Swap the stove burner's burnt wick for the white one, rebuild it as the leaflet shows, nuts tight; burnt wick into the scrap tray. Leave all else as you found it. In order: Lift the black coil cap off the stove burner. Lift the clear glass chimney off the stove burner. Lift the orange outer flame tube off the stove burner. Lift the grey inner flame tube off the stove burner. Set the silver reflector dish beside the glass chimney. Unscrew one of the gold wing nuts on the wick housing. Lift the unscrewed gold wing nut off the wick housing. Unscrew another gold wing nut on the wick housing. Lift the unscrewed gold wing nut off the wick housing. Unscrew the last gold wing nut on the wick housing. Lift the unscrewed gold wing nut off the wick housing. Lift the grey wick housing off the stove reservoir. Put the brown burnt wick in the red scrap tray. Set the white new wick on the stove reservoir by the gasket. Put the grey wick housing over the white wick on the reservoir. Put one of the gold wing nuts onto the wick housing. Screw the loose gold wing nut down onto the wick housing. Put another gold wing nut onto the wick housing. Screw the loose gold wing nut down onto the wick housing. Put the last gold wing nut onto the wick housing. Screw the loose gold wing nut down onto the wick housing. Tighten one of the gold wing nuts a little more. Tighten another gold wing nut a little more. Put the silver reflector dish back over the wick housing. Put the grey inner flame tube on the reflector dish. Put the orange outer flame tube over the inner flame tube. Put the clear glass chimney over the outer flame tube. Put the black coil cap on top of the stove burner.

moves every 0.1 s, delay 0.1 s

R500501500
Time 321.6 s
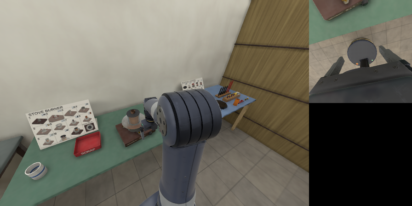C534 R497630359500600500587500549110e516532287 E470534

R500502500
R500494500
R500488500
R500485500
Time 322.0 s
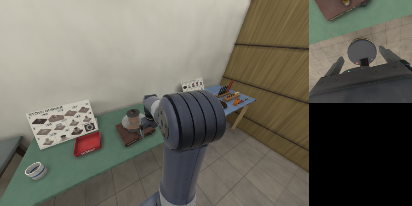C534 R497626359500600501587500549110e516532285 E470534

R500488500
R500496500
R500503500
hold
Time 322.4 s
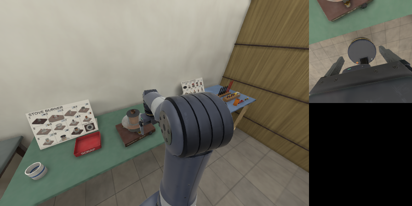C534 R497620359500600501587500549110e517532283 E470534

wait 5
R501507500
R501508500
R500510499
R500510499
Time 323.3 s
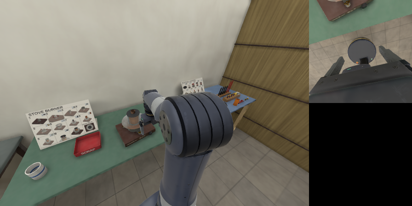C534 R498621359500600501587500549110e517532283 E470534

hold
hold
hold
B503502500
B511506499
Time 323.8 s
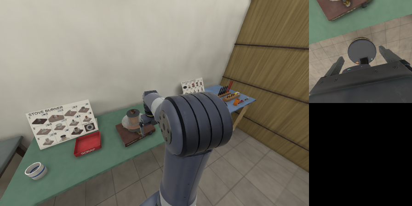C534 R497621359500600501587500549110e517532283 E470534

B523513497
B534519496
B543524495
B548526494
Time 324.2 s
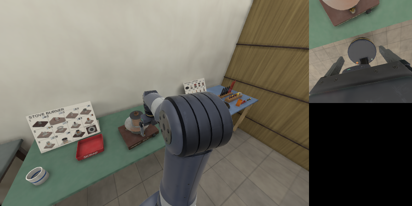C534 R491625357500600501587500549110e513536280 E470534

B551528494
B552529494
B549528494
B545525495
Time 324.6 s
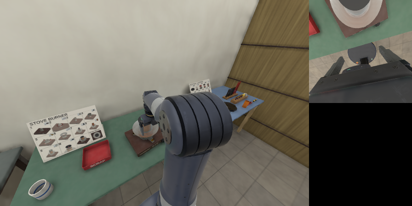C533 R490621362500600501588500548110e512531284 E470534

B537520496
B526514497
B515509498
hold
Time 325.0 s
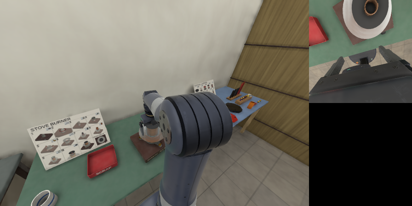C533 R496623359500600500587500549110e516533282 E470534

hold
hold
hold
R500501500 E501501
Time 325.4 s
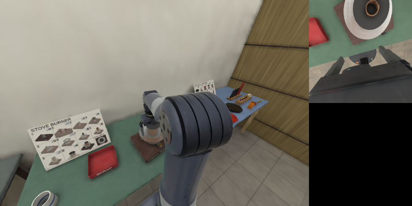C534 R495623355500600501587500549110e514533279 E470534

E517510
E545527
E576546
E596558
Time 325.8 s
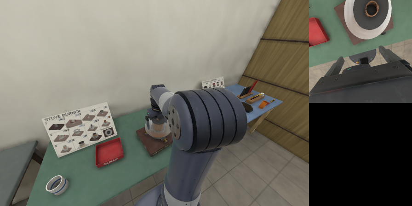C536 R504621355500600501590500543110e518532278 E477537

E595558
E571543
hold
hold
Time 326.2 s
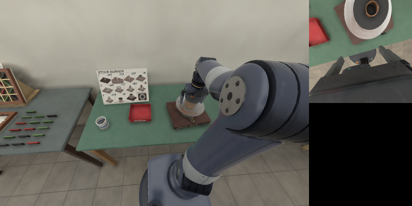C549 R557616350500600501600500504110e540527273 E498550

hold
hold
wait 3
R505507508501500500460
R510508518502500500460
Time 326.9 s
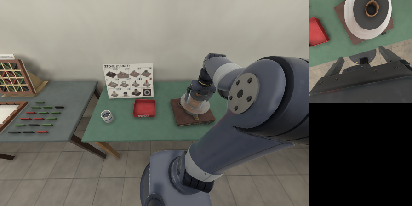C551 R564615347500600501600500498110e543527271 E500552

R514509527502499500460
R517509533503499500460
R520509537504499500466
R520509537504499500500
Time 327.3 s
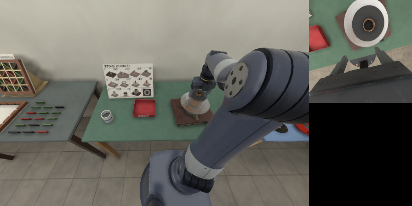C551 R569616356500600503600500499086e546528281 E500552

R517509532504500500500
R513508525503500500500
R508507516
R504507508501500500500
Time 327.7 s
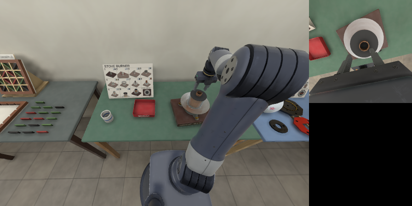C551 R578617372500600509600500500057e551532292 E500552

hold
R500505500501500500500
hold
hold
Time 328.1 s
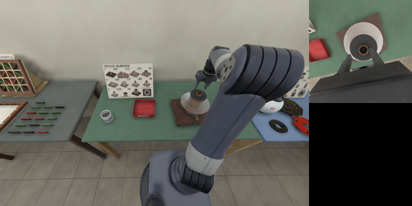C551 R579617374500600510600500500057e552533294 E500552

hold
R503512499
R505519499
R506521498
R505519499
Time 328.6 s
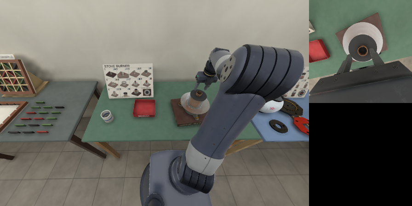C551 R580620374500600510600500500057e552533295 E500552

R503519499
R501518499
R500517499
R500516500
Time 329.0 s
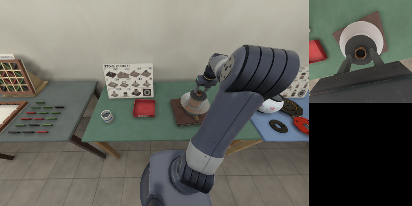C551 R581626374500600510600500500057e553534296 E500552

R500516500
R499514500
R500510500
R500507499
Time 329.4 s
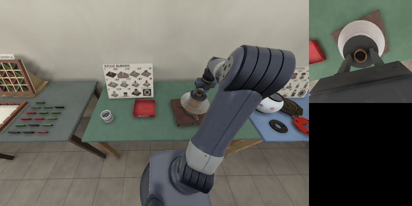C551 R581630374500600510600500500057e554535298 E500552

hold
R500506500500500499475
hold
hold
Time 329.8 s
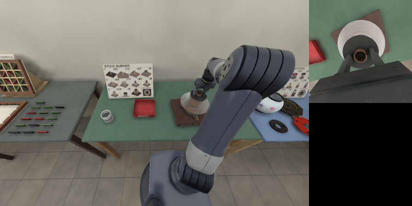C551 R581630374500600510600500500057e554535298 E500552

hold
hold
R500505500500500500492
hold
R500502499
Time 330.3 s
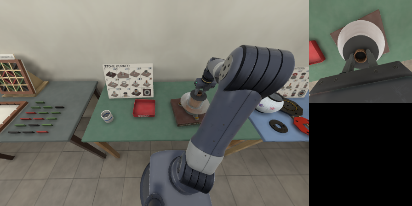C551 R581630374501600510600499500036e554535298 E500552

R500497499
R500490500
R500484500
R500477500
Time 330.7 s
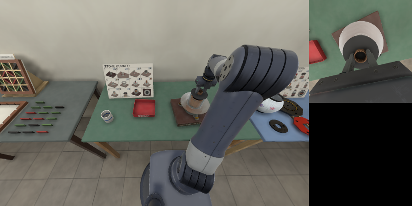C551 R581625374501600510600499500036e553534297 E500552

R499473502
R495479512
R490488523
R486505533
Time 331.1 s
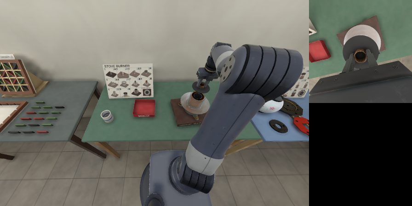C551 R580613378501600510600499500036e552533295 E500552

R483521539
R482530542
R483531541
R484533538
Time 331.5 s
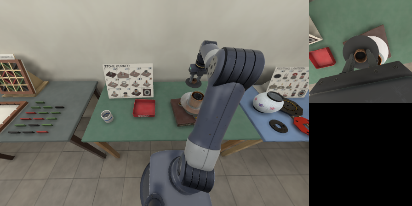C551 R572620395501600509600499500036e552540308 E500552

R485537535
R487542532
R488545529
R489546526
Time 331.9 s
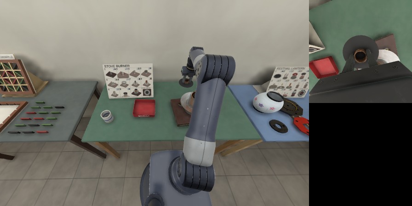C551 R566634410501600509600499500036e551551324 E500552

R490548524
R491549523
R491549521
R491551521
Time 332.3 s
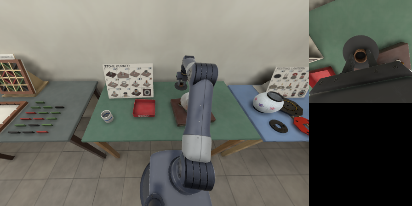C551 R562653421501600509600499500036e550565336 E500552

R492550520
R493543517
R494535514
R496523508
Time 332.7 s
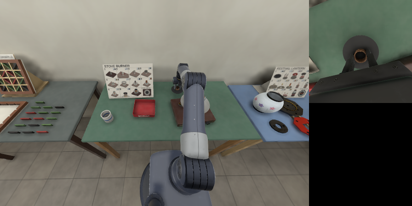C551 R558671429501600509600499500036e549582345 E500552

R498514503
hold
hold
hold
hold
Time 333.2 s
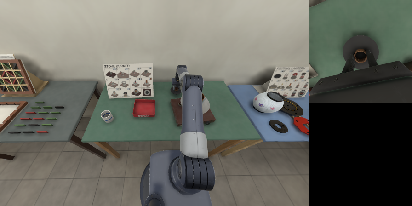C551 R558675431500600510600499500036e549587347 E500552

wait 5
R500514499
R500523500
R500522500
R500516500501500500520
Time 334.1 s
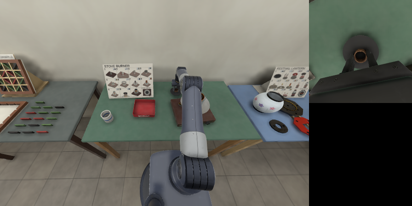C551 R558679431500600509600500500036e549589348 E500552

hold
hold
hold
hold
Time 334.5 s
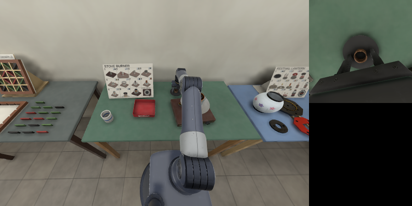C551 R558681431501599510600499500056e549590348 E500552

R500502499
R500496499
R500489499
R501483499499500500540
R502474495499500500540
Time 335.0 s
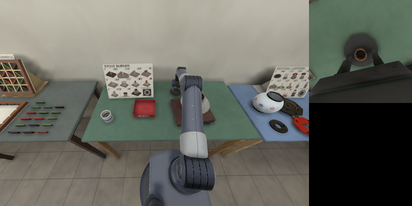C551 R558677431501599510600499500056e549588347 E500552

R505468490500500500540
R509467480499500500540
R512470472
R513472468498500500500
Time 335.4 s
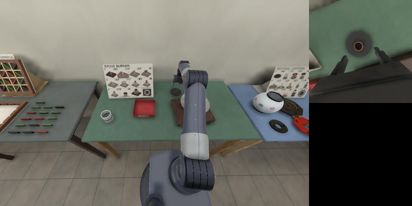C551 R560662426501600509600499500088e549576342 E500552

R514472466
R514472465498500500500
R514473466498500500500
R515473466497500500500
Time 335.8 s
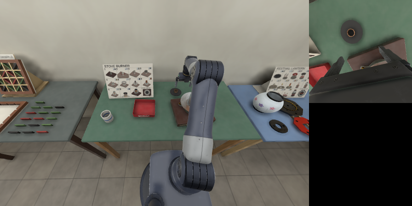C551 R565647412501600507600499500110e551558330 E500552

R515474466
R516476464498500500500
R516480461498500500500
R517488458497500500500
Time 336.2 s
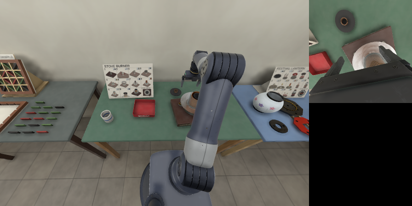C551 R572633396500600505600500500110e553546317 E500552

R518495457497500500500
R516501463497500500500
R513504469
R508505482
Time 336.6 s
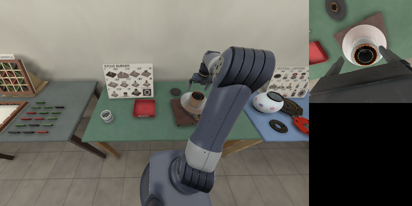C551 R579627378500600501600500500110e554538304 E500552

R504505492
R501506497499500500500
hold
hold
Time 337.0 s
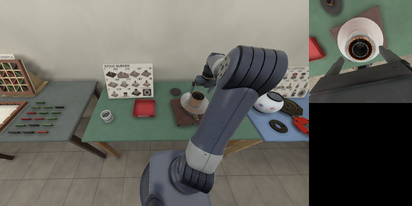C551 R581627373500600500600500500110e554536301 E500552

hold
hold
R500512500
R500518499
R500520499
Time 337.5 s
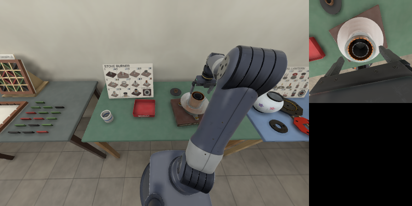C551 R581628373500600500600500500110e554536301 E500552

R500519499
R500518500
R500518500
R500516500
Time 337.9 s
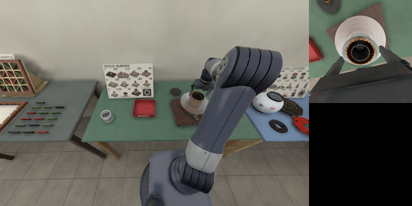C551 R581634373500600500600500500110e555538303 E500552

R500514500
hold
R500507499
R500506499500500500492
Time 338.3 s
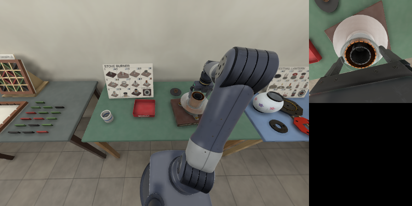C551 R581638373500600500600500500110e556538305 E500552

hold
hold
hold
R501505500
R501502500500500500494
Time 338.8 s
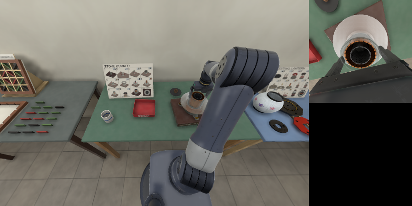C551 R581638373500600500600500500106e556538305 E500552

R500497500
R500489500
R500483499
R500475500
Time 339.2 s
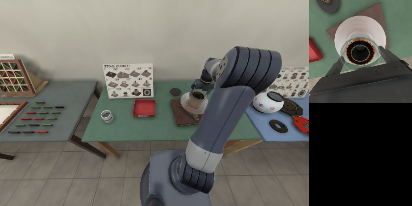C551 R581633373500600500600500500106e555538303 E500552

R500470500
R500467500
R498468498
R488471493
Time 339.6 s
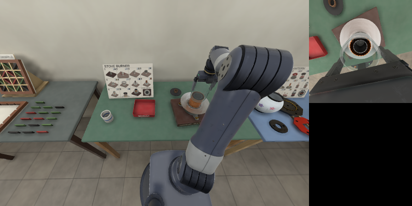C551 R581617373500600500600500500106e553535298 E500552

R477478486
R466494480
R460509476
R458518475
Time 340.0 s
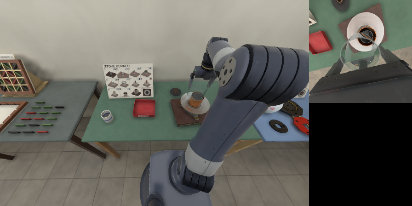C551 R569609367500600500600500500106e548531289 E500552

R459522475
R461528476
R465534479
R467540481
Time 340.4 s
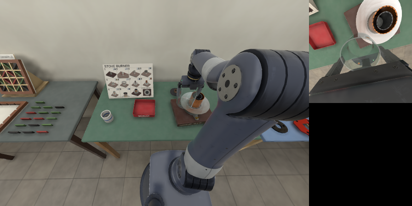C551 R551617356501600500600499500106e542528280 E500552

R470542482
R471543482
R471543482
R471542482
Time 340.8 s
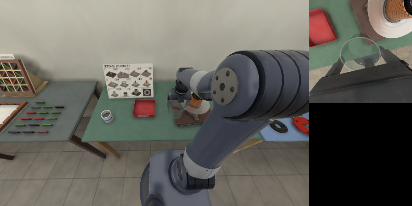C551 R538634349500600500600500500106e540528280 E500552

R471542482
R471542482
R472541483
R475537485
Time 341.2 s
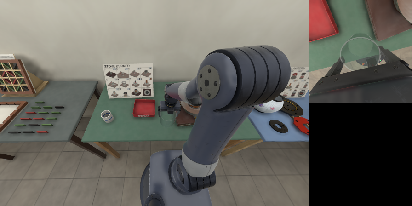C551 R524650341500600500600500500106e536529286 E500552

R480530488
R489520493
R496512497
hold
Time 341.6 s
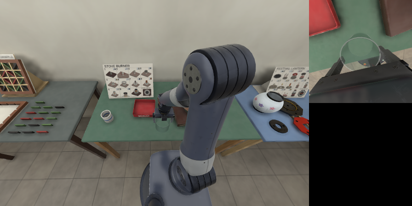C551 R517660337500600500600500500106e531532292 E500552

hold
R500505500
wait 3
R500515500
R500523499
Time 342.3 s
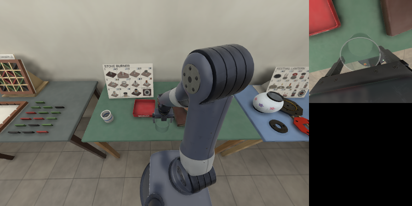C551 R517660337500600500600500500106e530532293 E500552

R500521499
R500516500500500500514
hold
R501506499
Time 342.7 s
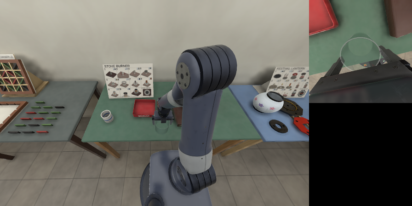C551 R517667337500600500600500500110e528535299 E500552

R501501499
R500496500
R500489500
R501482500500500500492
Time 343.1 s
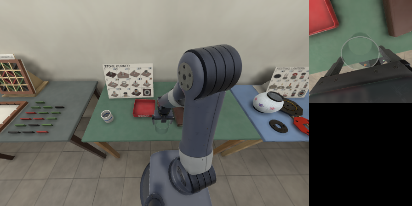C551 R517664337500600500600500500110e529534297 E500552

R506474503
R513470508
R525473514
R534480520
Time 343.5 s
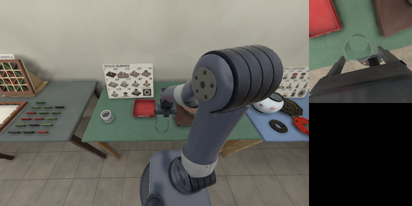C551 R521649339500600500600500500102e534530286 E500552

R537483522
R538484522
R539485523
R539485524
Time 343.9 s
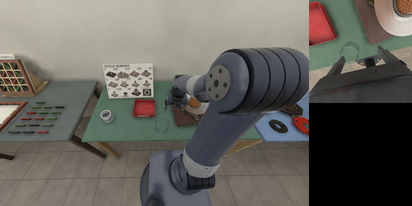C551 R538639349499600500600501500102e539529283 E500552

R540487524
R541490524
R542495525
R542499524
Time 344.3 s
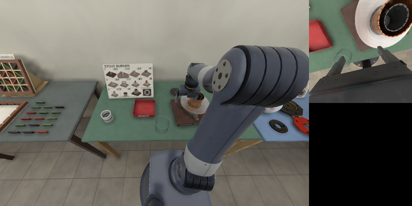C551 R556631359500600500600500500102e544530287 E500552

R543502525
R542505524
R536506521
R528506517
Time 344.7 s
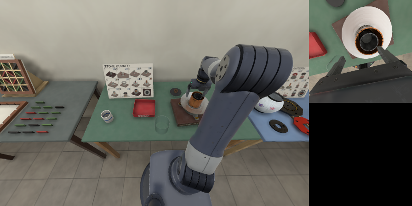C551 R574629369500600499600500500102e551534297 E500552

R518506511
R508506504
R502505501501500500500
hold
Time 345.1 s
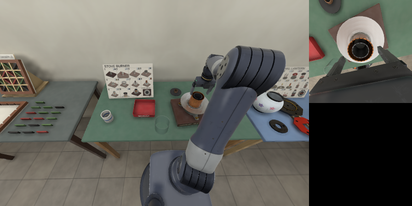C551 R581629373500600500600500500102e554537302 E500552

hold
hold
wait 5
R500512500
R500518500
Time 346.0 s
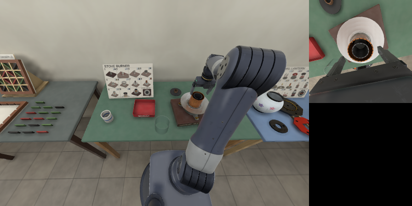C551 R581629373500600500600500500102e554536301 E500552

R499521499
R500521499
R500520500
R500519500
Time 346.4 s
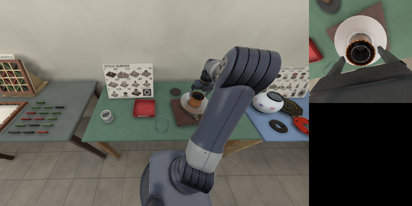C551 R581636373500600500600500500102e555538304 E500552

R500518499
R500515500
R500510500
hold
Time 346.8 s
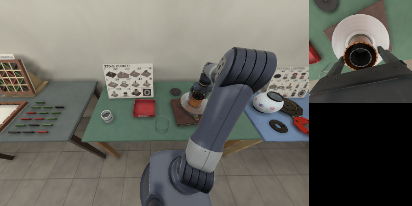C551 R581641373500600500600500500102e556539306 E500552

hold
R500506500500500500481
hold
hold
hold
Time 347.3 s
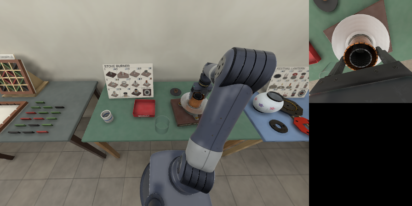C551 R581641373500600500600500500089e556539306 E500552

hold
hold
R500503499500500500494
R500499499
R500493500
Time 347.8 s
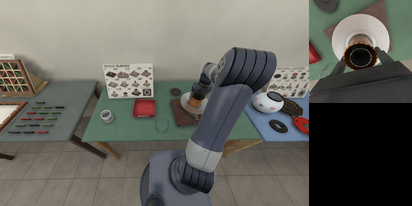C551 R581640373500600500600500500087e556539306 E500552

R500487500
R500479500
R500472499
R500468499
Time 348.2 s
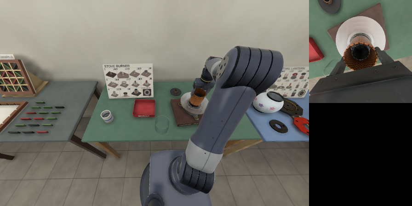C551 R581630373500600500600500500087e555537302 E500552

R500467500
R508469502
R521475506
R533488510
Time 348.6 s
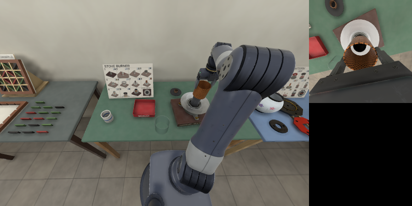C551 R584613374500600500600500500087e554535298 E500552

R541507513
R545521514
R545527513
R542532512
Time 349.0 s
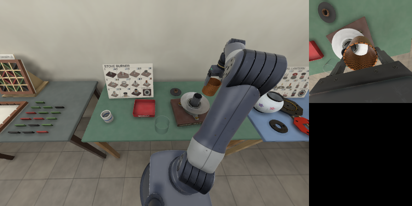C551 R602615379499600500600501500087e562540305 E500552

R540538512
R537541511
R535543510
R531545510
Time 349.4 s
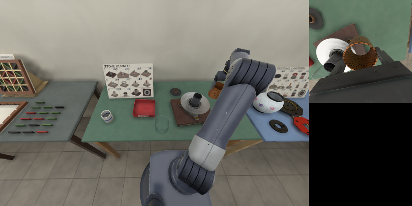C551 R619629384499600500600501500087e573551314 E500552

R529548509
R527549508
R526550507
R523546507
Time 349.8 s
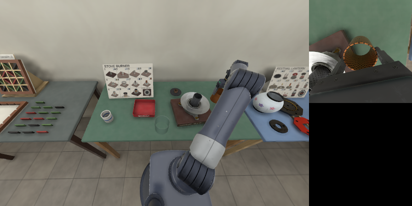C551 R632648388500600500600500500087e583565322 E500552

R519540506
R513530504
R507518502
R503509501
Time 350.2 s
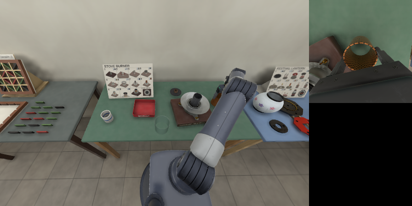C551 R640661390500600500600500500087e590578327 E500552

hold
hold
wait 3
R499515499
R499524499
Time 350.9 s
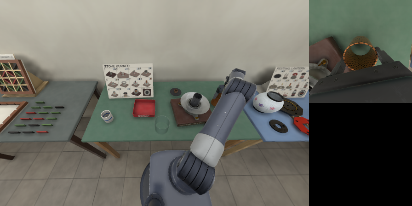C551 R640662390500600500600500500087e590579327 E500552

R500522499
R500515499500500500515
R500510499
hold
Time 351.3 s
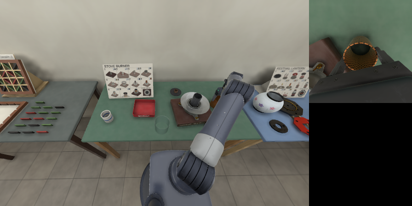C551 R640668390500600500600500500089e591582328 E500552

hold
hold
R499500500
R499494500
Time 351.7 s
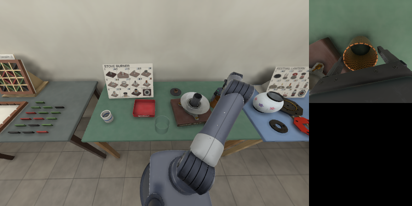C551 R640668390500600500600500500102e591582328 E500552

R500486500
R499479499500500500471
R494471497
R486466495
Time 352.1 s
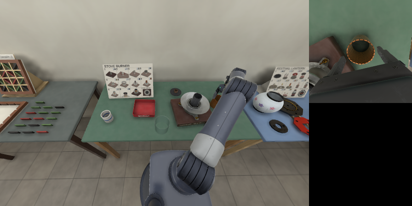C551 R639658390500600500600500500094e590578327 E500552

R475469492
R465475490
R461477488500500500500
R460477487
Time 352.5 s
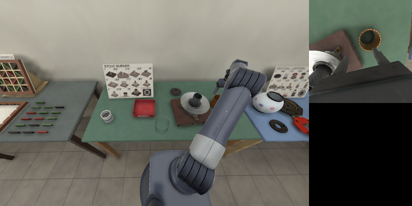C551 R627643387500600500600500500073e582563321 E500552

R459479487
R458483487
R455488486
R453494485
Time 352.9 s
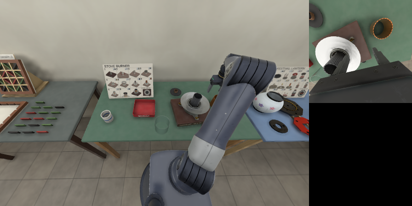C551 R609632381500600500600500500073e570548313 E500552

R453499485
R454503486
R460505488
R468505490
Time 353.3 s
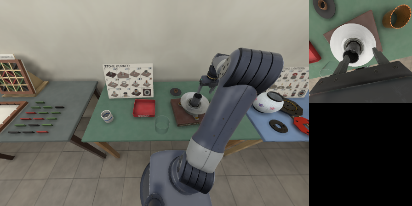C551 R588630375500600500600500500073e559539305 E500552

R480505493
R492506497
R498506499
hold
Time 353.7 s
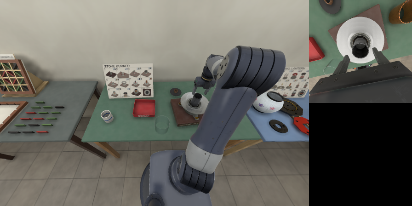C551 R581629373500600500600500500073e554537302 E500552

hold
R500506500
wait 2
R500511499
R500517499
R500520500
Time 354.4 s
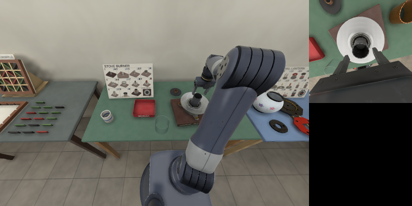C551 R581630373500600500600500500073e555537302 E500552

R500520500
R500521499
R500520500
R500517500
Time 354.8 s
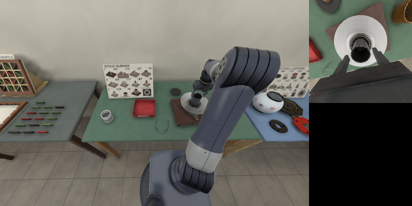C551 R581637373500600500600500500073e555538304 E500552

R500515500
hold
hold
R500505499500500500480
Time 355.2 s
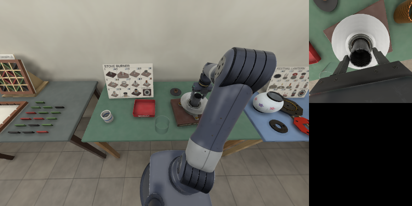C551 R581641373500600500600500500073e556539306 E500552

hold
R500506500
hold
hold
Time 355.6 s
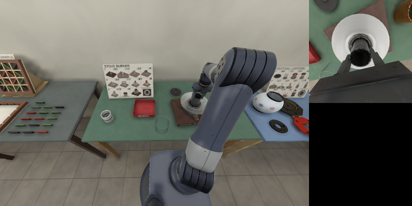C551 R581640373500600500600500500058e556539306 E500552

hold
R500506500500500500494
R500502500
R500497500
R500490499
R500485499
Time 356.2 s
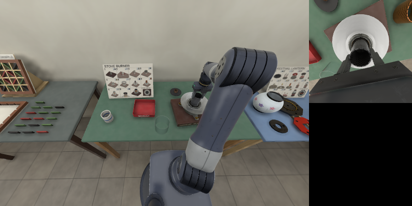C551 R581639373500600500600500500057e556539305 E500552

R500478500
R499473500
R489475501
R477483503
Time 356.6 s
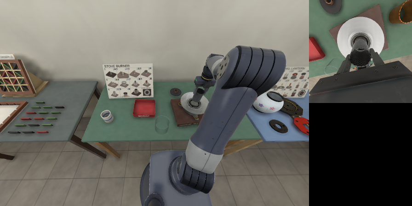C551 R581627373500600500600500500057e554536301 E500552

R465499505
R458514506
R456522506
R456523505
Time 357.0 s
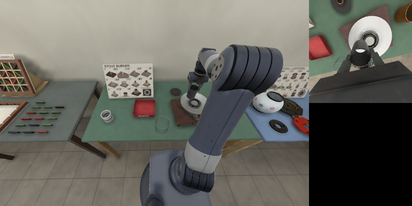C551 R566623376500600500600500500057e549535299 E500552

R457523505
R458524506
R460530505
R464535504
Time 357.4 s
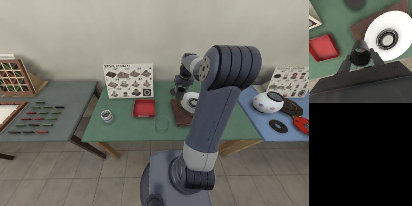C551 R547631379500600500600500500057e542536303 E500552

R470539504
R473544504
R476546503
R479544502501500500500
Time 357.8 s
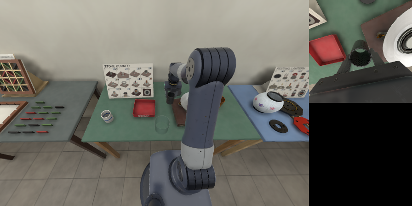C551 R533646381500600499600500500057e537541312 E500552

R482540502
R486533502
R492521501
R497512500
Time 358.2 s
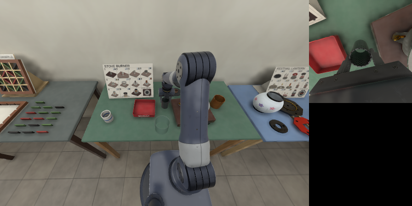C551 R525661382500600500600500500057e532548320 E500552

R499508500
hold
hold
hold
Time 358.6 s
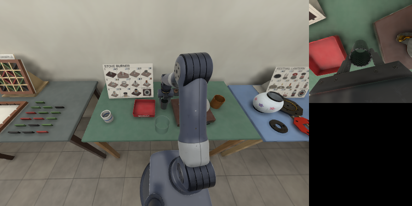C551 R524663382500600500600500500057e532548321 E500552

hold
R500514499
R500523498
R500522498
R500515499500500500516
R501510500
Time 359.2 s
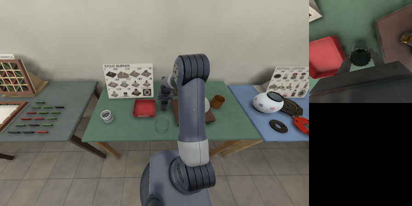C551 R524668382500600500600500500057e531551323 E500552

R501507500
hold
R500505499
R500501500
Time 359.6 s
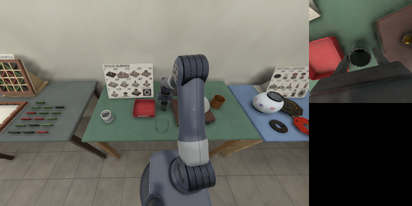C551 R524670382500600500600500500073e531551324 E500552

R500495500
R500486500
R501479499500500499460
R504475497502498497460
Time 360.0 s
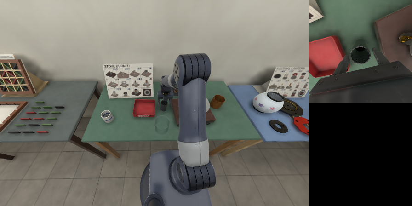C551 R524665382500600500600500500073e532549321 E500552

R507476494504496493460
R514488488507493486463
R521499484511491479500
R524504483512489476500
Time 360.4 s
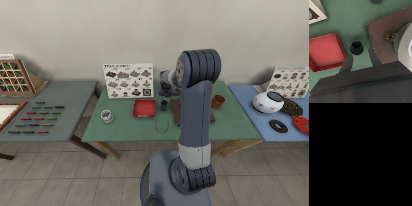C551 R527653379512599507599488506045e531542312 E500552

R524504482511489474500
R524504482510490474500
R523503482509490474500
R522503482508491473500
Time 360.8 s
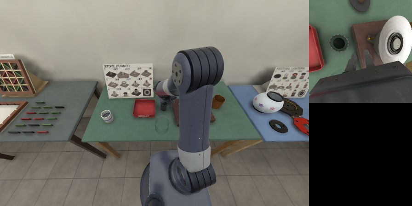C551 R538653371545585526585450516026e527538305 E500552

R523502481507492472500
R522501481507492472500
R520501482506493473500
R517502485505495476500
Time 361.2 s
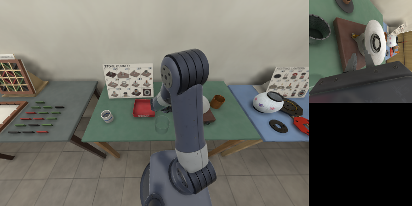C551 R547651362570558542555419519026e519541307 E500552

R514504488504496480500
R508507492503498488500
R504508496501500495500
R502507498500500498500
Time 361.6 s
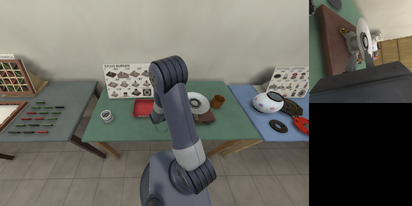C551 R553650357581533549529406516026e512549315 E500552

hold
hold
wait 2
R504508502
R509511505
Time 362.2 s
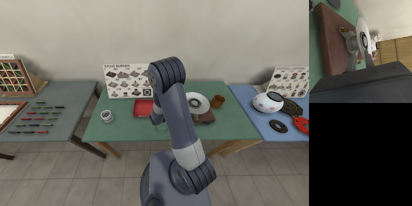C551 R553651357581531549527405516026e511550316 E500552

R513512508
R514512509
R515512509
R514512508
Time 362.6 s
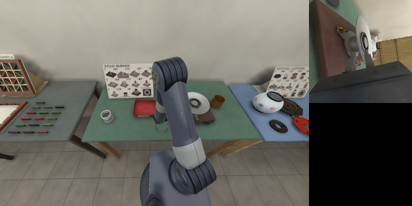C551 R558653360581531549527405516026e515552320 E500552

R511510506
R508508504
R504507502
hold
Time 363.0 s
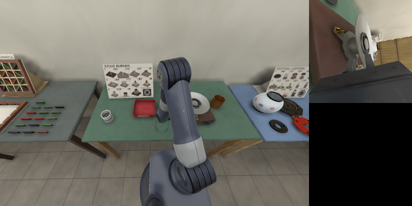C551 R563655363581531549527405516026e519554324 E500552

R500506500
R501506500500500500475
hold
hold
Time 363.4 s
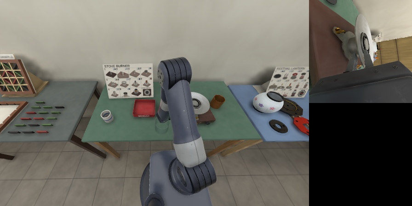C551 R564655363581531549527405516017e519554324 E500552

hold
hold
hold
R500504499
R500501499
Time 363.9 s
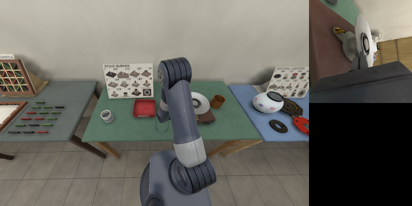C551 R564655363581531549527405517003e519554324 E500552

R500496500
R500490500
R496484496
R488479491501499499500
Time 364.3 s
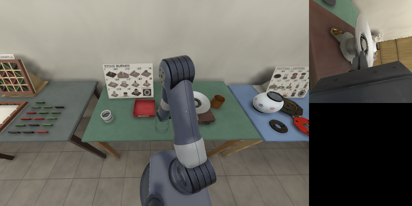C551 R564651363581532549527405517003e520551320 E500552

R477485484501498499500
R465500477500496499500
R458510473500495499500
R456513470501496500500
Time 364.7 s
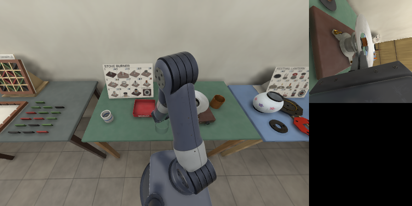C551 R553643356580532552526405517003e515544310 E500552

R456514470501496500500
R457515470500495499500
R457515470500495499500
R457515471500495500500
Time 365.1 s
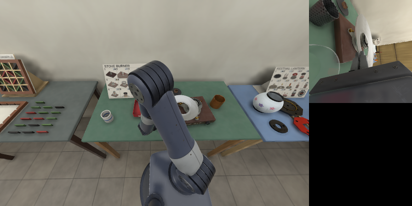C551 R533647343576531557525405519003e498547301 E500552

R457515471500496500500
R457516471500496500500
R460516473500496500500
R466515477500496500500
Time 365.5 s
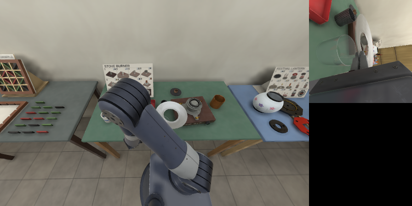C551 R514651331572532562524405521003e484551288 E500552

R476513484
R488509492501499499500
R496507498
hold
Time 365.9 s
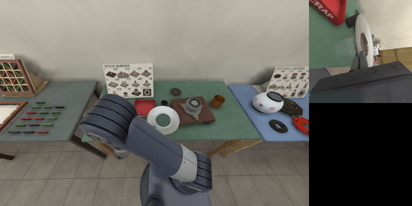C551 R503654324569531565523405522003e477554280 E500552

R500506500
hold
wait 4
R502506500
hold
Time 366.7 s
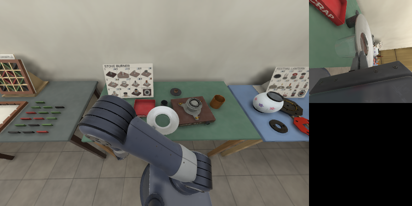C551 R502654323569531565523405521003e477554280 E500552

R501505501
hold
hold
R500510499
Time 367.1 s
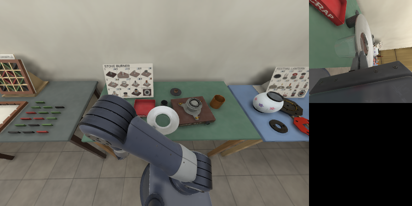C551 R503654324569531565523405521003e477554280 E500552

R499514498
R499514499
R500513500
R501513500
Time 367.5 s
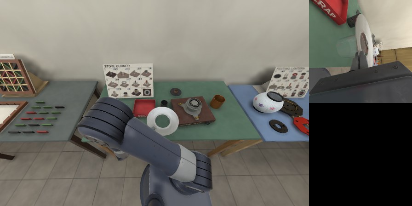C551 R502656323569531565522405521003e475557281 E500552

R501513500500500500522
hold
hold
hold
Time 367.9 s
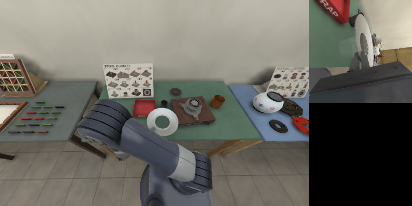C551 R502659323569531565523405522013e473559281 E500552

hold
hold
R500506499
R496504496
R491502491
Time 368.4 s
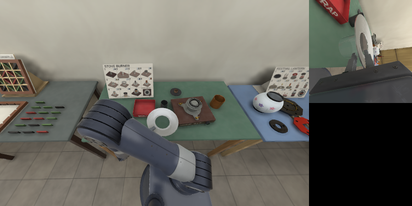C551 R502659323569531565523405521025e473559281 E500552

R484498484
R480495480500500501505
R490489489500500502500
R504485503501502505500
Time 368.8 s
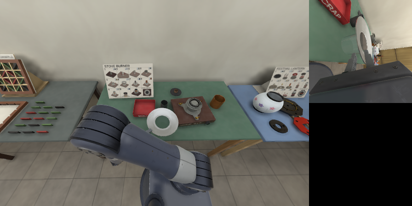C551 R495656317569532565523405521030e473557274 E500552

R517488518504507516500
R526495528507511527500
R532503533508514532500
R534509535508517533500
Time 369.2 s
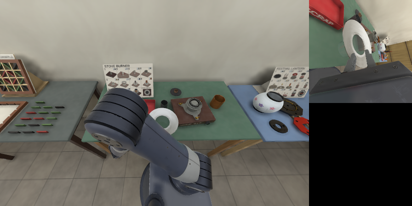C551 R501649323566543561546412513030e488545279 E500552

R534511535507519532500
R534511535506520531500
R534511535505522531500
R533511535504524530500
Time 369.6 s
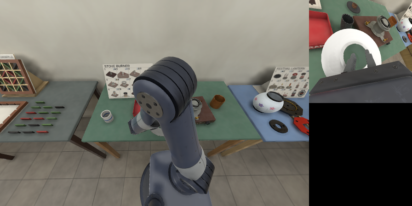C551 R516650339555567550582444485030e510535287 E500552

R533511536502526528500
R533511536501528526500
R532511535500529525500
R532513535499529524500
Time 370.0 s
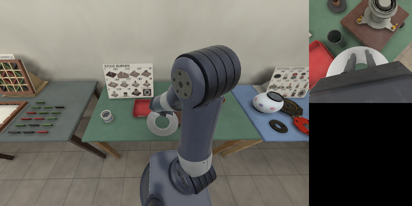C551 R531652354539586534584482449030e526533292 E500552

R532515535497530522500
R532518535495531520500
R531520534493532518500
R530520533492531516500
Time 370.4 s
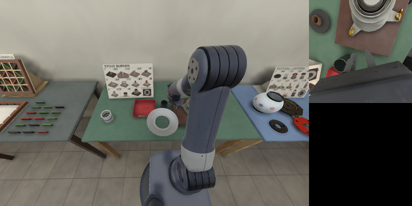C551 R546656369519597517554504416030e537537305 E500552

R526518528493526513500
R521516522494521510500
R512512513496513506500
R504510505
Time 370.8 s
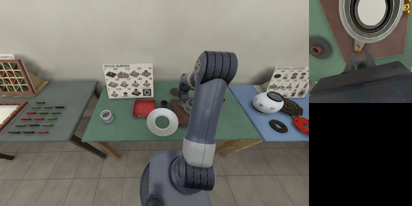C551 R558662382502600501516501401030e548547319 E500552

R500508501500501500500
hold
hold
R500505499
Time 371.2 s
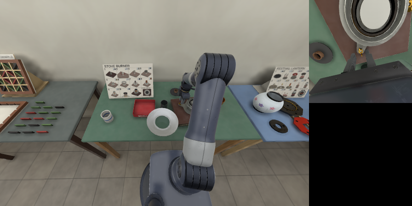C551 R559663383500600500511500401030e549549322 E500552

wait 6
R500506499
hold
hold
hold
R499508500500501500500
R499510499
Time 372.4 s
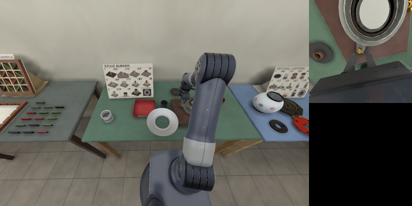C551 R559663383500600500511500401030e549549321 E500552

R500512499
R500514499
R500515500
R500515500
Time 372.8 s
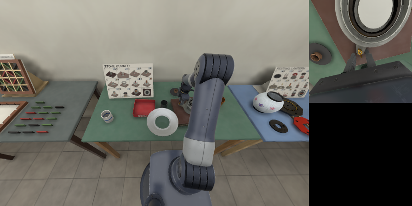C551 R558666383500600500510500401030e549550323 E500552

R500515500
R500515499
R500511499
hold
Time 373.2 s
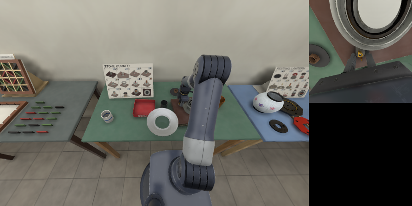C551 R558670383500600500510500401030e549552325 E500552

hold
R500506500500500500478
hold
hold
hold
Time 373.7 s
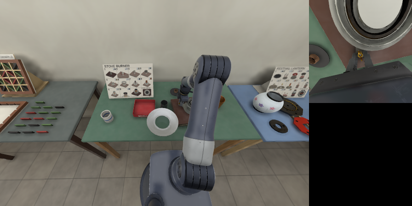C551 R558670383500600500510500401017e549552325 E500552

hold
hold
R501506499500489500500
R501506499500469500500
R501506499500455500500
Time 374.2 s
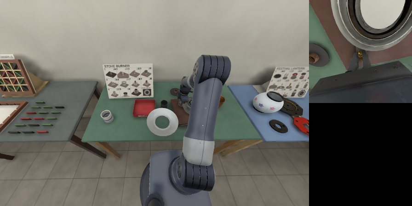C551 R558670383500600500517500401014e549552325 E500552

R500506499500451500500
R500506499500450501500
R500506499500451501500
R500506499500451500500
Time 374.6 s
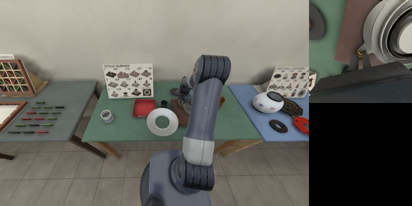C551 R558670383500600500577500436014e549552325 E500552

R500506499500450500500
R500506499500451500500
R500506499500451500500
R500506499500451500500
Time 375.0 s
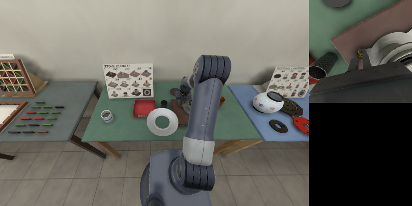C551 R558670383500600500600500506014e549552325 E500552

R500506499500450500500
R500506499500450500500
R500506499499451500500
R500506499499462500500
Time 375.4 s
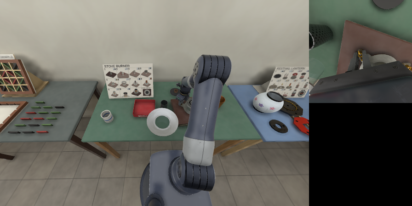C551 R558670383500600501569499572014e549552325 E500552

R500506499500482501500
hold
hold
R500506499500501500524
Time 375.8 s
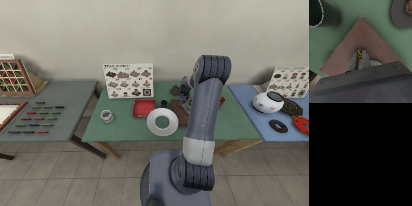C551 R558670383500600500540500592014e549552325 E500552

hold
hold
hold
hold
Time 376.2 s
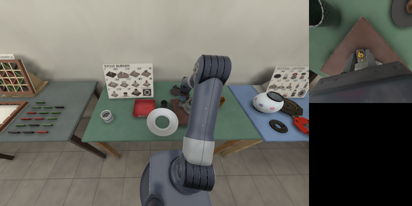C551 R558670383500600500540500592037e549552325 E500552

hold
R499505500
R492502498
R485499496
R482500490
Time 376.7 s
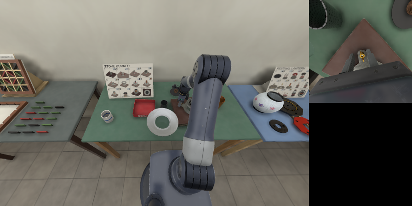C551 R556669382500600500541500591038e549552324 E500552

R484503484
R497505480
R512506477
R524506485499500500500
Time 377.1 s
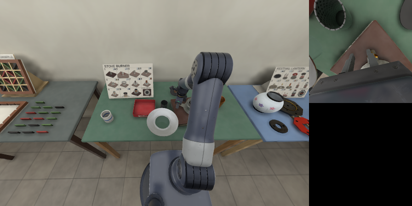C551 R552668376500600501540499591038e546548320 E500552

R527506497
R518506512
R505506521
R489506521
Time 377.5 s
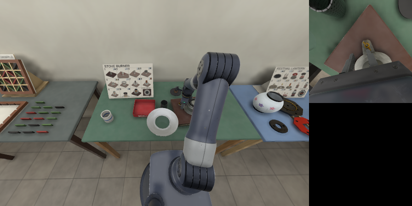C551 R561668377500600500540500592038e550548320 E500552

R477506515
R473505502
R479506488
R496505480
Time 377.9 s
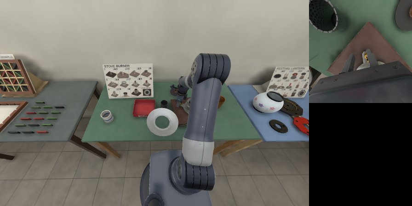C551 R552668380501600500540500591039e546550322 E500552

R512506476
R523506485
R527506498
R519505512
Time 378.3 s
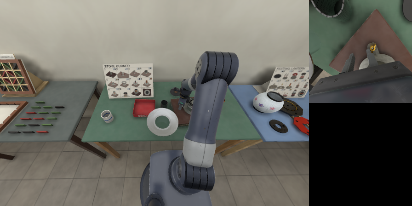C551 R558668374500600500540500592038e548547319 E500552

R504505521
R488505521
R477506515
R474506501
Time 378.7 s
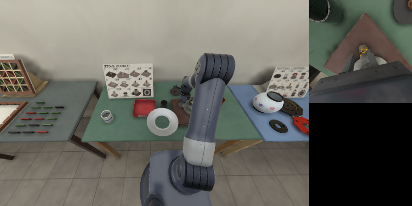C551 R558667381500600500541500591038e549550322 E500552

R479506488
R496505480
R511505476
R523505485
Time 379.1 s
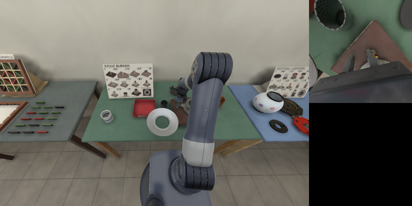C551 R552667376500600500540499592039e546548320 E500552

R527506498
R519506512
R505506521
R489505521
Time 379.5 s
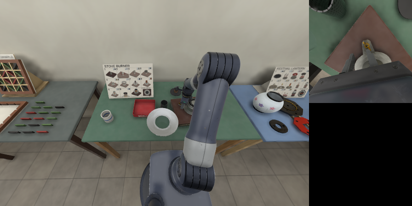C551 R561667377500600500540500592038e550548320 E500552

R476505515
R474505502
R480506488
R496506479
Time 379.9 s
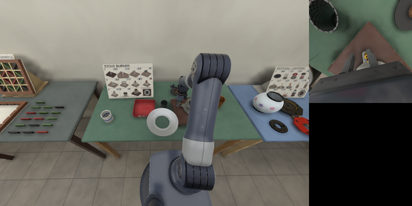C551 R552667380501600500540500591039e546550322 E500552

R511506476
R523505486
R527505498
R519506512
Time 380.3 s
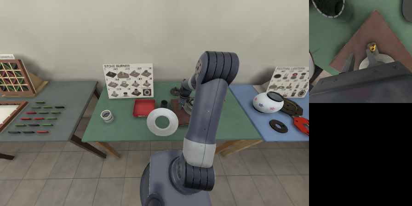C551 R558667374500600500540500592038e548546318 E500552

R506506520
R496506519
R490506511
R492506506
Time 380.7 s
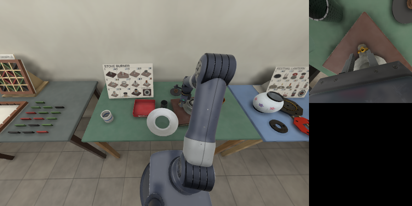C551 R559667381500600500540500591038e550550322 E500552

R497506501
hold
hold
hold
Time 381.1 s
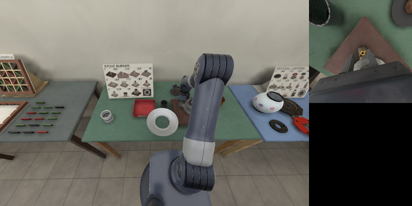C551 R558667381500600500540500591038e549550323 E500552

R501510503500500500505
R501513506500500500473
R501511505
hold
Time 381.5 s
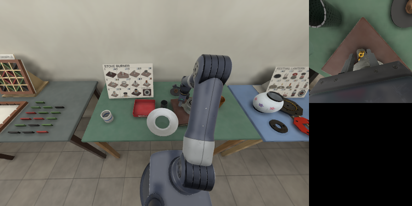C551 R558669383500600500540500591041e549552324 E500552

hold
hold
hold
R500506500500500500496
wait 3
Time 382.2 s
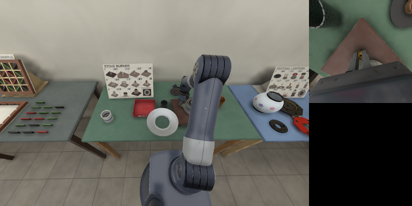C551 R558669383500600500540500591014e549552325 E500552

R500506500500497500500
R500506500500481500500
R500506500500463501500
R500506500500455501500
R500506500501458500500
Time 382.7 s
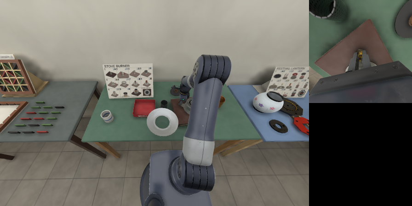C551 R558669383500600500512500599014e549552325 E500552

R500504500501474500500
R500501500
R500497500500499500500
R500494499500501500500
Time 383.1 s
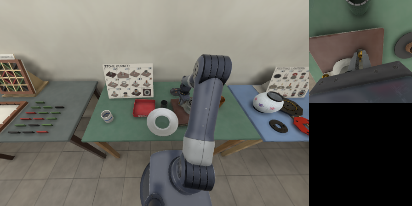C551 R558668383500600500472500596014e549552324 E500552

R499492497500505500500
R499492493500511500500
R498497489500522500500
R497505487500533500500
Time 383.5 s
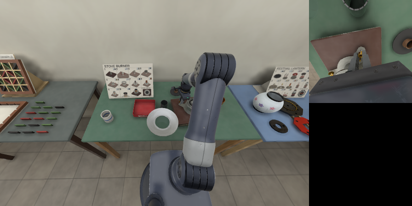C551 R558662382500600500480500598014e548548320 E500552

R496510485499538500500
R496512484499538500500
R496512484500538500500
R496512484500538500500
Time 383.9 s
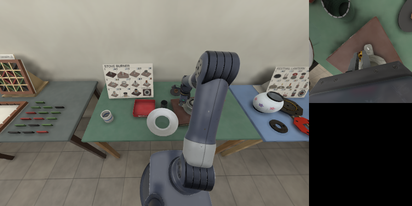C551 R556663376500600500533500594014e548546318 E500552

R496512484500538500500
R496512484500537500500
R497511486500531500500
R498510489500525500500
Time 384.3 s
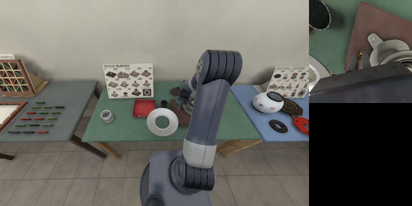C551 R554666369500600500579500561014e547544315 E500552

R499508494500516500500
R499507497499507500500
R500506499499502500500
hold
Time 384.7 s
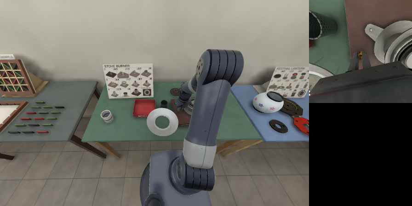C551 R553667366500600500592500538014e547544315 E500552

hold
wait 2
R500512500
R500518500
R500518500
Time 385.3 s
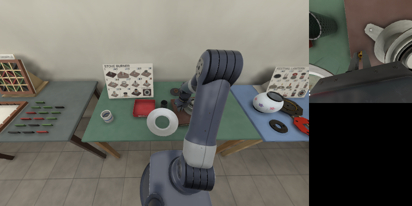C551 R553668366500600500593500538014e547544316 E500552

R500514500501501500517
hold
hold
hold
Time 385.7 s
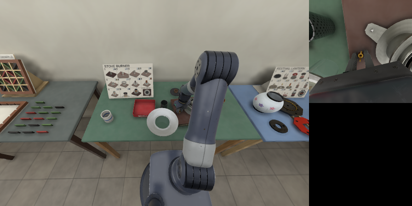C551 R553672366500600500593500537023e547546318 E500552

hold
R500502499
R500497499
R500491500
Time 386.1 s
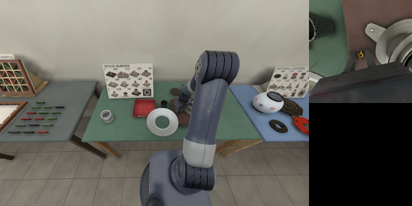C551 R553671366500600500593500537031e547546317 E500552

R501485500
R504475498500507500500
R509468495500515500500
R516473491500527500500
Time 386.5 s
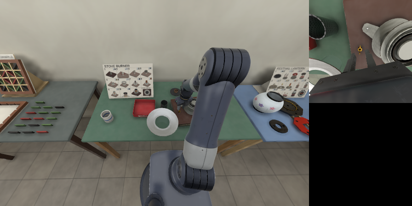C551 R555660365500600500595500530031e547541311 E500552

R522484488499538500500
R525496486499543500500
R525503486500544499500
R525506486500545499500
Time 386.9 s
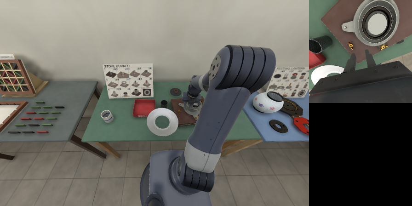C551 R564652360500600500596500473031e549536302 E500552

R525506486500544500500
R526506486500544500500
R525507486500544500500
R523511487499543500500
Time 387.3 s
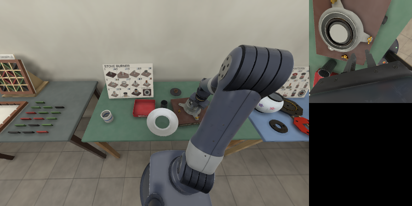C551 R575652354500600501559501419031e553535298 E500552

R521517488499539499500
R515528492500527499500
R509534495500514500500
R504527498500505500500
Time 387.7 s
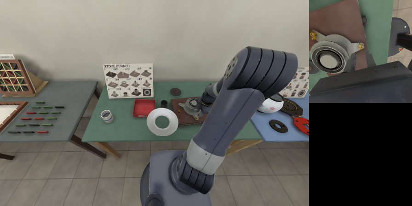C551 R583659349500600500513500401031e558536300 E500552

R501516499
hold
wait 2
R500506500
hold
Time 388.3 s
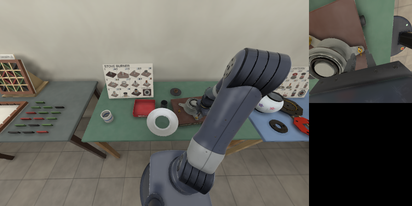C551 R584663349500600500511500401031e561539303 E500552

hold
R500508500
R501510501
R501512501
R500514500
R500515499
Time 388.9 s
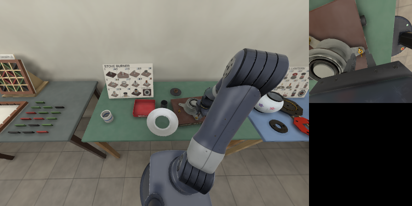C551 R584665349500600500511500401031e561540304 E500552

R500516499
R500515500
R500514500
R500511500
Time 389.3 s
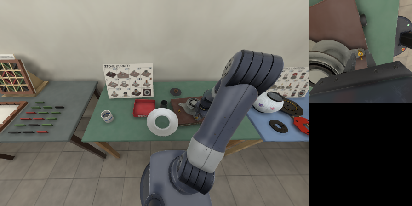C551 R584669349500600500511500401031e563542307 E500552

hold
hold
R500506500500500500478
hold
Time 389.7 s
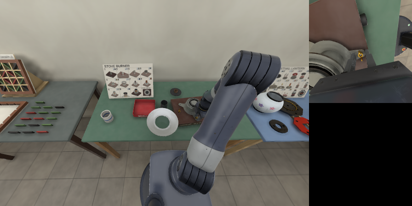C551 R584670349500600500511500401031e563542308 E500552

hold
hold
hold
hold
R500506500500497500500
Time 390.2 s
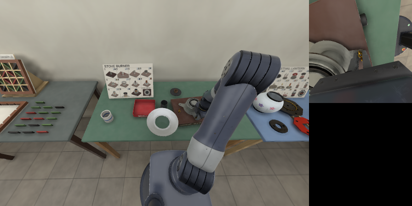C551 R584670349500600500511500401014e563542308 E500552

R500506500500479500500
R500506500500458500500
R500506500500450500500
R500506500500449500500
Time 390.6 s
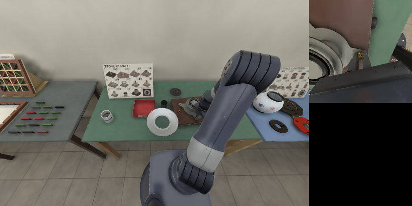C551 R584670349500600500550500414014e563542308 E500552

R500506500500448501500
R500506500500448501500
R500506500501448500500
R500506500501449500500
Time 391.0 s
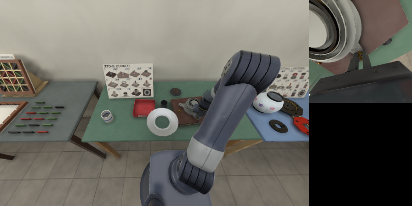C551 R584670349500600500597500475014e563542308 E500552

R500506500500449500500
R500506500500449500500
R500506500500448501500
R500506500500449501500
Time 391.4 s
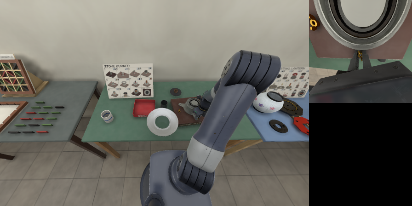C551 R584670349500600500586500551014e563542308 E500552

R500506500500449500500
R500506500500448500500
R500506500500449500500
R500506500500452500500
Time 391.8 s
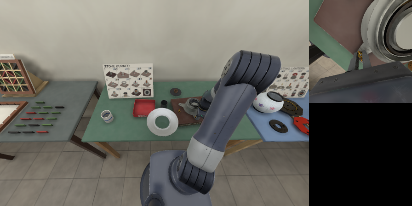C551 R584670349500600500525500597014e563542308 E500552

R500506500500470500500
hold
hold
hold
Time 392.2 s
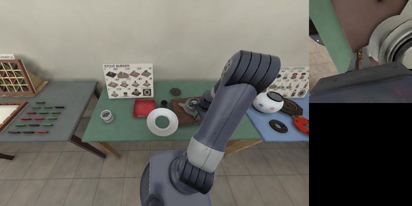C551 R584670349500600500489500599014e563542308 E500552

R500506500500500500524
hold
hold
hold
hold
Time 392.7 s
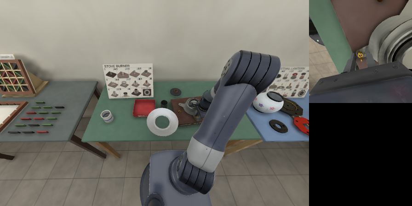C551 R584670349500600500489500599036e563542308 E500552

hold
R497504497
R491500492
R488499485
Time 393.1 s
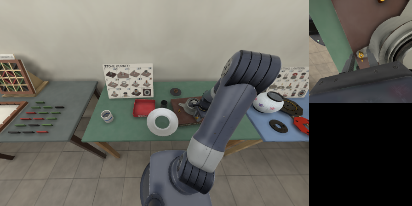C551 R583669348500600500489500599038e562542308 E500552

R490502479
R500505479
R515506482
R525506492
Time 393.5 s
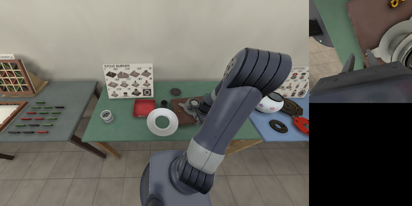C551 R581668340500600500489500599039e560538302 E500552

R526506506
R518506517500500500500
R501506522
R486505518
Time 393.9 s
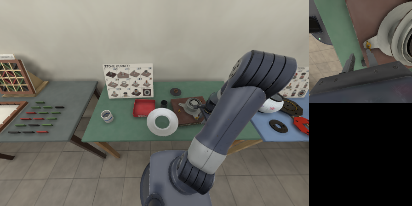C551 R589668343499600500489500599038e565540303 E500552

R475505508
R474506494
R482506482
R498506479
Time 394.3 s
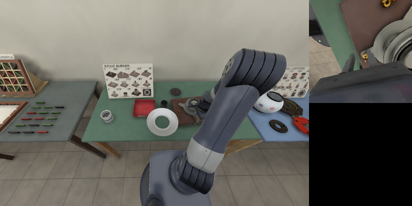C551 R580668345500600500489500599038e561540305 E500552

R515506481
R525506493
R526506507
R517506517
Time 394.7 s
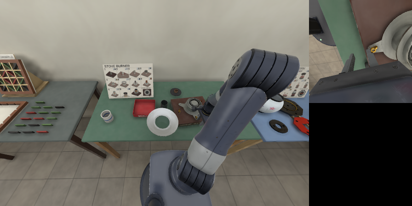C551 R587668340500600500489500599038e563539302 E500552

R502505521
R487505518
R475505508
R473506494
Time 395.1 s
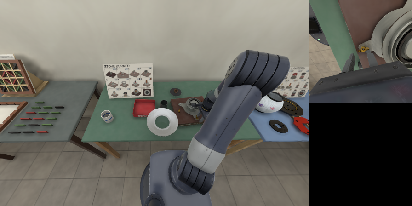C551 R586668347500600500489500599038e564541305 E500552

R482506482
R498506479
R515506482
R525506492
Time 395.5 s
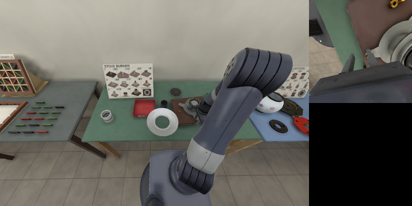C551 R581667341500600500489500599039e560538302 E500552

R526506506
R518505517
R502505521
R487506518
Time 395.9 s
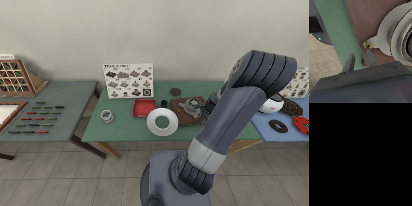C551 R589667344499600500489500599038e565540303 E500552

R475506508
R474505494
R482505482
R498506479
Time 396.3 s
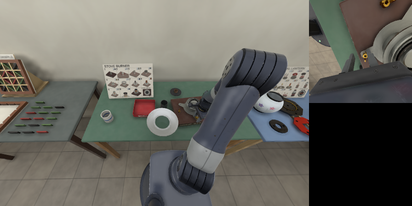C551 R580667345500600500489500599038e561539304 E500552

R514506482
R524506492
R526506506
R518506517
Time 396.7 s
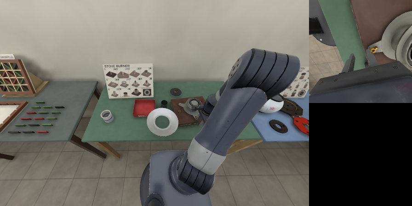C551 R586667340500600500489500599038e563538301 E500552

R502506522
R490505519
R485506508
R488506502
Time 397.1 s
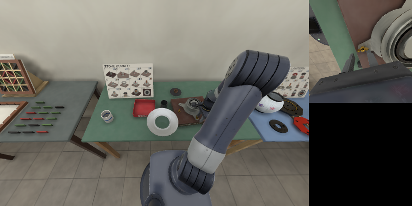C551 R586667347500600500489500599038e564541305 E500552

R494506500
hold
hold
hold
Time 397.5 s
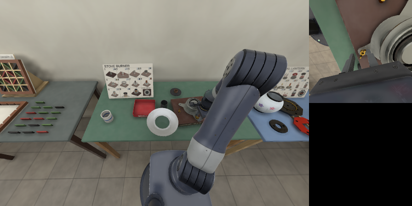C551 R584667347500600500489500599038e562540305 E500552

hold
R499510503500500500505
R498513506500500500473
R499511504
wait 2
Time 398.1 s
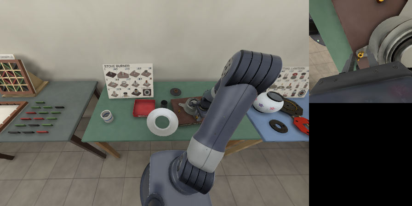C551 R584669349500600500489500599033e563542307 E500552

hold
hold
R500506500500500500496
hold
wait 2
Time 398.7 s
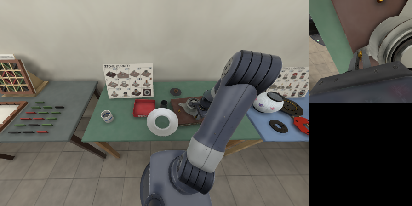C551 R584669349500600500489500599014e563542307 E500552

R500506500500497500500
R500506500500481500500
R500506500500463500500
R500506500500456500500
R500505500500458500500
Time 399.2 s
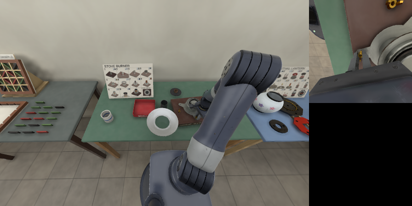C551 R584669349500600500461500592014e563542308 E500552

R500504500501474500500
R500501500501491501500
R500497500
R500494500500501500500
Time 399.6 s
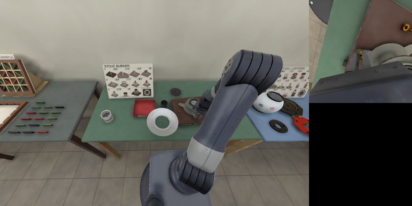C551 R584668349500600500428500569014e562541307 E500552

R502491500500506499500
R504490501499514500500
R506496501500527500500
R507504502500538500500
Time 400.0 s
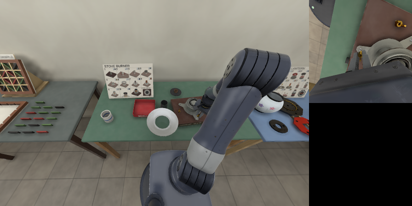C551 R585662349500600500435500576014e561539303 E500552

R508508502500542500500
R509509502500543500500
R509509502500543500500
R509510502500544500500
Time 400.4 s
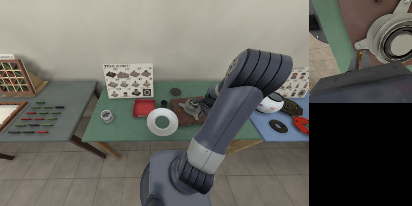C551 R588662350500600500492500600014e563539303 E500552

R509510502499544499500
R509510502499543499500
R509509502500543500500
R509509502500544500500
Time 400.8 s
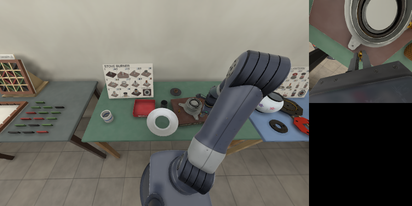C551 R592664351500600500555500583014e565541305 E500552

R509510502500544500500
R509510502500543499500
R509509502500543499500
R509509502500544500500
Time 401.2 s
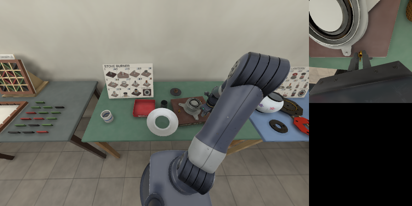C551 R596665352500600500595500531014e568543307 E500552

R509509502500544500500
R508509502500543500500
R507509502500537500500
R506509502500529500500
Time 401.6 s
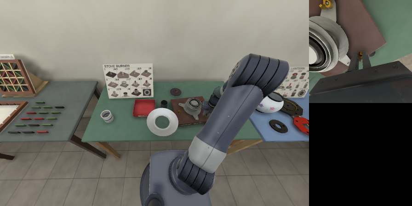C551 R600667353500600500594500465014e570545308 E500552

R504507501500518499500
R502506500500508499500
R500506500501502500500
R500506500
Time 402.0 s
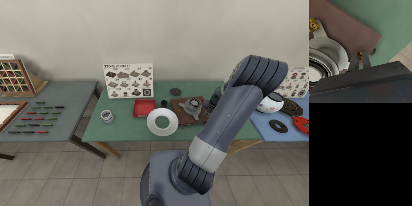C551 R602667354500600500579500439014e571546309 E500552

R500505500500500500500
hold
hold
R500513500
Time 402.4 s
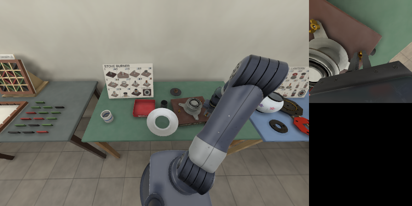C551 R602667354500600500579500439014e571546309 E500552

R500518500
R500517500
R500514500500500500517
hold
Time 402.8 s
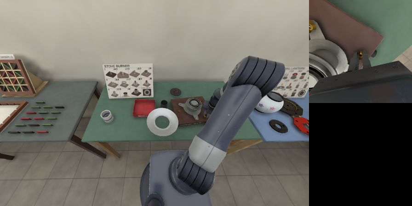C551 R602671354500600500579500439014e573548311 E500552

hold
hold
hold
R500502499
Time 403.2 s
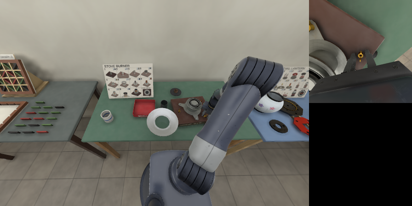C551 R602672354500600500579500439031e573548311 E500552

R500497499
R500491500
R500485501500501500500
R500477503500503500500
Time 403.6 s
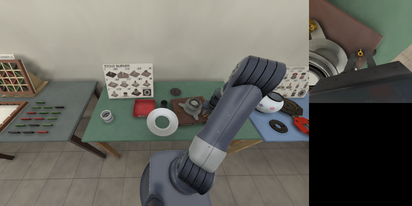C551 R602668354500600500579500439031e572546309 E500552

R500472508500506500500
R499475520500513500500
R498481532500521500500
R497493540500528500500
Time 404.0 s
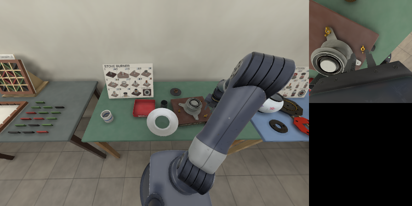C551 R602655359500600500572500430031e568542305 E500552

R497505545500531500500
R498518544500529500500
R498526539500527500500
R498528530500521500500
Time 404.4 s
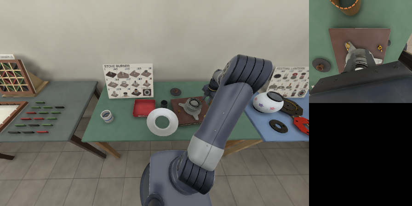C551 R601654377500600500535500406031e568549316 E500552

R499527522501515500500
R499521512501509500500
R500513504
hold
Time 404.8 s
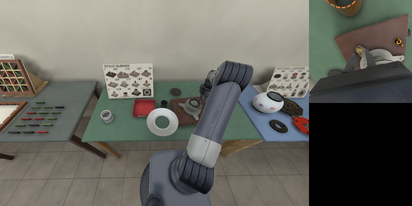C551 R601662387500600499511499401031e570558324 E500552

R500507500
hold
hold
hold
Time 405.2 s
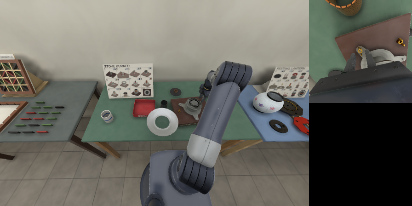C551 R601663388500600500511500401031e570559325 E500552

R500507500
R500509501
R500512500
R500515499
R500515499
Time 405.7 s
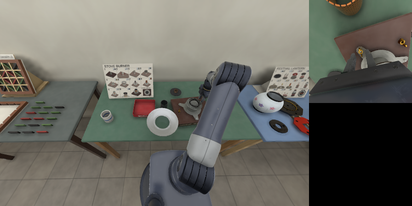C551 R601665388500600500511500401031e570560325 E500552

R500515500
R500515500
R500515500
hold
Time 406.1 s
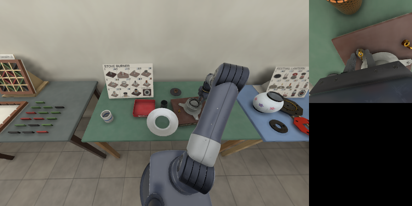C551 R601669388500600500511500401031e571562327 E500552

hold
R500505499500500500478
R500506499
hold
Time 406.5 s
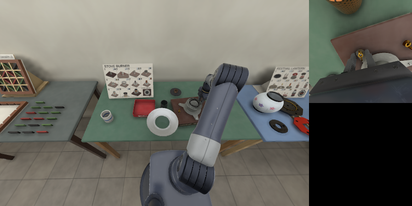C551 R601670388500600500511500401025e571562327 E500552

hold
hold
hold
R500506500500497500500
R500506500500481500500
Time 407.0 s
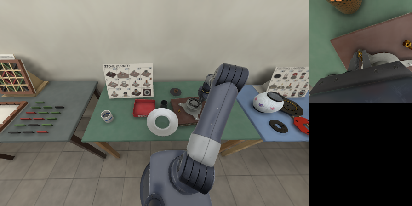C551 R601670388500600500512500401014e571562327 E500552

R500506500500464500500
R500506500500456500500
R500506500500455500500
R500506500500454501500
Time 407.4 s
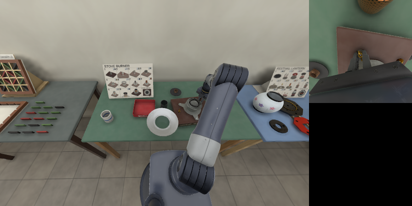C551 R601670388500600500561500421014e571562327 E500552

R500506500500454501500
R500506500501454500500
R500506500501454500500
R500506500500454501500
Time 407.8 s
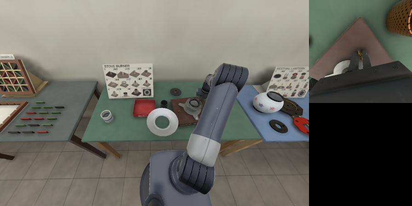C551 R601670388500600500598500479014e571562327 E500552

R500506500500455501500
R500506500500454500500
R500506500501457500500
R500506500501474500500
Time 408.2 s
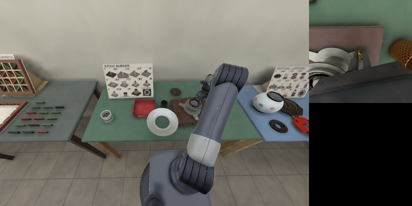C551 R601670388500600500589500546014e571562327 E500552

R500506500500491500500
hold
hold
R500506500500500500524
hold
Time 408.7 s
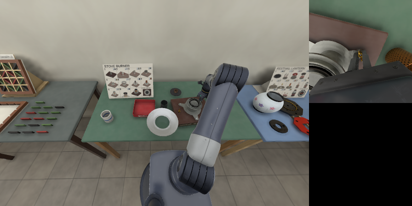C551 R601670388500600500581500559014e571562327 E500552

hold
hold
hold
hold
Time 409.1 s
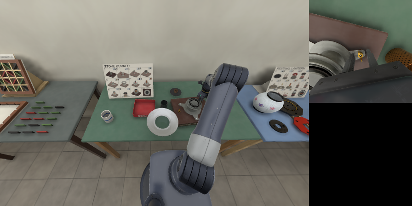C551 R601670388500600500581500559038e571562327 E500552

R501505499
R507502496
R515498495
R521500498
R522504505
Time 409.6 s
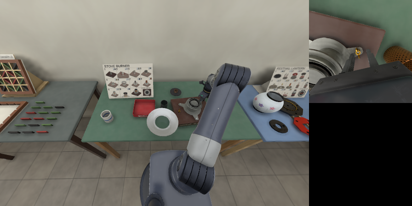C551 R604668387500600500581500559038e573562326 E500552

R512506516
R501506525
R487506523
R477506515
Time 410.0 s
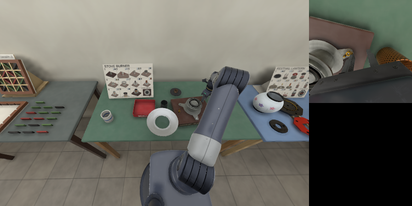C551 R609668393500600499581501559038e575567329 E500552

R477505498
R485505483
R499505475
R512506474
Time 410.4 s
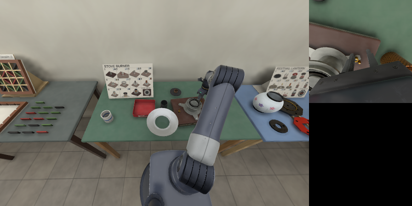C551 R601668393501600500581499559038e571565329 E500552

R522506484
R524505500
R514506515
R502506525
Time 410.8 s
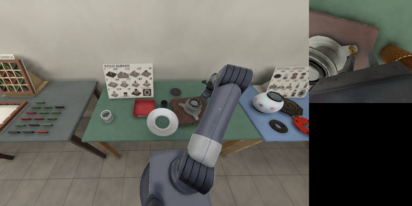C551 R608668388499600500581500559039e575563326 E500552

R487506523
R477505515
R477505498
R485506483
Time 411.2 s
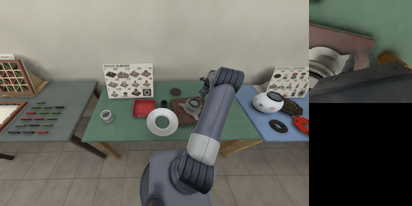C551 R605668396500600500580500559038e573568331 E500552

R499506475
R513505475
R522505484
R523505500
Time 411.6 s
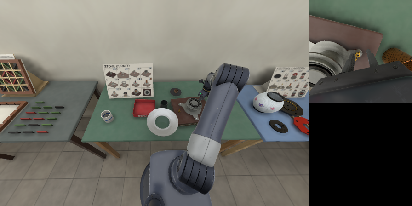C551 R604668388500600500581500559038e572562326 E500552

R514506515
R502506525
R487506523
R477506515
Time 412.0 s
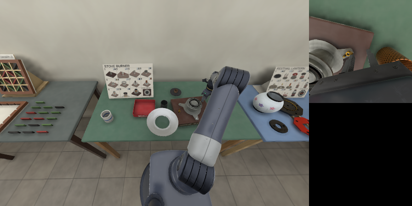C551 R609667393500600500581500559038e575567329 E500552

R478506498
R485505483
R499505475
R513505475
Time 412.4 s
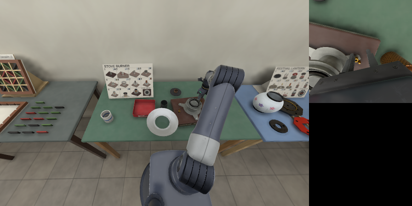C551 R601667393500600500581499559038e571564329 E500552

R522506484
R524505499
R514506515
R502506525
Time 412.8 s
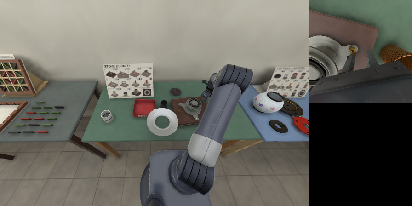C551 R608667388500600500581500559039e575563326 E500552

R486506523
R477505515
R478505499
R484506485
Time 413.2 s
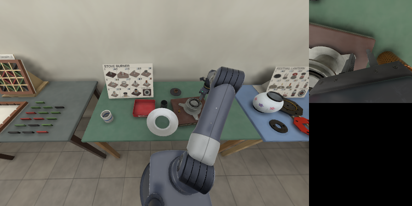C551 R605667396500600500580500559038e573568331 E500552

R493506481
R502505483
R504505490
hold
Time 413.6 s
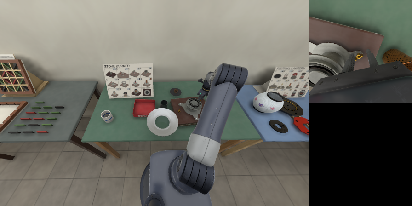C551 R602667390500600500581500559038e571562327 E500552

hold
hold
hold
R498510497500500500505
R496513496500500500473
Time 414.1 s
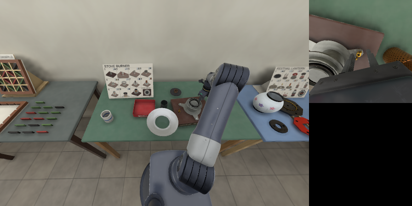C551 R602667389500600500581500559038e571562327 E500552

R497511497
hold
hold
hold
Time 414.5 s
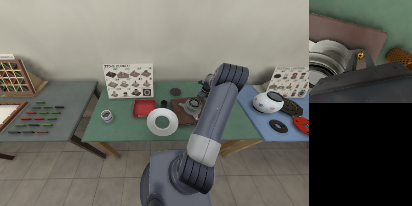C551 R601669388500600500581500559021e571562327 E500552

hold
R500505499500500500496
hold
R500506500500497500500
R500506500500481500500
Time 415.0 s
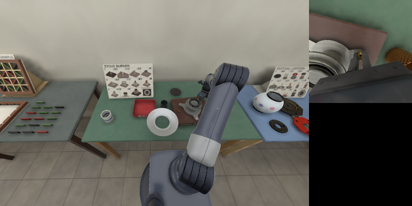C551 R601669388500600500580500560014e571562327 E500552

R500506500500463500500
R500506499500456500500
R500505499500458500500
R500503500500474500500
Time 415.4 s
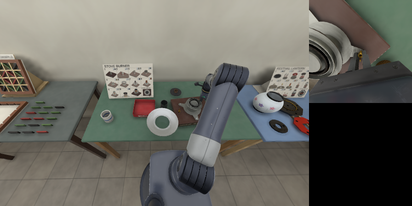C551 R601669388500600500538500592014e571562327 E500552

R500501500500491500500
R500498499
R500495499
R502492497500505500500
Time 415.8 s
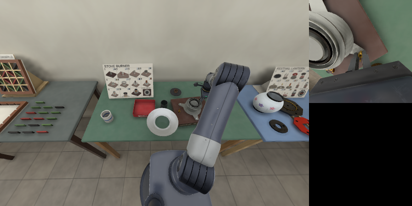C551 R601666388500600500524500597014e571561326 E500552

R503491494500512500500
R505497490500523500500
R506505488500533500500
R507510487500537500500
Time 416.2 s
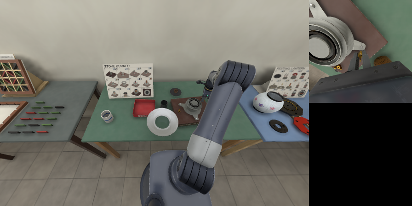C551 R602662385500600500548500588014e570557323 E500552

R508511486500537500500
R509512485500538500500
R508512485500539500500
R508512485500538500500
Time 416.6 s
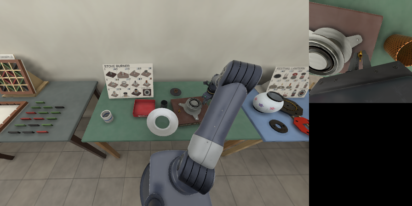C551 R606664379500600500588500547014e572556321 E500552

R507512486500536500500
R507511488500532500500
R506510490499526500500
R503508494500516500500
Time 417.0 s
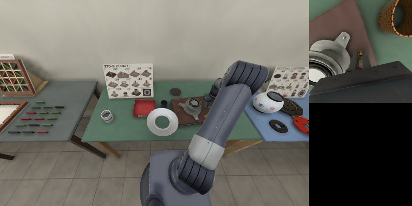C551 R609667373500600500600500497014e575555319 E500552

R501507497500507500500
hold
hold
R500506499500500499500
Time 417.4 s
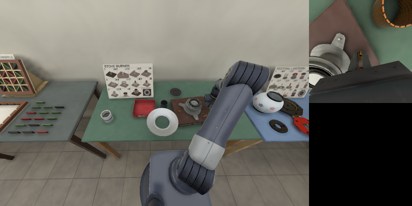C551 R610667372500600500599500486014e575555318 E500552

hold
R499506500500500500500
hold
hold
hold
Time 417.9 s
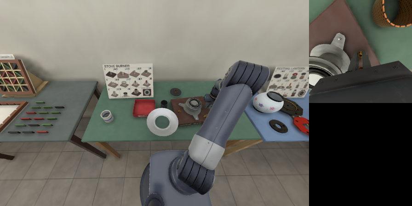C551 R609668372500600500599500486014e575555318 E500552

R500512499
R500518499
R500517500
R500513500500500500517
R500510500
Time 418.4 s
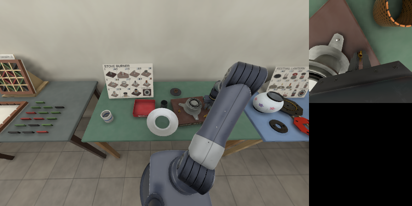C551 R609671372500600500599500486014e576557319 E500552

hold
hold
R500505499
R500501499
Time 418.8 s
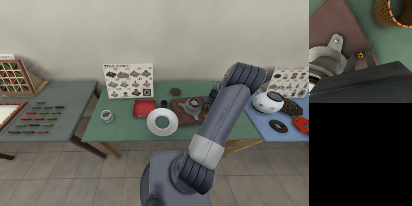C551 R610672372500600500599500486031e576558320 E500552

R500497500
R500491500
R500485500
R500474500
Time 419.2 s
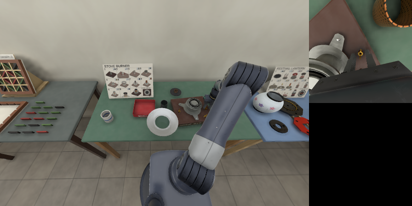C551 R610669372500600500599500486031e575556318 E500552

R497467500500500500540
R484468500500498500540
R469476500500496500540
R457489501500494500540
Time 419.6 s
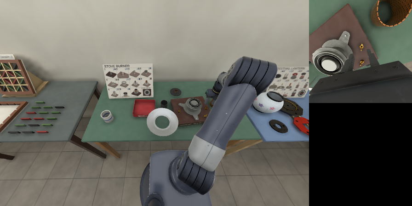C551 R607653372500600500599500488046e570548313 E500552

R452501501500493500540
R455506501500493501540
R463506501500495501537
R478506501500497500500
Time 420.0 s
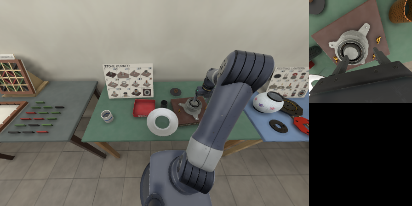C551 R587649373500600500600500497082e560542310 E500552

R490506500
hold
hold
hold
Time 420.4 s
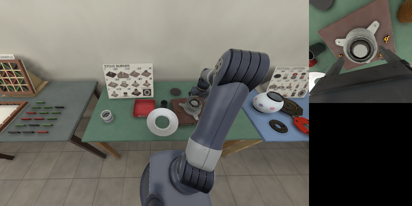C551 R581649373500600500600500500110e557542309 E500552

hold
hold
R500511500
R500517500
R500520500
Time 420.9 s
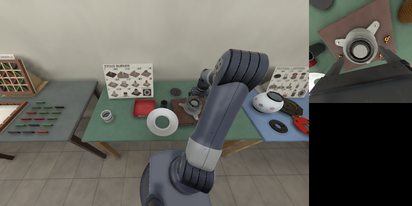C551 R581651373500600500600500500110e557542310 E500552

R500520499
R500518499
R500514500
R501510500
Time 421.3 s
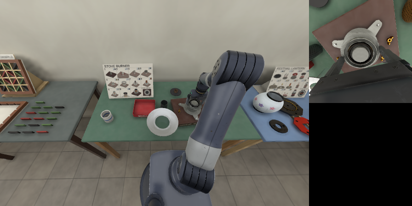C551 R581656373500600500600500500110e558544313 E500552

hold
hold
R500507500500500500477
hold
hold
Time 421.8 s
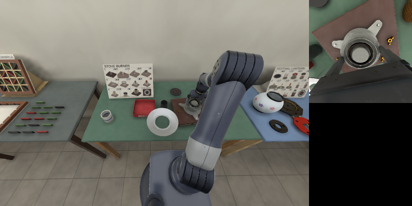C551 R581657373500600500600500500106e559544313 E500552

hold
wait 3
R501504500
R501499500
R500491500
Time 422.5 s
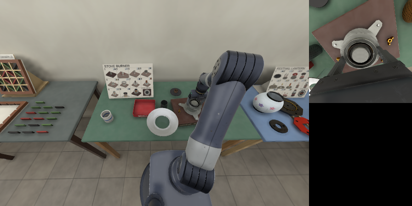C551 R581656373500600500600500500098e559544313 E500552

R500485500
R500477500
R500472499
R500471499
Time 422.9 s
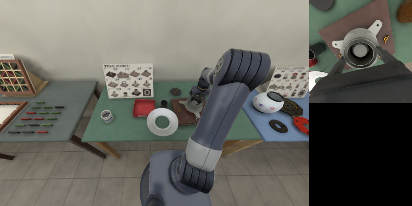C551 R581646373500600500600500500098e557541309 E500552

R502471500
R513472496
R527477492
R540491489
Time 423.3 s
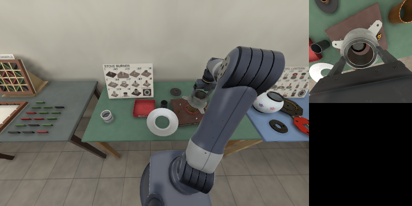C551 R585631372500600500600500500098e556537302 E500552

R547506486
R551512485
R551512485500500500500
R551513485
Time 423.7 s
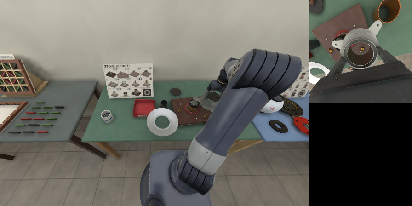C551 R603631366500600500600500500098e563538301 E500552

R550513485
R551514485
R550515485
R550515485
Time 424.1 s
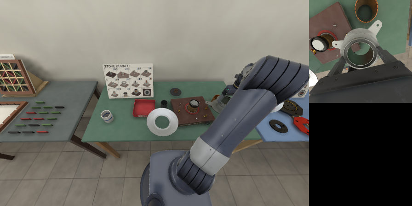C551 R625635360500600500600500500098e575543302 E500552

R550516485
R549520485
R546525486
R535537489
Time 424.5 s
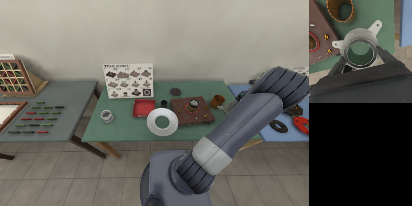C551 R647640353500600500600500500098e588551302 E500552

R522546493
R512547497
R505540499
R500526500
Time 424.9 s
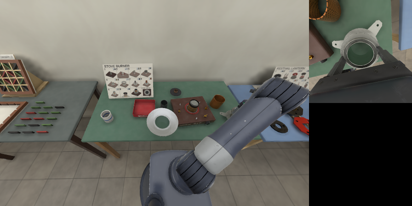C551 R659658349500600500600500500098e598561304 E500552

R499514500
R499507500
hold
hold
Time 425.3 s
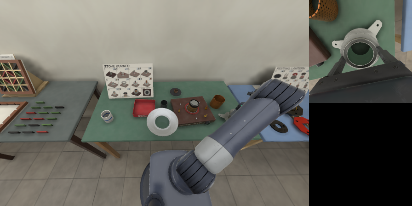C551 R659663349500600500600500500098e599564306 E500552

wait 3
R500514500
R500522500
R499521499
R499515499500500500514
hold
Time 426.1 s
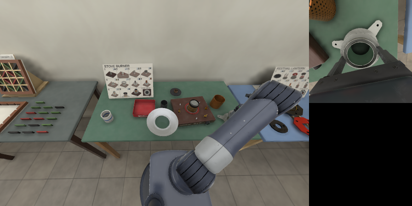C551 R659668349500600500600500500098e601567307 E500552

R499507500
hold
hold
R499504499
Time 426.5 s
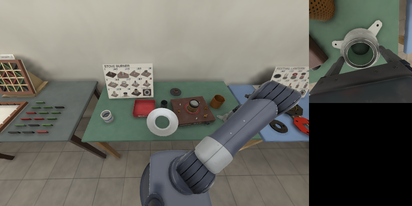C551 R659669349500600500600500500110e601567307 E500552

R499500499
R500495500
R499489501500500500478
R493482502
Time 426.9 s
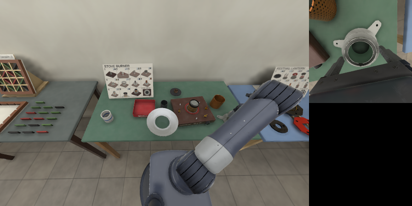C551 R659665349500600500600500500109e600566306 E500552

R484477504
R469482508
R457492512
R450497514
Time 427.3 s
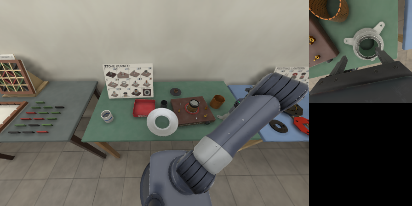C551 R649655352500600500600500500088e594558305 E500552

R449498515
R450498514
R450499514
R451499514
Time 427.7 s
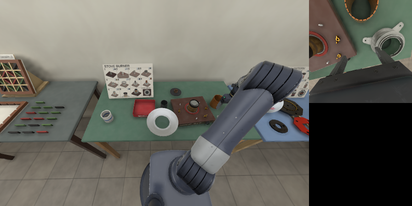C551 R627652359501600500600499500088e581549306 E500552

R450499515
R450501514
R450503514
R450504514
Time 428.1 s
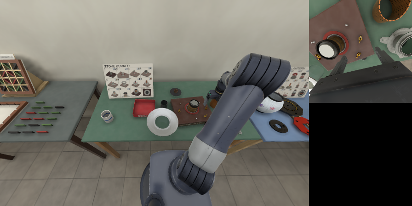C551 R608649365500600500600500500088e569544307 E500552

R451505514
R458506512
R467506510
R480506506
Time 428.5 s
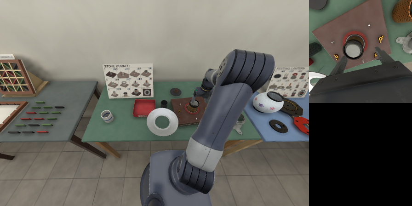C551 R585649372500600500600500500088e560542309 E500552

R491506502
R497506500
hold
hold
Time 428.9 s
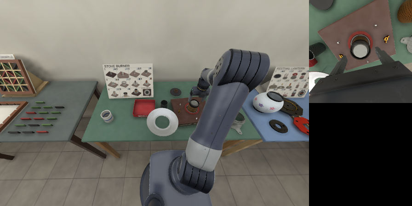C551 R581649373500600500600500500088e557542310 E500552

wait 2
R500511500
R500517500
R500520500
R500520500
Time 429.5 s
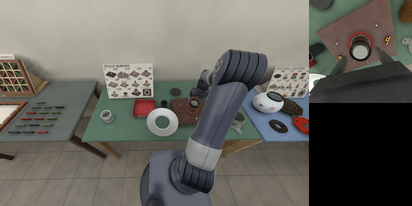C551 R581652373500600500600500500088e558543311 E500552

R500521500
R500520500
R500517500
R500514499
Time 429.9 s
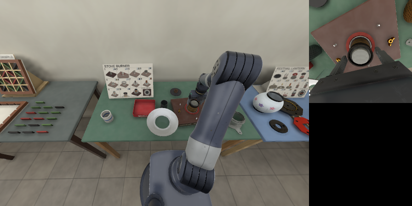C551 R581658373500600500600500500088e559545314 E500552

R500510499
R500507500
hold
R500506500500500500478
hold
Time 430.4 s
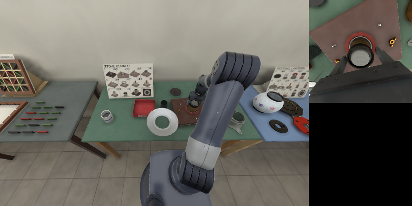C551 R581660373500600500600500500088e559546315 E500552

hold
hold
hold
hold
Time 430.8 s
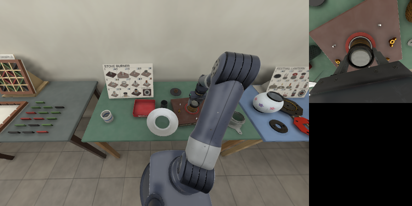C551 R581660373500600500600500500070e559546315 E500552

R500503500500500500494
R500500500
R500495499
R500489499
R500483500
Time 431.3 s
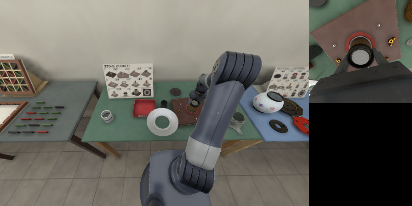C551 R581658373500600500600500500070e559545314 E500552

R500477500
R500473499
R500470500
R494472501
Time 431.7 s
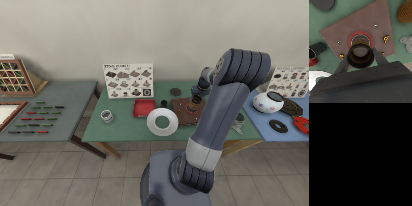C551 R581645373500600500600500500070e557541308 E500552

R482475501
R469485501
R458502502
R452513503
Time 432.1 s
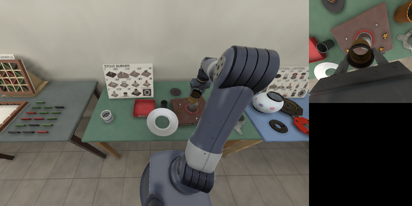C551 R574633374500600500600500500070e552536302 E500552

R452515503
R452515502
R451515502
R451515503
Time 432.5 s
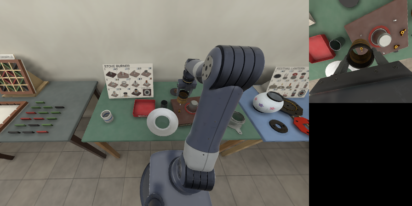C551 R552636376500600500600500500070e544536303 E500552

R452515503
R452515503
R452515502
R452515502
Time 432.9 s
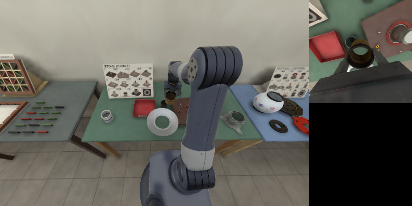C551 R530640377500600500600500500070e536538306 E500552

R452515503500500500500
R452516503
R454519502
R454522503
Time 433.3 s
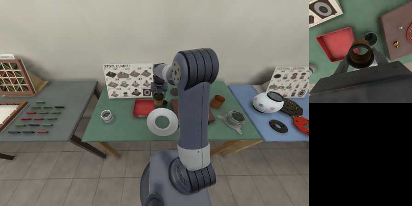C551 R509645379501600500600499500070e527542311 E500552

R455525503
R460525502
R467524502
R477519501
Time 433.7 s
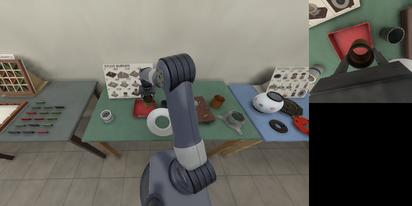C551 R489653381500600500600500500070e516548316 E500552

R488512500
R496508500
hold
hold
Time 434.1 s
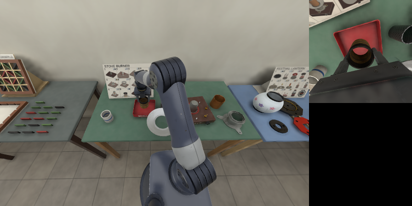C551 R483656381500600500600500500070e513552318 E500552

hold
hold
R500505500
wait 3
R501514499
R501522499
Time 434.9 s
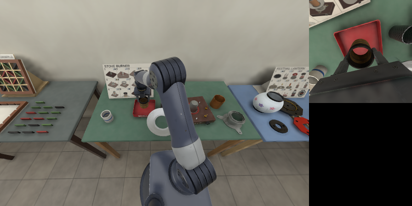C551 R482657381500600500600500500070e512552318 E500552

R500525499
R500524499
R500524500
R501524499
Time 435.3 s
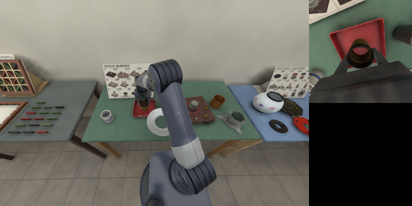C551 R482665381500600500600500500070e511555321 E500552

R501520499
R501515499500500500518
R500510500
hold
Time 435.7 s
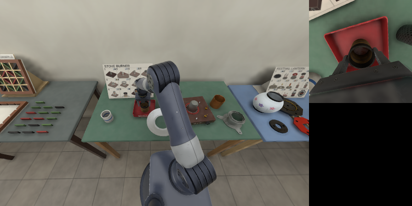C551 R483671381500600500600500500080e510558324 E500552

hold
R500506500
R500501500
R501495499
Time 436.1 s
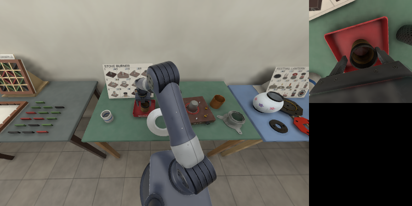C551 R482671381500600500600500500088e510558324 E500552

R501486499
R499479499
R490475497
R480478493
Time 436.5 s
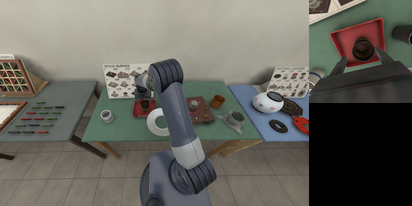C551 R482661381500600500600500500088e511554320 E500552

R469490489
R460503486
R455509485
R455510485
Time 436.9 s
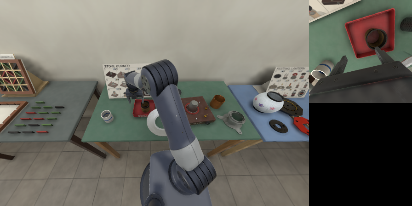C551 R467655376500600500600500500088e506553316 E500552

R455509485
R456509485
R455510484
R455510485
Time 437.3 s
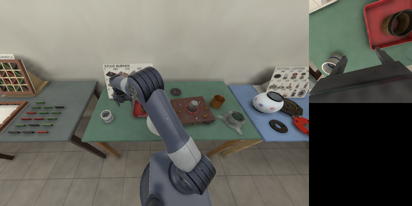C551 R449657370500600500600500500088e495558314 E500552

R455510485
R455509485
R456509485
R457509485
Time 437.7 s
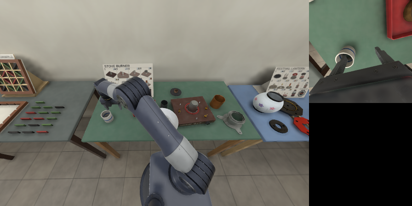C551 R426659363500600500600500500088e485566312 E500552

R464509487
R472509490
R483507494
R492506498
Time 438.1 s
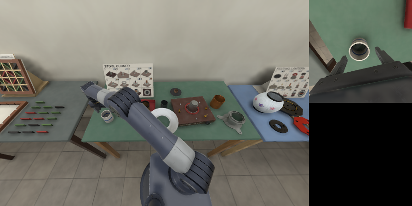C551 R411660359500600500600500500088e475576310 E500552

hold
hold
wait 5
R501505499
hold
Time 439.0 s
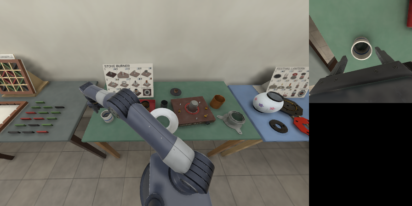C551 R410660358500600500600500500088e474577310 E500552

hold
hold
R503511499
R505516499
R504519499
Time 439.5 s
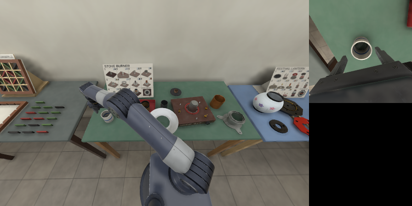C551 R410661358500600500600500500088e474577310 E500552

R501519500
R501521499
R501520500
R501517500
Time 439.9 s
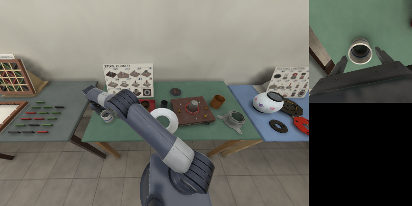C551 R411667358500600500600500500088e474579311 E500552

R501513500
R501510499
hold
hold
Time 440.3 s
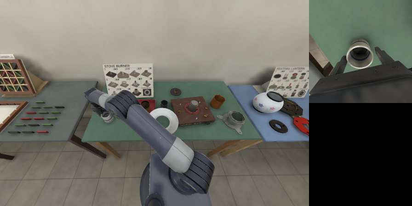C551 R411671358500600500600500500088e473581311 E500552

R500505500501500500478
hold
hold
hold
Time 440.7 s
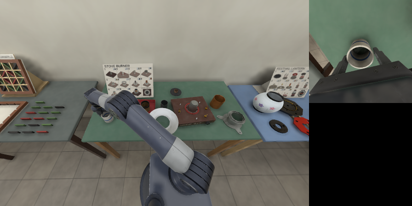C551 R411671358500600500600500500074e473581311 E500552

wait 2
R501505500500500500494
R501502500
R501497500
R501490500
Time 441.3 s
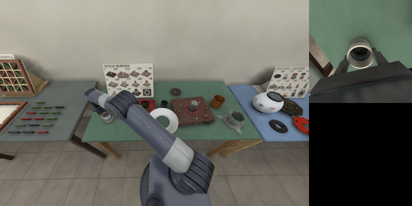C551 R411670358500600500600500500070e473580311 E500552

R500484500
R500476499
R503472499
R512469501
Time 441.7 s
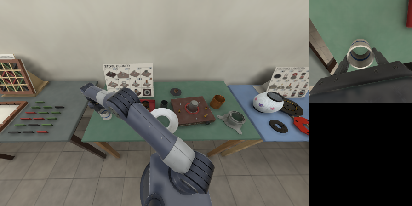C551 R411661358500600500600500500070e475576310 E500552

R524471503
R537481503
R546492504
R551498505
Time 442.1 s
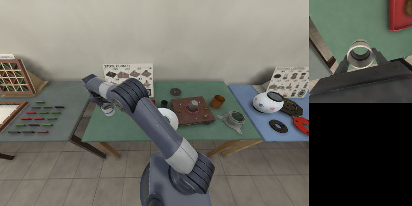C551 R423647359500600501600500500070e483564308 E500552

R551499505
R551499505
R551499505
R550499505
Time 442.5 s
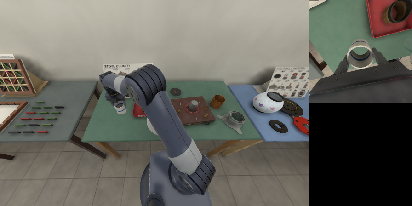C551 R446644361500600501600500500070e496551306 E500552

R551499505
R551499505
R550499505
R550499505
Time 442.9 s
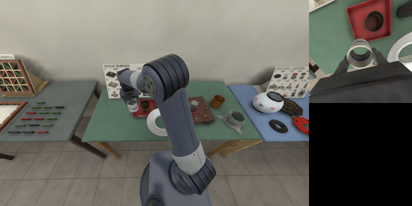C551 R468641363500600501600500500070e509543303 E500552

R550499505
R550500505
R551502505
R550503505
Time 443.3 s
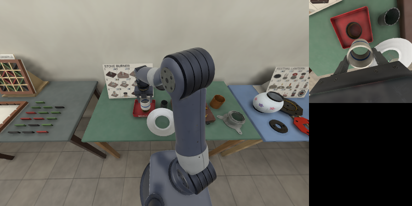C551 R490639365500600501600500500070e520537301 E500552

R551503505
R550503505
R550504505
R550504505499500500500
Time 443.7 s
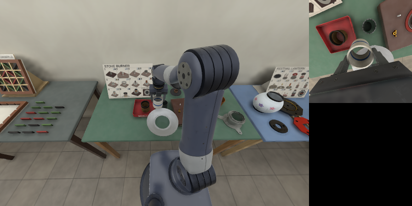C551 R513638367500600501600500500070e529535299 E500552

R550504506
R551504506
R550504505
R550504505
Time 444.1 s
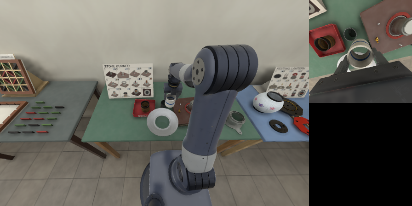C551 R535637369499600500600501500070e537534299 E500552

R551504505
R551504505
R551504506
R550504506
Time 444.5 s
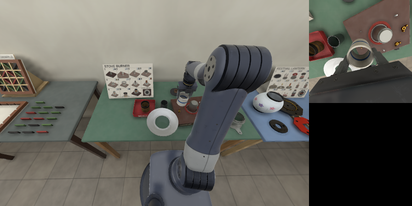C551 R557636371499600500600501500070e545535300 E500552

R549504505
R542505504
R533506503
R521506502
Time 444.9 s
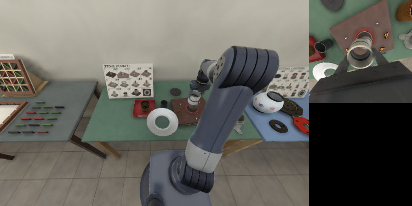C551 R577636373500600500600500500070e553537303 E500552

R510505501
hold
hold
hold
hold
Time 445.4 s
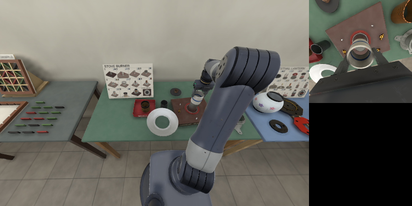C551 R581636373500600500600500500070e555538304 E500552

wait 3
R499506500
hold
hold
R500506499
hold
R500507500
R500512500
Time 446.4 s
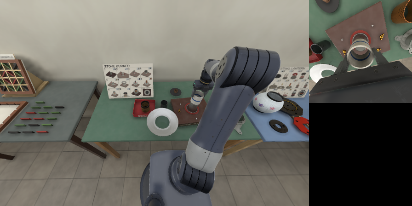C551 R581636373500600500600500500070e555538304 E500552

R500517499
R500520499
R501520500
R500520500
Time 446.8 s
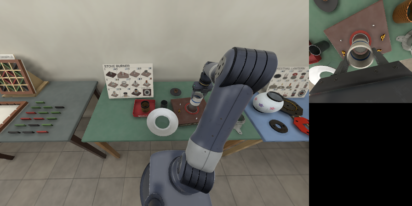C551 R581640373500600500600500500070e556539306 E500552

R500521499
R500522499
R500521500
R500520500
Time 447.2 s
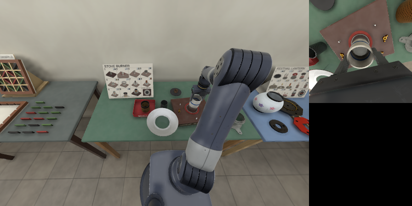C551 R581647373500600500600500500070e557541309 E500552

R500521500
R500521499
R500520499
R500521499
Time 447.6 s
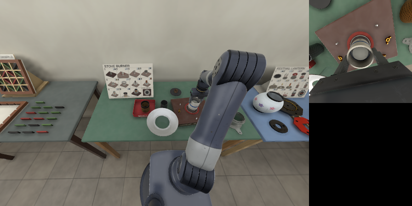C551 R581653373500600500600500500070e558543312 E500552

R500520500
R500518500
R500514500
R500510500
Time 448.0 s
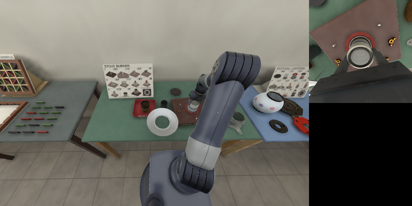C551 R581660373500600500600500500070e559546315 E500552

hold
hold
R500501500
hold
hold
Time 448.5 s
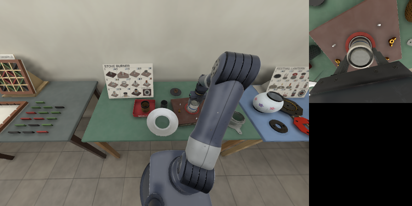C551 R581659373500600500600500500070e559546315 E500552

hold
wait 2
R500506500500500500518
hold
hold
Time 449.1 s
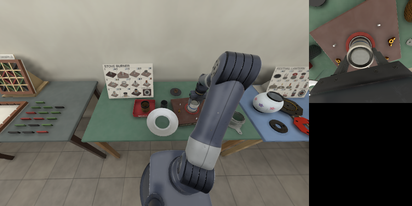C551 R581659373500600500600500500071e559546314 E500552

hold
hold
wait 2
R500508499
R500505499
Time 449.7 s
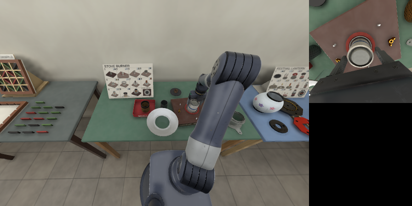C551 R581659373500600500600500500088e559546315 E500552

R501498500
R501490500
R500485499
R505482498500500500522
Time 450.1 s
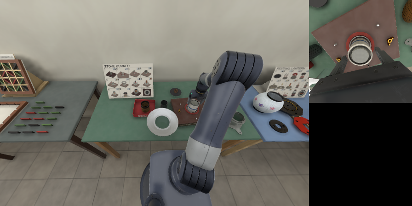C551 R581656373500600500600500500088e559544313 E500552

R515479495
R529486491
R541502488
R547514486
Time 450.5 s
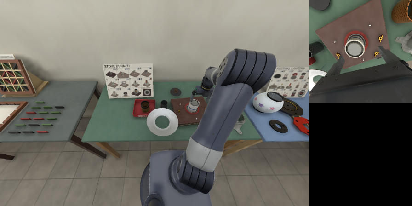C551 R588645371500600500600500500110e560541307 E500552

R549516486
R548516486
R549517485
R548517485
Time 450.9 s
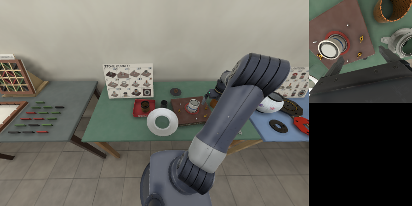C551 R609649365500600500600500500110e570544307 E500552

R549518486
R548518486501500500500
R548517486
R549517485
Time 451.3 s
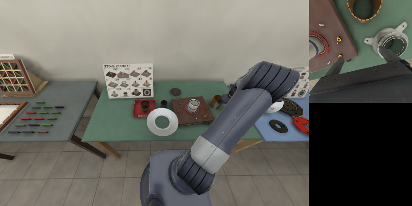C551 R631654358499600500600501500110e582551307 E500552

R548518485
R544517487
R538515489
R526512492
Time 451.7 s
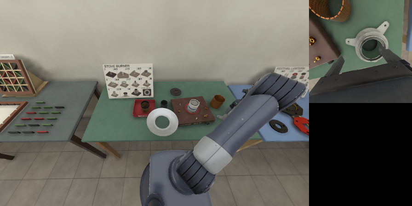C551 R652659351499600500600501500110e595560306 E500552

R513509496
R504507499
R501506500
hold
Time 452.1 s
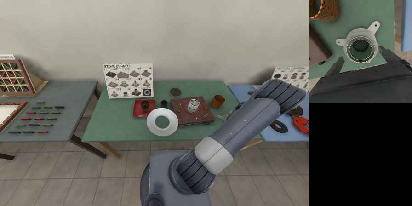C551 R659661349500600500600500500110e599564305 E500552

hold
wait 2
R500511500
R501517500
R501519500
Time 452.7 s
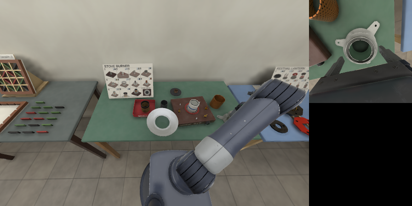C551 R659663349500600500600500500110e599564306 E500552

R500518500
R499518499
R499515499
hold
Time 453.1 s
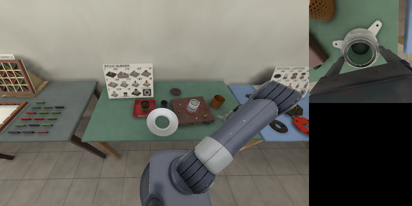C551 R659668349500600500600500500110e601567307 E500552

R500507500
hold
R500507500500500500477
hold
hold
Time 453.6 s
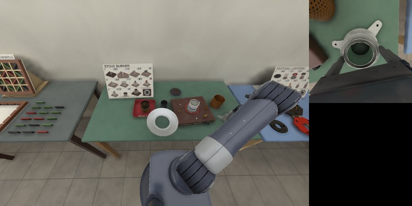C551 R659669349500600500600500500108e601567307 E500552

hold
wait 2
R500504500
R500501500
R500494500
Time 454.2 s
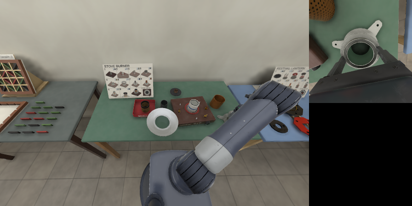C551 R659669349500600500600500500098e601567307 E500552

R500486500
R500478500
R500472500
R499466500
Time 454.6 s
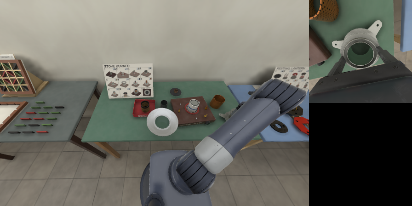C551 R659659349500600500600500500098e599564305 E500552

R497462500
R487466503
R471477508
R459487512
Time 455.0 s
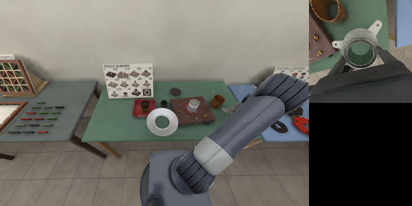C551 R655642350500600500600500500098e594556302 E500552

R455492513
R455494513
R455495513
R454496512
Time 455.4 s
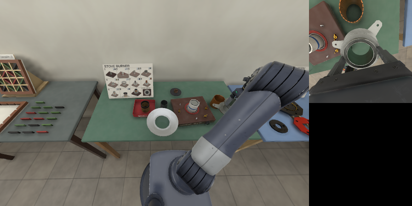C551 R636637356500600500600500500098e582547302 E500552

R454497512
R454498513
R454500514
R454502513
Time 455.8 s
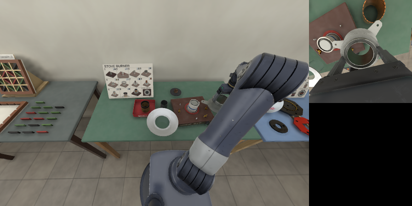C551 R615634363500600500600500500098e571541301 E500552

R454503513
R454504513
R454504513
R459504511
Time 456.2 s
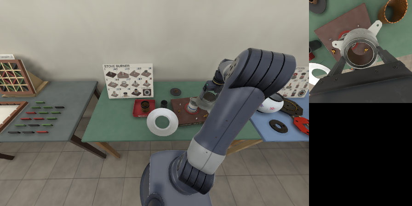C551 R595633369500600500600500500098e561538302 E500552

R464504510
R475504507
R487505503
R495505501
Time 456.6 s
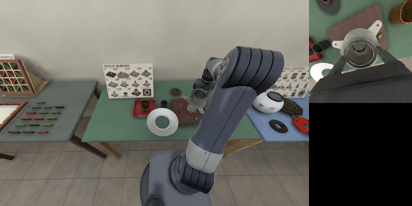C551 R582633373500600500600500500098e555537302 E500552

hold
hold
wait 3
R500510499
R500516499
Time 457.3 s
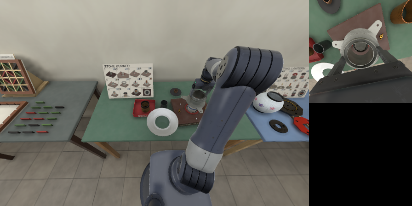C551 R581633373500600500600500500098e555537303 E500552

R500519500
R500519500
R500519500
R500519499
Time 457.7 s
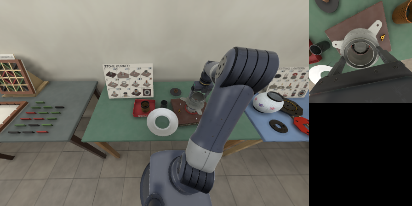C551 R581639373500600501600500500098e556539305 E500552

R500519499
R500519499
R500519500
R500519500
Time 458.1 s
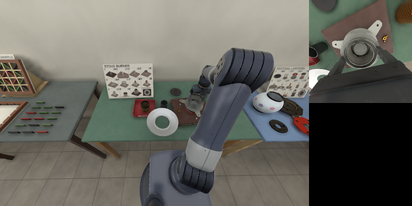C551 R581645373500600501600500500098e557540308 E500552

R500519499
R500519499
R500518499
R500518499
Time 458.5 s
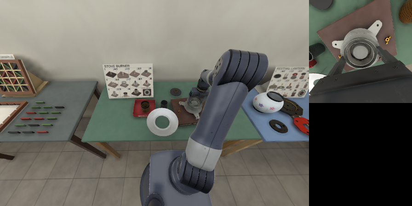C551 R581652373500600501600500500098e558543311 E500552

R500517500
R500513500
R500508500
hold
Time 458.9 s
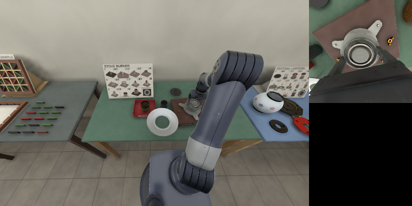C551 R581657373500600500600500500098e559544313 E500552

hold
R500500500
hold
hold
hold
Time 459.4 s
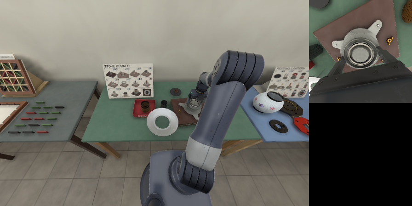C551 R581655373500600500600500500098e558544313 E500552

R500505499500500500514
hold
hold
hold
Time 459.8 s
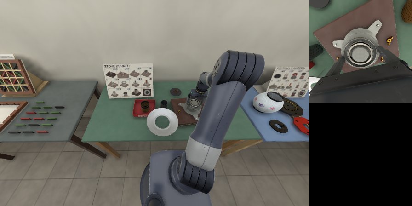C551 R581655373500600500600500500110e558544312 E500552

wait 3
R500500500
R500492500500500500460
R507487499500503500460
R516488499500508500460
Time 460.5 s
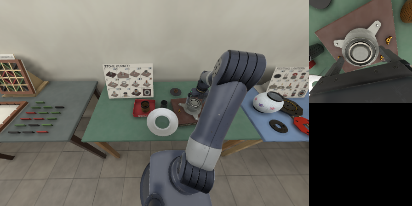C551 R581652373500600500600500500107e558543311 E500552

R527496499500514500460
R537506499500519500460
R543513499499521500460
R543515499499521500460
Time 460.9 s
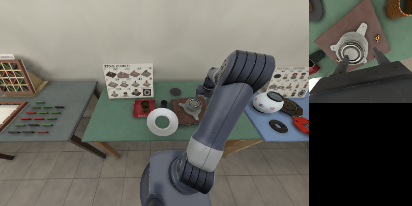C551 R592648373500600501598500480071e563543310 E500552

R535522499500517499500
R525532499500512499500
R514536499500507500500
R507534499501504500500
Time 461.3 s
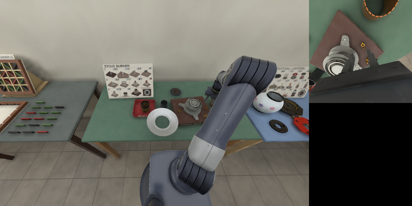C551 R608655372500600500590500456035e572550314 E500552

R502525500
R500517499
R500510499
hold
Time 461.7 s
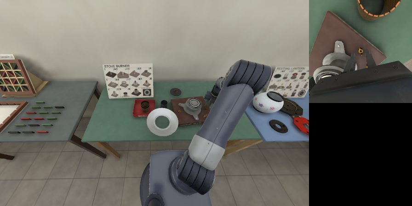C551 R610665372500600500588500452031e575554317 E500552

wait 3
R500507499
R500510499500501500500
R501513499
R500514499
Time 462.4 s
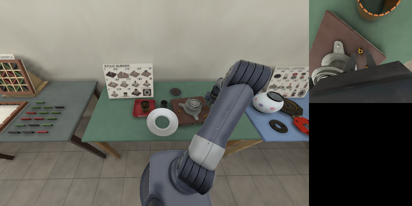C551 R610666372500600500588500452031e575554317 E500552

R500515500
R500515500
R500515500
R500514499500500500477
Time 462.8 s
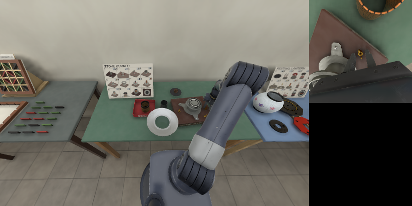C551 R610670372500600500588500452031e576556319 E500552

R500511499
hold
R500506500
hold
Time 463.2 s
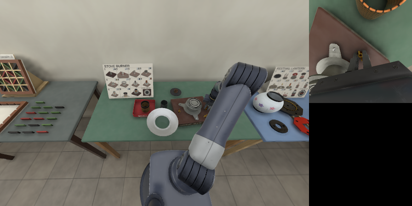C551 R610672372500600500588500452015e577557320 E500552

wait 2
R500503500
R500500500
R500496500
R499493500
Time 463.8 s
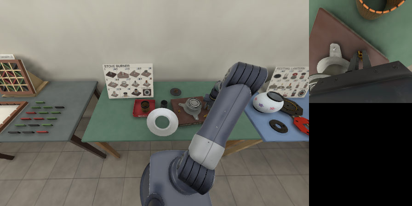C551 R610671372500600500588500452014e576557319 E500552

R496489505500497500500
R493488511500492500500
R487496521500485500500
R483505530500480500500
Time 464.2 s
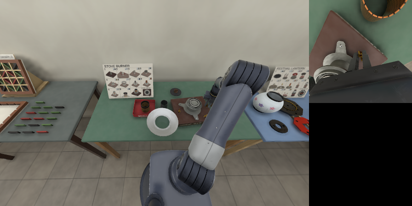C551 R608664374500600500590500457014e574554318 E500552

R483510528500482500500
R487509523500485500500
R492508514500490500500
R496507507
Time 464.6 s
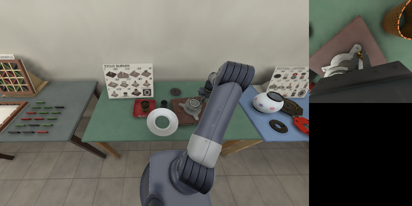C551 R602664386500600500598500482014e571559324 E500552

R499506502501499500500
hold
hold
hold
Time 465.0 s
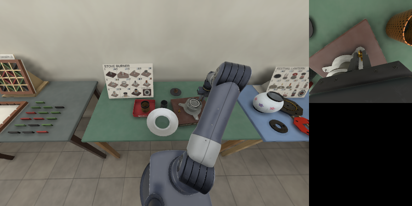C551 R601665388500600500599500486014e570560325 E500552

hold
R500509500
R499513500
R499514500
R500513499
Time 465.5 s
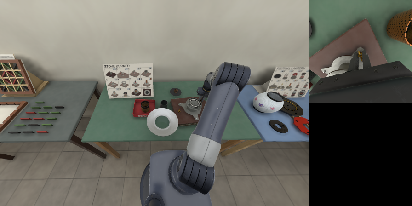C551 R601667388500600500599500486014e570560326 E500552

R500513499
R500512499
hold
hold
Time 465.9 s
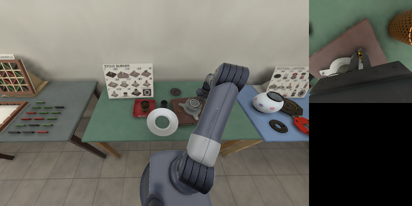C551 R601669388500600500599500486014e571562327 E500552

R500507500500522500500
R500507500500544500500
R500507500500552500500
R500507500500549500524
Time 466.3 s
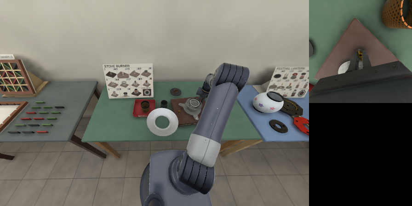C551 R601669388500600500585500447014e571562327 E500552

R500507500500531500500
hold
hold
hold
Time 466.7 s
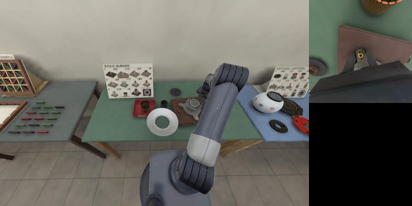C551 R601669388500600500560500420038e571562327 E500552

hold
R499504499
R492501498
R484499498
R480501503
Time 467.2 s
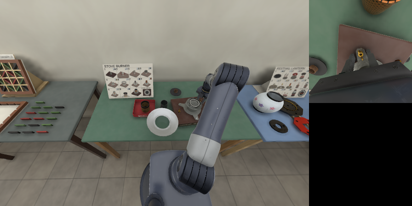C551 R599668388500600500560500420038e570561326 E500552

R480504510
R491506518
R503506524500500500500
R517506520
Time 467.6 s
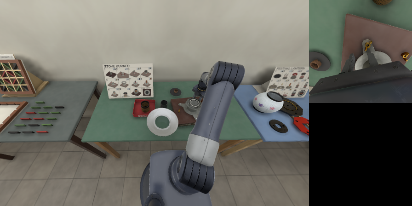C551 R593667392500600500560500420039e566561328 E500552

R525506511
R523506495
R513506482
R499506476
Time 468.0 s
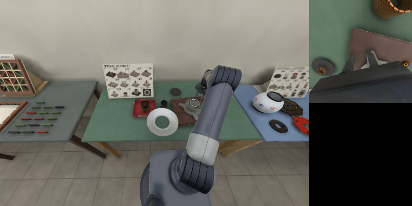C551 R600667396500600500560500420038e571566330 E500552

R486506477
R476506487
R475506500
R485506514
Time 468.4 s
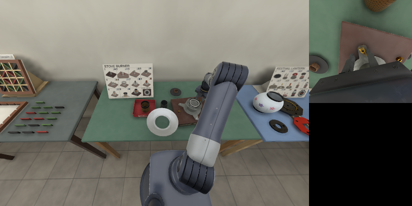C551 R596667389500600500560500420038e568560326 E500552

R498506522
R512506522
R523506514
R525506501
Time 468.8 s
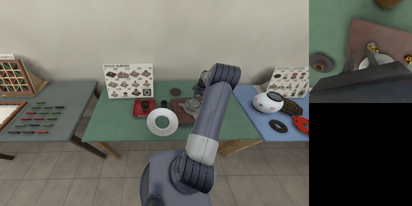C551 R595667396500600500559500420038e568565331 E500552

R518506487
R504505478
R490506475
R479506483
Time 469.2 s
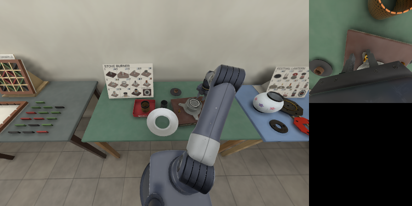C551 R601668392500600500560500420038e571564328 E500552

R474506495
R481506510
R493506521
R508506523
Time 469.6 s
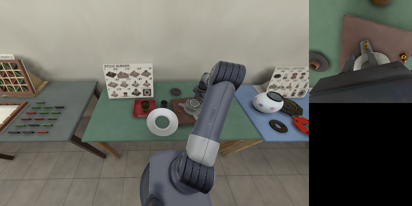C551 R593668390500600500560500420039e567560328 E500552

R521506517
R525505505
R521506491
R508506481
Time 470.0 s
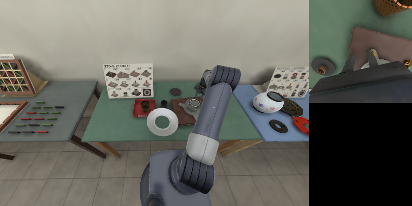C551 R599668397500600500560500420038e570566331 E500552

R495506475
R482506480
R474506490
R478506505
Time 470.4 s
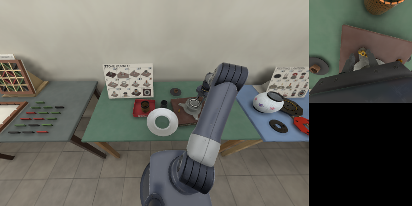C551 R598668389500600501560500420038e569561327 E500552

R489506517
R503506523
R516506522
R520506512
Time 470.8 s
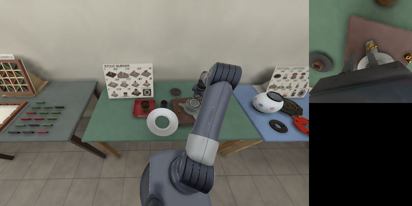C551 R593668395500600500560500420039e567563330 E500552

R516506503
R509506499
hold
hold
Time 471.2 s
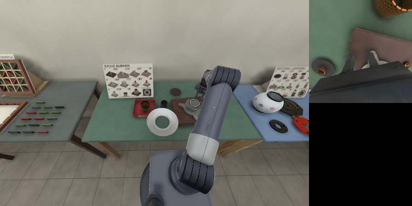C551 R600668397500600500560500420038e570567331 E500552

hold
hold
R500502499
R500498499
R500493499
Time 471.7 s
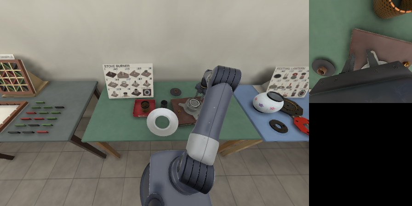C551 R600668397500600500560500420038e570567331 E500552

R500489498500500500492
R501483492
R501480483500501500500
R501483470500502500500
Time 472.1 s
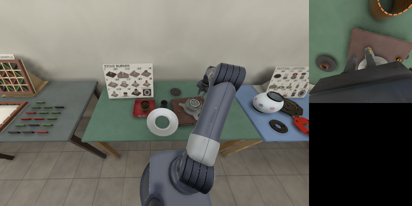C551 R600658395500600500559500420030e569562328 E500552

R502489459500502500500
R503495454500503500500
R503500453499503500500
R503503453499502500500
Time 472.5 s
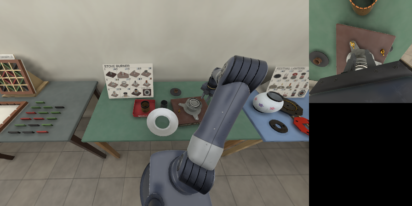C551 R601652377500600501556500417030e568550316 E500552

R503506453499502500500
R503516459500503500500
R502527466
R501533479
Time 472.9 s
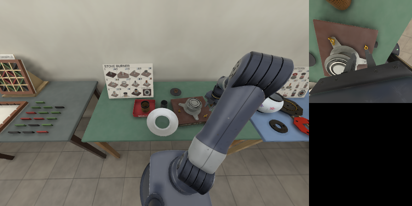C551 R602655358500600501553500415030e567542305 E500552

R500533490499501500500
R500524496
R500514499
R500509500
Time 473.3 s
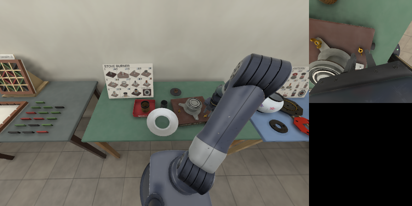C551 R602664354500600500552500415030e570544307 E500552

hold
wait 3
R500507499
R500510499
R500513499500501501500
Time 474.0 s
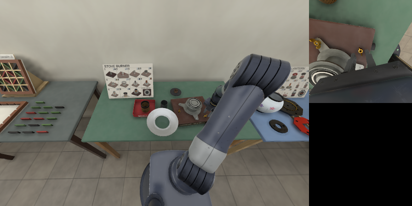C551 R602665354500600500552500415030e570545308 E500552

R500514499
R500515500
R500515500
R500515500
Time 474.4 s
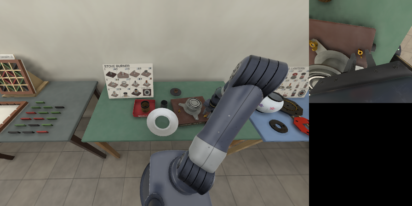C551 R602668354499600500552500414030e572546309 E500552

R500515499500500499478
hold
R500507500
R500506500
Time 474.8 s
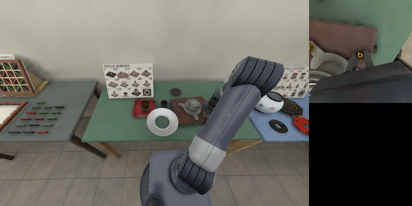C551 R602672354500600500552500414018e573548311 E500552

hold
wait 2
R500504500
R500501500
R500496500
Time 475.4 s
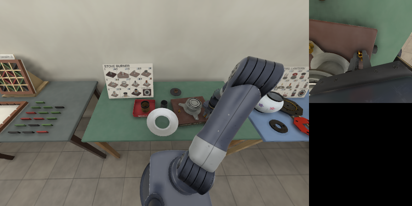C551 R602672354500600500552500414014e573548311 E500552

R499492499500499500500
R494489498500496501500
R486489496500493501500
R475496493500486500500
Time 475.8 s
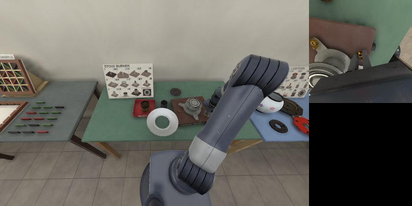C551 R601666353500600500554500416014e570545308 E500552

R466505491500480500500
R467509491500481500500
R473509492500485500500
R484507495500491500500
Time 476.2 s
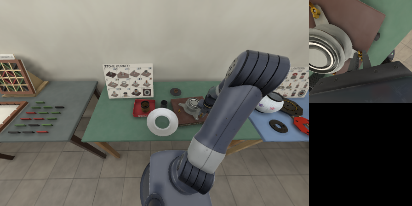C551 R588664350500600500573500432014e563540305 E500552

R493507498500496501500
R498506500500498501500
hold
R500506500
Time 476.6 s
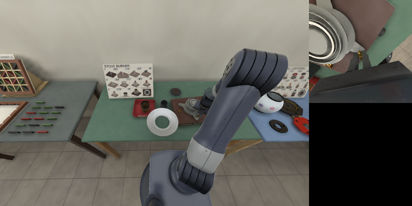C551 R584665349500600500579500439014e561540304 E500552

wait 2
R500510499
R500513499
R500514500
R500513500
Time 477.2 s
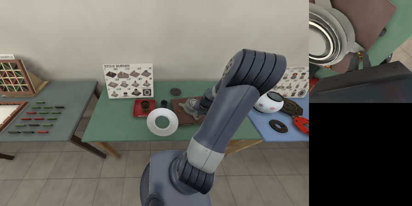C551 R584666349500600500579500439014e562540305 E500552

R500512500
R500511500
hold
R499508500
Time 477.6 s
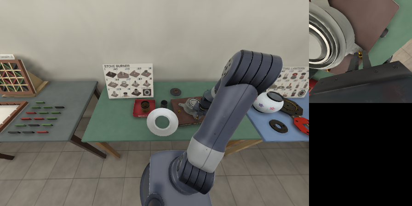C551 R584669349500600500579500439014e563542307 E500552

hold
hold
R499507500500522500500
R499507500500545500500
R499507500500552500500
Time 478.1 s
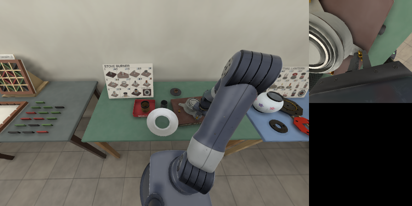C551 R584669349500600500563500423014e563542307 E500552

R499507500500549500524
R499507500500531500500
R500506500500511500500
hold
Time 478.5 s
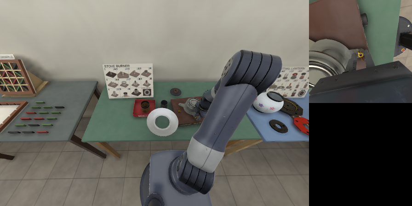C551 R584669349500600500512500401030e563542307 E500552

R500506499
hold
R501505499
R507502497
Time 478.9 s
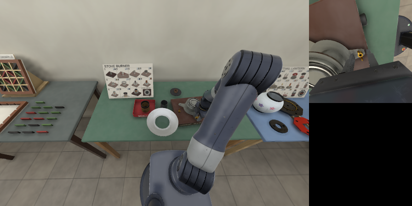C551 R584669349500600500511500401038e563542307 E500552

R514499493
R515501486
R512504481
R499506480
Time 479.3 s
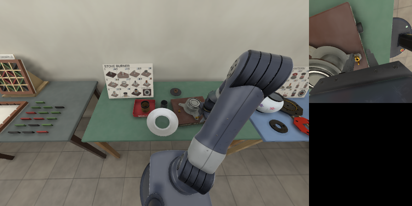C551 R589667345500600501511501401039e564540304 E500552

R485506481
R475506491
R473506502
R483506514
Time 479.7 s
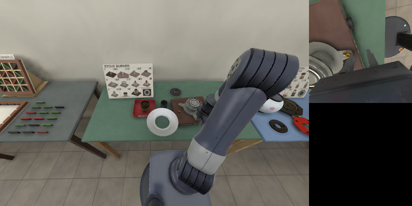C551 R582667340500600500511500401038e562538301 E500552

R497506521
R512506520
R524506512
R527506499
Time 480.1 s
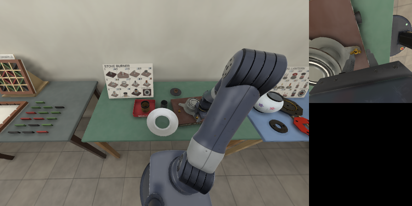C551 R583667347500600500511500401038e561540305 E500552

R521507488
R505506481
R490506479
R478506486
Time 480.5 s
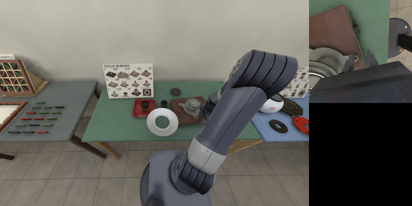C551 R588667341500600500511500401039e565540303 E500552

R473506498
R478506510
R491506519
R507507520
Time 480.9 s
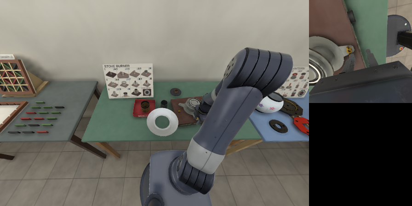C551 R580667342500600500511500401038e560538302 E500552

R521507516
R527506504
R524506491
R510506481
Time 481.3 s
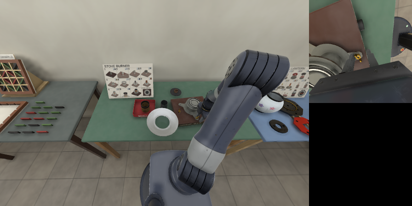C551 R588668346500600500511500401038e564541305 E500552

R494506478
R481506484
R473506494
R476506507
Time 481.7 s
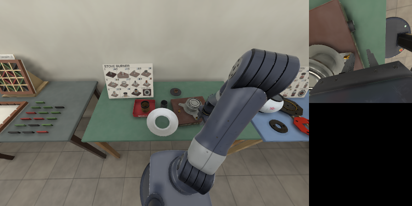C551 R584668339500600501511501401038e563539301 E500552

R486506517
R502507520
R516506519
R525506507
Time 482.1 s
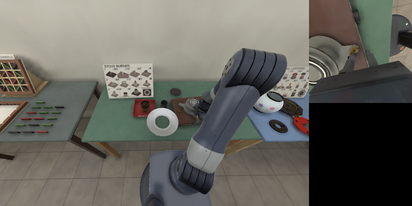C551 R581668346500600500511500401038e561539304 E500552

R527506496
R516506484
R501506478
R486506481
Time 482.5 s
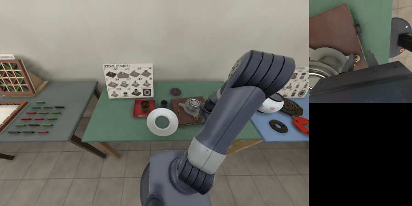C551 R589668343499600501511501401039e565540304 E500552

R476506489
R477506497
R484506504
R493506504
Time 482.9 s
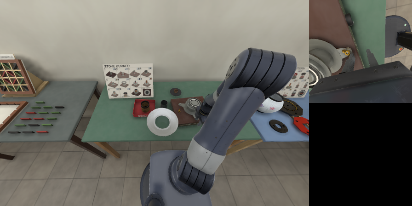C551 R581668340500600500511500401038e561538301 E500552

R498506502
hold
hold
hold
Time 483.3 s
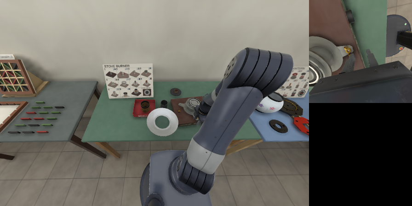C551 R580668341500600500511500401038e560538302 E500552

R499503500
R499499500
R500494500
R500490501500498500492
R495488505500491500500
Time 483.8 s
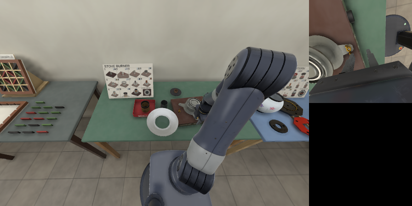C551 R579665341500600500511500401038e559537300 E500552

R488489511500483500500
R480498519500471500500
R474509524500462500500
R472514526500458500500
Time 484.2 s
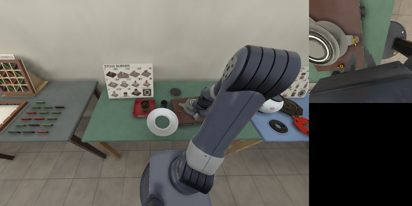C551 R574659346500600500537500407030e555535298 E500552

R472514526500457501500
R472514526500457501500
R473514525500459500500
R476513522501464500500
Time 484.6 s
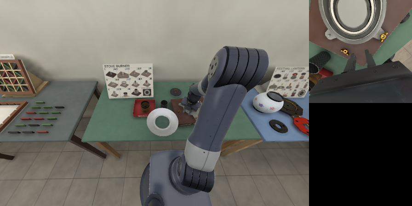C551 R562662357500600500586500449030e550539307 E500552

R481511518501472501500
R489509511500483501500
R495508505500492500500
hold
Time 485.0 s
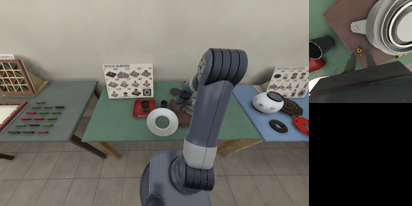C551 R554665365500600500599500490030e547542313 E500552

hold
hold
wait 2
R500507500500496500500
R501510500500493500500
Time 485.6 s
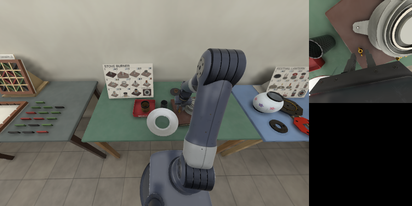C551 R554665366500600500600500492030e546542313 E500552

R501513500500495500500
R500514500
R500515499
R500516499
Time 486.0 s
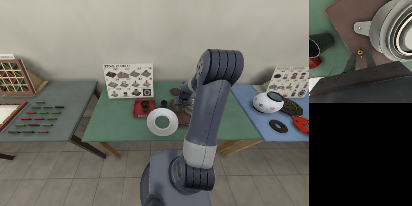C551 R554667366500600500600500499030e547544315 E500552

R500515500
R500514500500500500478
R500511499
hold
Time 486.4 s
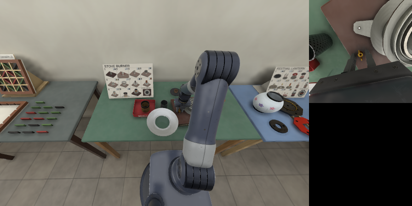C551 R554672366500600500600500499030e547546317 E500552

R501506500
hold
R500506500
hold
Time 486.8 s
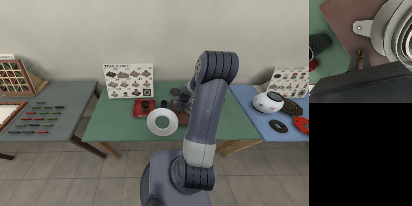C551 R554672366500600500600500499014e547546318 E500552

R500503500
R500500500
R500496500
R500493500500499501500
R502490505500496501500
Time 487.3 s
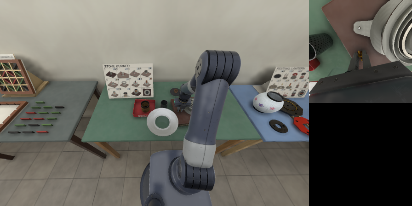C551 R554669366500600500600500499014e547544316 E500552

R503489512500492500500
R506496523500485500500
R508505532500479500500
R508510532500479500500
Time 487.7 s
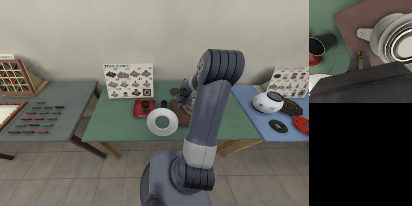C551 R555663372500600500599500512014e547544315 E500552

R506510525500483500500
R504508516501490500500
R502507507501495500500
R500506502
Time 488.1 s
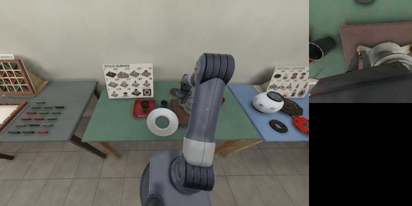C551 R558665383500600500593500536014e549550322 E500552

hold
R500505500
hold
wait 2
R500510499
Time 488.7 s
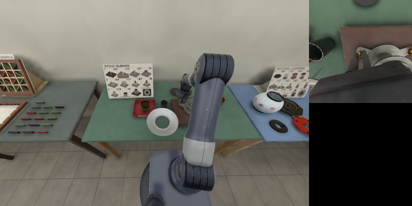C551 R558665383500600500593500538014e549550322 E500552

R500514499
R500514499
R500513499
R500512500
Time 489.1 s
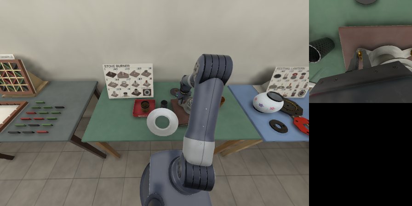C551 R558668383500600500593500538014e549551323 E500552

R500511500
R500511500
hold
hold
R499507500500522500500
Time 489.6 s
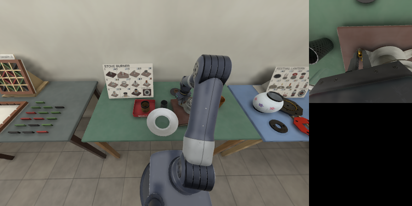C551 R558669383500600500593500538014e549552325 E500552

R499507500500544500500
R499507500500552500500
R499507500500550500524
R499507500500531500500
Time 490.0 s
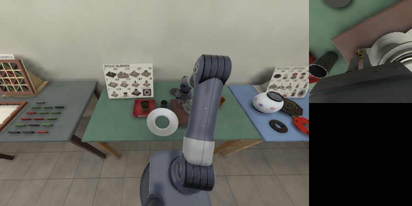C551 R558669383500600500599500487014e549552325 E500552

R500506500500511500500
hold
hold
hold
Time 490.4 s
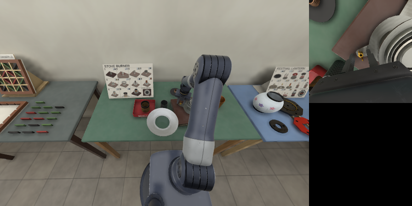C551 R558669383500600500592500460038e549552325 E500552

R499505499
R493502495
R486499491
R480500493
R479504499
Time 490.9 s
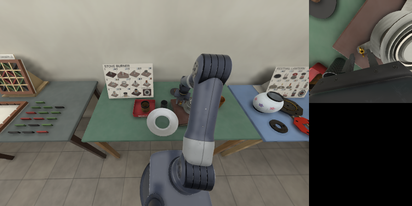C551 R555667381500600500592500460038e547550323 E500552

R484506513
R492506524
R506506525
R519506520
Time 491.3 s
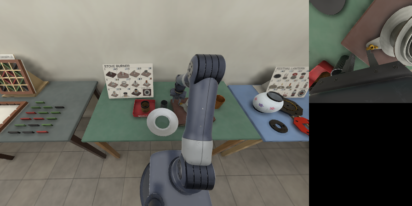C551 R549667386500600499592500460038e544552325 E500552

R523507504
R519506488
R507506477
R494506473
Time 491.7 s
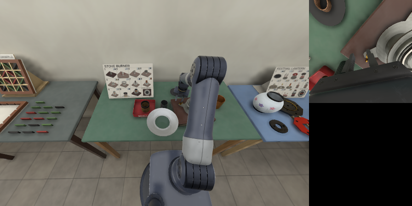C551 R556667388500600500592500460038e548554326 E500552

R482507479
R478506493
R483506511
R492506524
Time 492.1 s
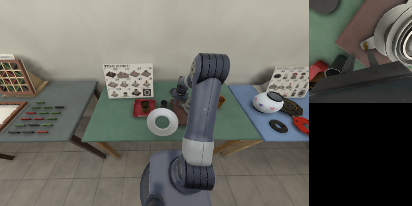C551 R552667381500600500592500460039e545550323 E500552

R506506525
R518506520
R522506505
R518506488
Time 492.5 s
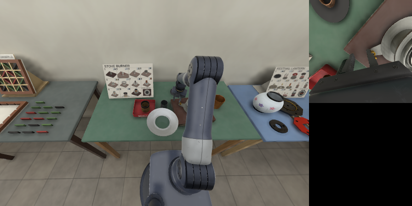C551 R552667390500600500592500460038e546555327 E500552

R508506477
R495506472
R483506478
R477506493
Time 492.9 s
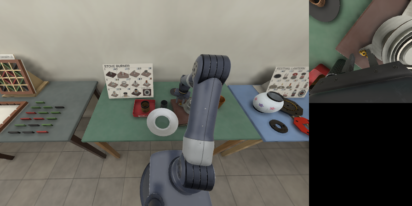C551 R555668383500600500592500460038e548551323 E500552

R483506511
R492506523
R506506526
R518506521
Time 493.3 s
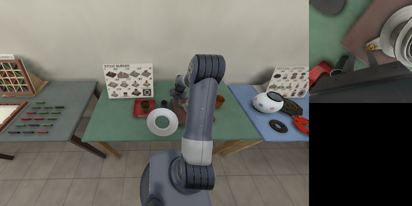C551 R549668384500600500592500460038e544552325 E500552

R522506504
R518506488
R507506477
R495506472
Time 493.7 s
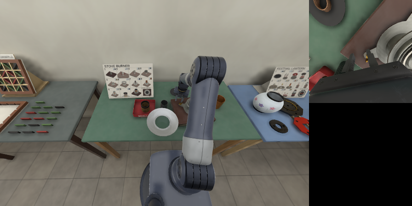C551 R556668388499600500592501460038e548554326 E500552

R483506478
R477506493
R482506511
R491506523
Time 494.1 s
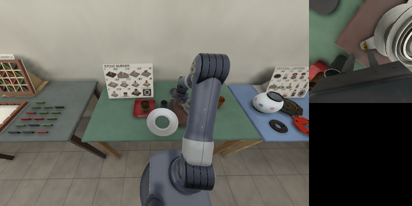C551 R551668381500600500592500460039e545550323 E500552

R507506525
R518506522
R519506510
R513506498
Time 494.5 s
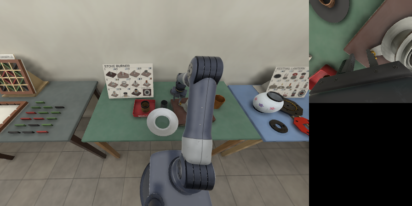C551 R552668391500600500592500460038e546555328 E500552

R508505496
hold
hold
hold
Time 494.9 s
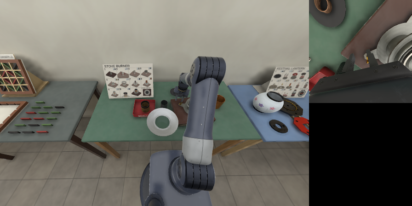C551 R556668390499600500592501460038e548555327 E500552

hold
R501503499
R501499499
R500493499
R500489499500499500492
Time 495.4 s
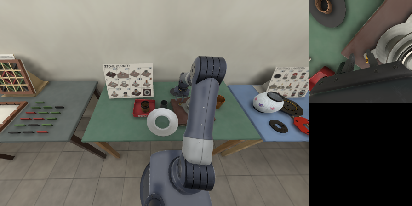C551 R556667390500600500592500460038e548554327 E500552

R500487499500494500500
R501487498500487500500
R501495497500476500500
R501504496500466500500
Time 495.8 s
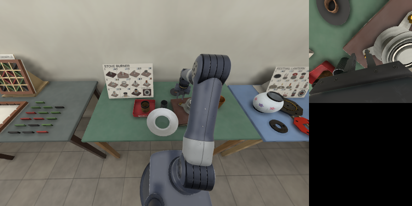C551 R556659390500600500595500470030e548550323 E500552

R501508496500461500500
R502509495500460500500
R502509495500460500500
R502509495500460500500
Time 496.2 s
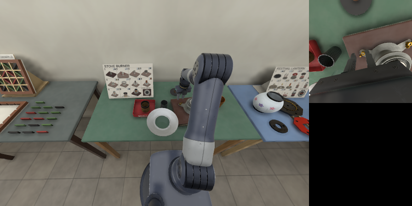C551 R557659388500600500597500525030e548550322 E500552

R502509495500461500500
R502509495500461500500
R501509495500460500500
R501509495500461500500
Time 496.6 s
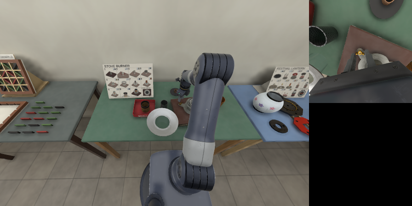C551 R557660386500600500565500576030e548549322 E500552

R502509495500460501500
R502509496500462501500
R501508496500467500500
R501508497500474500500
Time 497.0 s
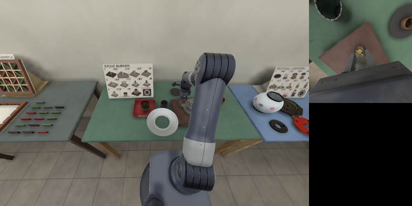C551 R558662384500600500511500599030e549549321 E500552

R500508498500484500500
R500508499500493500500
R500507499
hold
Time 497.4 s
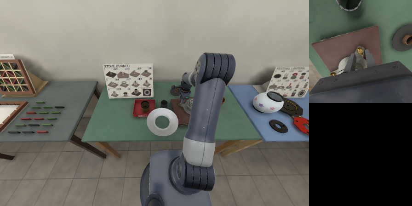C551 R558663383500600500484500599030e549549321 E500552

hold
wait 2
R500508500500499500500
R501510500500498500500
R501512499
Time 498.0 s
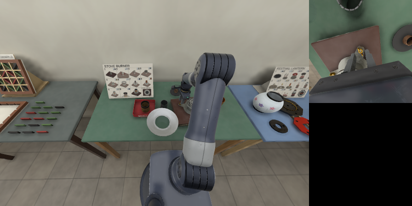C551 R558663383500600500483500599030e549549322 E500552

R500514499
R500515500
R500515500
R500515499
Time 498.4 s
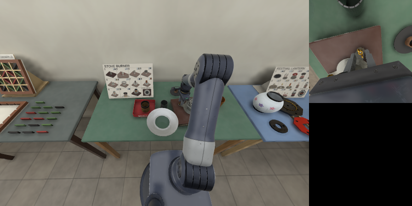C551 R558666383500600500482500598030e549551323 E500552

R500515499
hold
hold
R500506500500500500478
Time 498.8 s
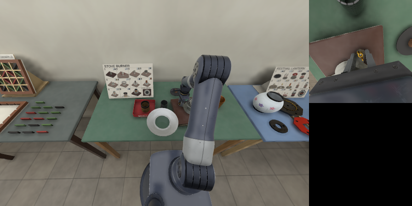C551 R558670383500600500482500598030e549552325 E500552

hold
hold
hold
hold
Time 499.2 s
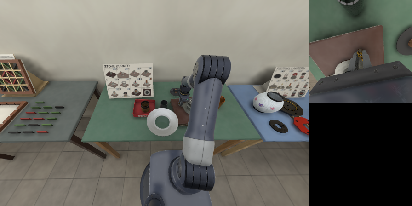C551 R558670383500600500482500598014e549553325 E500552

hold
R500506500500503500500
R500506500500521500500
R500506500500540500500
R500506500500547499500
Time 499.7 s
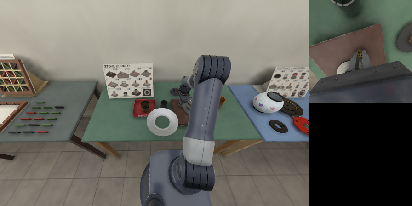C551 R558670383500600500496500600014e549553325 E500552

R500506500500548499500
R500506500500550500500
R500506500500550500500
R500506500500549500500
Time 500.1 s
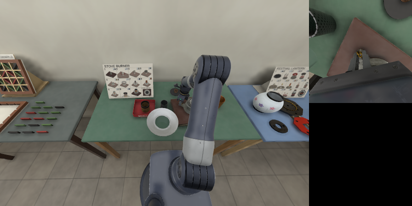C551 R558670383500600500564500577013e549553325 E500552

R500506500500549500500
R500506500500550500500
R500506500500549499500
R500505499500549499500
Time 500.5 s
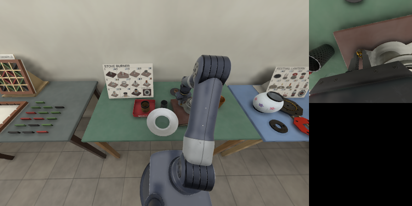C551 R558670383500600500599500512013e549553325 E500552

R500505499501549500500
R500505499501550500500
R500505499500549500500
R500505500500549500500
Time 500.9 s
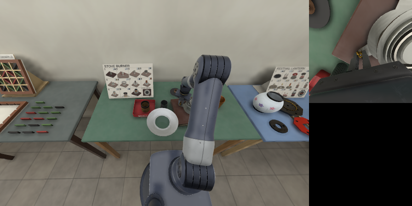C551 R558670383500600500586500449013e549552325 E500552

R500505500500549500500
R500505500500550500500
R500505500500550500500
R500505500500550500500
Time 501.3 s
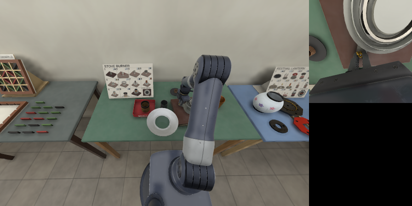C551 R558670383500600500519500402013e549552325 E500552

R500505500500549500500
R500505500500549499500
R500505500500548499500
R500505500500543500500
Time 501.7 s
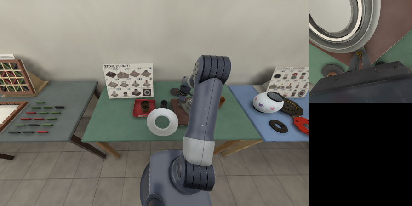C551 R558670383500600500446500416013e549553325 E500552

R500505500500535500500
R500505500500521500500
hold
hold
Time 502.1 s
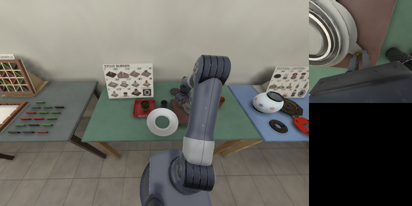C551 R558670383500600500413500451013e549553325 E500552

R500505500500501500521
hold
hold
hold
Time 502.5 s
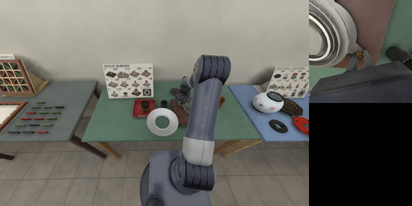C551 R558670383500600500412500452025e549553325 E500552

hold
R500502499
R500496499
R500489499
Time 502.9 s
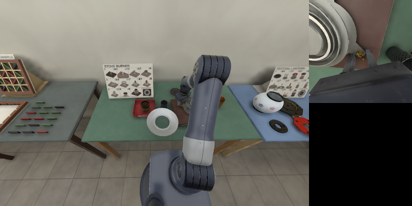C551 R558669383500600500412500452034e549552325 E500552

R500483500501499500496
R502473498500493500500
R504469495500485500500
R506479492500473500500
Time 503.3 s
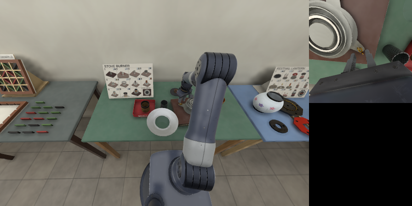C551 R559659383500600500414500448030e549547319 E500552

R508494489500463500500
R509502488500459500500
R510505488500459500500
R509505488499458500500
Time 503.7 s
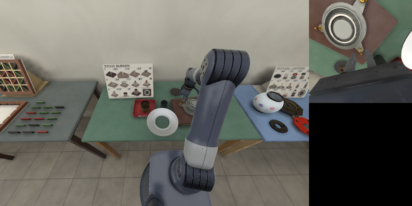C551 R562651379500600501450501413030e549542313 E500552

R509505488499458501500
R510506487500458501500
R510506488500458500500
R509505487500458500500
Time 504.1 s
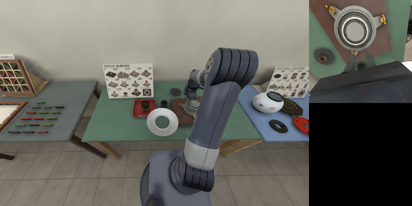C551 R566651373500600500512500401030e551541310 E500552

R509505487500458500500
R509506487500458500500
R509506488500458500500
R509506488500458500500
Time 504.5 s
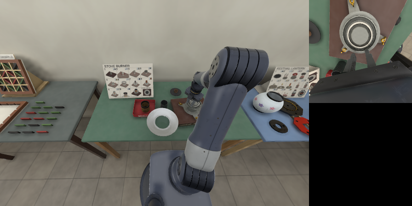C551 R570651368500600500569500427030e552539306 E500552

R510505488500458500500
R510505488500458500500
R509506488500458500500
R509507488499458500500
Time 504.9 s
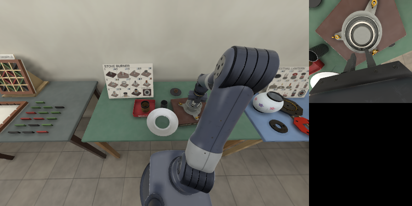C551 R574651362500600501599500484030e554537303 E500552

R509506488500457500500
R509506487500458500500
R509506487500458500500
R509507488500458500500
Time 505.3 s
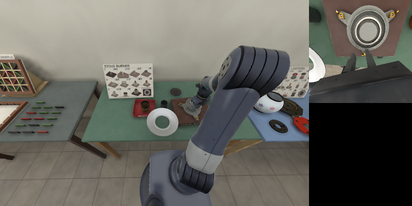C551 R578651357500600500589500546030e555536300 E500552

R509509488500458500500
R509512489500460500500
R508518489500463500500
R506527492500472500500
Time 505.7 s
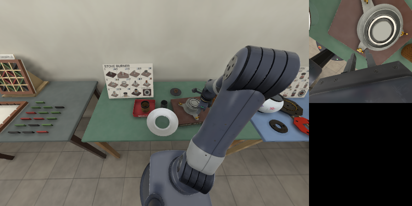C551 R582653352500600500544500590030e557535298 E500552

R504533495500483500500
R502526497500492500500
R501515498500497500500
hold
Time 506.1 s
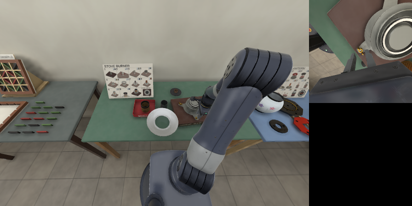C551 R584662349500600500516500599030e560538303 E500552

hold
R500506500
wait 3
R500508500500494500500
R500510500500490500500
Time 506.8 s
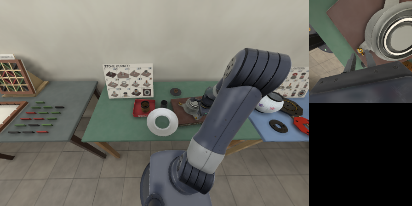C551 R584663349500600500515500599030e561539303 E500552

R500512500500493500500
R500514500
R500515500
R500516500
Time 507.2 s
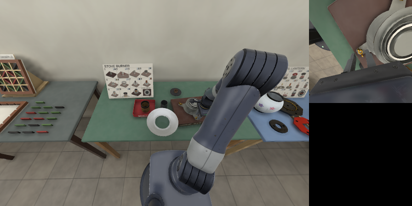C551 R584665349500600500505500600030e562540305 E500552

R500516500
R500514500
R500511499
hold
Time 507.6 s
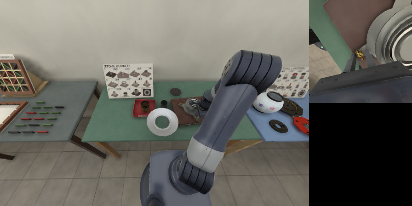C551 R584670349500600500506500600030e563542308 E500552

hold
R500505500500500500478
hold
hold
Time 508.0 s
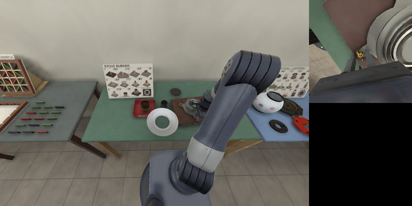C551 R584670349500600500506500600028e563542308 E500552

hold
hold
hold
R500506500500503500500
R500506500500521499500
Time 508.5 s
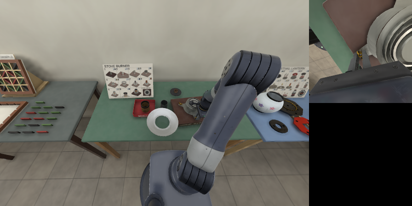C551 R584670349500600500506500600014e563542308 E500552

R500506500500541499500
R500506500500550500500
R500506500500552500500
R500506500500552500500
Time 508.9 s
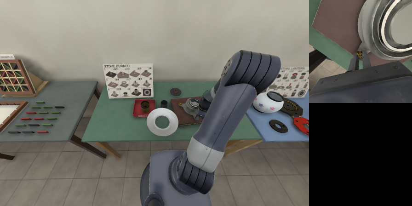C551 R584670349500600500553500585014e563542308 E500552

R500506500500552500500
R500506500500552500500
R500506500500552500500
R500506500500552500500
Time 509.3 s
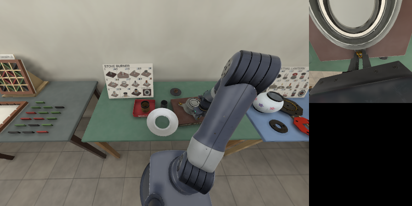C551 R584670349500600500598500522013e563542308 E500552

R500506500500552500500
R500506500500552499500
R500506500500552499500
R500506500500553500500
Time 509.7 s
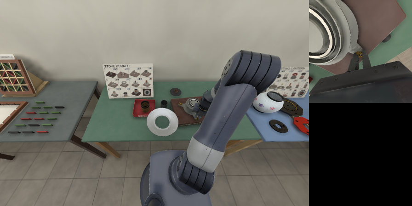C551 R584670349500600500585500447014e563542308 E500552

R500506500500553500500
R500506500500552500500
R500506500500552500500
R500506500500553500500
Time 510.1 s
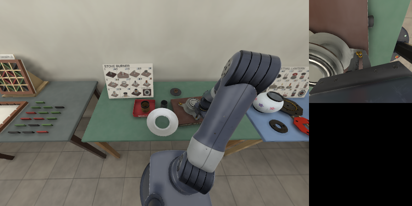C551 R584670349500600500523500403014e563542308 E500552

R500506500500551500500
R500506500500545500500
R500506500500537500500
R500506500500521500500
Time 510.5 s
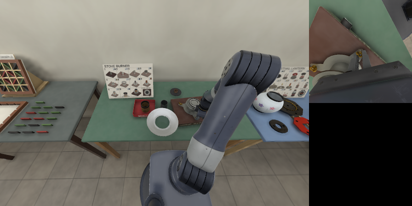C551 R584670349500600500452500412014e563542308 E500552

hold
R500506500500503500500
hold
R500506500500502500520
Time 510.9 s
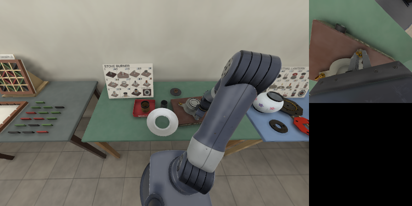C551 R584670349500600500438500422014e563542308 E500552

hold
hold
hold
R500505500
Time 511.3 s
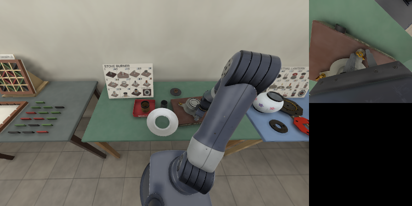C551 R584670349500600500437500423034e563542308 E500552

R500501500
R500496500
R500490500
R500483500500500500496
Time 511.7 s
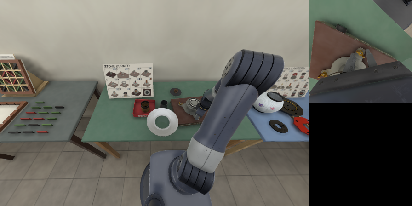C551 R584668349500600500436500423034e562541306 E500552

R501473501500499500500
R502467504500495500500
R503478507499480500500
R504495510499464500500
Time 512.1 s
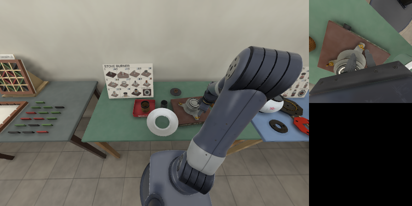C551 R584652351500600501442500418030e558536298 E500552

R505504512500457500500
R506505513500456500500
R506505514500456500500
R506506514500456501500
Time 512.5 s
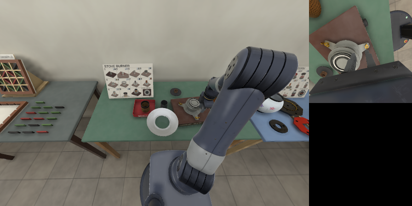C551 R586651355500600500495500400030e559537300 E500552

R506506514500456501500
R506506514500455500500
R505506514501456500500
R506506514500456500500
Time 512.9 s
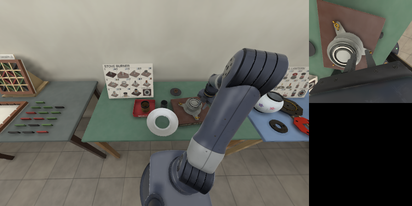C551 R589651362500600500565500424030e561539304 E500552

R506506514500455500500
R506506514500455500500
R506506514500456500500
R506506514500455501500
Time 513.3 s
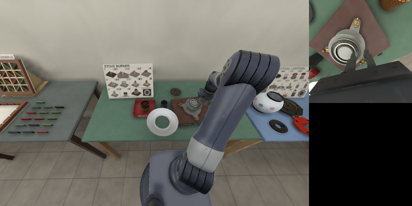C551 R592651369500600500598500482030e562542308 E500552

R506506514500455501500
R506506514501456500500
R506506514501456500500
R506506513500456500500
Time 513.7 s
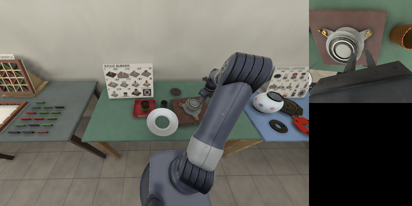C551 R595651375500600500588500548030e564545312 E500552

R506506514500456500500
R506506514500456500500
R506506514500456500500
R506508514501456500500
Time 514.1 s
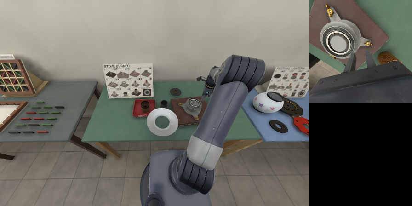C551 R598651381500600499538500593030e566549316 E500552

R505512513501457500500
R505517512500460500500
R504527509500470500500
R503534505500482500500
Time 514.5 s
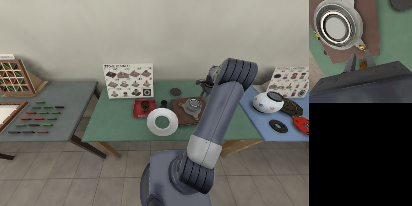C551 R600654386500600500482500598030e568554321 E500552

R501528502500491500500
R500515501501497500500
R500509500
R501507500500500500500
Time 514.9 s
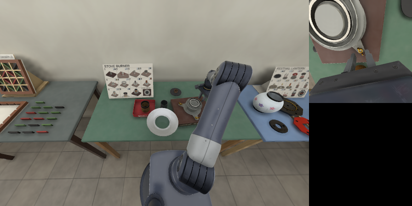C551 R601663388500600500465500594030e570559325 E500552

hold
R500505499
hold
hold
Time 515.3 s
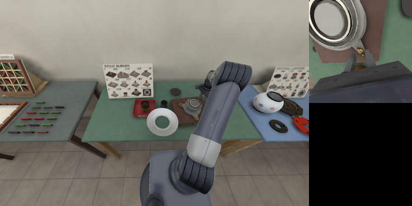C551 R601663388500600500465500594030e570559325 E500552

hold
R499508500500496500500
R499510500500492500500
R499513499500494500500
R500514499
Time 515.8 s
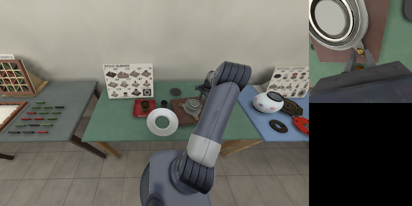C551 R600664388500600500458500591030e570559325 E500552

R500515500
R500515500
R500515500
R500514499
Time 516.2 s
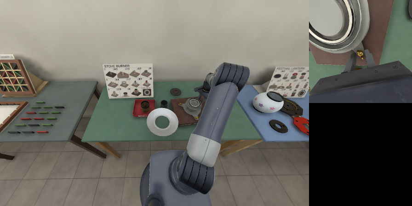C551 R600668388500600500458500591030e571561326 E500552

R500511499
hold
hold
R500505500500500500479
hold
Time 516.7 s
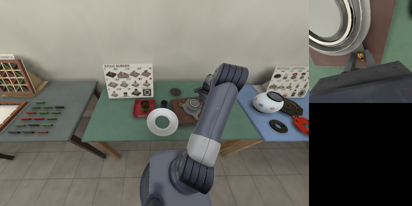C551 R600670388500600500458500591030e571562327 E500552

hold
hold
hold
hold
R500506500500511500500
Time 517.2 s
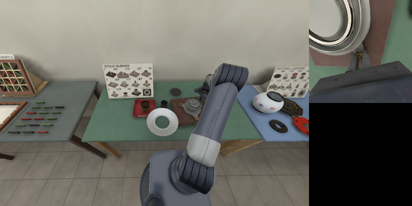C551 R600670388500600500458500591014e571562327 E500552

R500506500500532500500
R500506499500547500500
R500506499500551500500
R500506499500552500500
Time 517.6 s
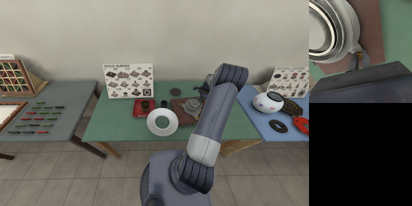C551 R601670388500600500498500600014e571562327 E500552

R500506499500551499500
R500506499500552499500
R499506499500552500500
R499506499500551500500
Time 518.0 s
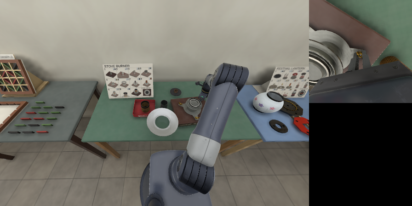C551 R601670388501600500569499572014e571562327 E500552

R499506499499552500500
R499506499499552500500
R499506499500551500500
R499506499500551500500
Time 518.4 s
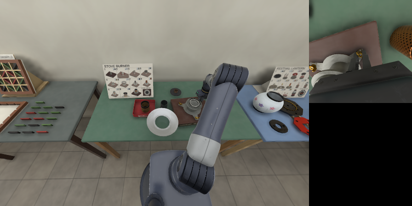C551 R601670388501600500600499502014e571562327 E500552

R499506499500552500500
R499506499500552500500
R499506499500552500500
R499506499500553500500
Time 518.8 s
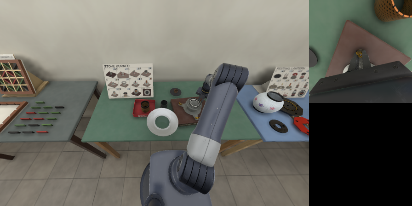C551 R601670388501600500573499432014e571562327 E500552

R499506499500553500500
R499506499500549500500
R499506499500541500500
R499506499500529500500
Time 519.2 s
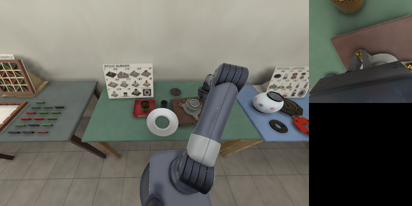C551 R601670388500600500506500400014e571562327 E500552

R499506499500514500500
hold
hold
R499506499500502500520
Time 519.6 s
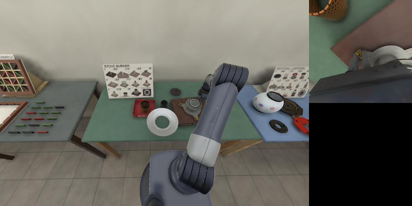C551 R601670388500600500482500402014e571562327 E500552

hold
hold
R500505500
hold
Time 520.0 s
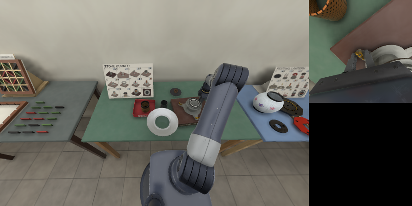C551 R600670388500600500480500402032e571562327 E500552

hold
R500505500
R500501500
R500496500
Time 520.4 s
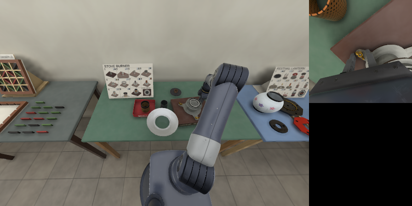C551 R600670388500600500480500402034e571562327 E500552

R500489499
R500483499
R500473500
R498467498500498500491
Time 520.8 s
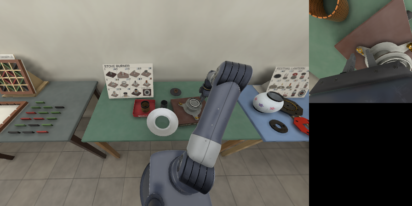C551 R600661388500600500480500402034e570559325 E500552

R486473490503490496500
R473485481505482493500
R466496475506476490500
R463503473507474488500
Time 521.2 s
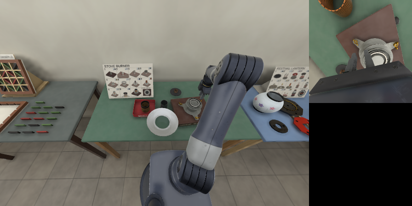C551 R594649384506600505495505400025e563547315 E500552

R461505472506473488500
R461505472504474487500
R461505472503474485500
R461505472503474485500
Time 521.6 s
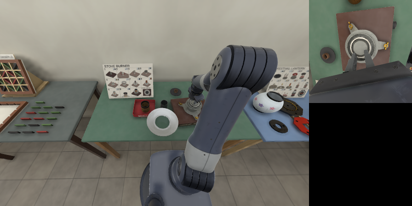C551 R575648371522595520541509409025e550536302 E500552

R462505472502475484500
R462505472500476482500
R461505473499477482500
R462505473499477481500
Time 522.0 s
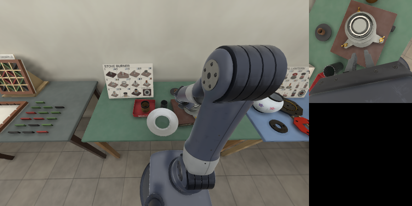C551 R557648359536587533573495432025e540531290 E500552

R462505472498477480500
R462504473498478480500
R462504473497480479500
R461504472496480477500
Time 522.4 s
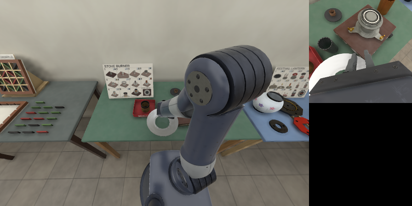C551 R540647346548575545586469460025e530530285 E500552

R461504473495481477500
R461504473494483477500
R461505472493484476500
R460505472492485474500
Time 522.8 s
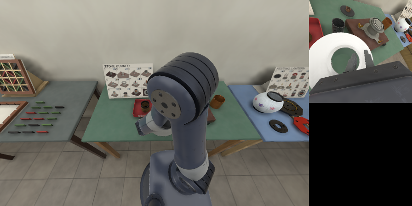C551 R522646334558560555577437488025e514533284 E500552

R461504473492486474500
R461505472491488474500
R462509472491489472500
R464516473491489472500
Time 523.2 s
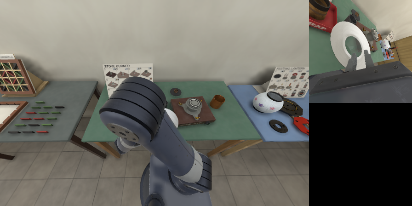C551 R504645322566542562546412511025e494541278 E500552

R474525481493493481500
R485530489496498491500
R494525495
R498516498
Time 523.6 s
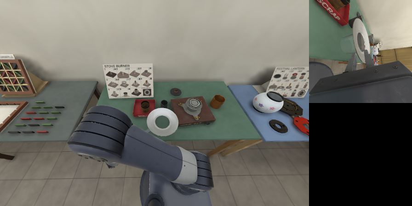C551 R494653315569531566523405521025e476554273 E500552

hold
R501507500
R501507500500500500500
hold
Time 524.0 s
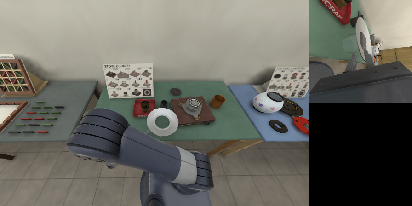C551 R493655315569532565523405522025e474556273 E500552

hold
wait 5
R504508504
R508510508
R511511510
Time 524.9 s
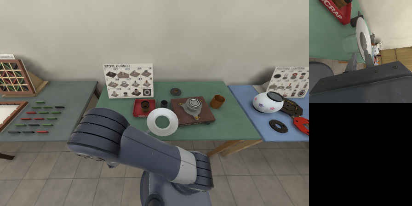C551 R495655316569531565523405521025e473556273 E500552

R512511511
R513512512
R513512512
R510510509
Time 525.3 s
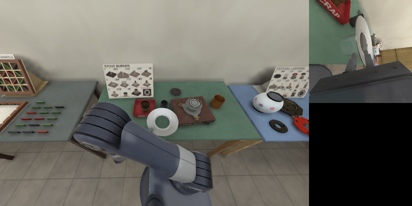C551 R500658321569531565523405521025e473558278 E500552

R507508506
R504507503
hold
hold
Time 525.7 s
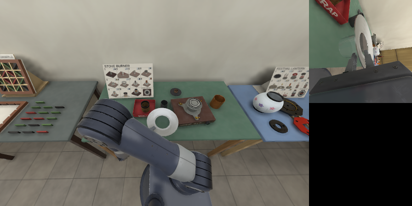C551 R502659323569531565523405521025e473558281 E500552

R500506500500500500475
hold
hold
hold
hold
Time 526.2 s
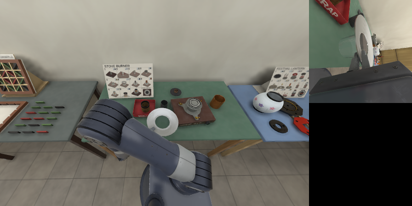C551 R502659323569531565523405522005e473559281 E500552

hold
R501504500
R501500500
R501495500
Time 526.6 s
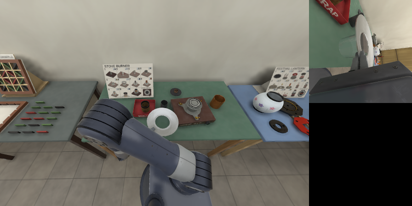C551 R502659323569532565523405522003e473558281 E500552

R504487502
R510482506
R522487515500502499500
R534495523501504499500
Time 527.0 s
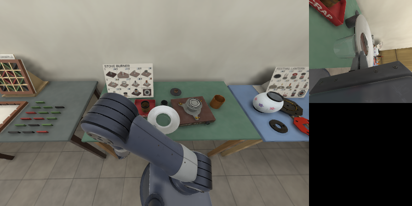C551 R504651325569532565523405522003e480552281 E500552

R540501526501505499500
R541504526501505500500
R541505526500504500500
R540505526500504499500
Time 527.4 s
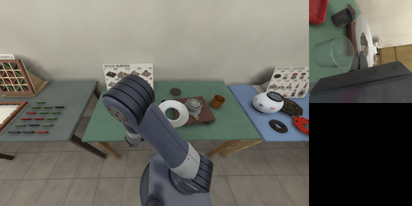C551 R521648335573532560524405520003e489548292 E500552

R539505526501504499500
R540506527501504500500
R540506526500504500500
R540505526500504500500
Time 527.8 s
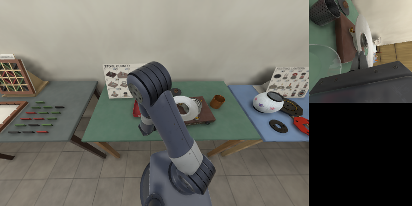C551 R538648347577532556526405519003e501548305 E500552

R539505526501504500500
R538505526501504499500
R533505522501503499500
R525505517501503500500
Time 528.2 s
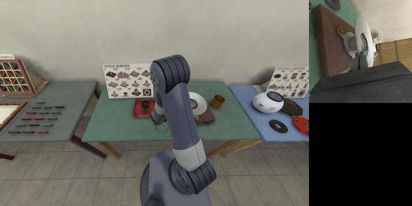C551 R556648358580532551527405517003e515548315 E500552

R515506510
R507506505
R502506502500500499500
hold
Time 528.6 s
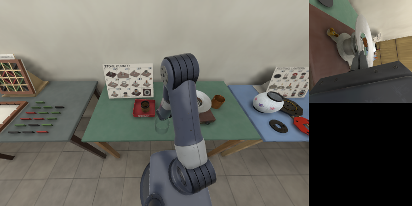C551 R564648363581532549527405516003e521548318 E500552

hold
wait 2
R500509500
R500514499
R500518499
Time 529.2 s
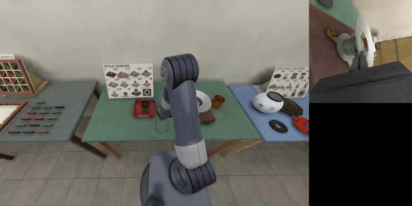C551 R564649363581532549527405516003e521549319 E500552

R500520500
R500518500
R501515500
R500510500
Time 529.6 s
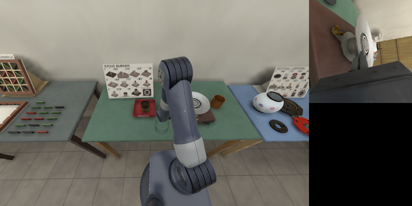C551 R564654363581532549527405516003e519554324 E500552

hold
hold
R500501500500500500500
hold
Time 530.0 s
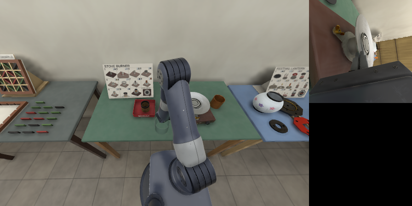C551 R564655363582530549526405516003e519555325 E500552

hold
hold
R501505499500500499522
hold
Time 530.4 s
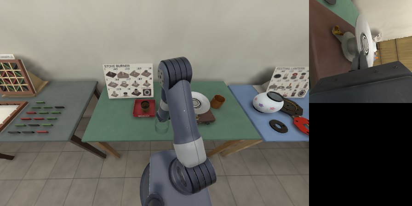C551 R564654363582531549526405516003e519554324 E500552

hold
R500506500
hold
R496506497500500501500
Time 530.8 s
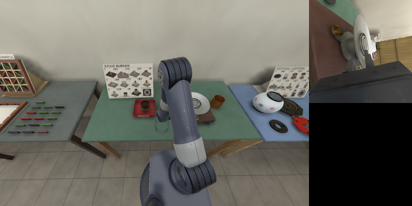C551 R564654363582530549526405516025e519554324 E500552

R491506494
R483503489500500501500
R476498485500500501540
R478498490499501504540
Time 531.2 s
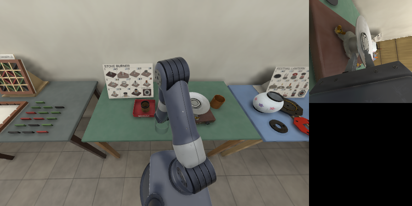C551 R559653361582531549527405516025e515553321 E500552

R486502501498502510540
R488506510497503517539
R484508515495505523500
R481508517494506526500
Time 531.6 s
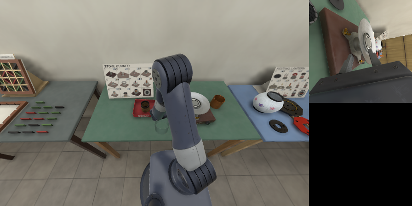C551 R551651360577544546541410518052e516546313 E500552

R479508518494507527500
R479508518493508526500
R478508517493508526500
R477511517492509526500
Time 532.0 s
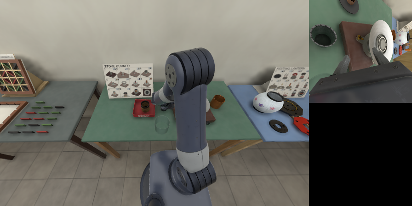C551 R542652368558575533574435518073e524539306 E500552

R477514517491510526500
R477515517490510525500
R476515516489511525500
R478515514489510522500
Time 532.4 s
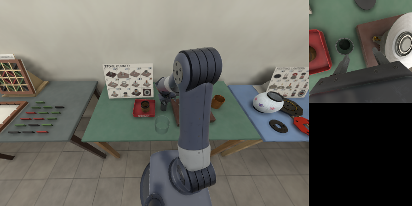C551 R532655377528595516595470511073e529540309 E500552

R482513511490508518500
R489510507493505512500
R495508503497503506500
R498507500499501502500
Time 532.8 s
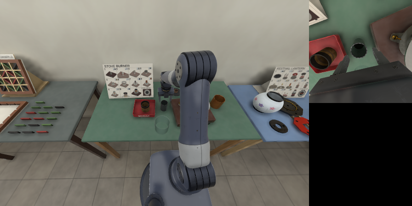C551 R525658382502600501600498502073e532546318 E500552

hold
hold
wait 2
R500512499
R500518499
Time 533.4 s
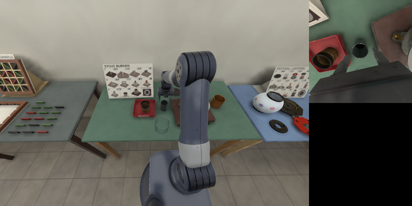C551 R524658382500600500600500501073e532546318 E500552

R500520500
R500520500
R500520500
R500520499
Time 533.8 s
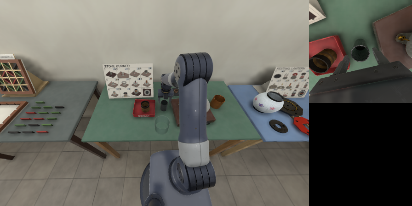C551 R524664382500600500600500501073e532549321 E500552

R500517500
R501514500
R501510499
R500507499
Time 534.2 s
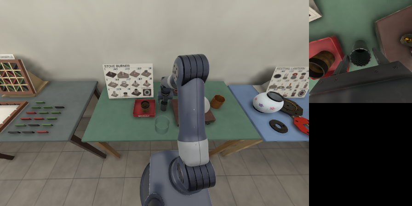C551 R524669382500600500600500501073e531551324 E500552

hold
R500505500500500500480
hold
hold
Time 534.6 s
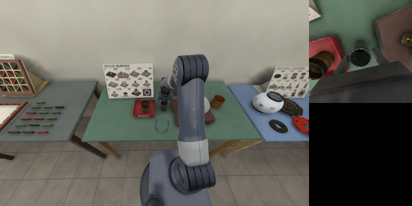C551 R524669382500600500600500501068e531551324 E500552

hold
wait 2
R500506500500500500494
R500502500
R500497500
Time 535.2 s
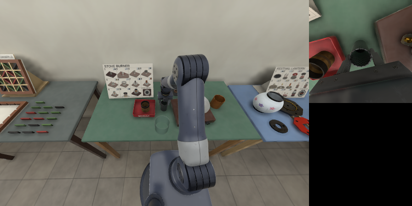C551 R524669382500600500600500501057e531551324 E500552

R501490499
R501485499
R500477500
R501472500
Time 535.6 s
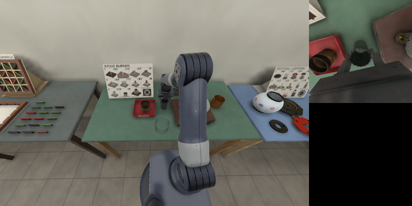C551 R524661382500600500600500501057e532548321 E500552

R506467499
R513465498
R522468497
R531474495
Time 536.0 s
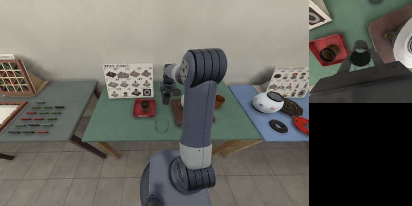C551 R528644382500600500600500501057e534542312 E500552

R538480495
R541486494
R543493494
R545498493500501500500
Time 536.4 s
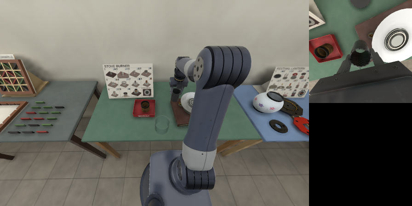C551 R545634379500600500600500501057e541537305 E500552

R546503494
R546505494500500500500
R546506494
R544506494
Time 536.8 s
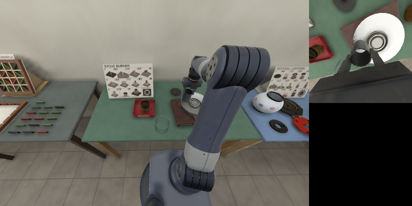C551 R565633376499600500600501500057e548536303 E500552

R538506494
R530506495
R517507497
R507509499
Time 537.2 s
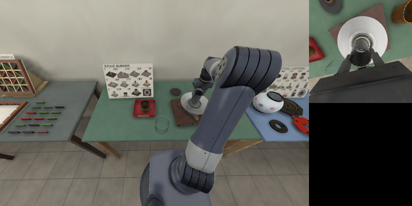C551 R580633374500600500600500500057e554537303 E500552

hold
hold
hold
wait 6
R500511499
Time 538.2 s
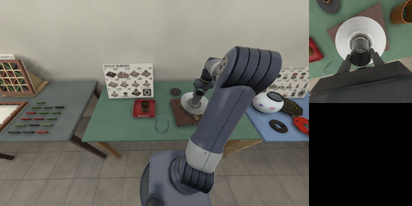C551 R581633374500600500600500500057e555538303 E500552

R500517499
R500519499
R500518499
R500517499
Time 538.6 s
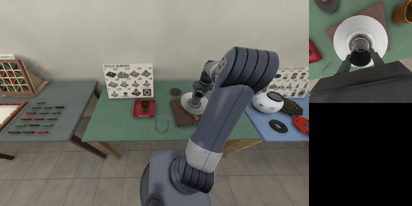C551 R581638373500600500600500500057e556538305 E500552

R500514500
R500510500
hold
hold
R500501500
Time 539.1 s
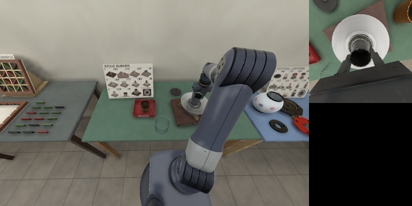C551 R581640373500600500600500500057e556539306 E500552

hold
hold
hold
R500505499500500500516
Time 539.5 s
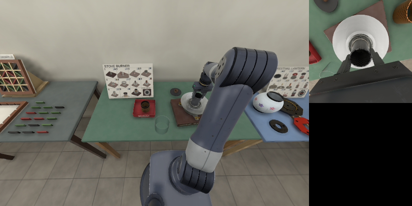C551 R581639373500600500600500500057e556539305 E500552

hold
R500506500
hold
hold
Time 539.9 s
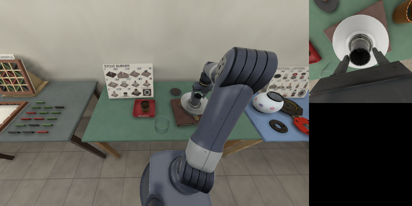C551 R581639373500600500600500500073e556539305 E500552

R500504499
R500502499
R500494500
R500484500500500500529
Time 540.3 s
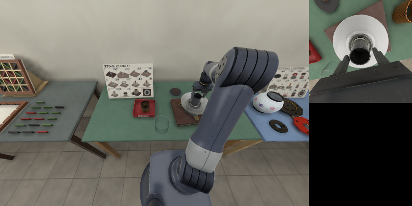C551 R581638373500600500600500500073e556539305 E500552

R508478502
R520477506
R533489510
R542506513
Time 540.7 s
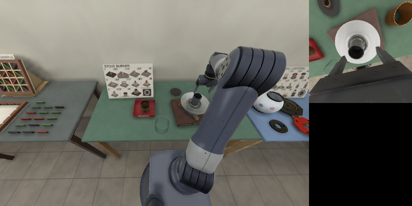C551 R587626375500600500600500500098e556537302 E500552

R547517514
R547520514
R546525513
R543530513
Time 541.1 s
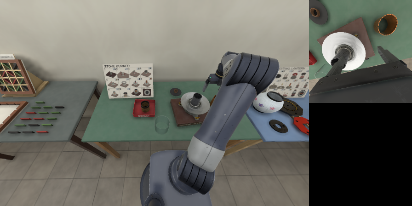C551 R608631381500600500600500500102e566545310 E500552

R539534512
R538538511
R538539511
R537539511
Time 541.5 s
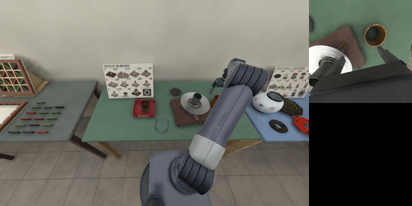C551 R625644386500600499600500500102e578558319 E500552

R533536510
R527530508
R519522505
R509514503
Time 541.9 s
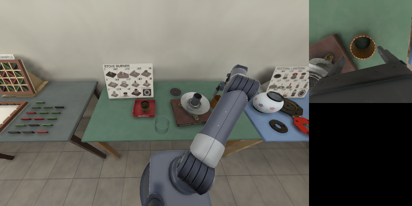C551 R639656389500600499600500500102e588574325 E500552

hold
hold
hold
hold
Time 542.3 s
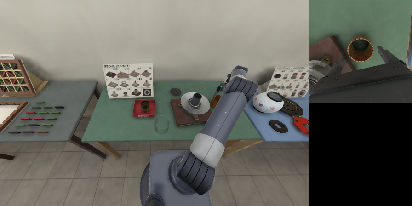C551 R640657390500600500600500500102e590577326 E500552

hold
R500511499
R500516499
R500519499
R500520499
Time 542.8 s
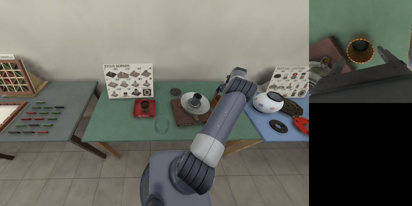C551 R640660390500600500600500500102e590577326 E500552

R500520499
R500520499
R500517500
R500514500
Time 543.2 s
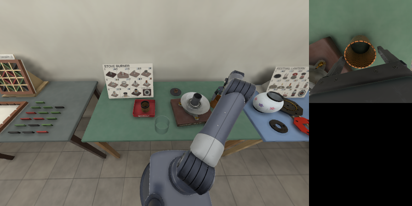C551 R640666390500600500600500500102e591580327 E500552

R499510500
hold
hold
R500505499500500500481
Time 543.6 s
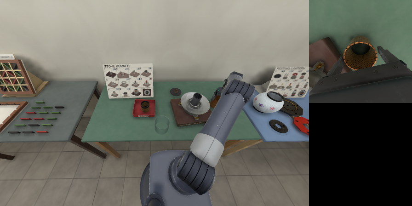C551 R640668390500600500600500500102e591581328 E500552

hold
hold
hold
hold
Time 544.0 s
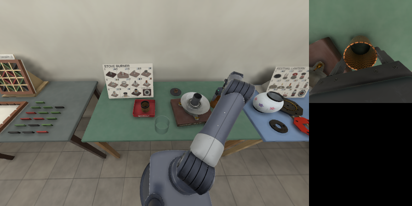C551 R640667390500600500600500500087e591581328 E500552

hold
R500505500500500500494
R500502500
R500497500
R500490499
R500484499
R500477500
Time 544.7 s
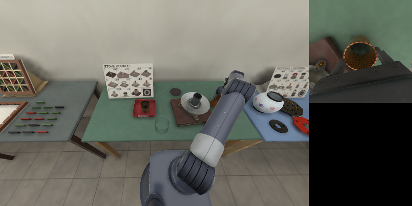C551 R640664390500600500600500500087e591579327 E500552

R498470500
R492464498
R485461495
R474465492
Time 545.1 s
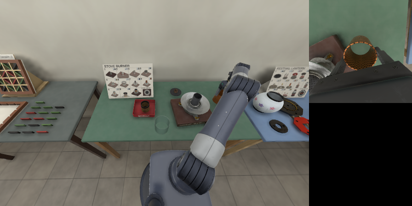C551 R639649389500600500600500500087e588572325 E500552

R465469489
R461471488
R461472488
R461472488
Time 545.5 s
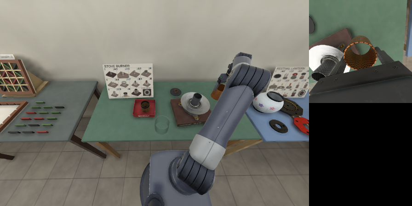C551 R625632386501600500600499500087e578556318 E500552

R460472487
R459477487
R456482487
R453489486
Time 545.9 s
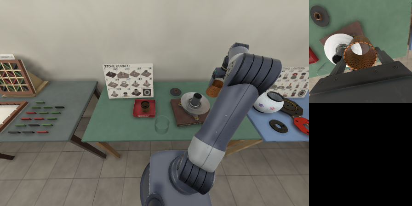C551 R607618381500600500600500500087e566544309 E500552

R452496485
R458501487
R465504490
R479505494
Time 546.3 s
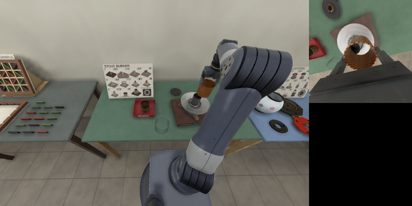C551 R587613375501600500600499500087e555536299 E500552

R491505497
hold
R500506499
hold
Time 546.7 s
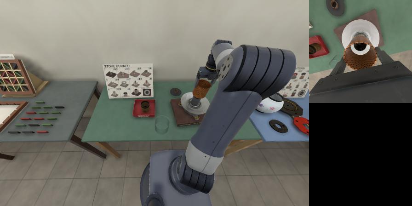C551 R581613373500600500600500500087e553534297 E500552

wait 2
R500511499
R500517499
R500521499
R500522499
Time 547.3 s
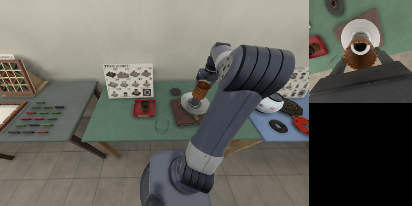C551 R581616373500600500600500500087e553534297 E500552

R500523500
R500523500
R500522499
R500522500
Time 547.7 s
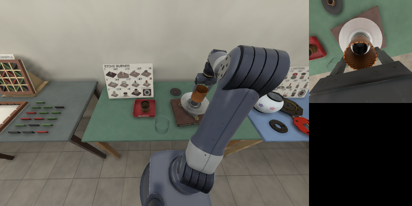C551 R581624373500600500600500500087e554536300 E500552

R500523500
R500523499
R500522499
R500523499
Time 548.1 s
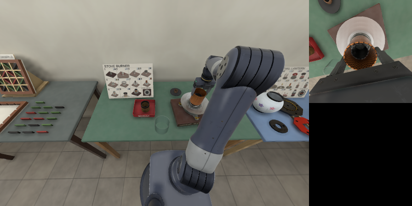C551 R581632373500600500600500500087e555537302 E500552

R500523500
R500522500
R500518499
R500514500
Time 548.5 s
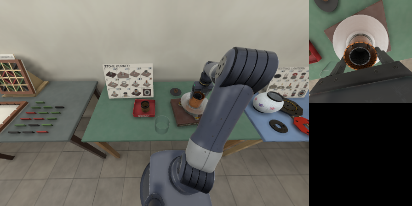C551 R581639373500600500600500500087e556539305 E500552

R500510500
hold
hold
R500501500
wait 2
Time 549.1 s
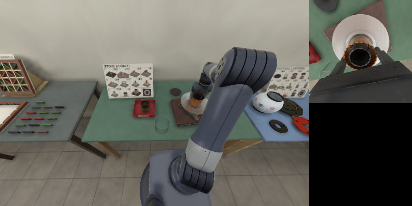C551 R581639373500600500600500500087e556539305 E500552

hold
hold
hold
R500505500500500500515
hold
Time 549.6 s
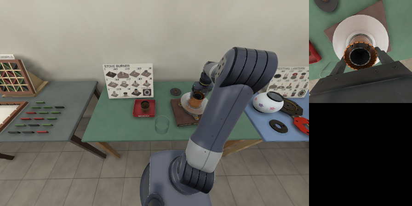C551 R581639373500600500600500500087e556539305 E500552

R500506499
hold
hold
R500504500
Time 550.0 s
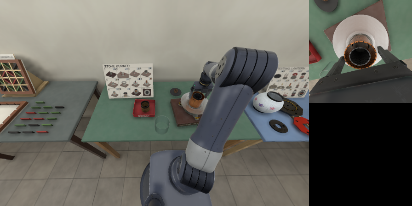C551 R581639373500600500600500500102e556539305 E500552

R500497500
R500485500
R495478496500500500508
R485476490
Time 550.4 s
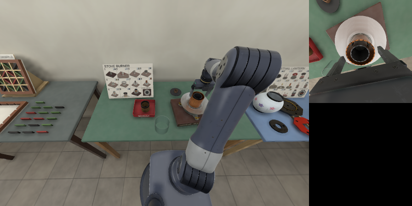C551 R581632373500600500600500500102e555538303 E500552

R474486484
R464501479
R458513476
R457516475
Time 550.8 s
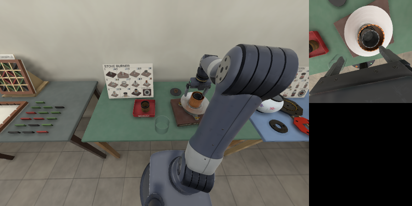C551 R568627366500600500600500500110e549532294 E500552

R458519475
R460523475
R461526476
R462529477
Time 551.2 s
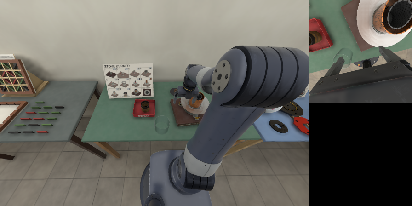C551 R549633355500600500600500500110e543529286 E500552

R463531478
R463532478
R464532479
R464532478
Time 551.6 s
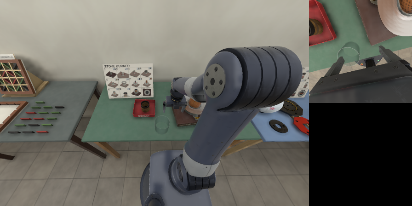C551 R532645346500600500600500500110e538529285 E500552

R467529480
R472526484
R480520489
R490513494
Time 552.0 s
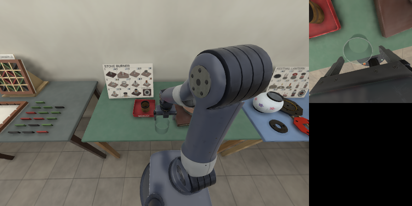C551 R519655338500600500600500500110e533530288 E500552

R496509497
hold
hold
hold
hold
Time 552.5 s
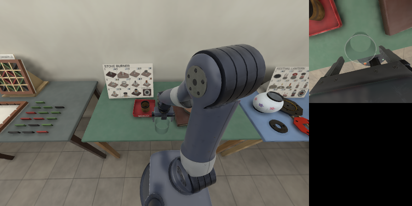C551 R517656337500600500600500500110e531531289 E500552

hold
R501511500
R501517500
R500519500
R500518500
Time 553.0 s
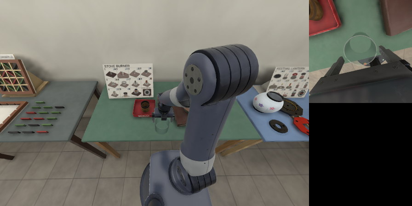C551 R517659337500600500600500500110e531532291 E500552

R500518500
R500518500
R500516500
R501514500
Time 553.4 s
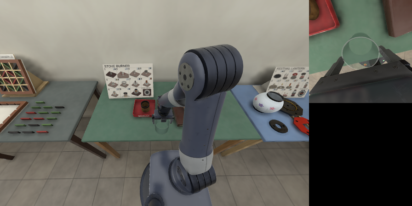C551 R517664337500600500600500500110e529534296 E500552

R501510500
hold
hold
R500506500500500500492
hold
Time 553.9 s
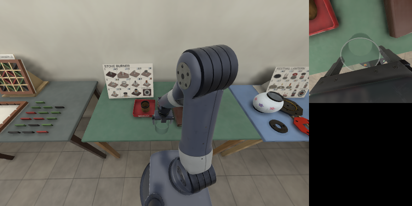C551 R517666337500600500600500500110e529535298 E500552

hold
hold
R500504499
R500500499500500500494
R500494500
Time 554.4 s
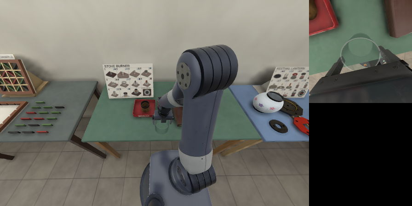C551 R517666337500600500600500500106e529535298 E500552

R500488501
R500480500
R501473500
R504468502
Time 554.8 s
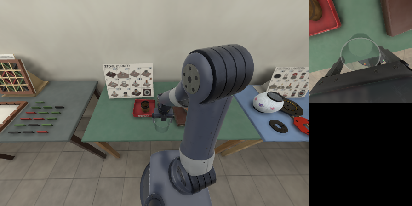C551 R517658337500600500600500500106e531531291 E500552

R510464506
R519464511
R529470517
R536474521
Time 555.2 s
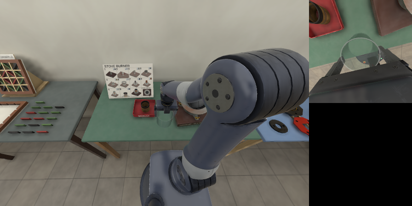C551 R520642339500600500600500500106e536528278 E500552

R537475522
R537475522
R537475522
R537477522
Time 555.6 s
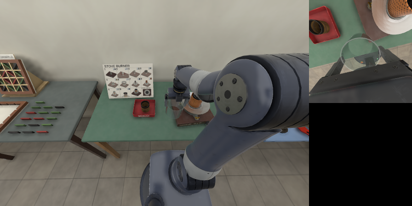C551 R537626349499600500600501500106e540527276 E500552

R539478523
R540483524
R542489525
R545495526
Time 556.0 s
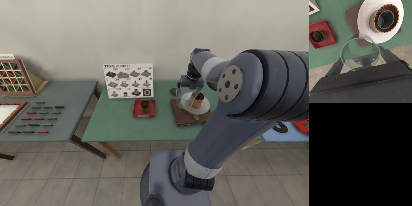C551 R554614358500600500600500500106e543528280 E500552

R545501526
R541504524
R536505521
R526505514
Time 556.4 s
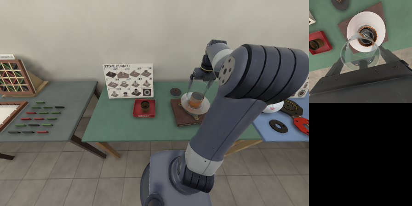C551 R574611369500600499600500500106e549532292 E500552

R513505507
R504505503
hold
hold
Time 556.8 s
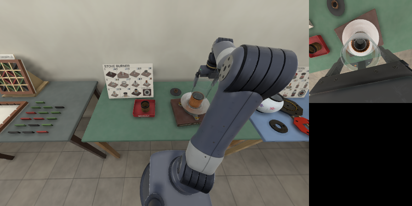C551 R581611373500600500600500500106e553534297 E500552

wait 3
R500511499
R500518499
R500521499
R500522499
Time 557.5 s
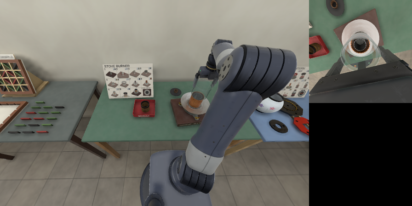C551 R581613373500600500600500500106e553534297 E500552

R500522500
R500523500
R500522500
R500522499
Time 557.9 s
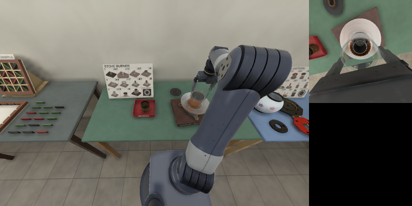C551 R581621373500600500600500500106e554535299 E500552

R500522499
R500522500
R500523500
R500522499
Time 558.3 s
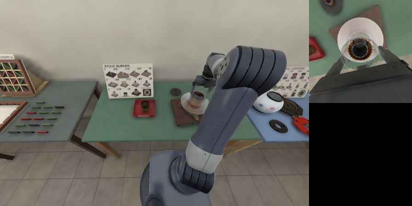C551 R581628373500600500600500500106e555537302 E500552

R500522499
R500521499
R500518500
R500514500
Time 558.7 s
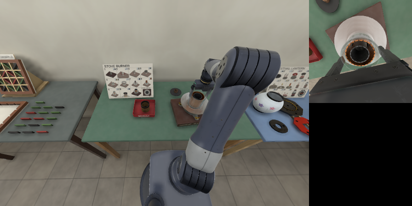C551 R581636373500600500600500500106e555538304 E500552

hold
R500509499
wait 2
R500500500
hold
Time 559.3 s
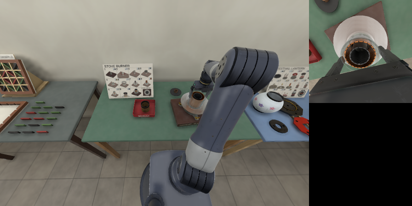C551 R581637374500600500600500500106e556539305 E500552

hold
hold
hold
R500506499500500500514
hold
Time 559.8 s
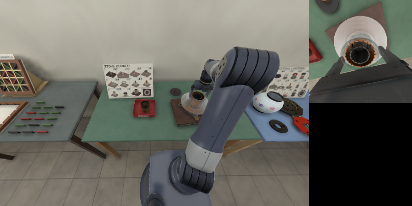C551 R581636374500600500600500500106e556538304 E500552

hold
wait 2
R500505500
R500502499
R500492499
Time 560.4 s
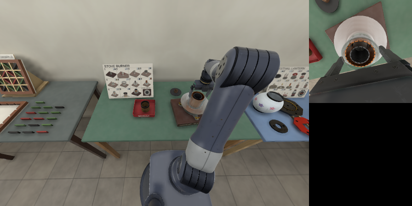C551 R581636373500600500600500500110e556538304 E500552

R499483502501500500460
R495479511501500500460
R490484522501500500460
R486500534501500500460
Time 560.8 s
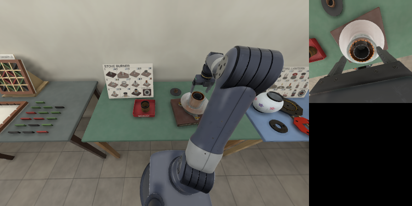C551 R580626377500600501600500500091e554537302 E500552

R483517541502500500500
R482528541
R483532538502500500500
R484538536503500500500
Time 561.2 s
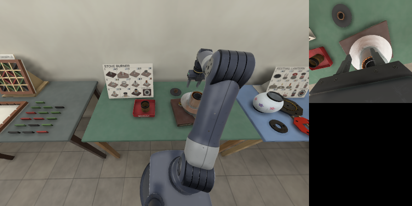C551 R573631394500600502600500500056e553544314 E500552

R485541533
R487542532502500500500
R487543532503500500500
R487542532
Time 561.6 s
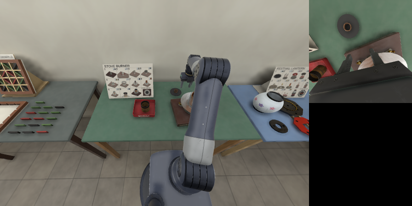C551 R567647409500600505600499500056e552556328 E500552

R486541532502500501500
R487541531503500501500
R487540530
R489536526502500500500
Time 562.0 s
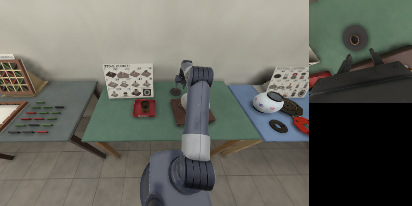C551 R561662423500600508600500500056e551572340 E500552

R492528520
R495518512
R498512505
R500507501
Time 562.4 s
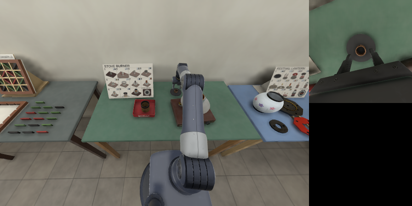C551 R558671431500600509600500500056e549585346 E500552

R500506500501500500500
hold
hold
hold
R501511499
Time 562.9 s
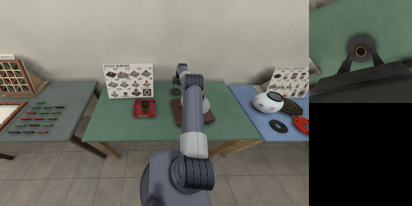C551 R557671431500600510600500500056e549586346 E500552

R501516499
R500518500
R500517500
R500517500
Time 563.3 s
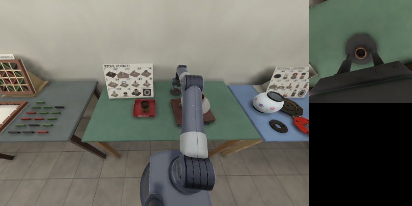C551 R558675431500600510600500500056e549588347 E500552

R500517499
R500515499
R500513500
hold
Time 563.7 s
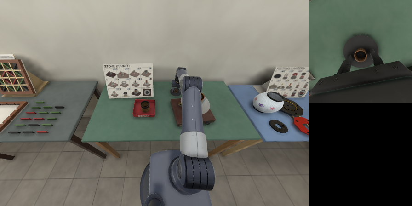C551 R558680431500600510600500500056e549590348 E500552

hold
R500505499500500500475
hold
hold
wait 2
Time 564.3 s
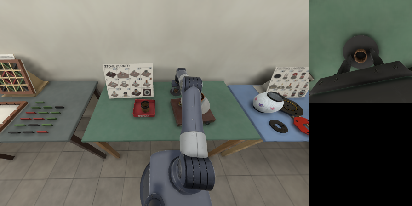C551 R558681431500600510600500500056e549591348 E500552

hold
hold
hold
hold
R501502500500500500492
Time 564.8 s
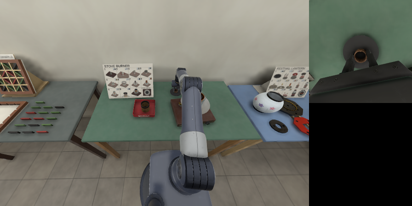C551 R558681431500600510600500500036e549591348 E500552

R501497500
R500490499
R499484499500500500504
R500476500
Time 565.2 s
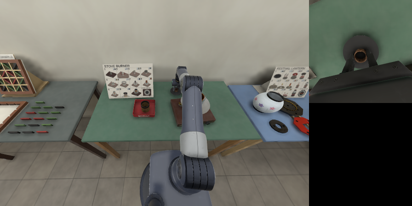C551 R558676431500600510600500500036e549589347 E500552

R501471499
R502465494
R504462489
R508464481
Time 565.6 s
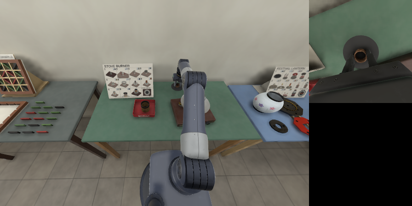C551 R558660430500600510600500500036e549580344 E500552

R511468474
R513468471
R513469470
R513468469
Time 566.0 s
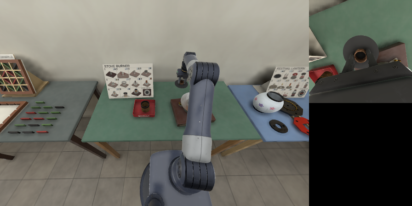C551 R563643419500599510600500500036e550564334 E500552

R513470469
R515474466
R516480462
R517488459
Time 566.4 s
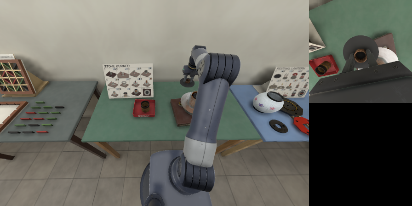C551 R569628404500599510600500500036e552549321 E500552

R518496457
R519501456
R519504457
R516505462
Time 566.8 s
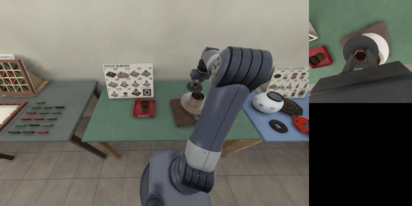C551 R577624385500599510600500500036e553538305 E500552

R512505470
R508505481
R504505492
hold
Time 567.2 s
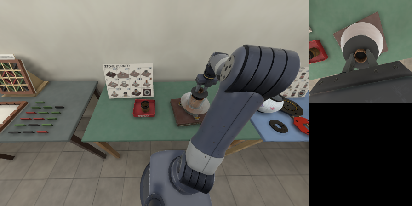C551 R581624374500600510600500500036e553534296 E500552

R500506499
hold
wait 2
R500511500
R500517500
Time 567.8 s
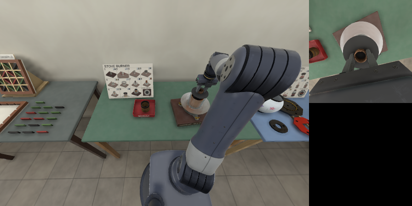C551 R581624374500600510600500500036e553534296 E500552

R500518500
R500516500
R500515499
R500514499
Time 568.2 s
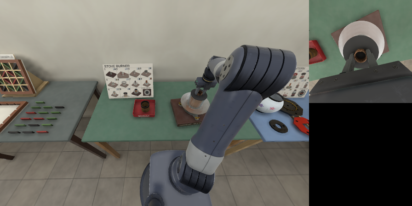C551 R581629374500600510600500500036e554535298 E500552

R500510500
hold
hold
R500501500
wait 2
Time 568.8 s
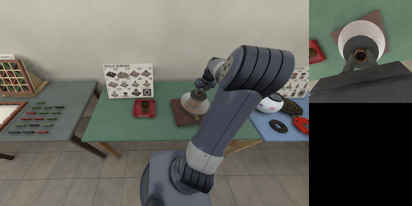C551 R581630374500600509600500500036e554535298 E500552

hold
R500506499500500500520
hold
hold
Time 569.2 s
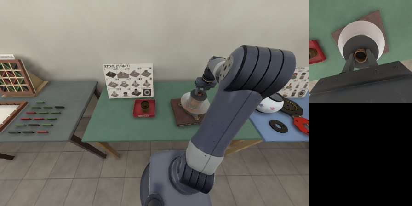C551 R581629374500600510600500500041e554535298 E500552

hold
hold
R500505500
R500504500
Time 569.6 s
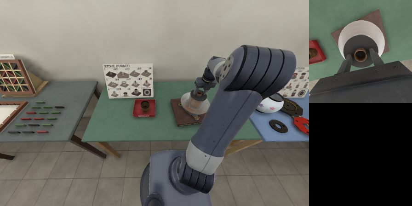C551 R581629374500600510600500500056e554535298 E500552

R500497500
R500487500501500500540
R499479497500500500540
R498475493500500500540
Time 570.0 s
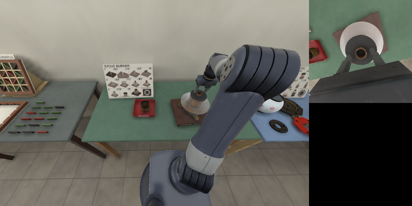C551 R581623374500599510600500500064e553534296 E500552

R495477484500500500540
R493480475500500500533
R491483469
R490486467
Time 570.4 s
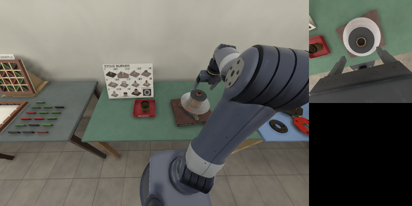C551 R578611365500599510600500500100e550530286 E500552

R491489470
R493493477
R496498485
R498502491
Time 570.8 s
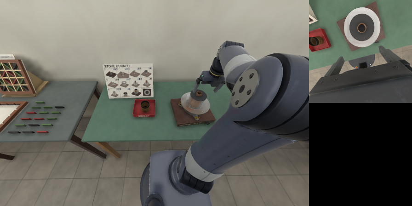C551 R575604354500599510600500500110e545527273 E500552

R499504497
hold
R500506500
hold
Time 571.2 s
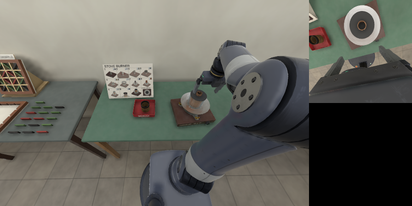C551 R574603352500599510600500500110e544527270 E500552

hold
hold
hold
hold
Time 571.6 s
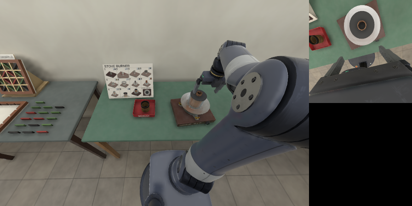C551 R574603352500599510600500500110e544527271 E500552

hold
hold
hold
hold
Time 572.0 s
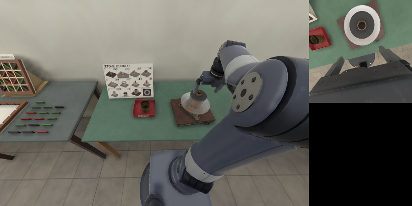C551 R574604352500599510600500500110e544527271 E500552

done
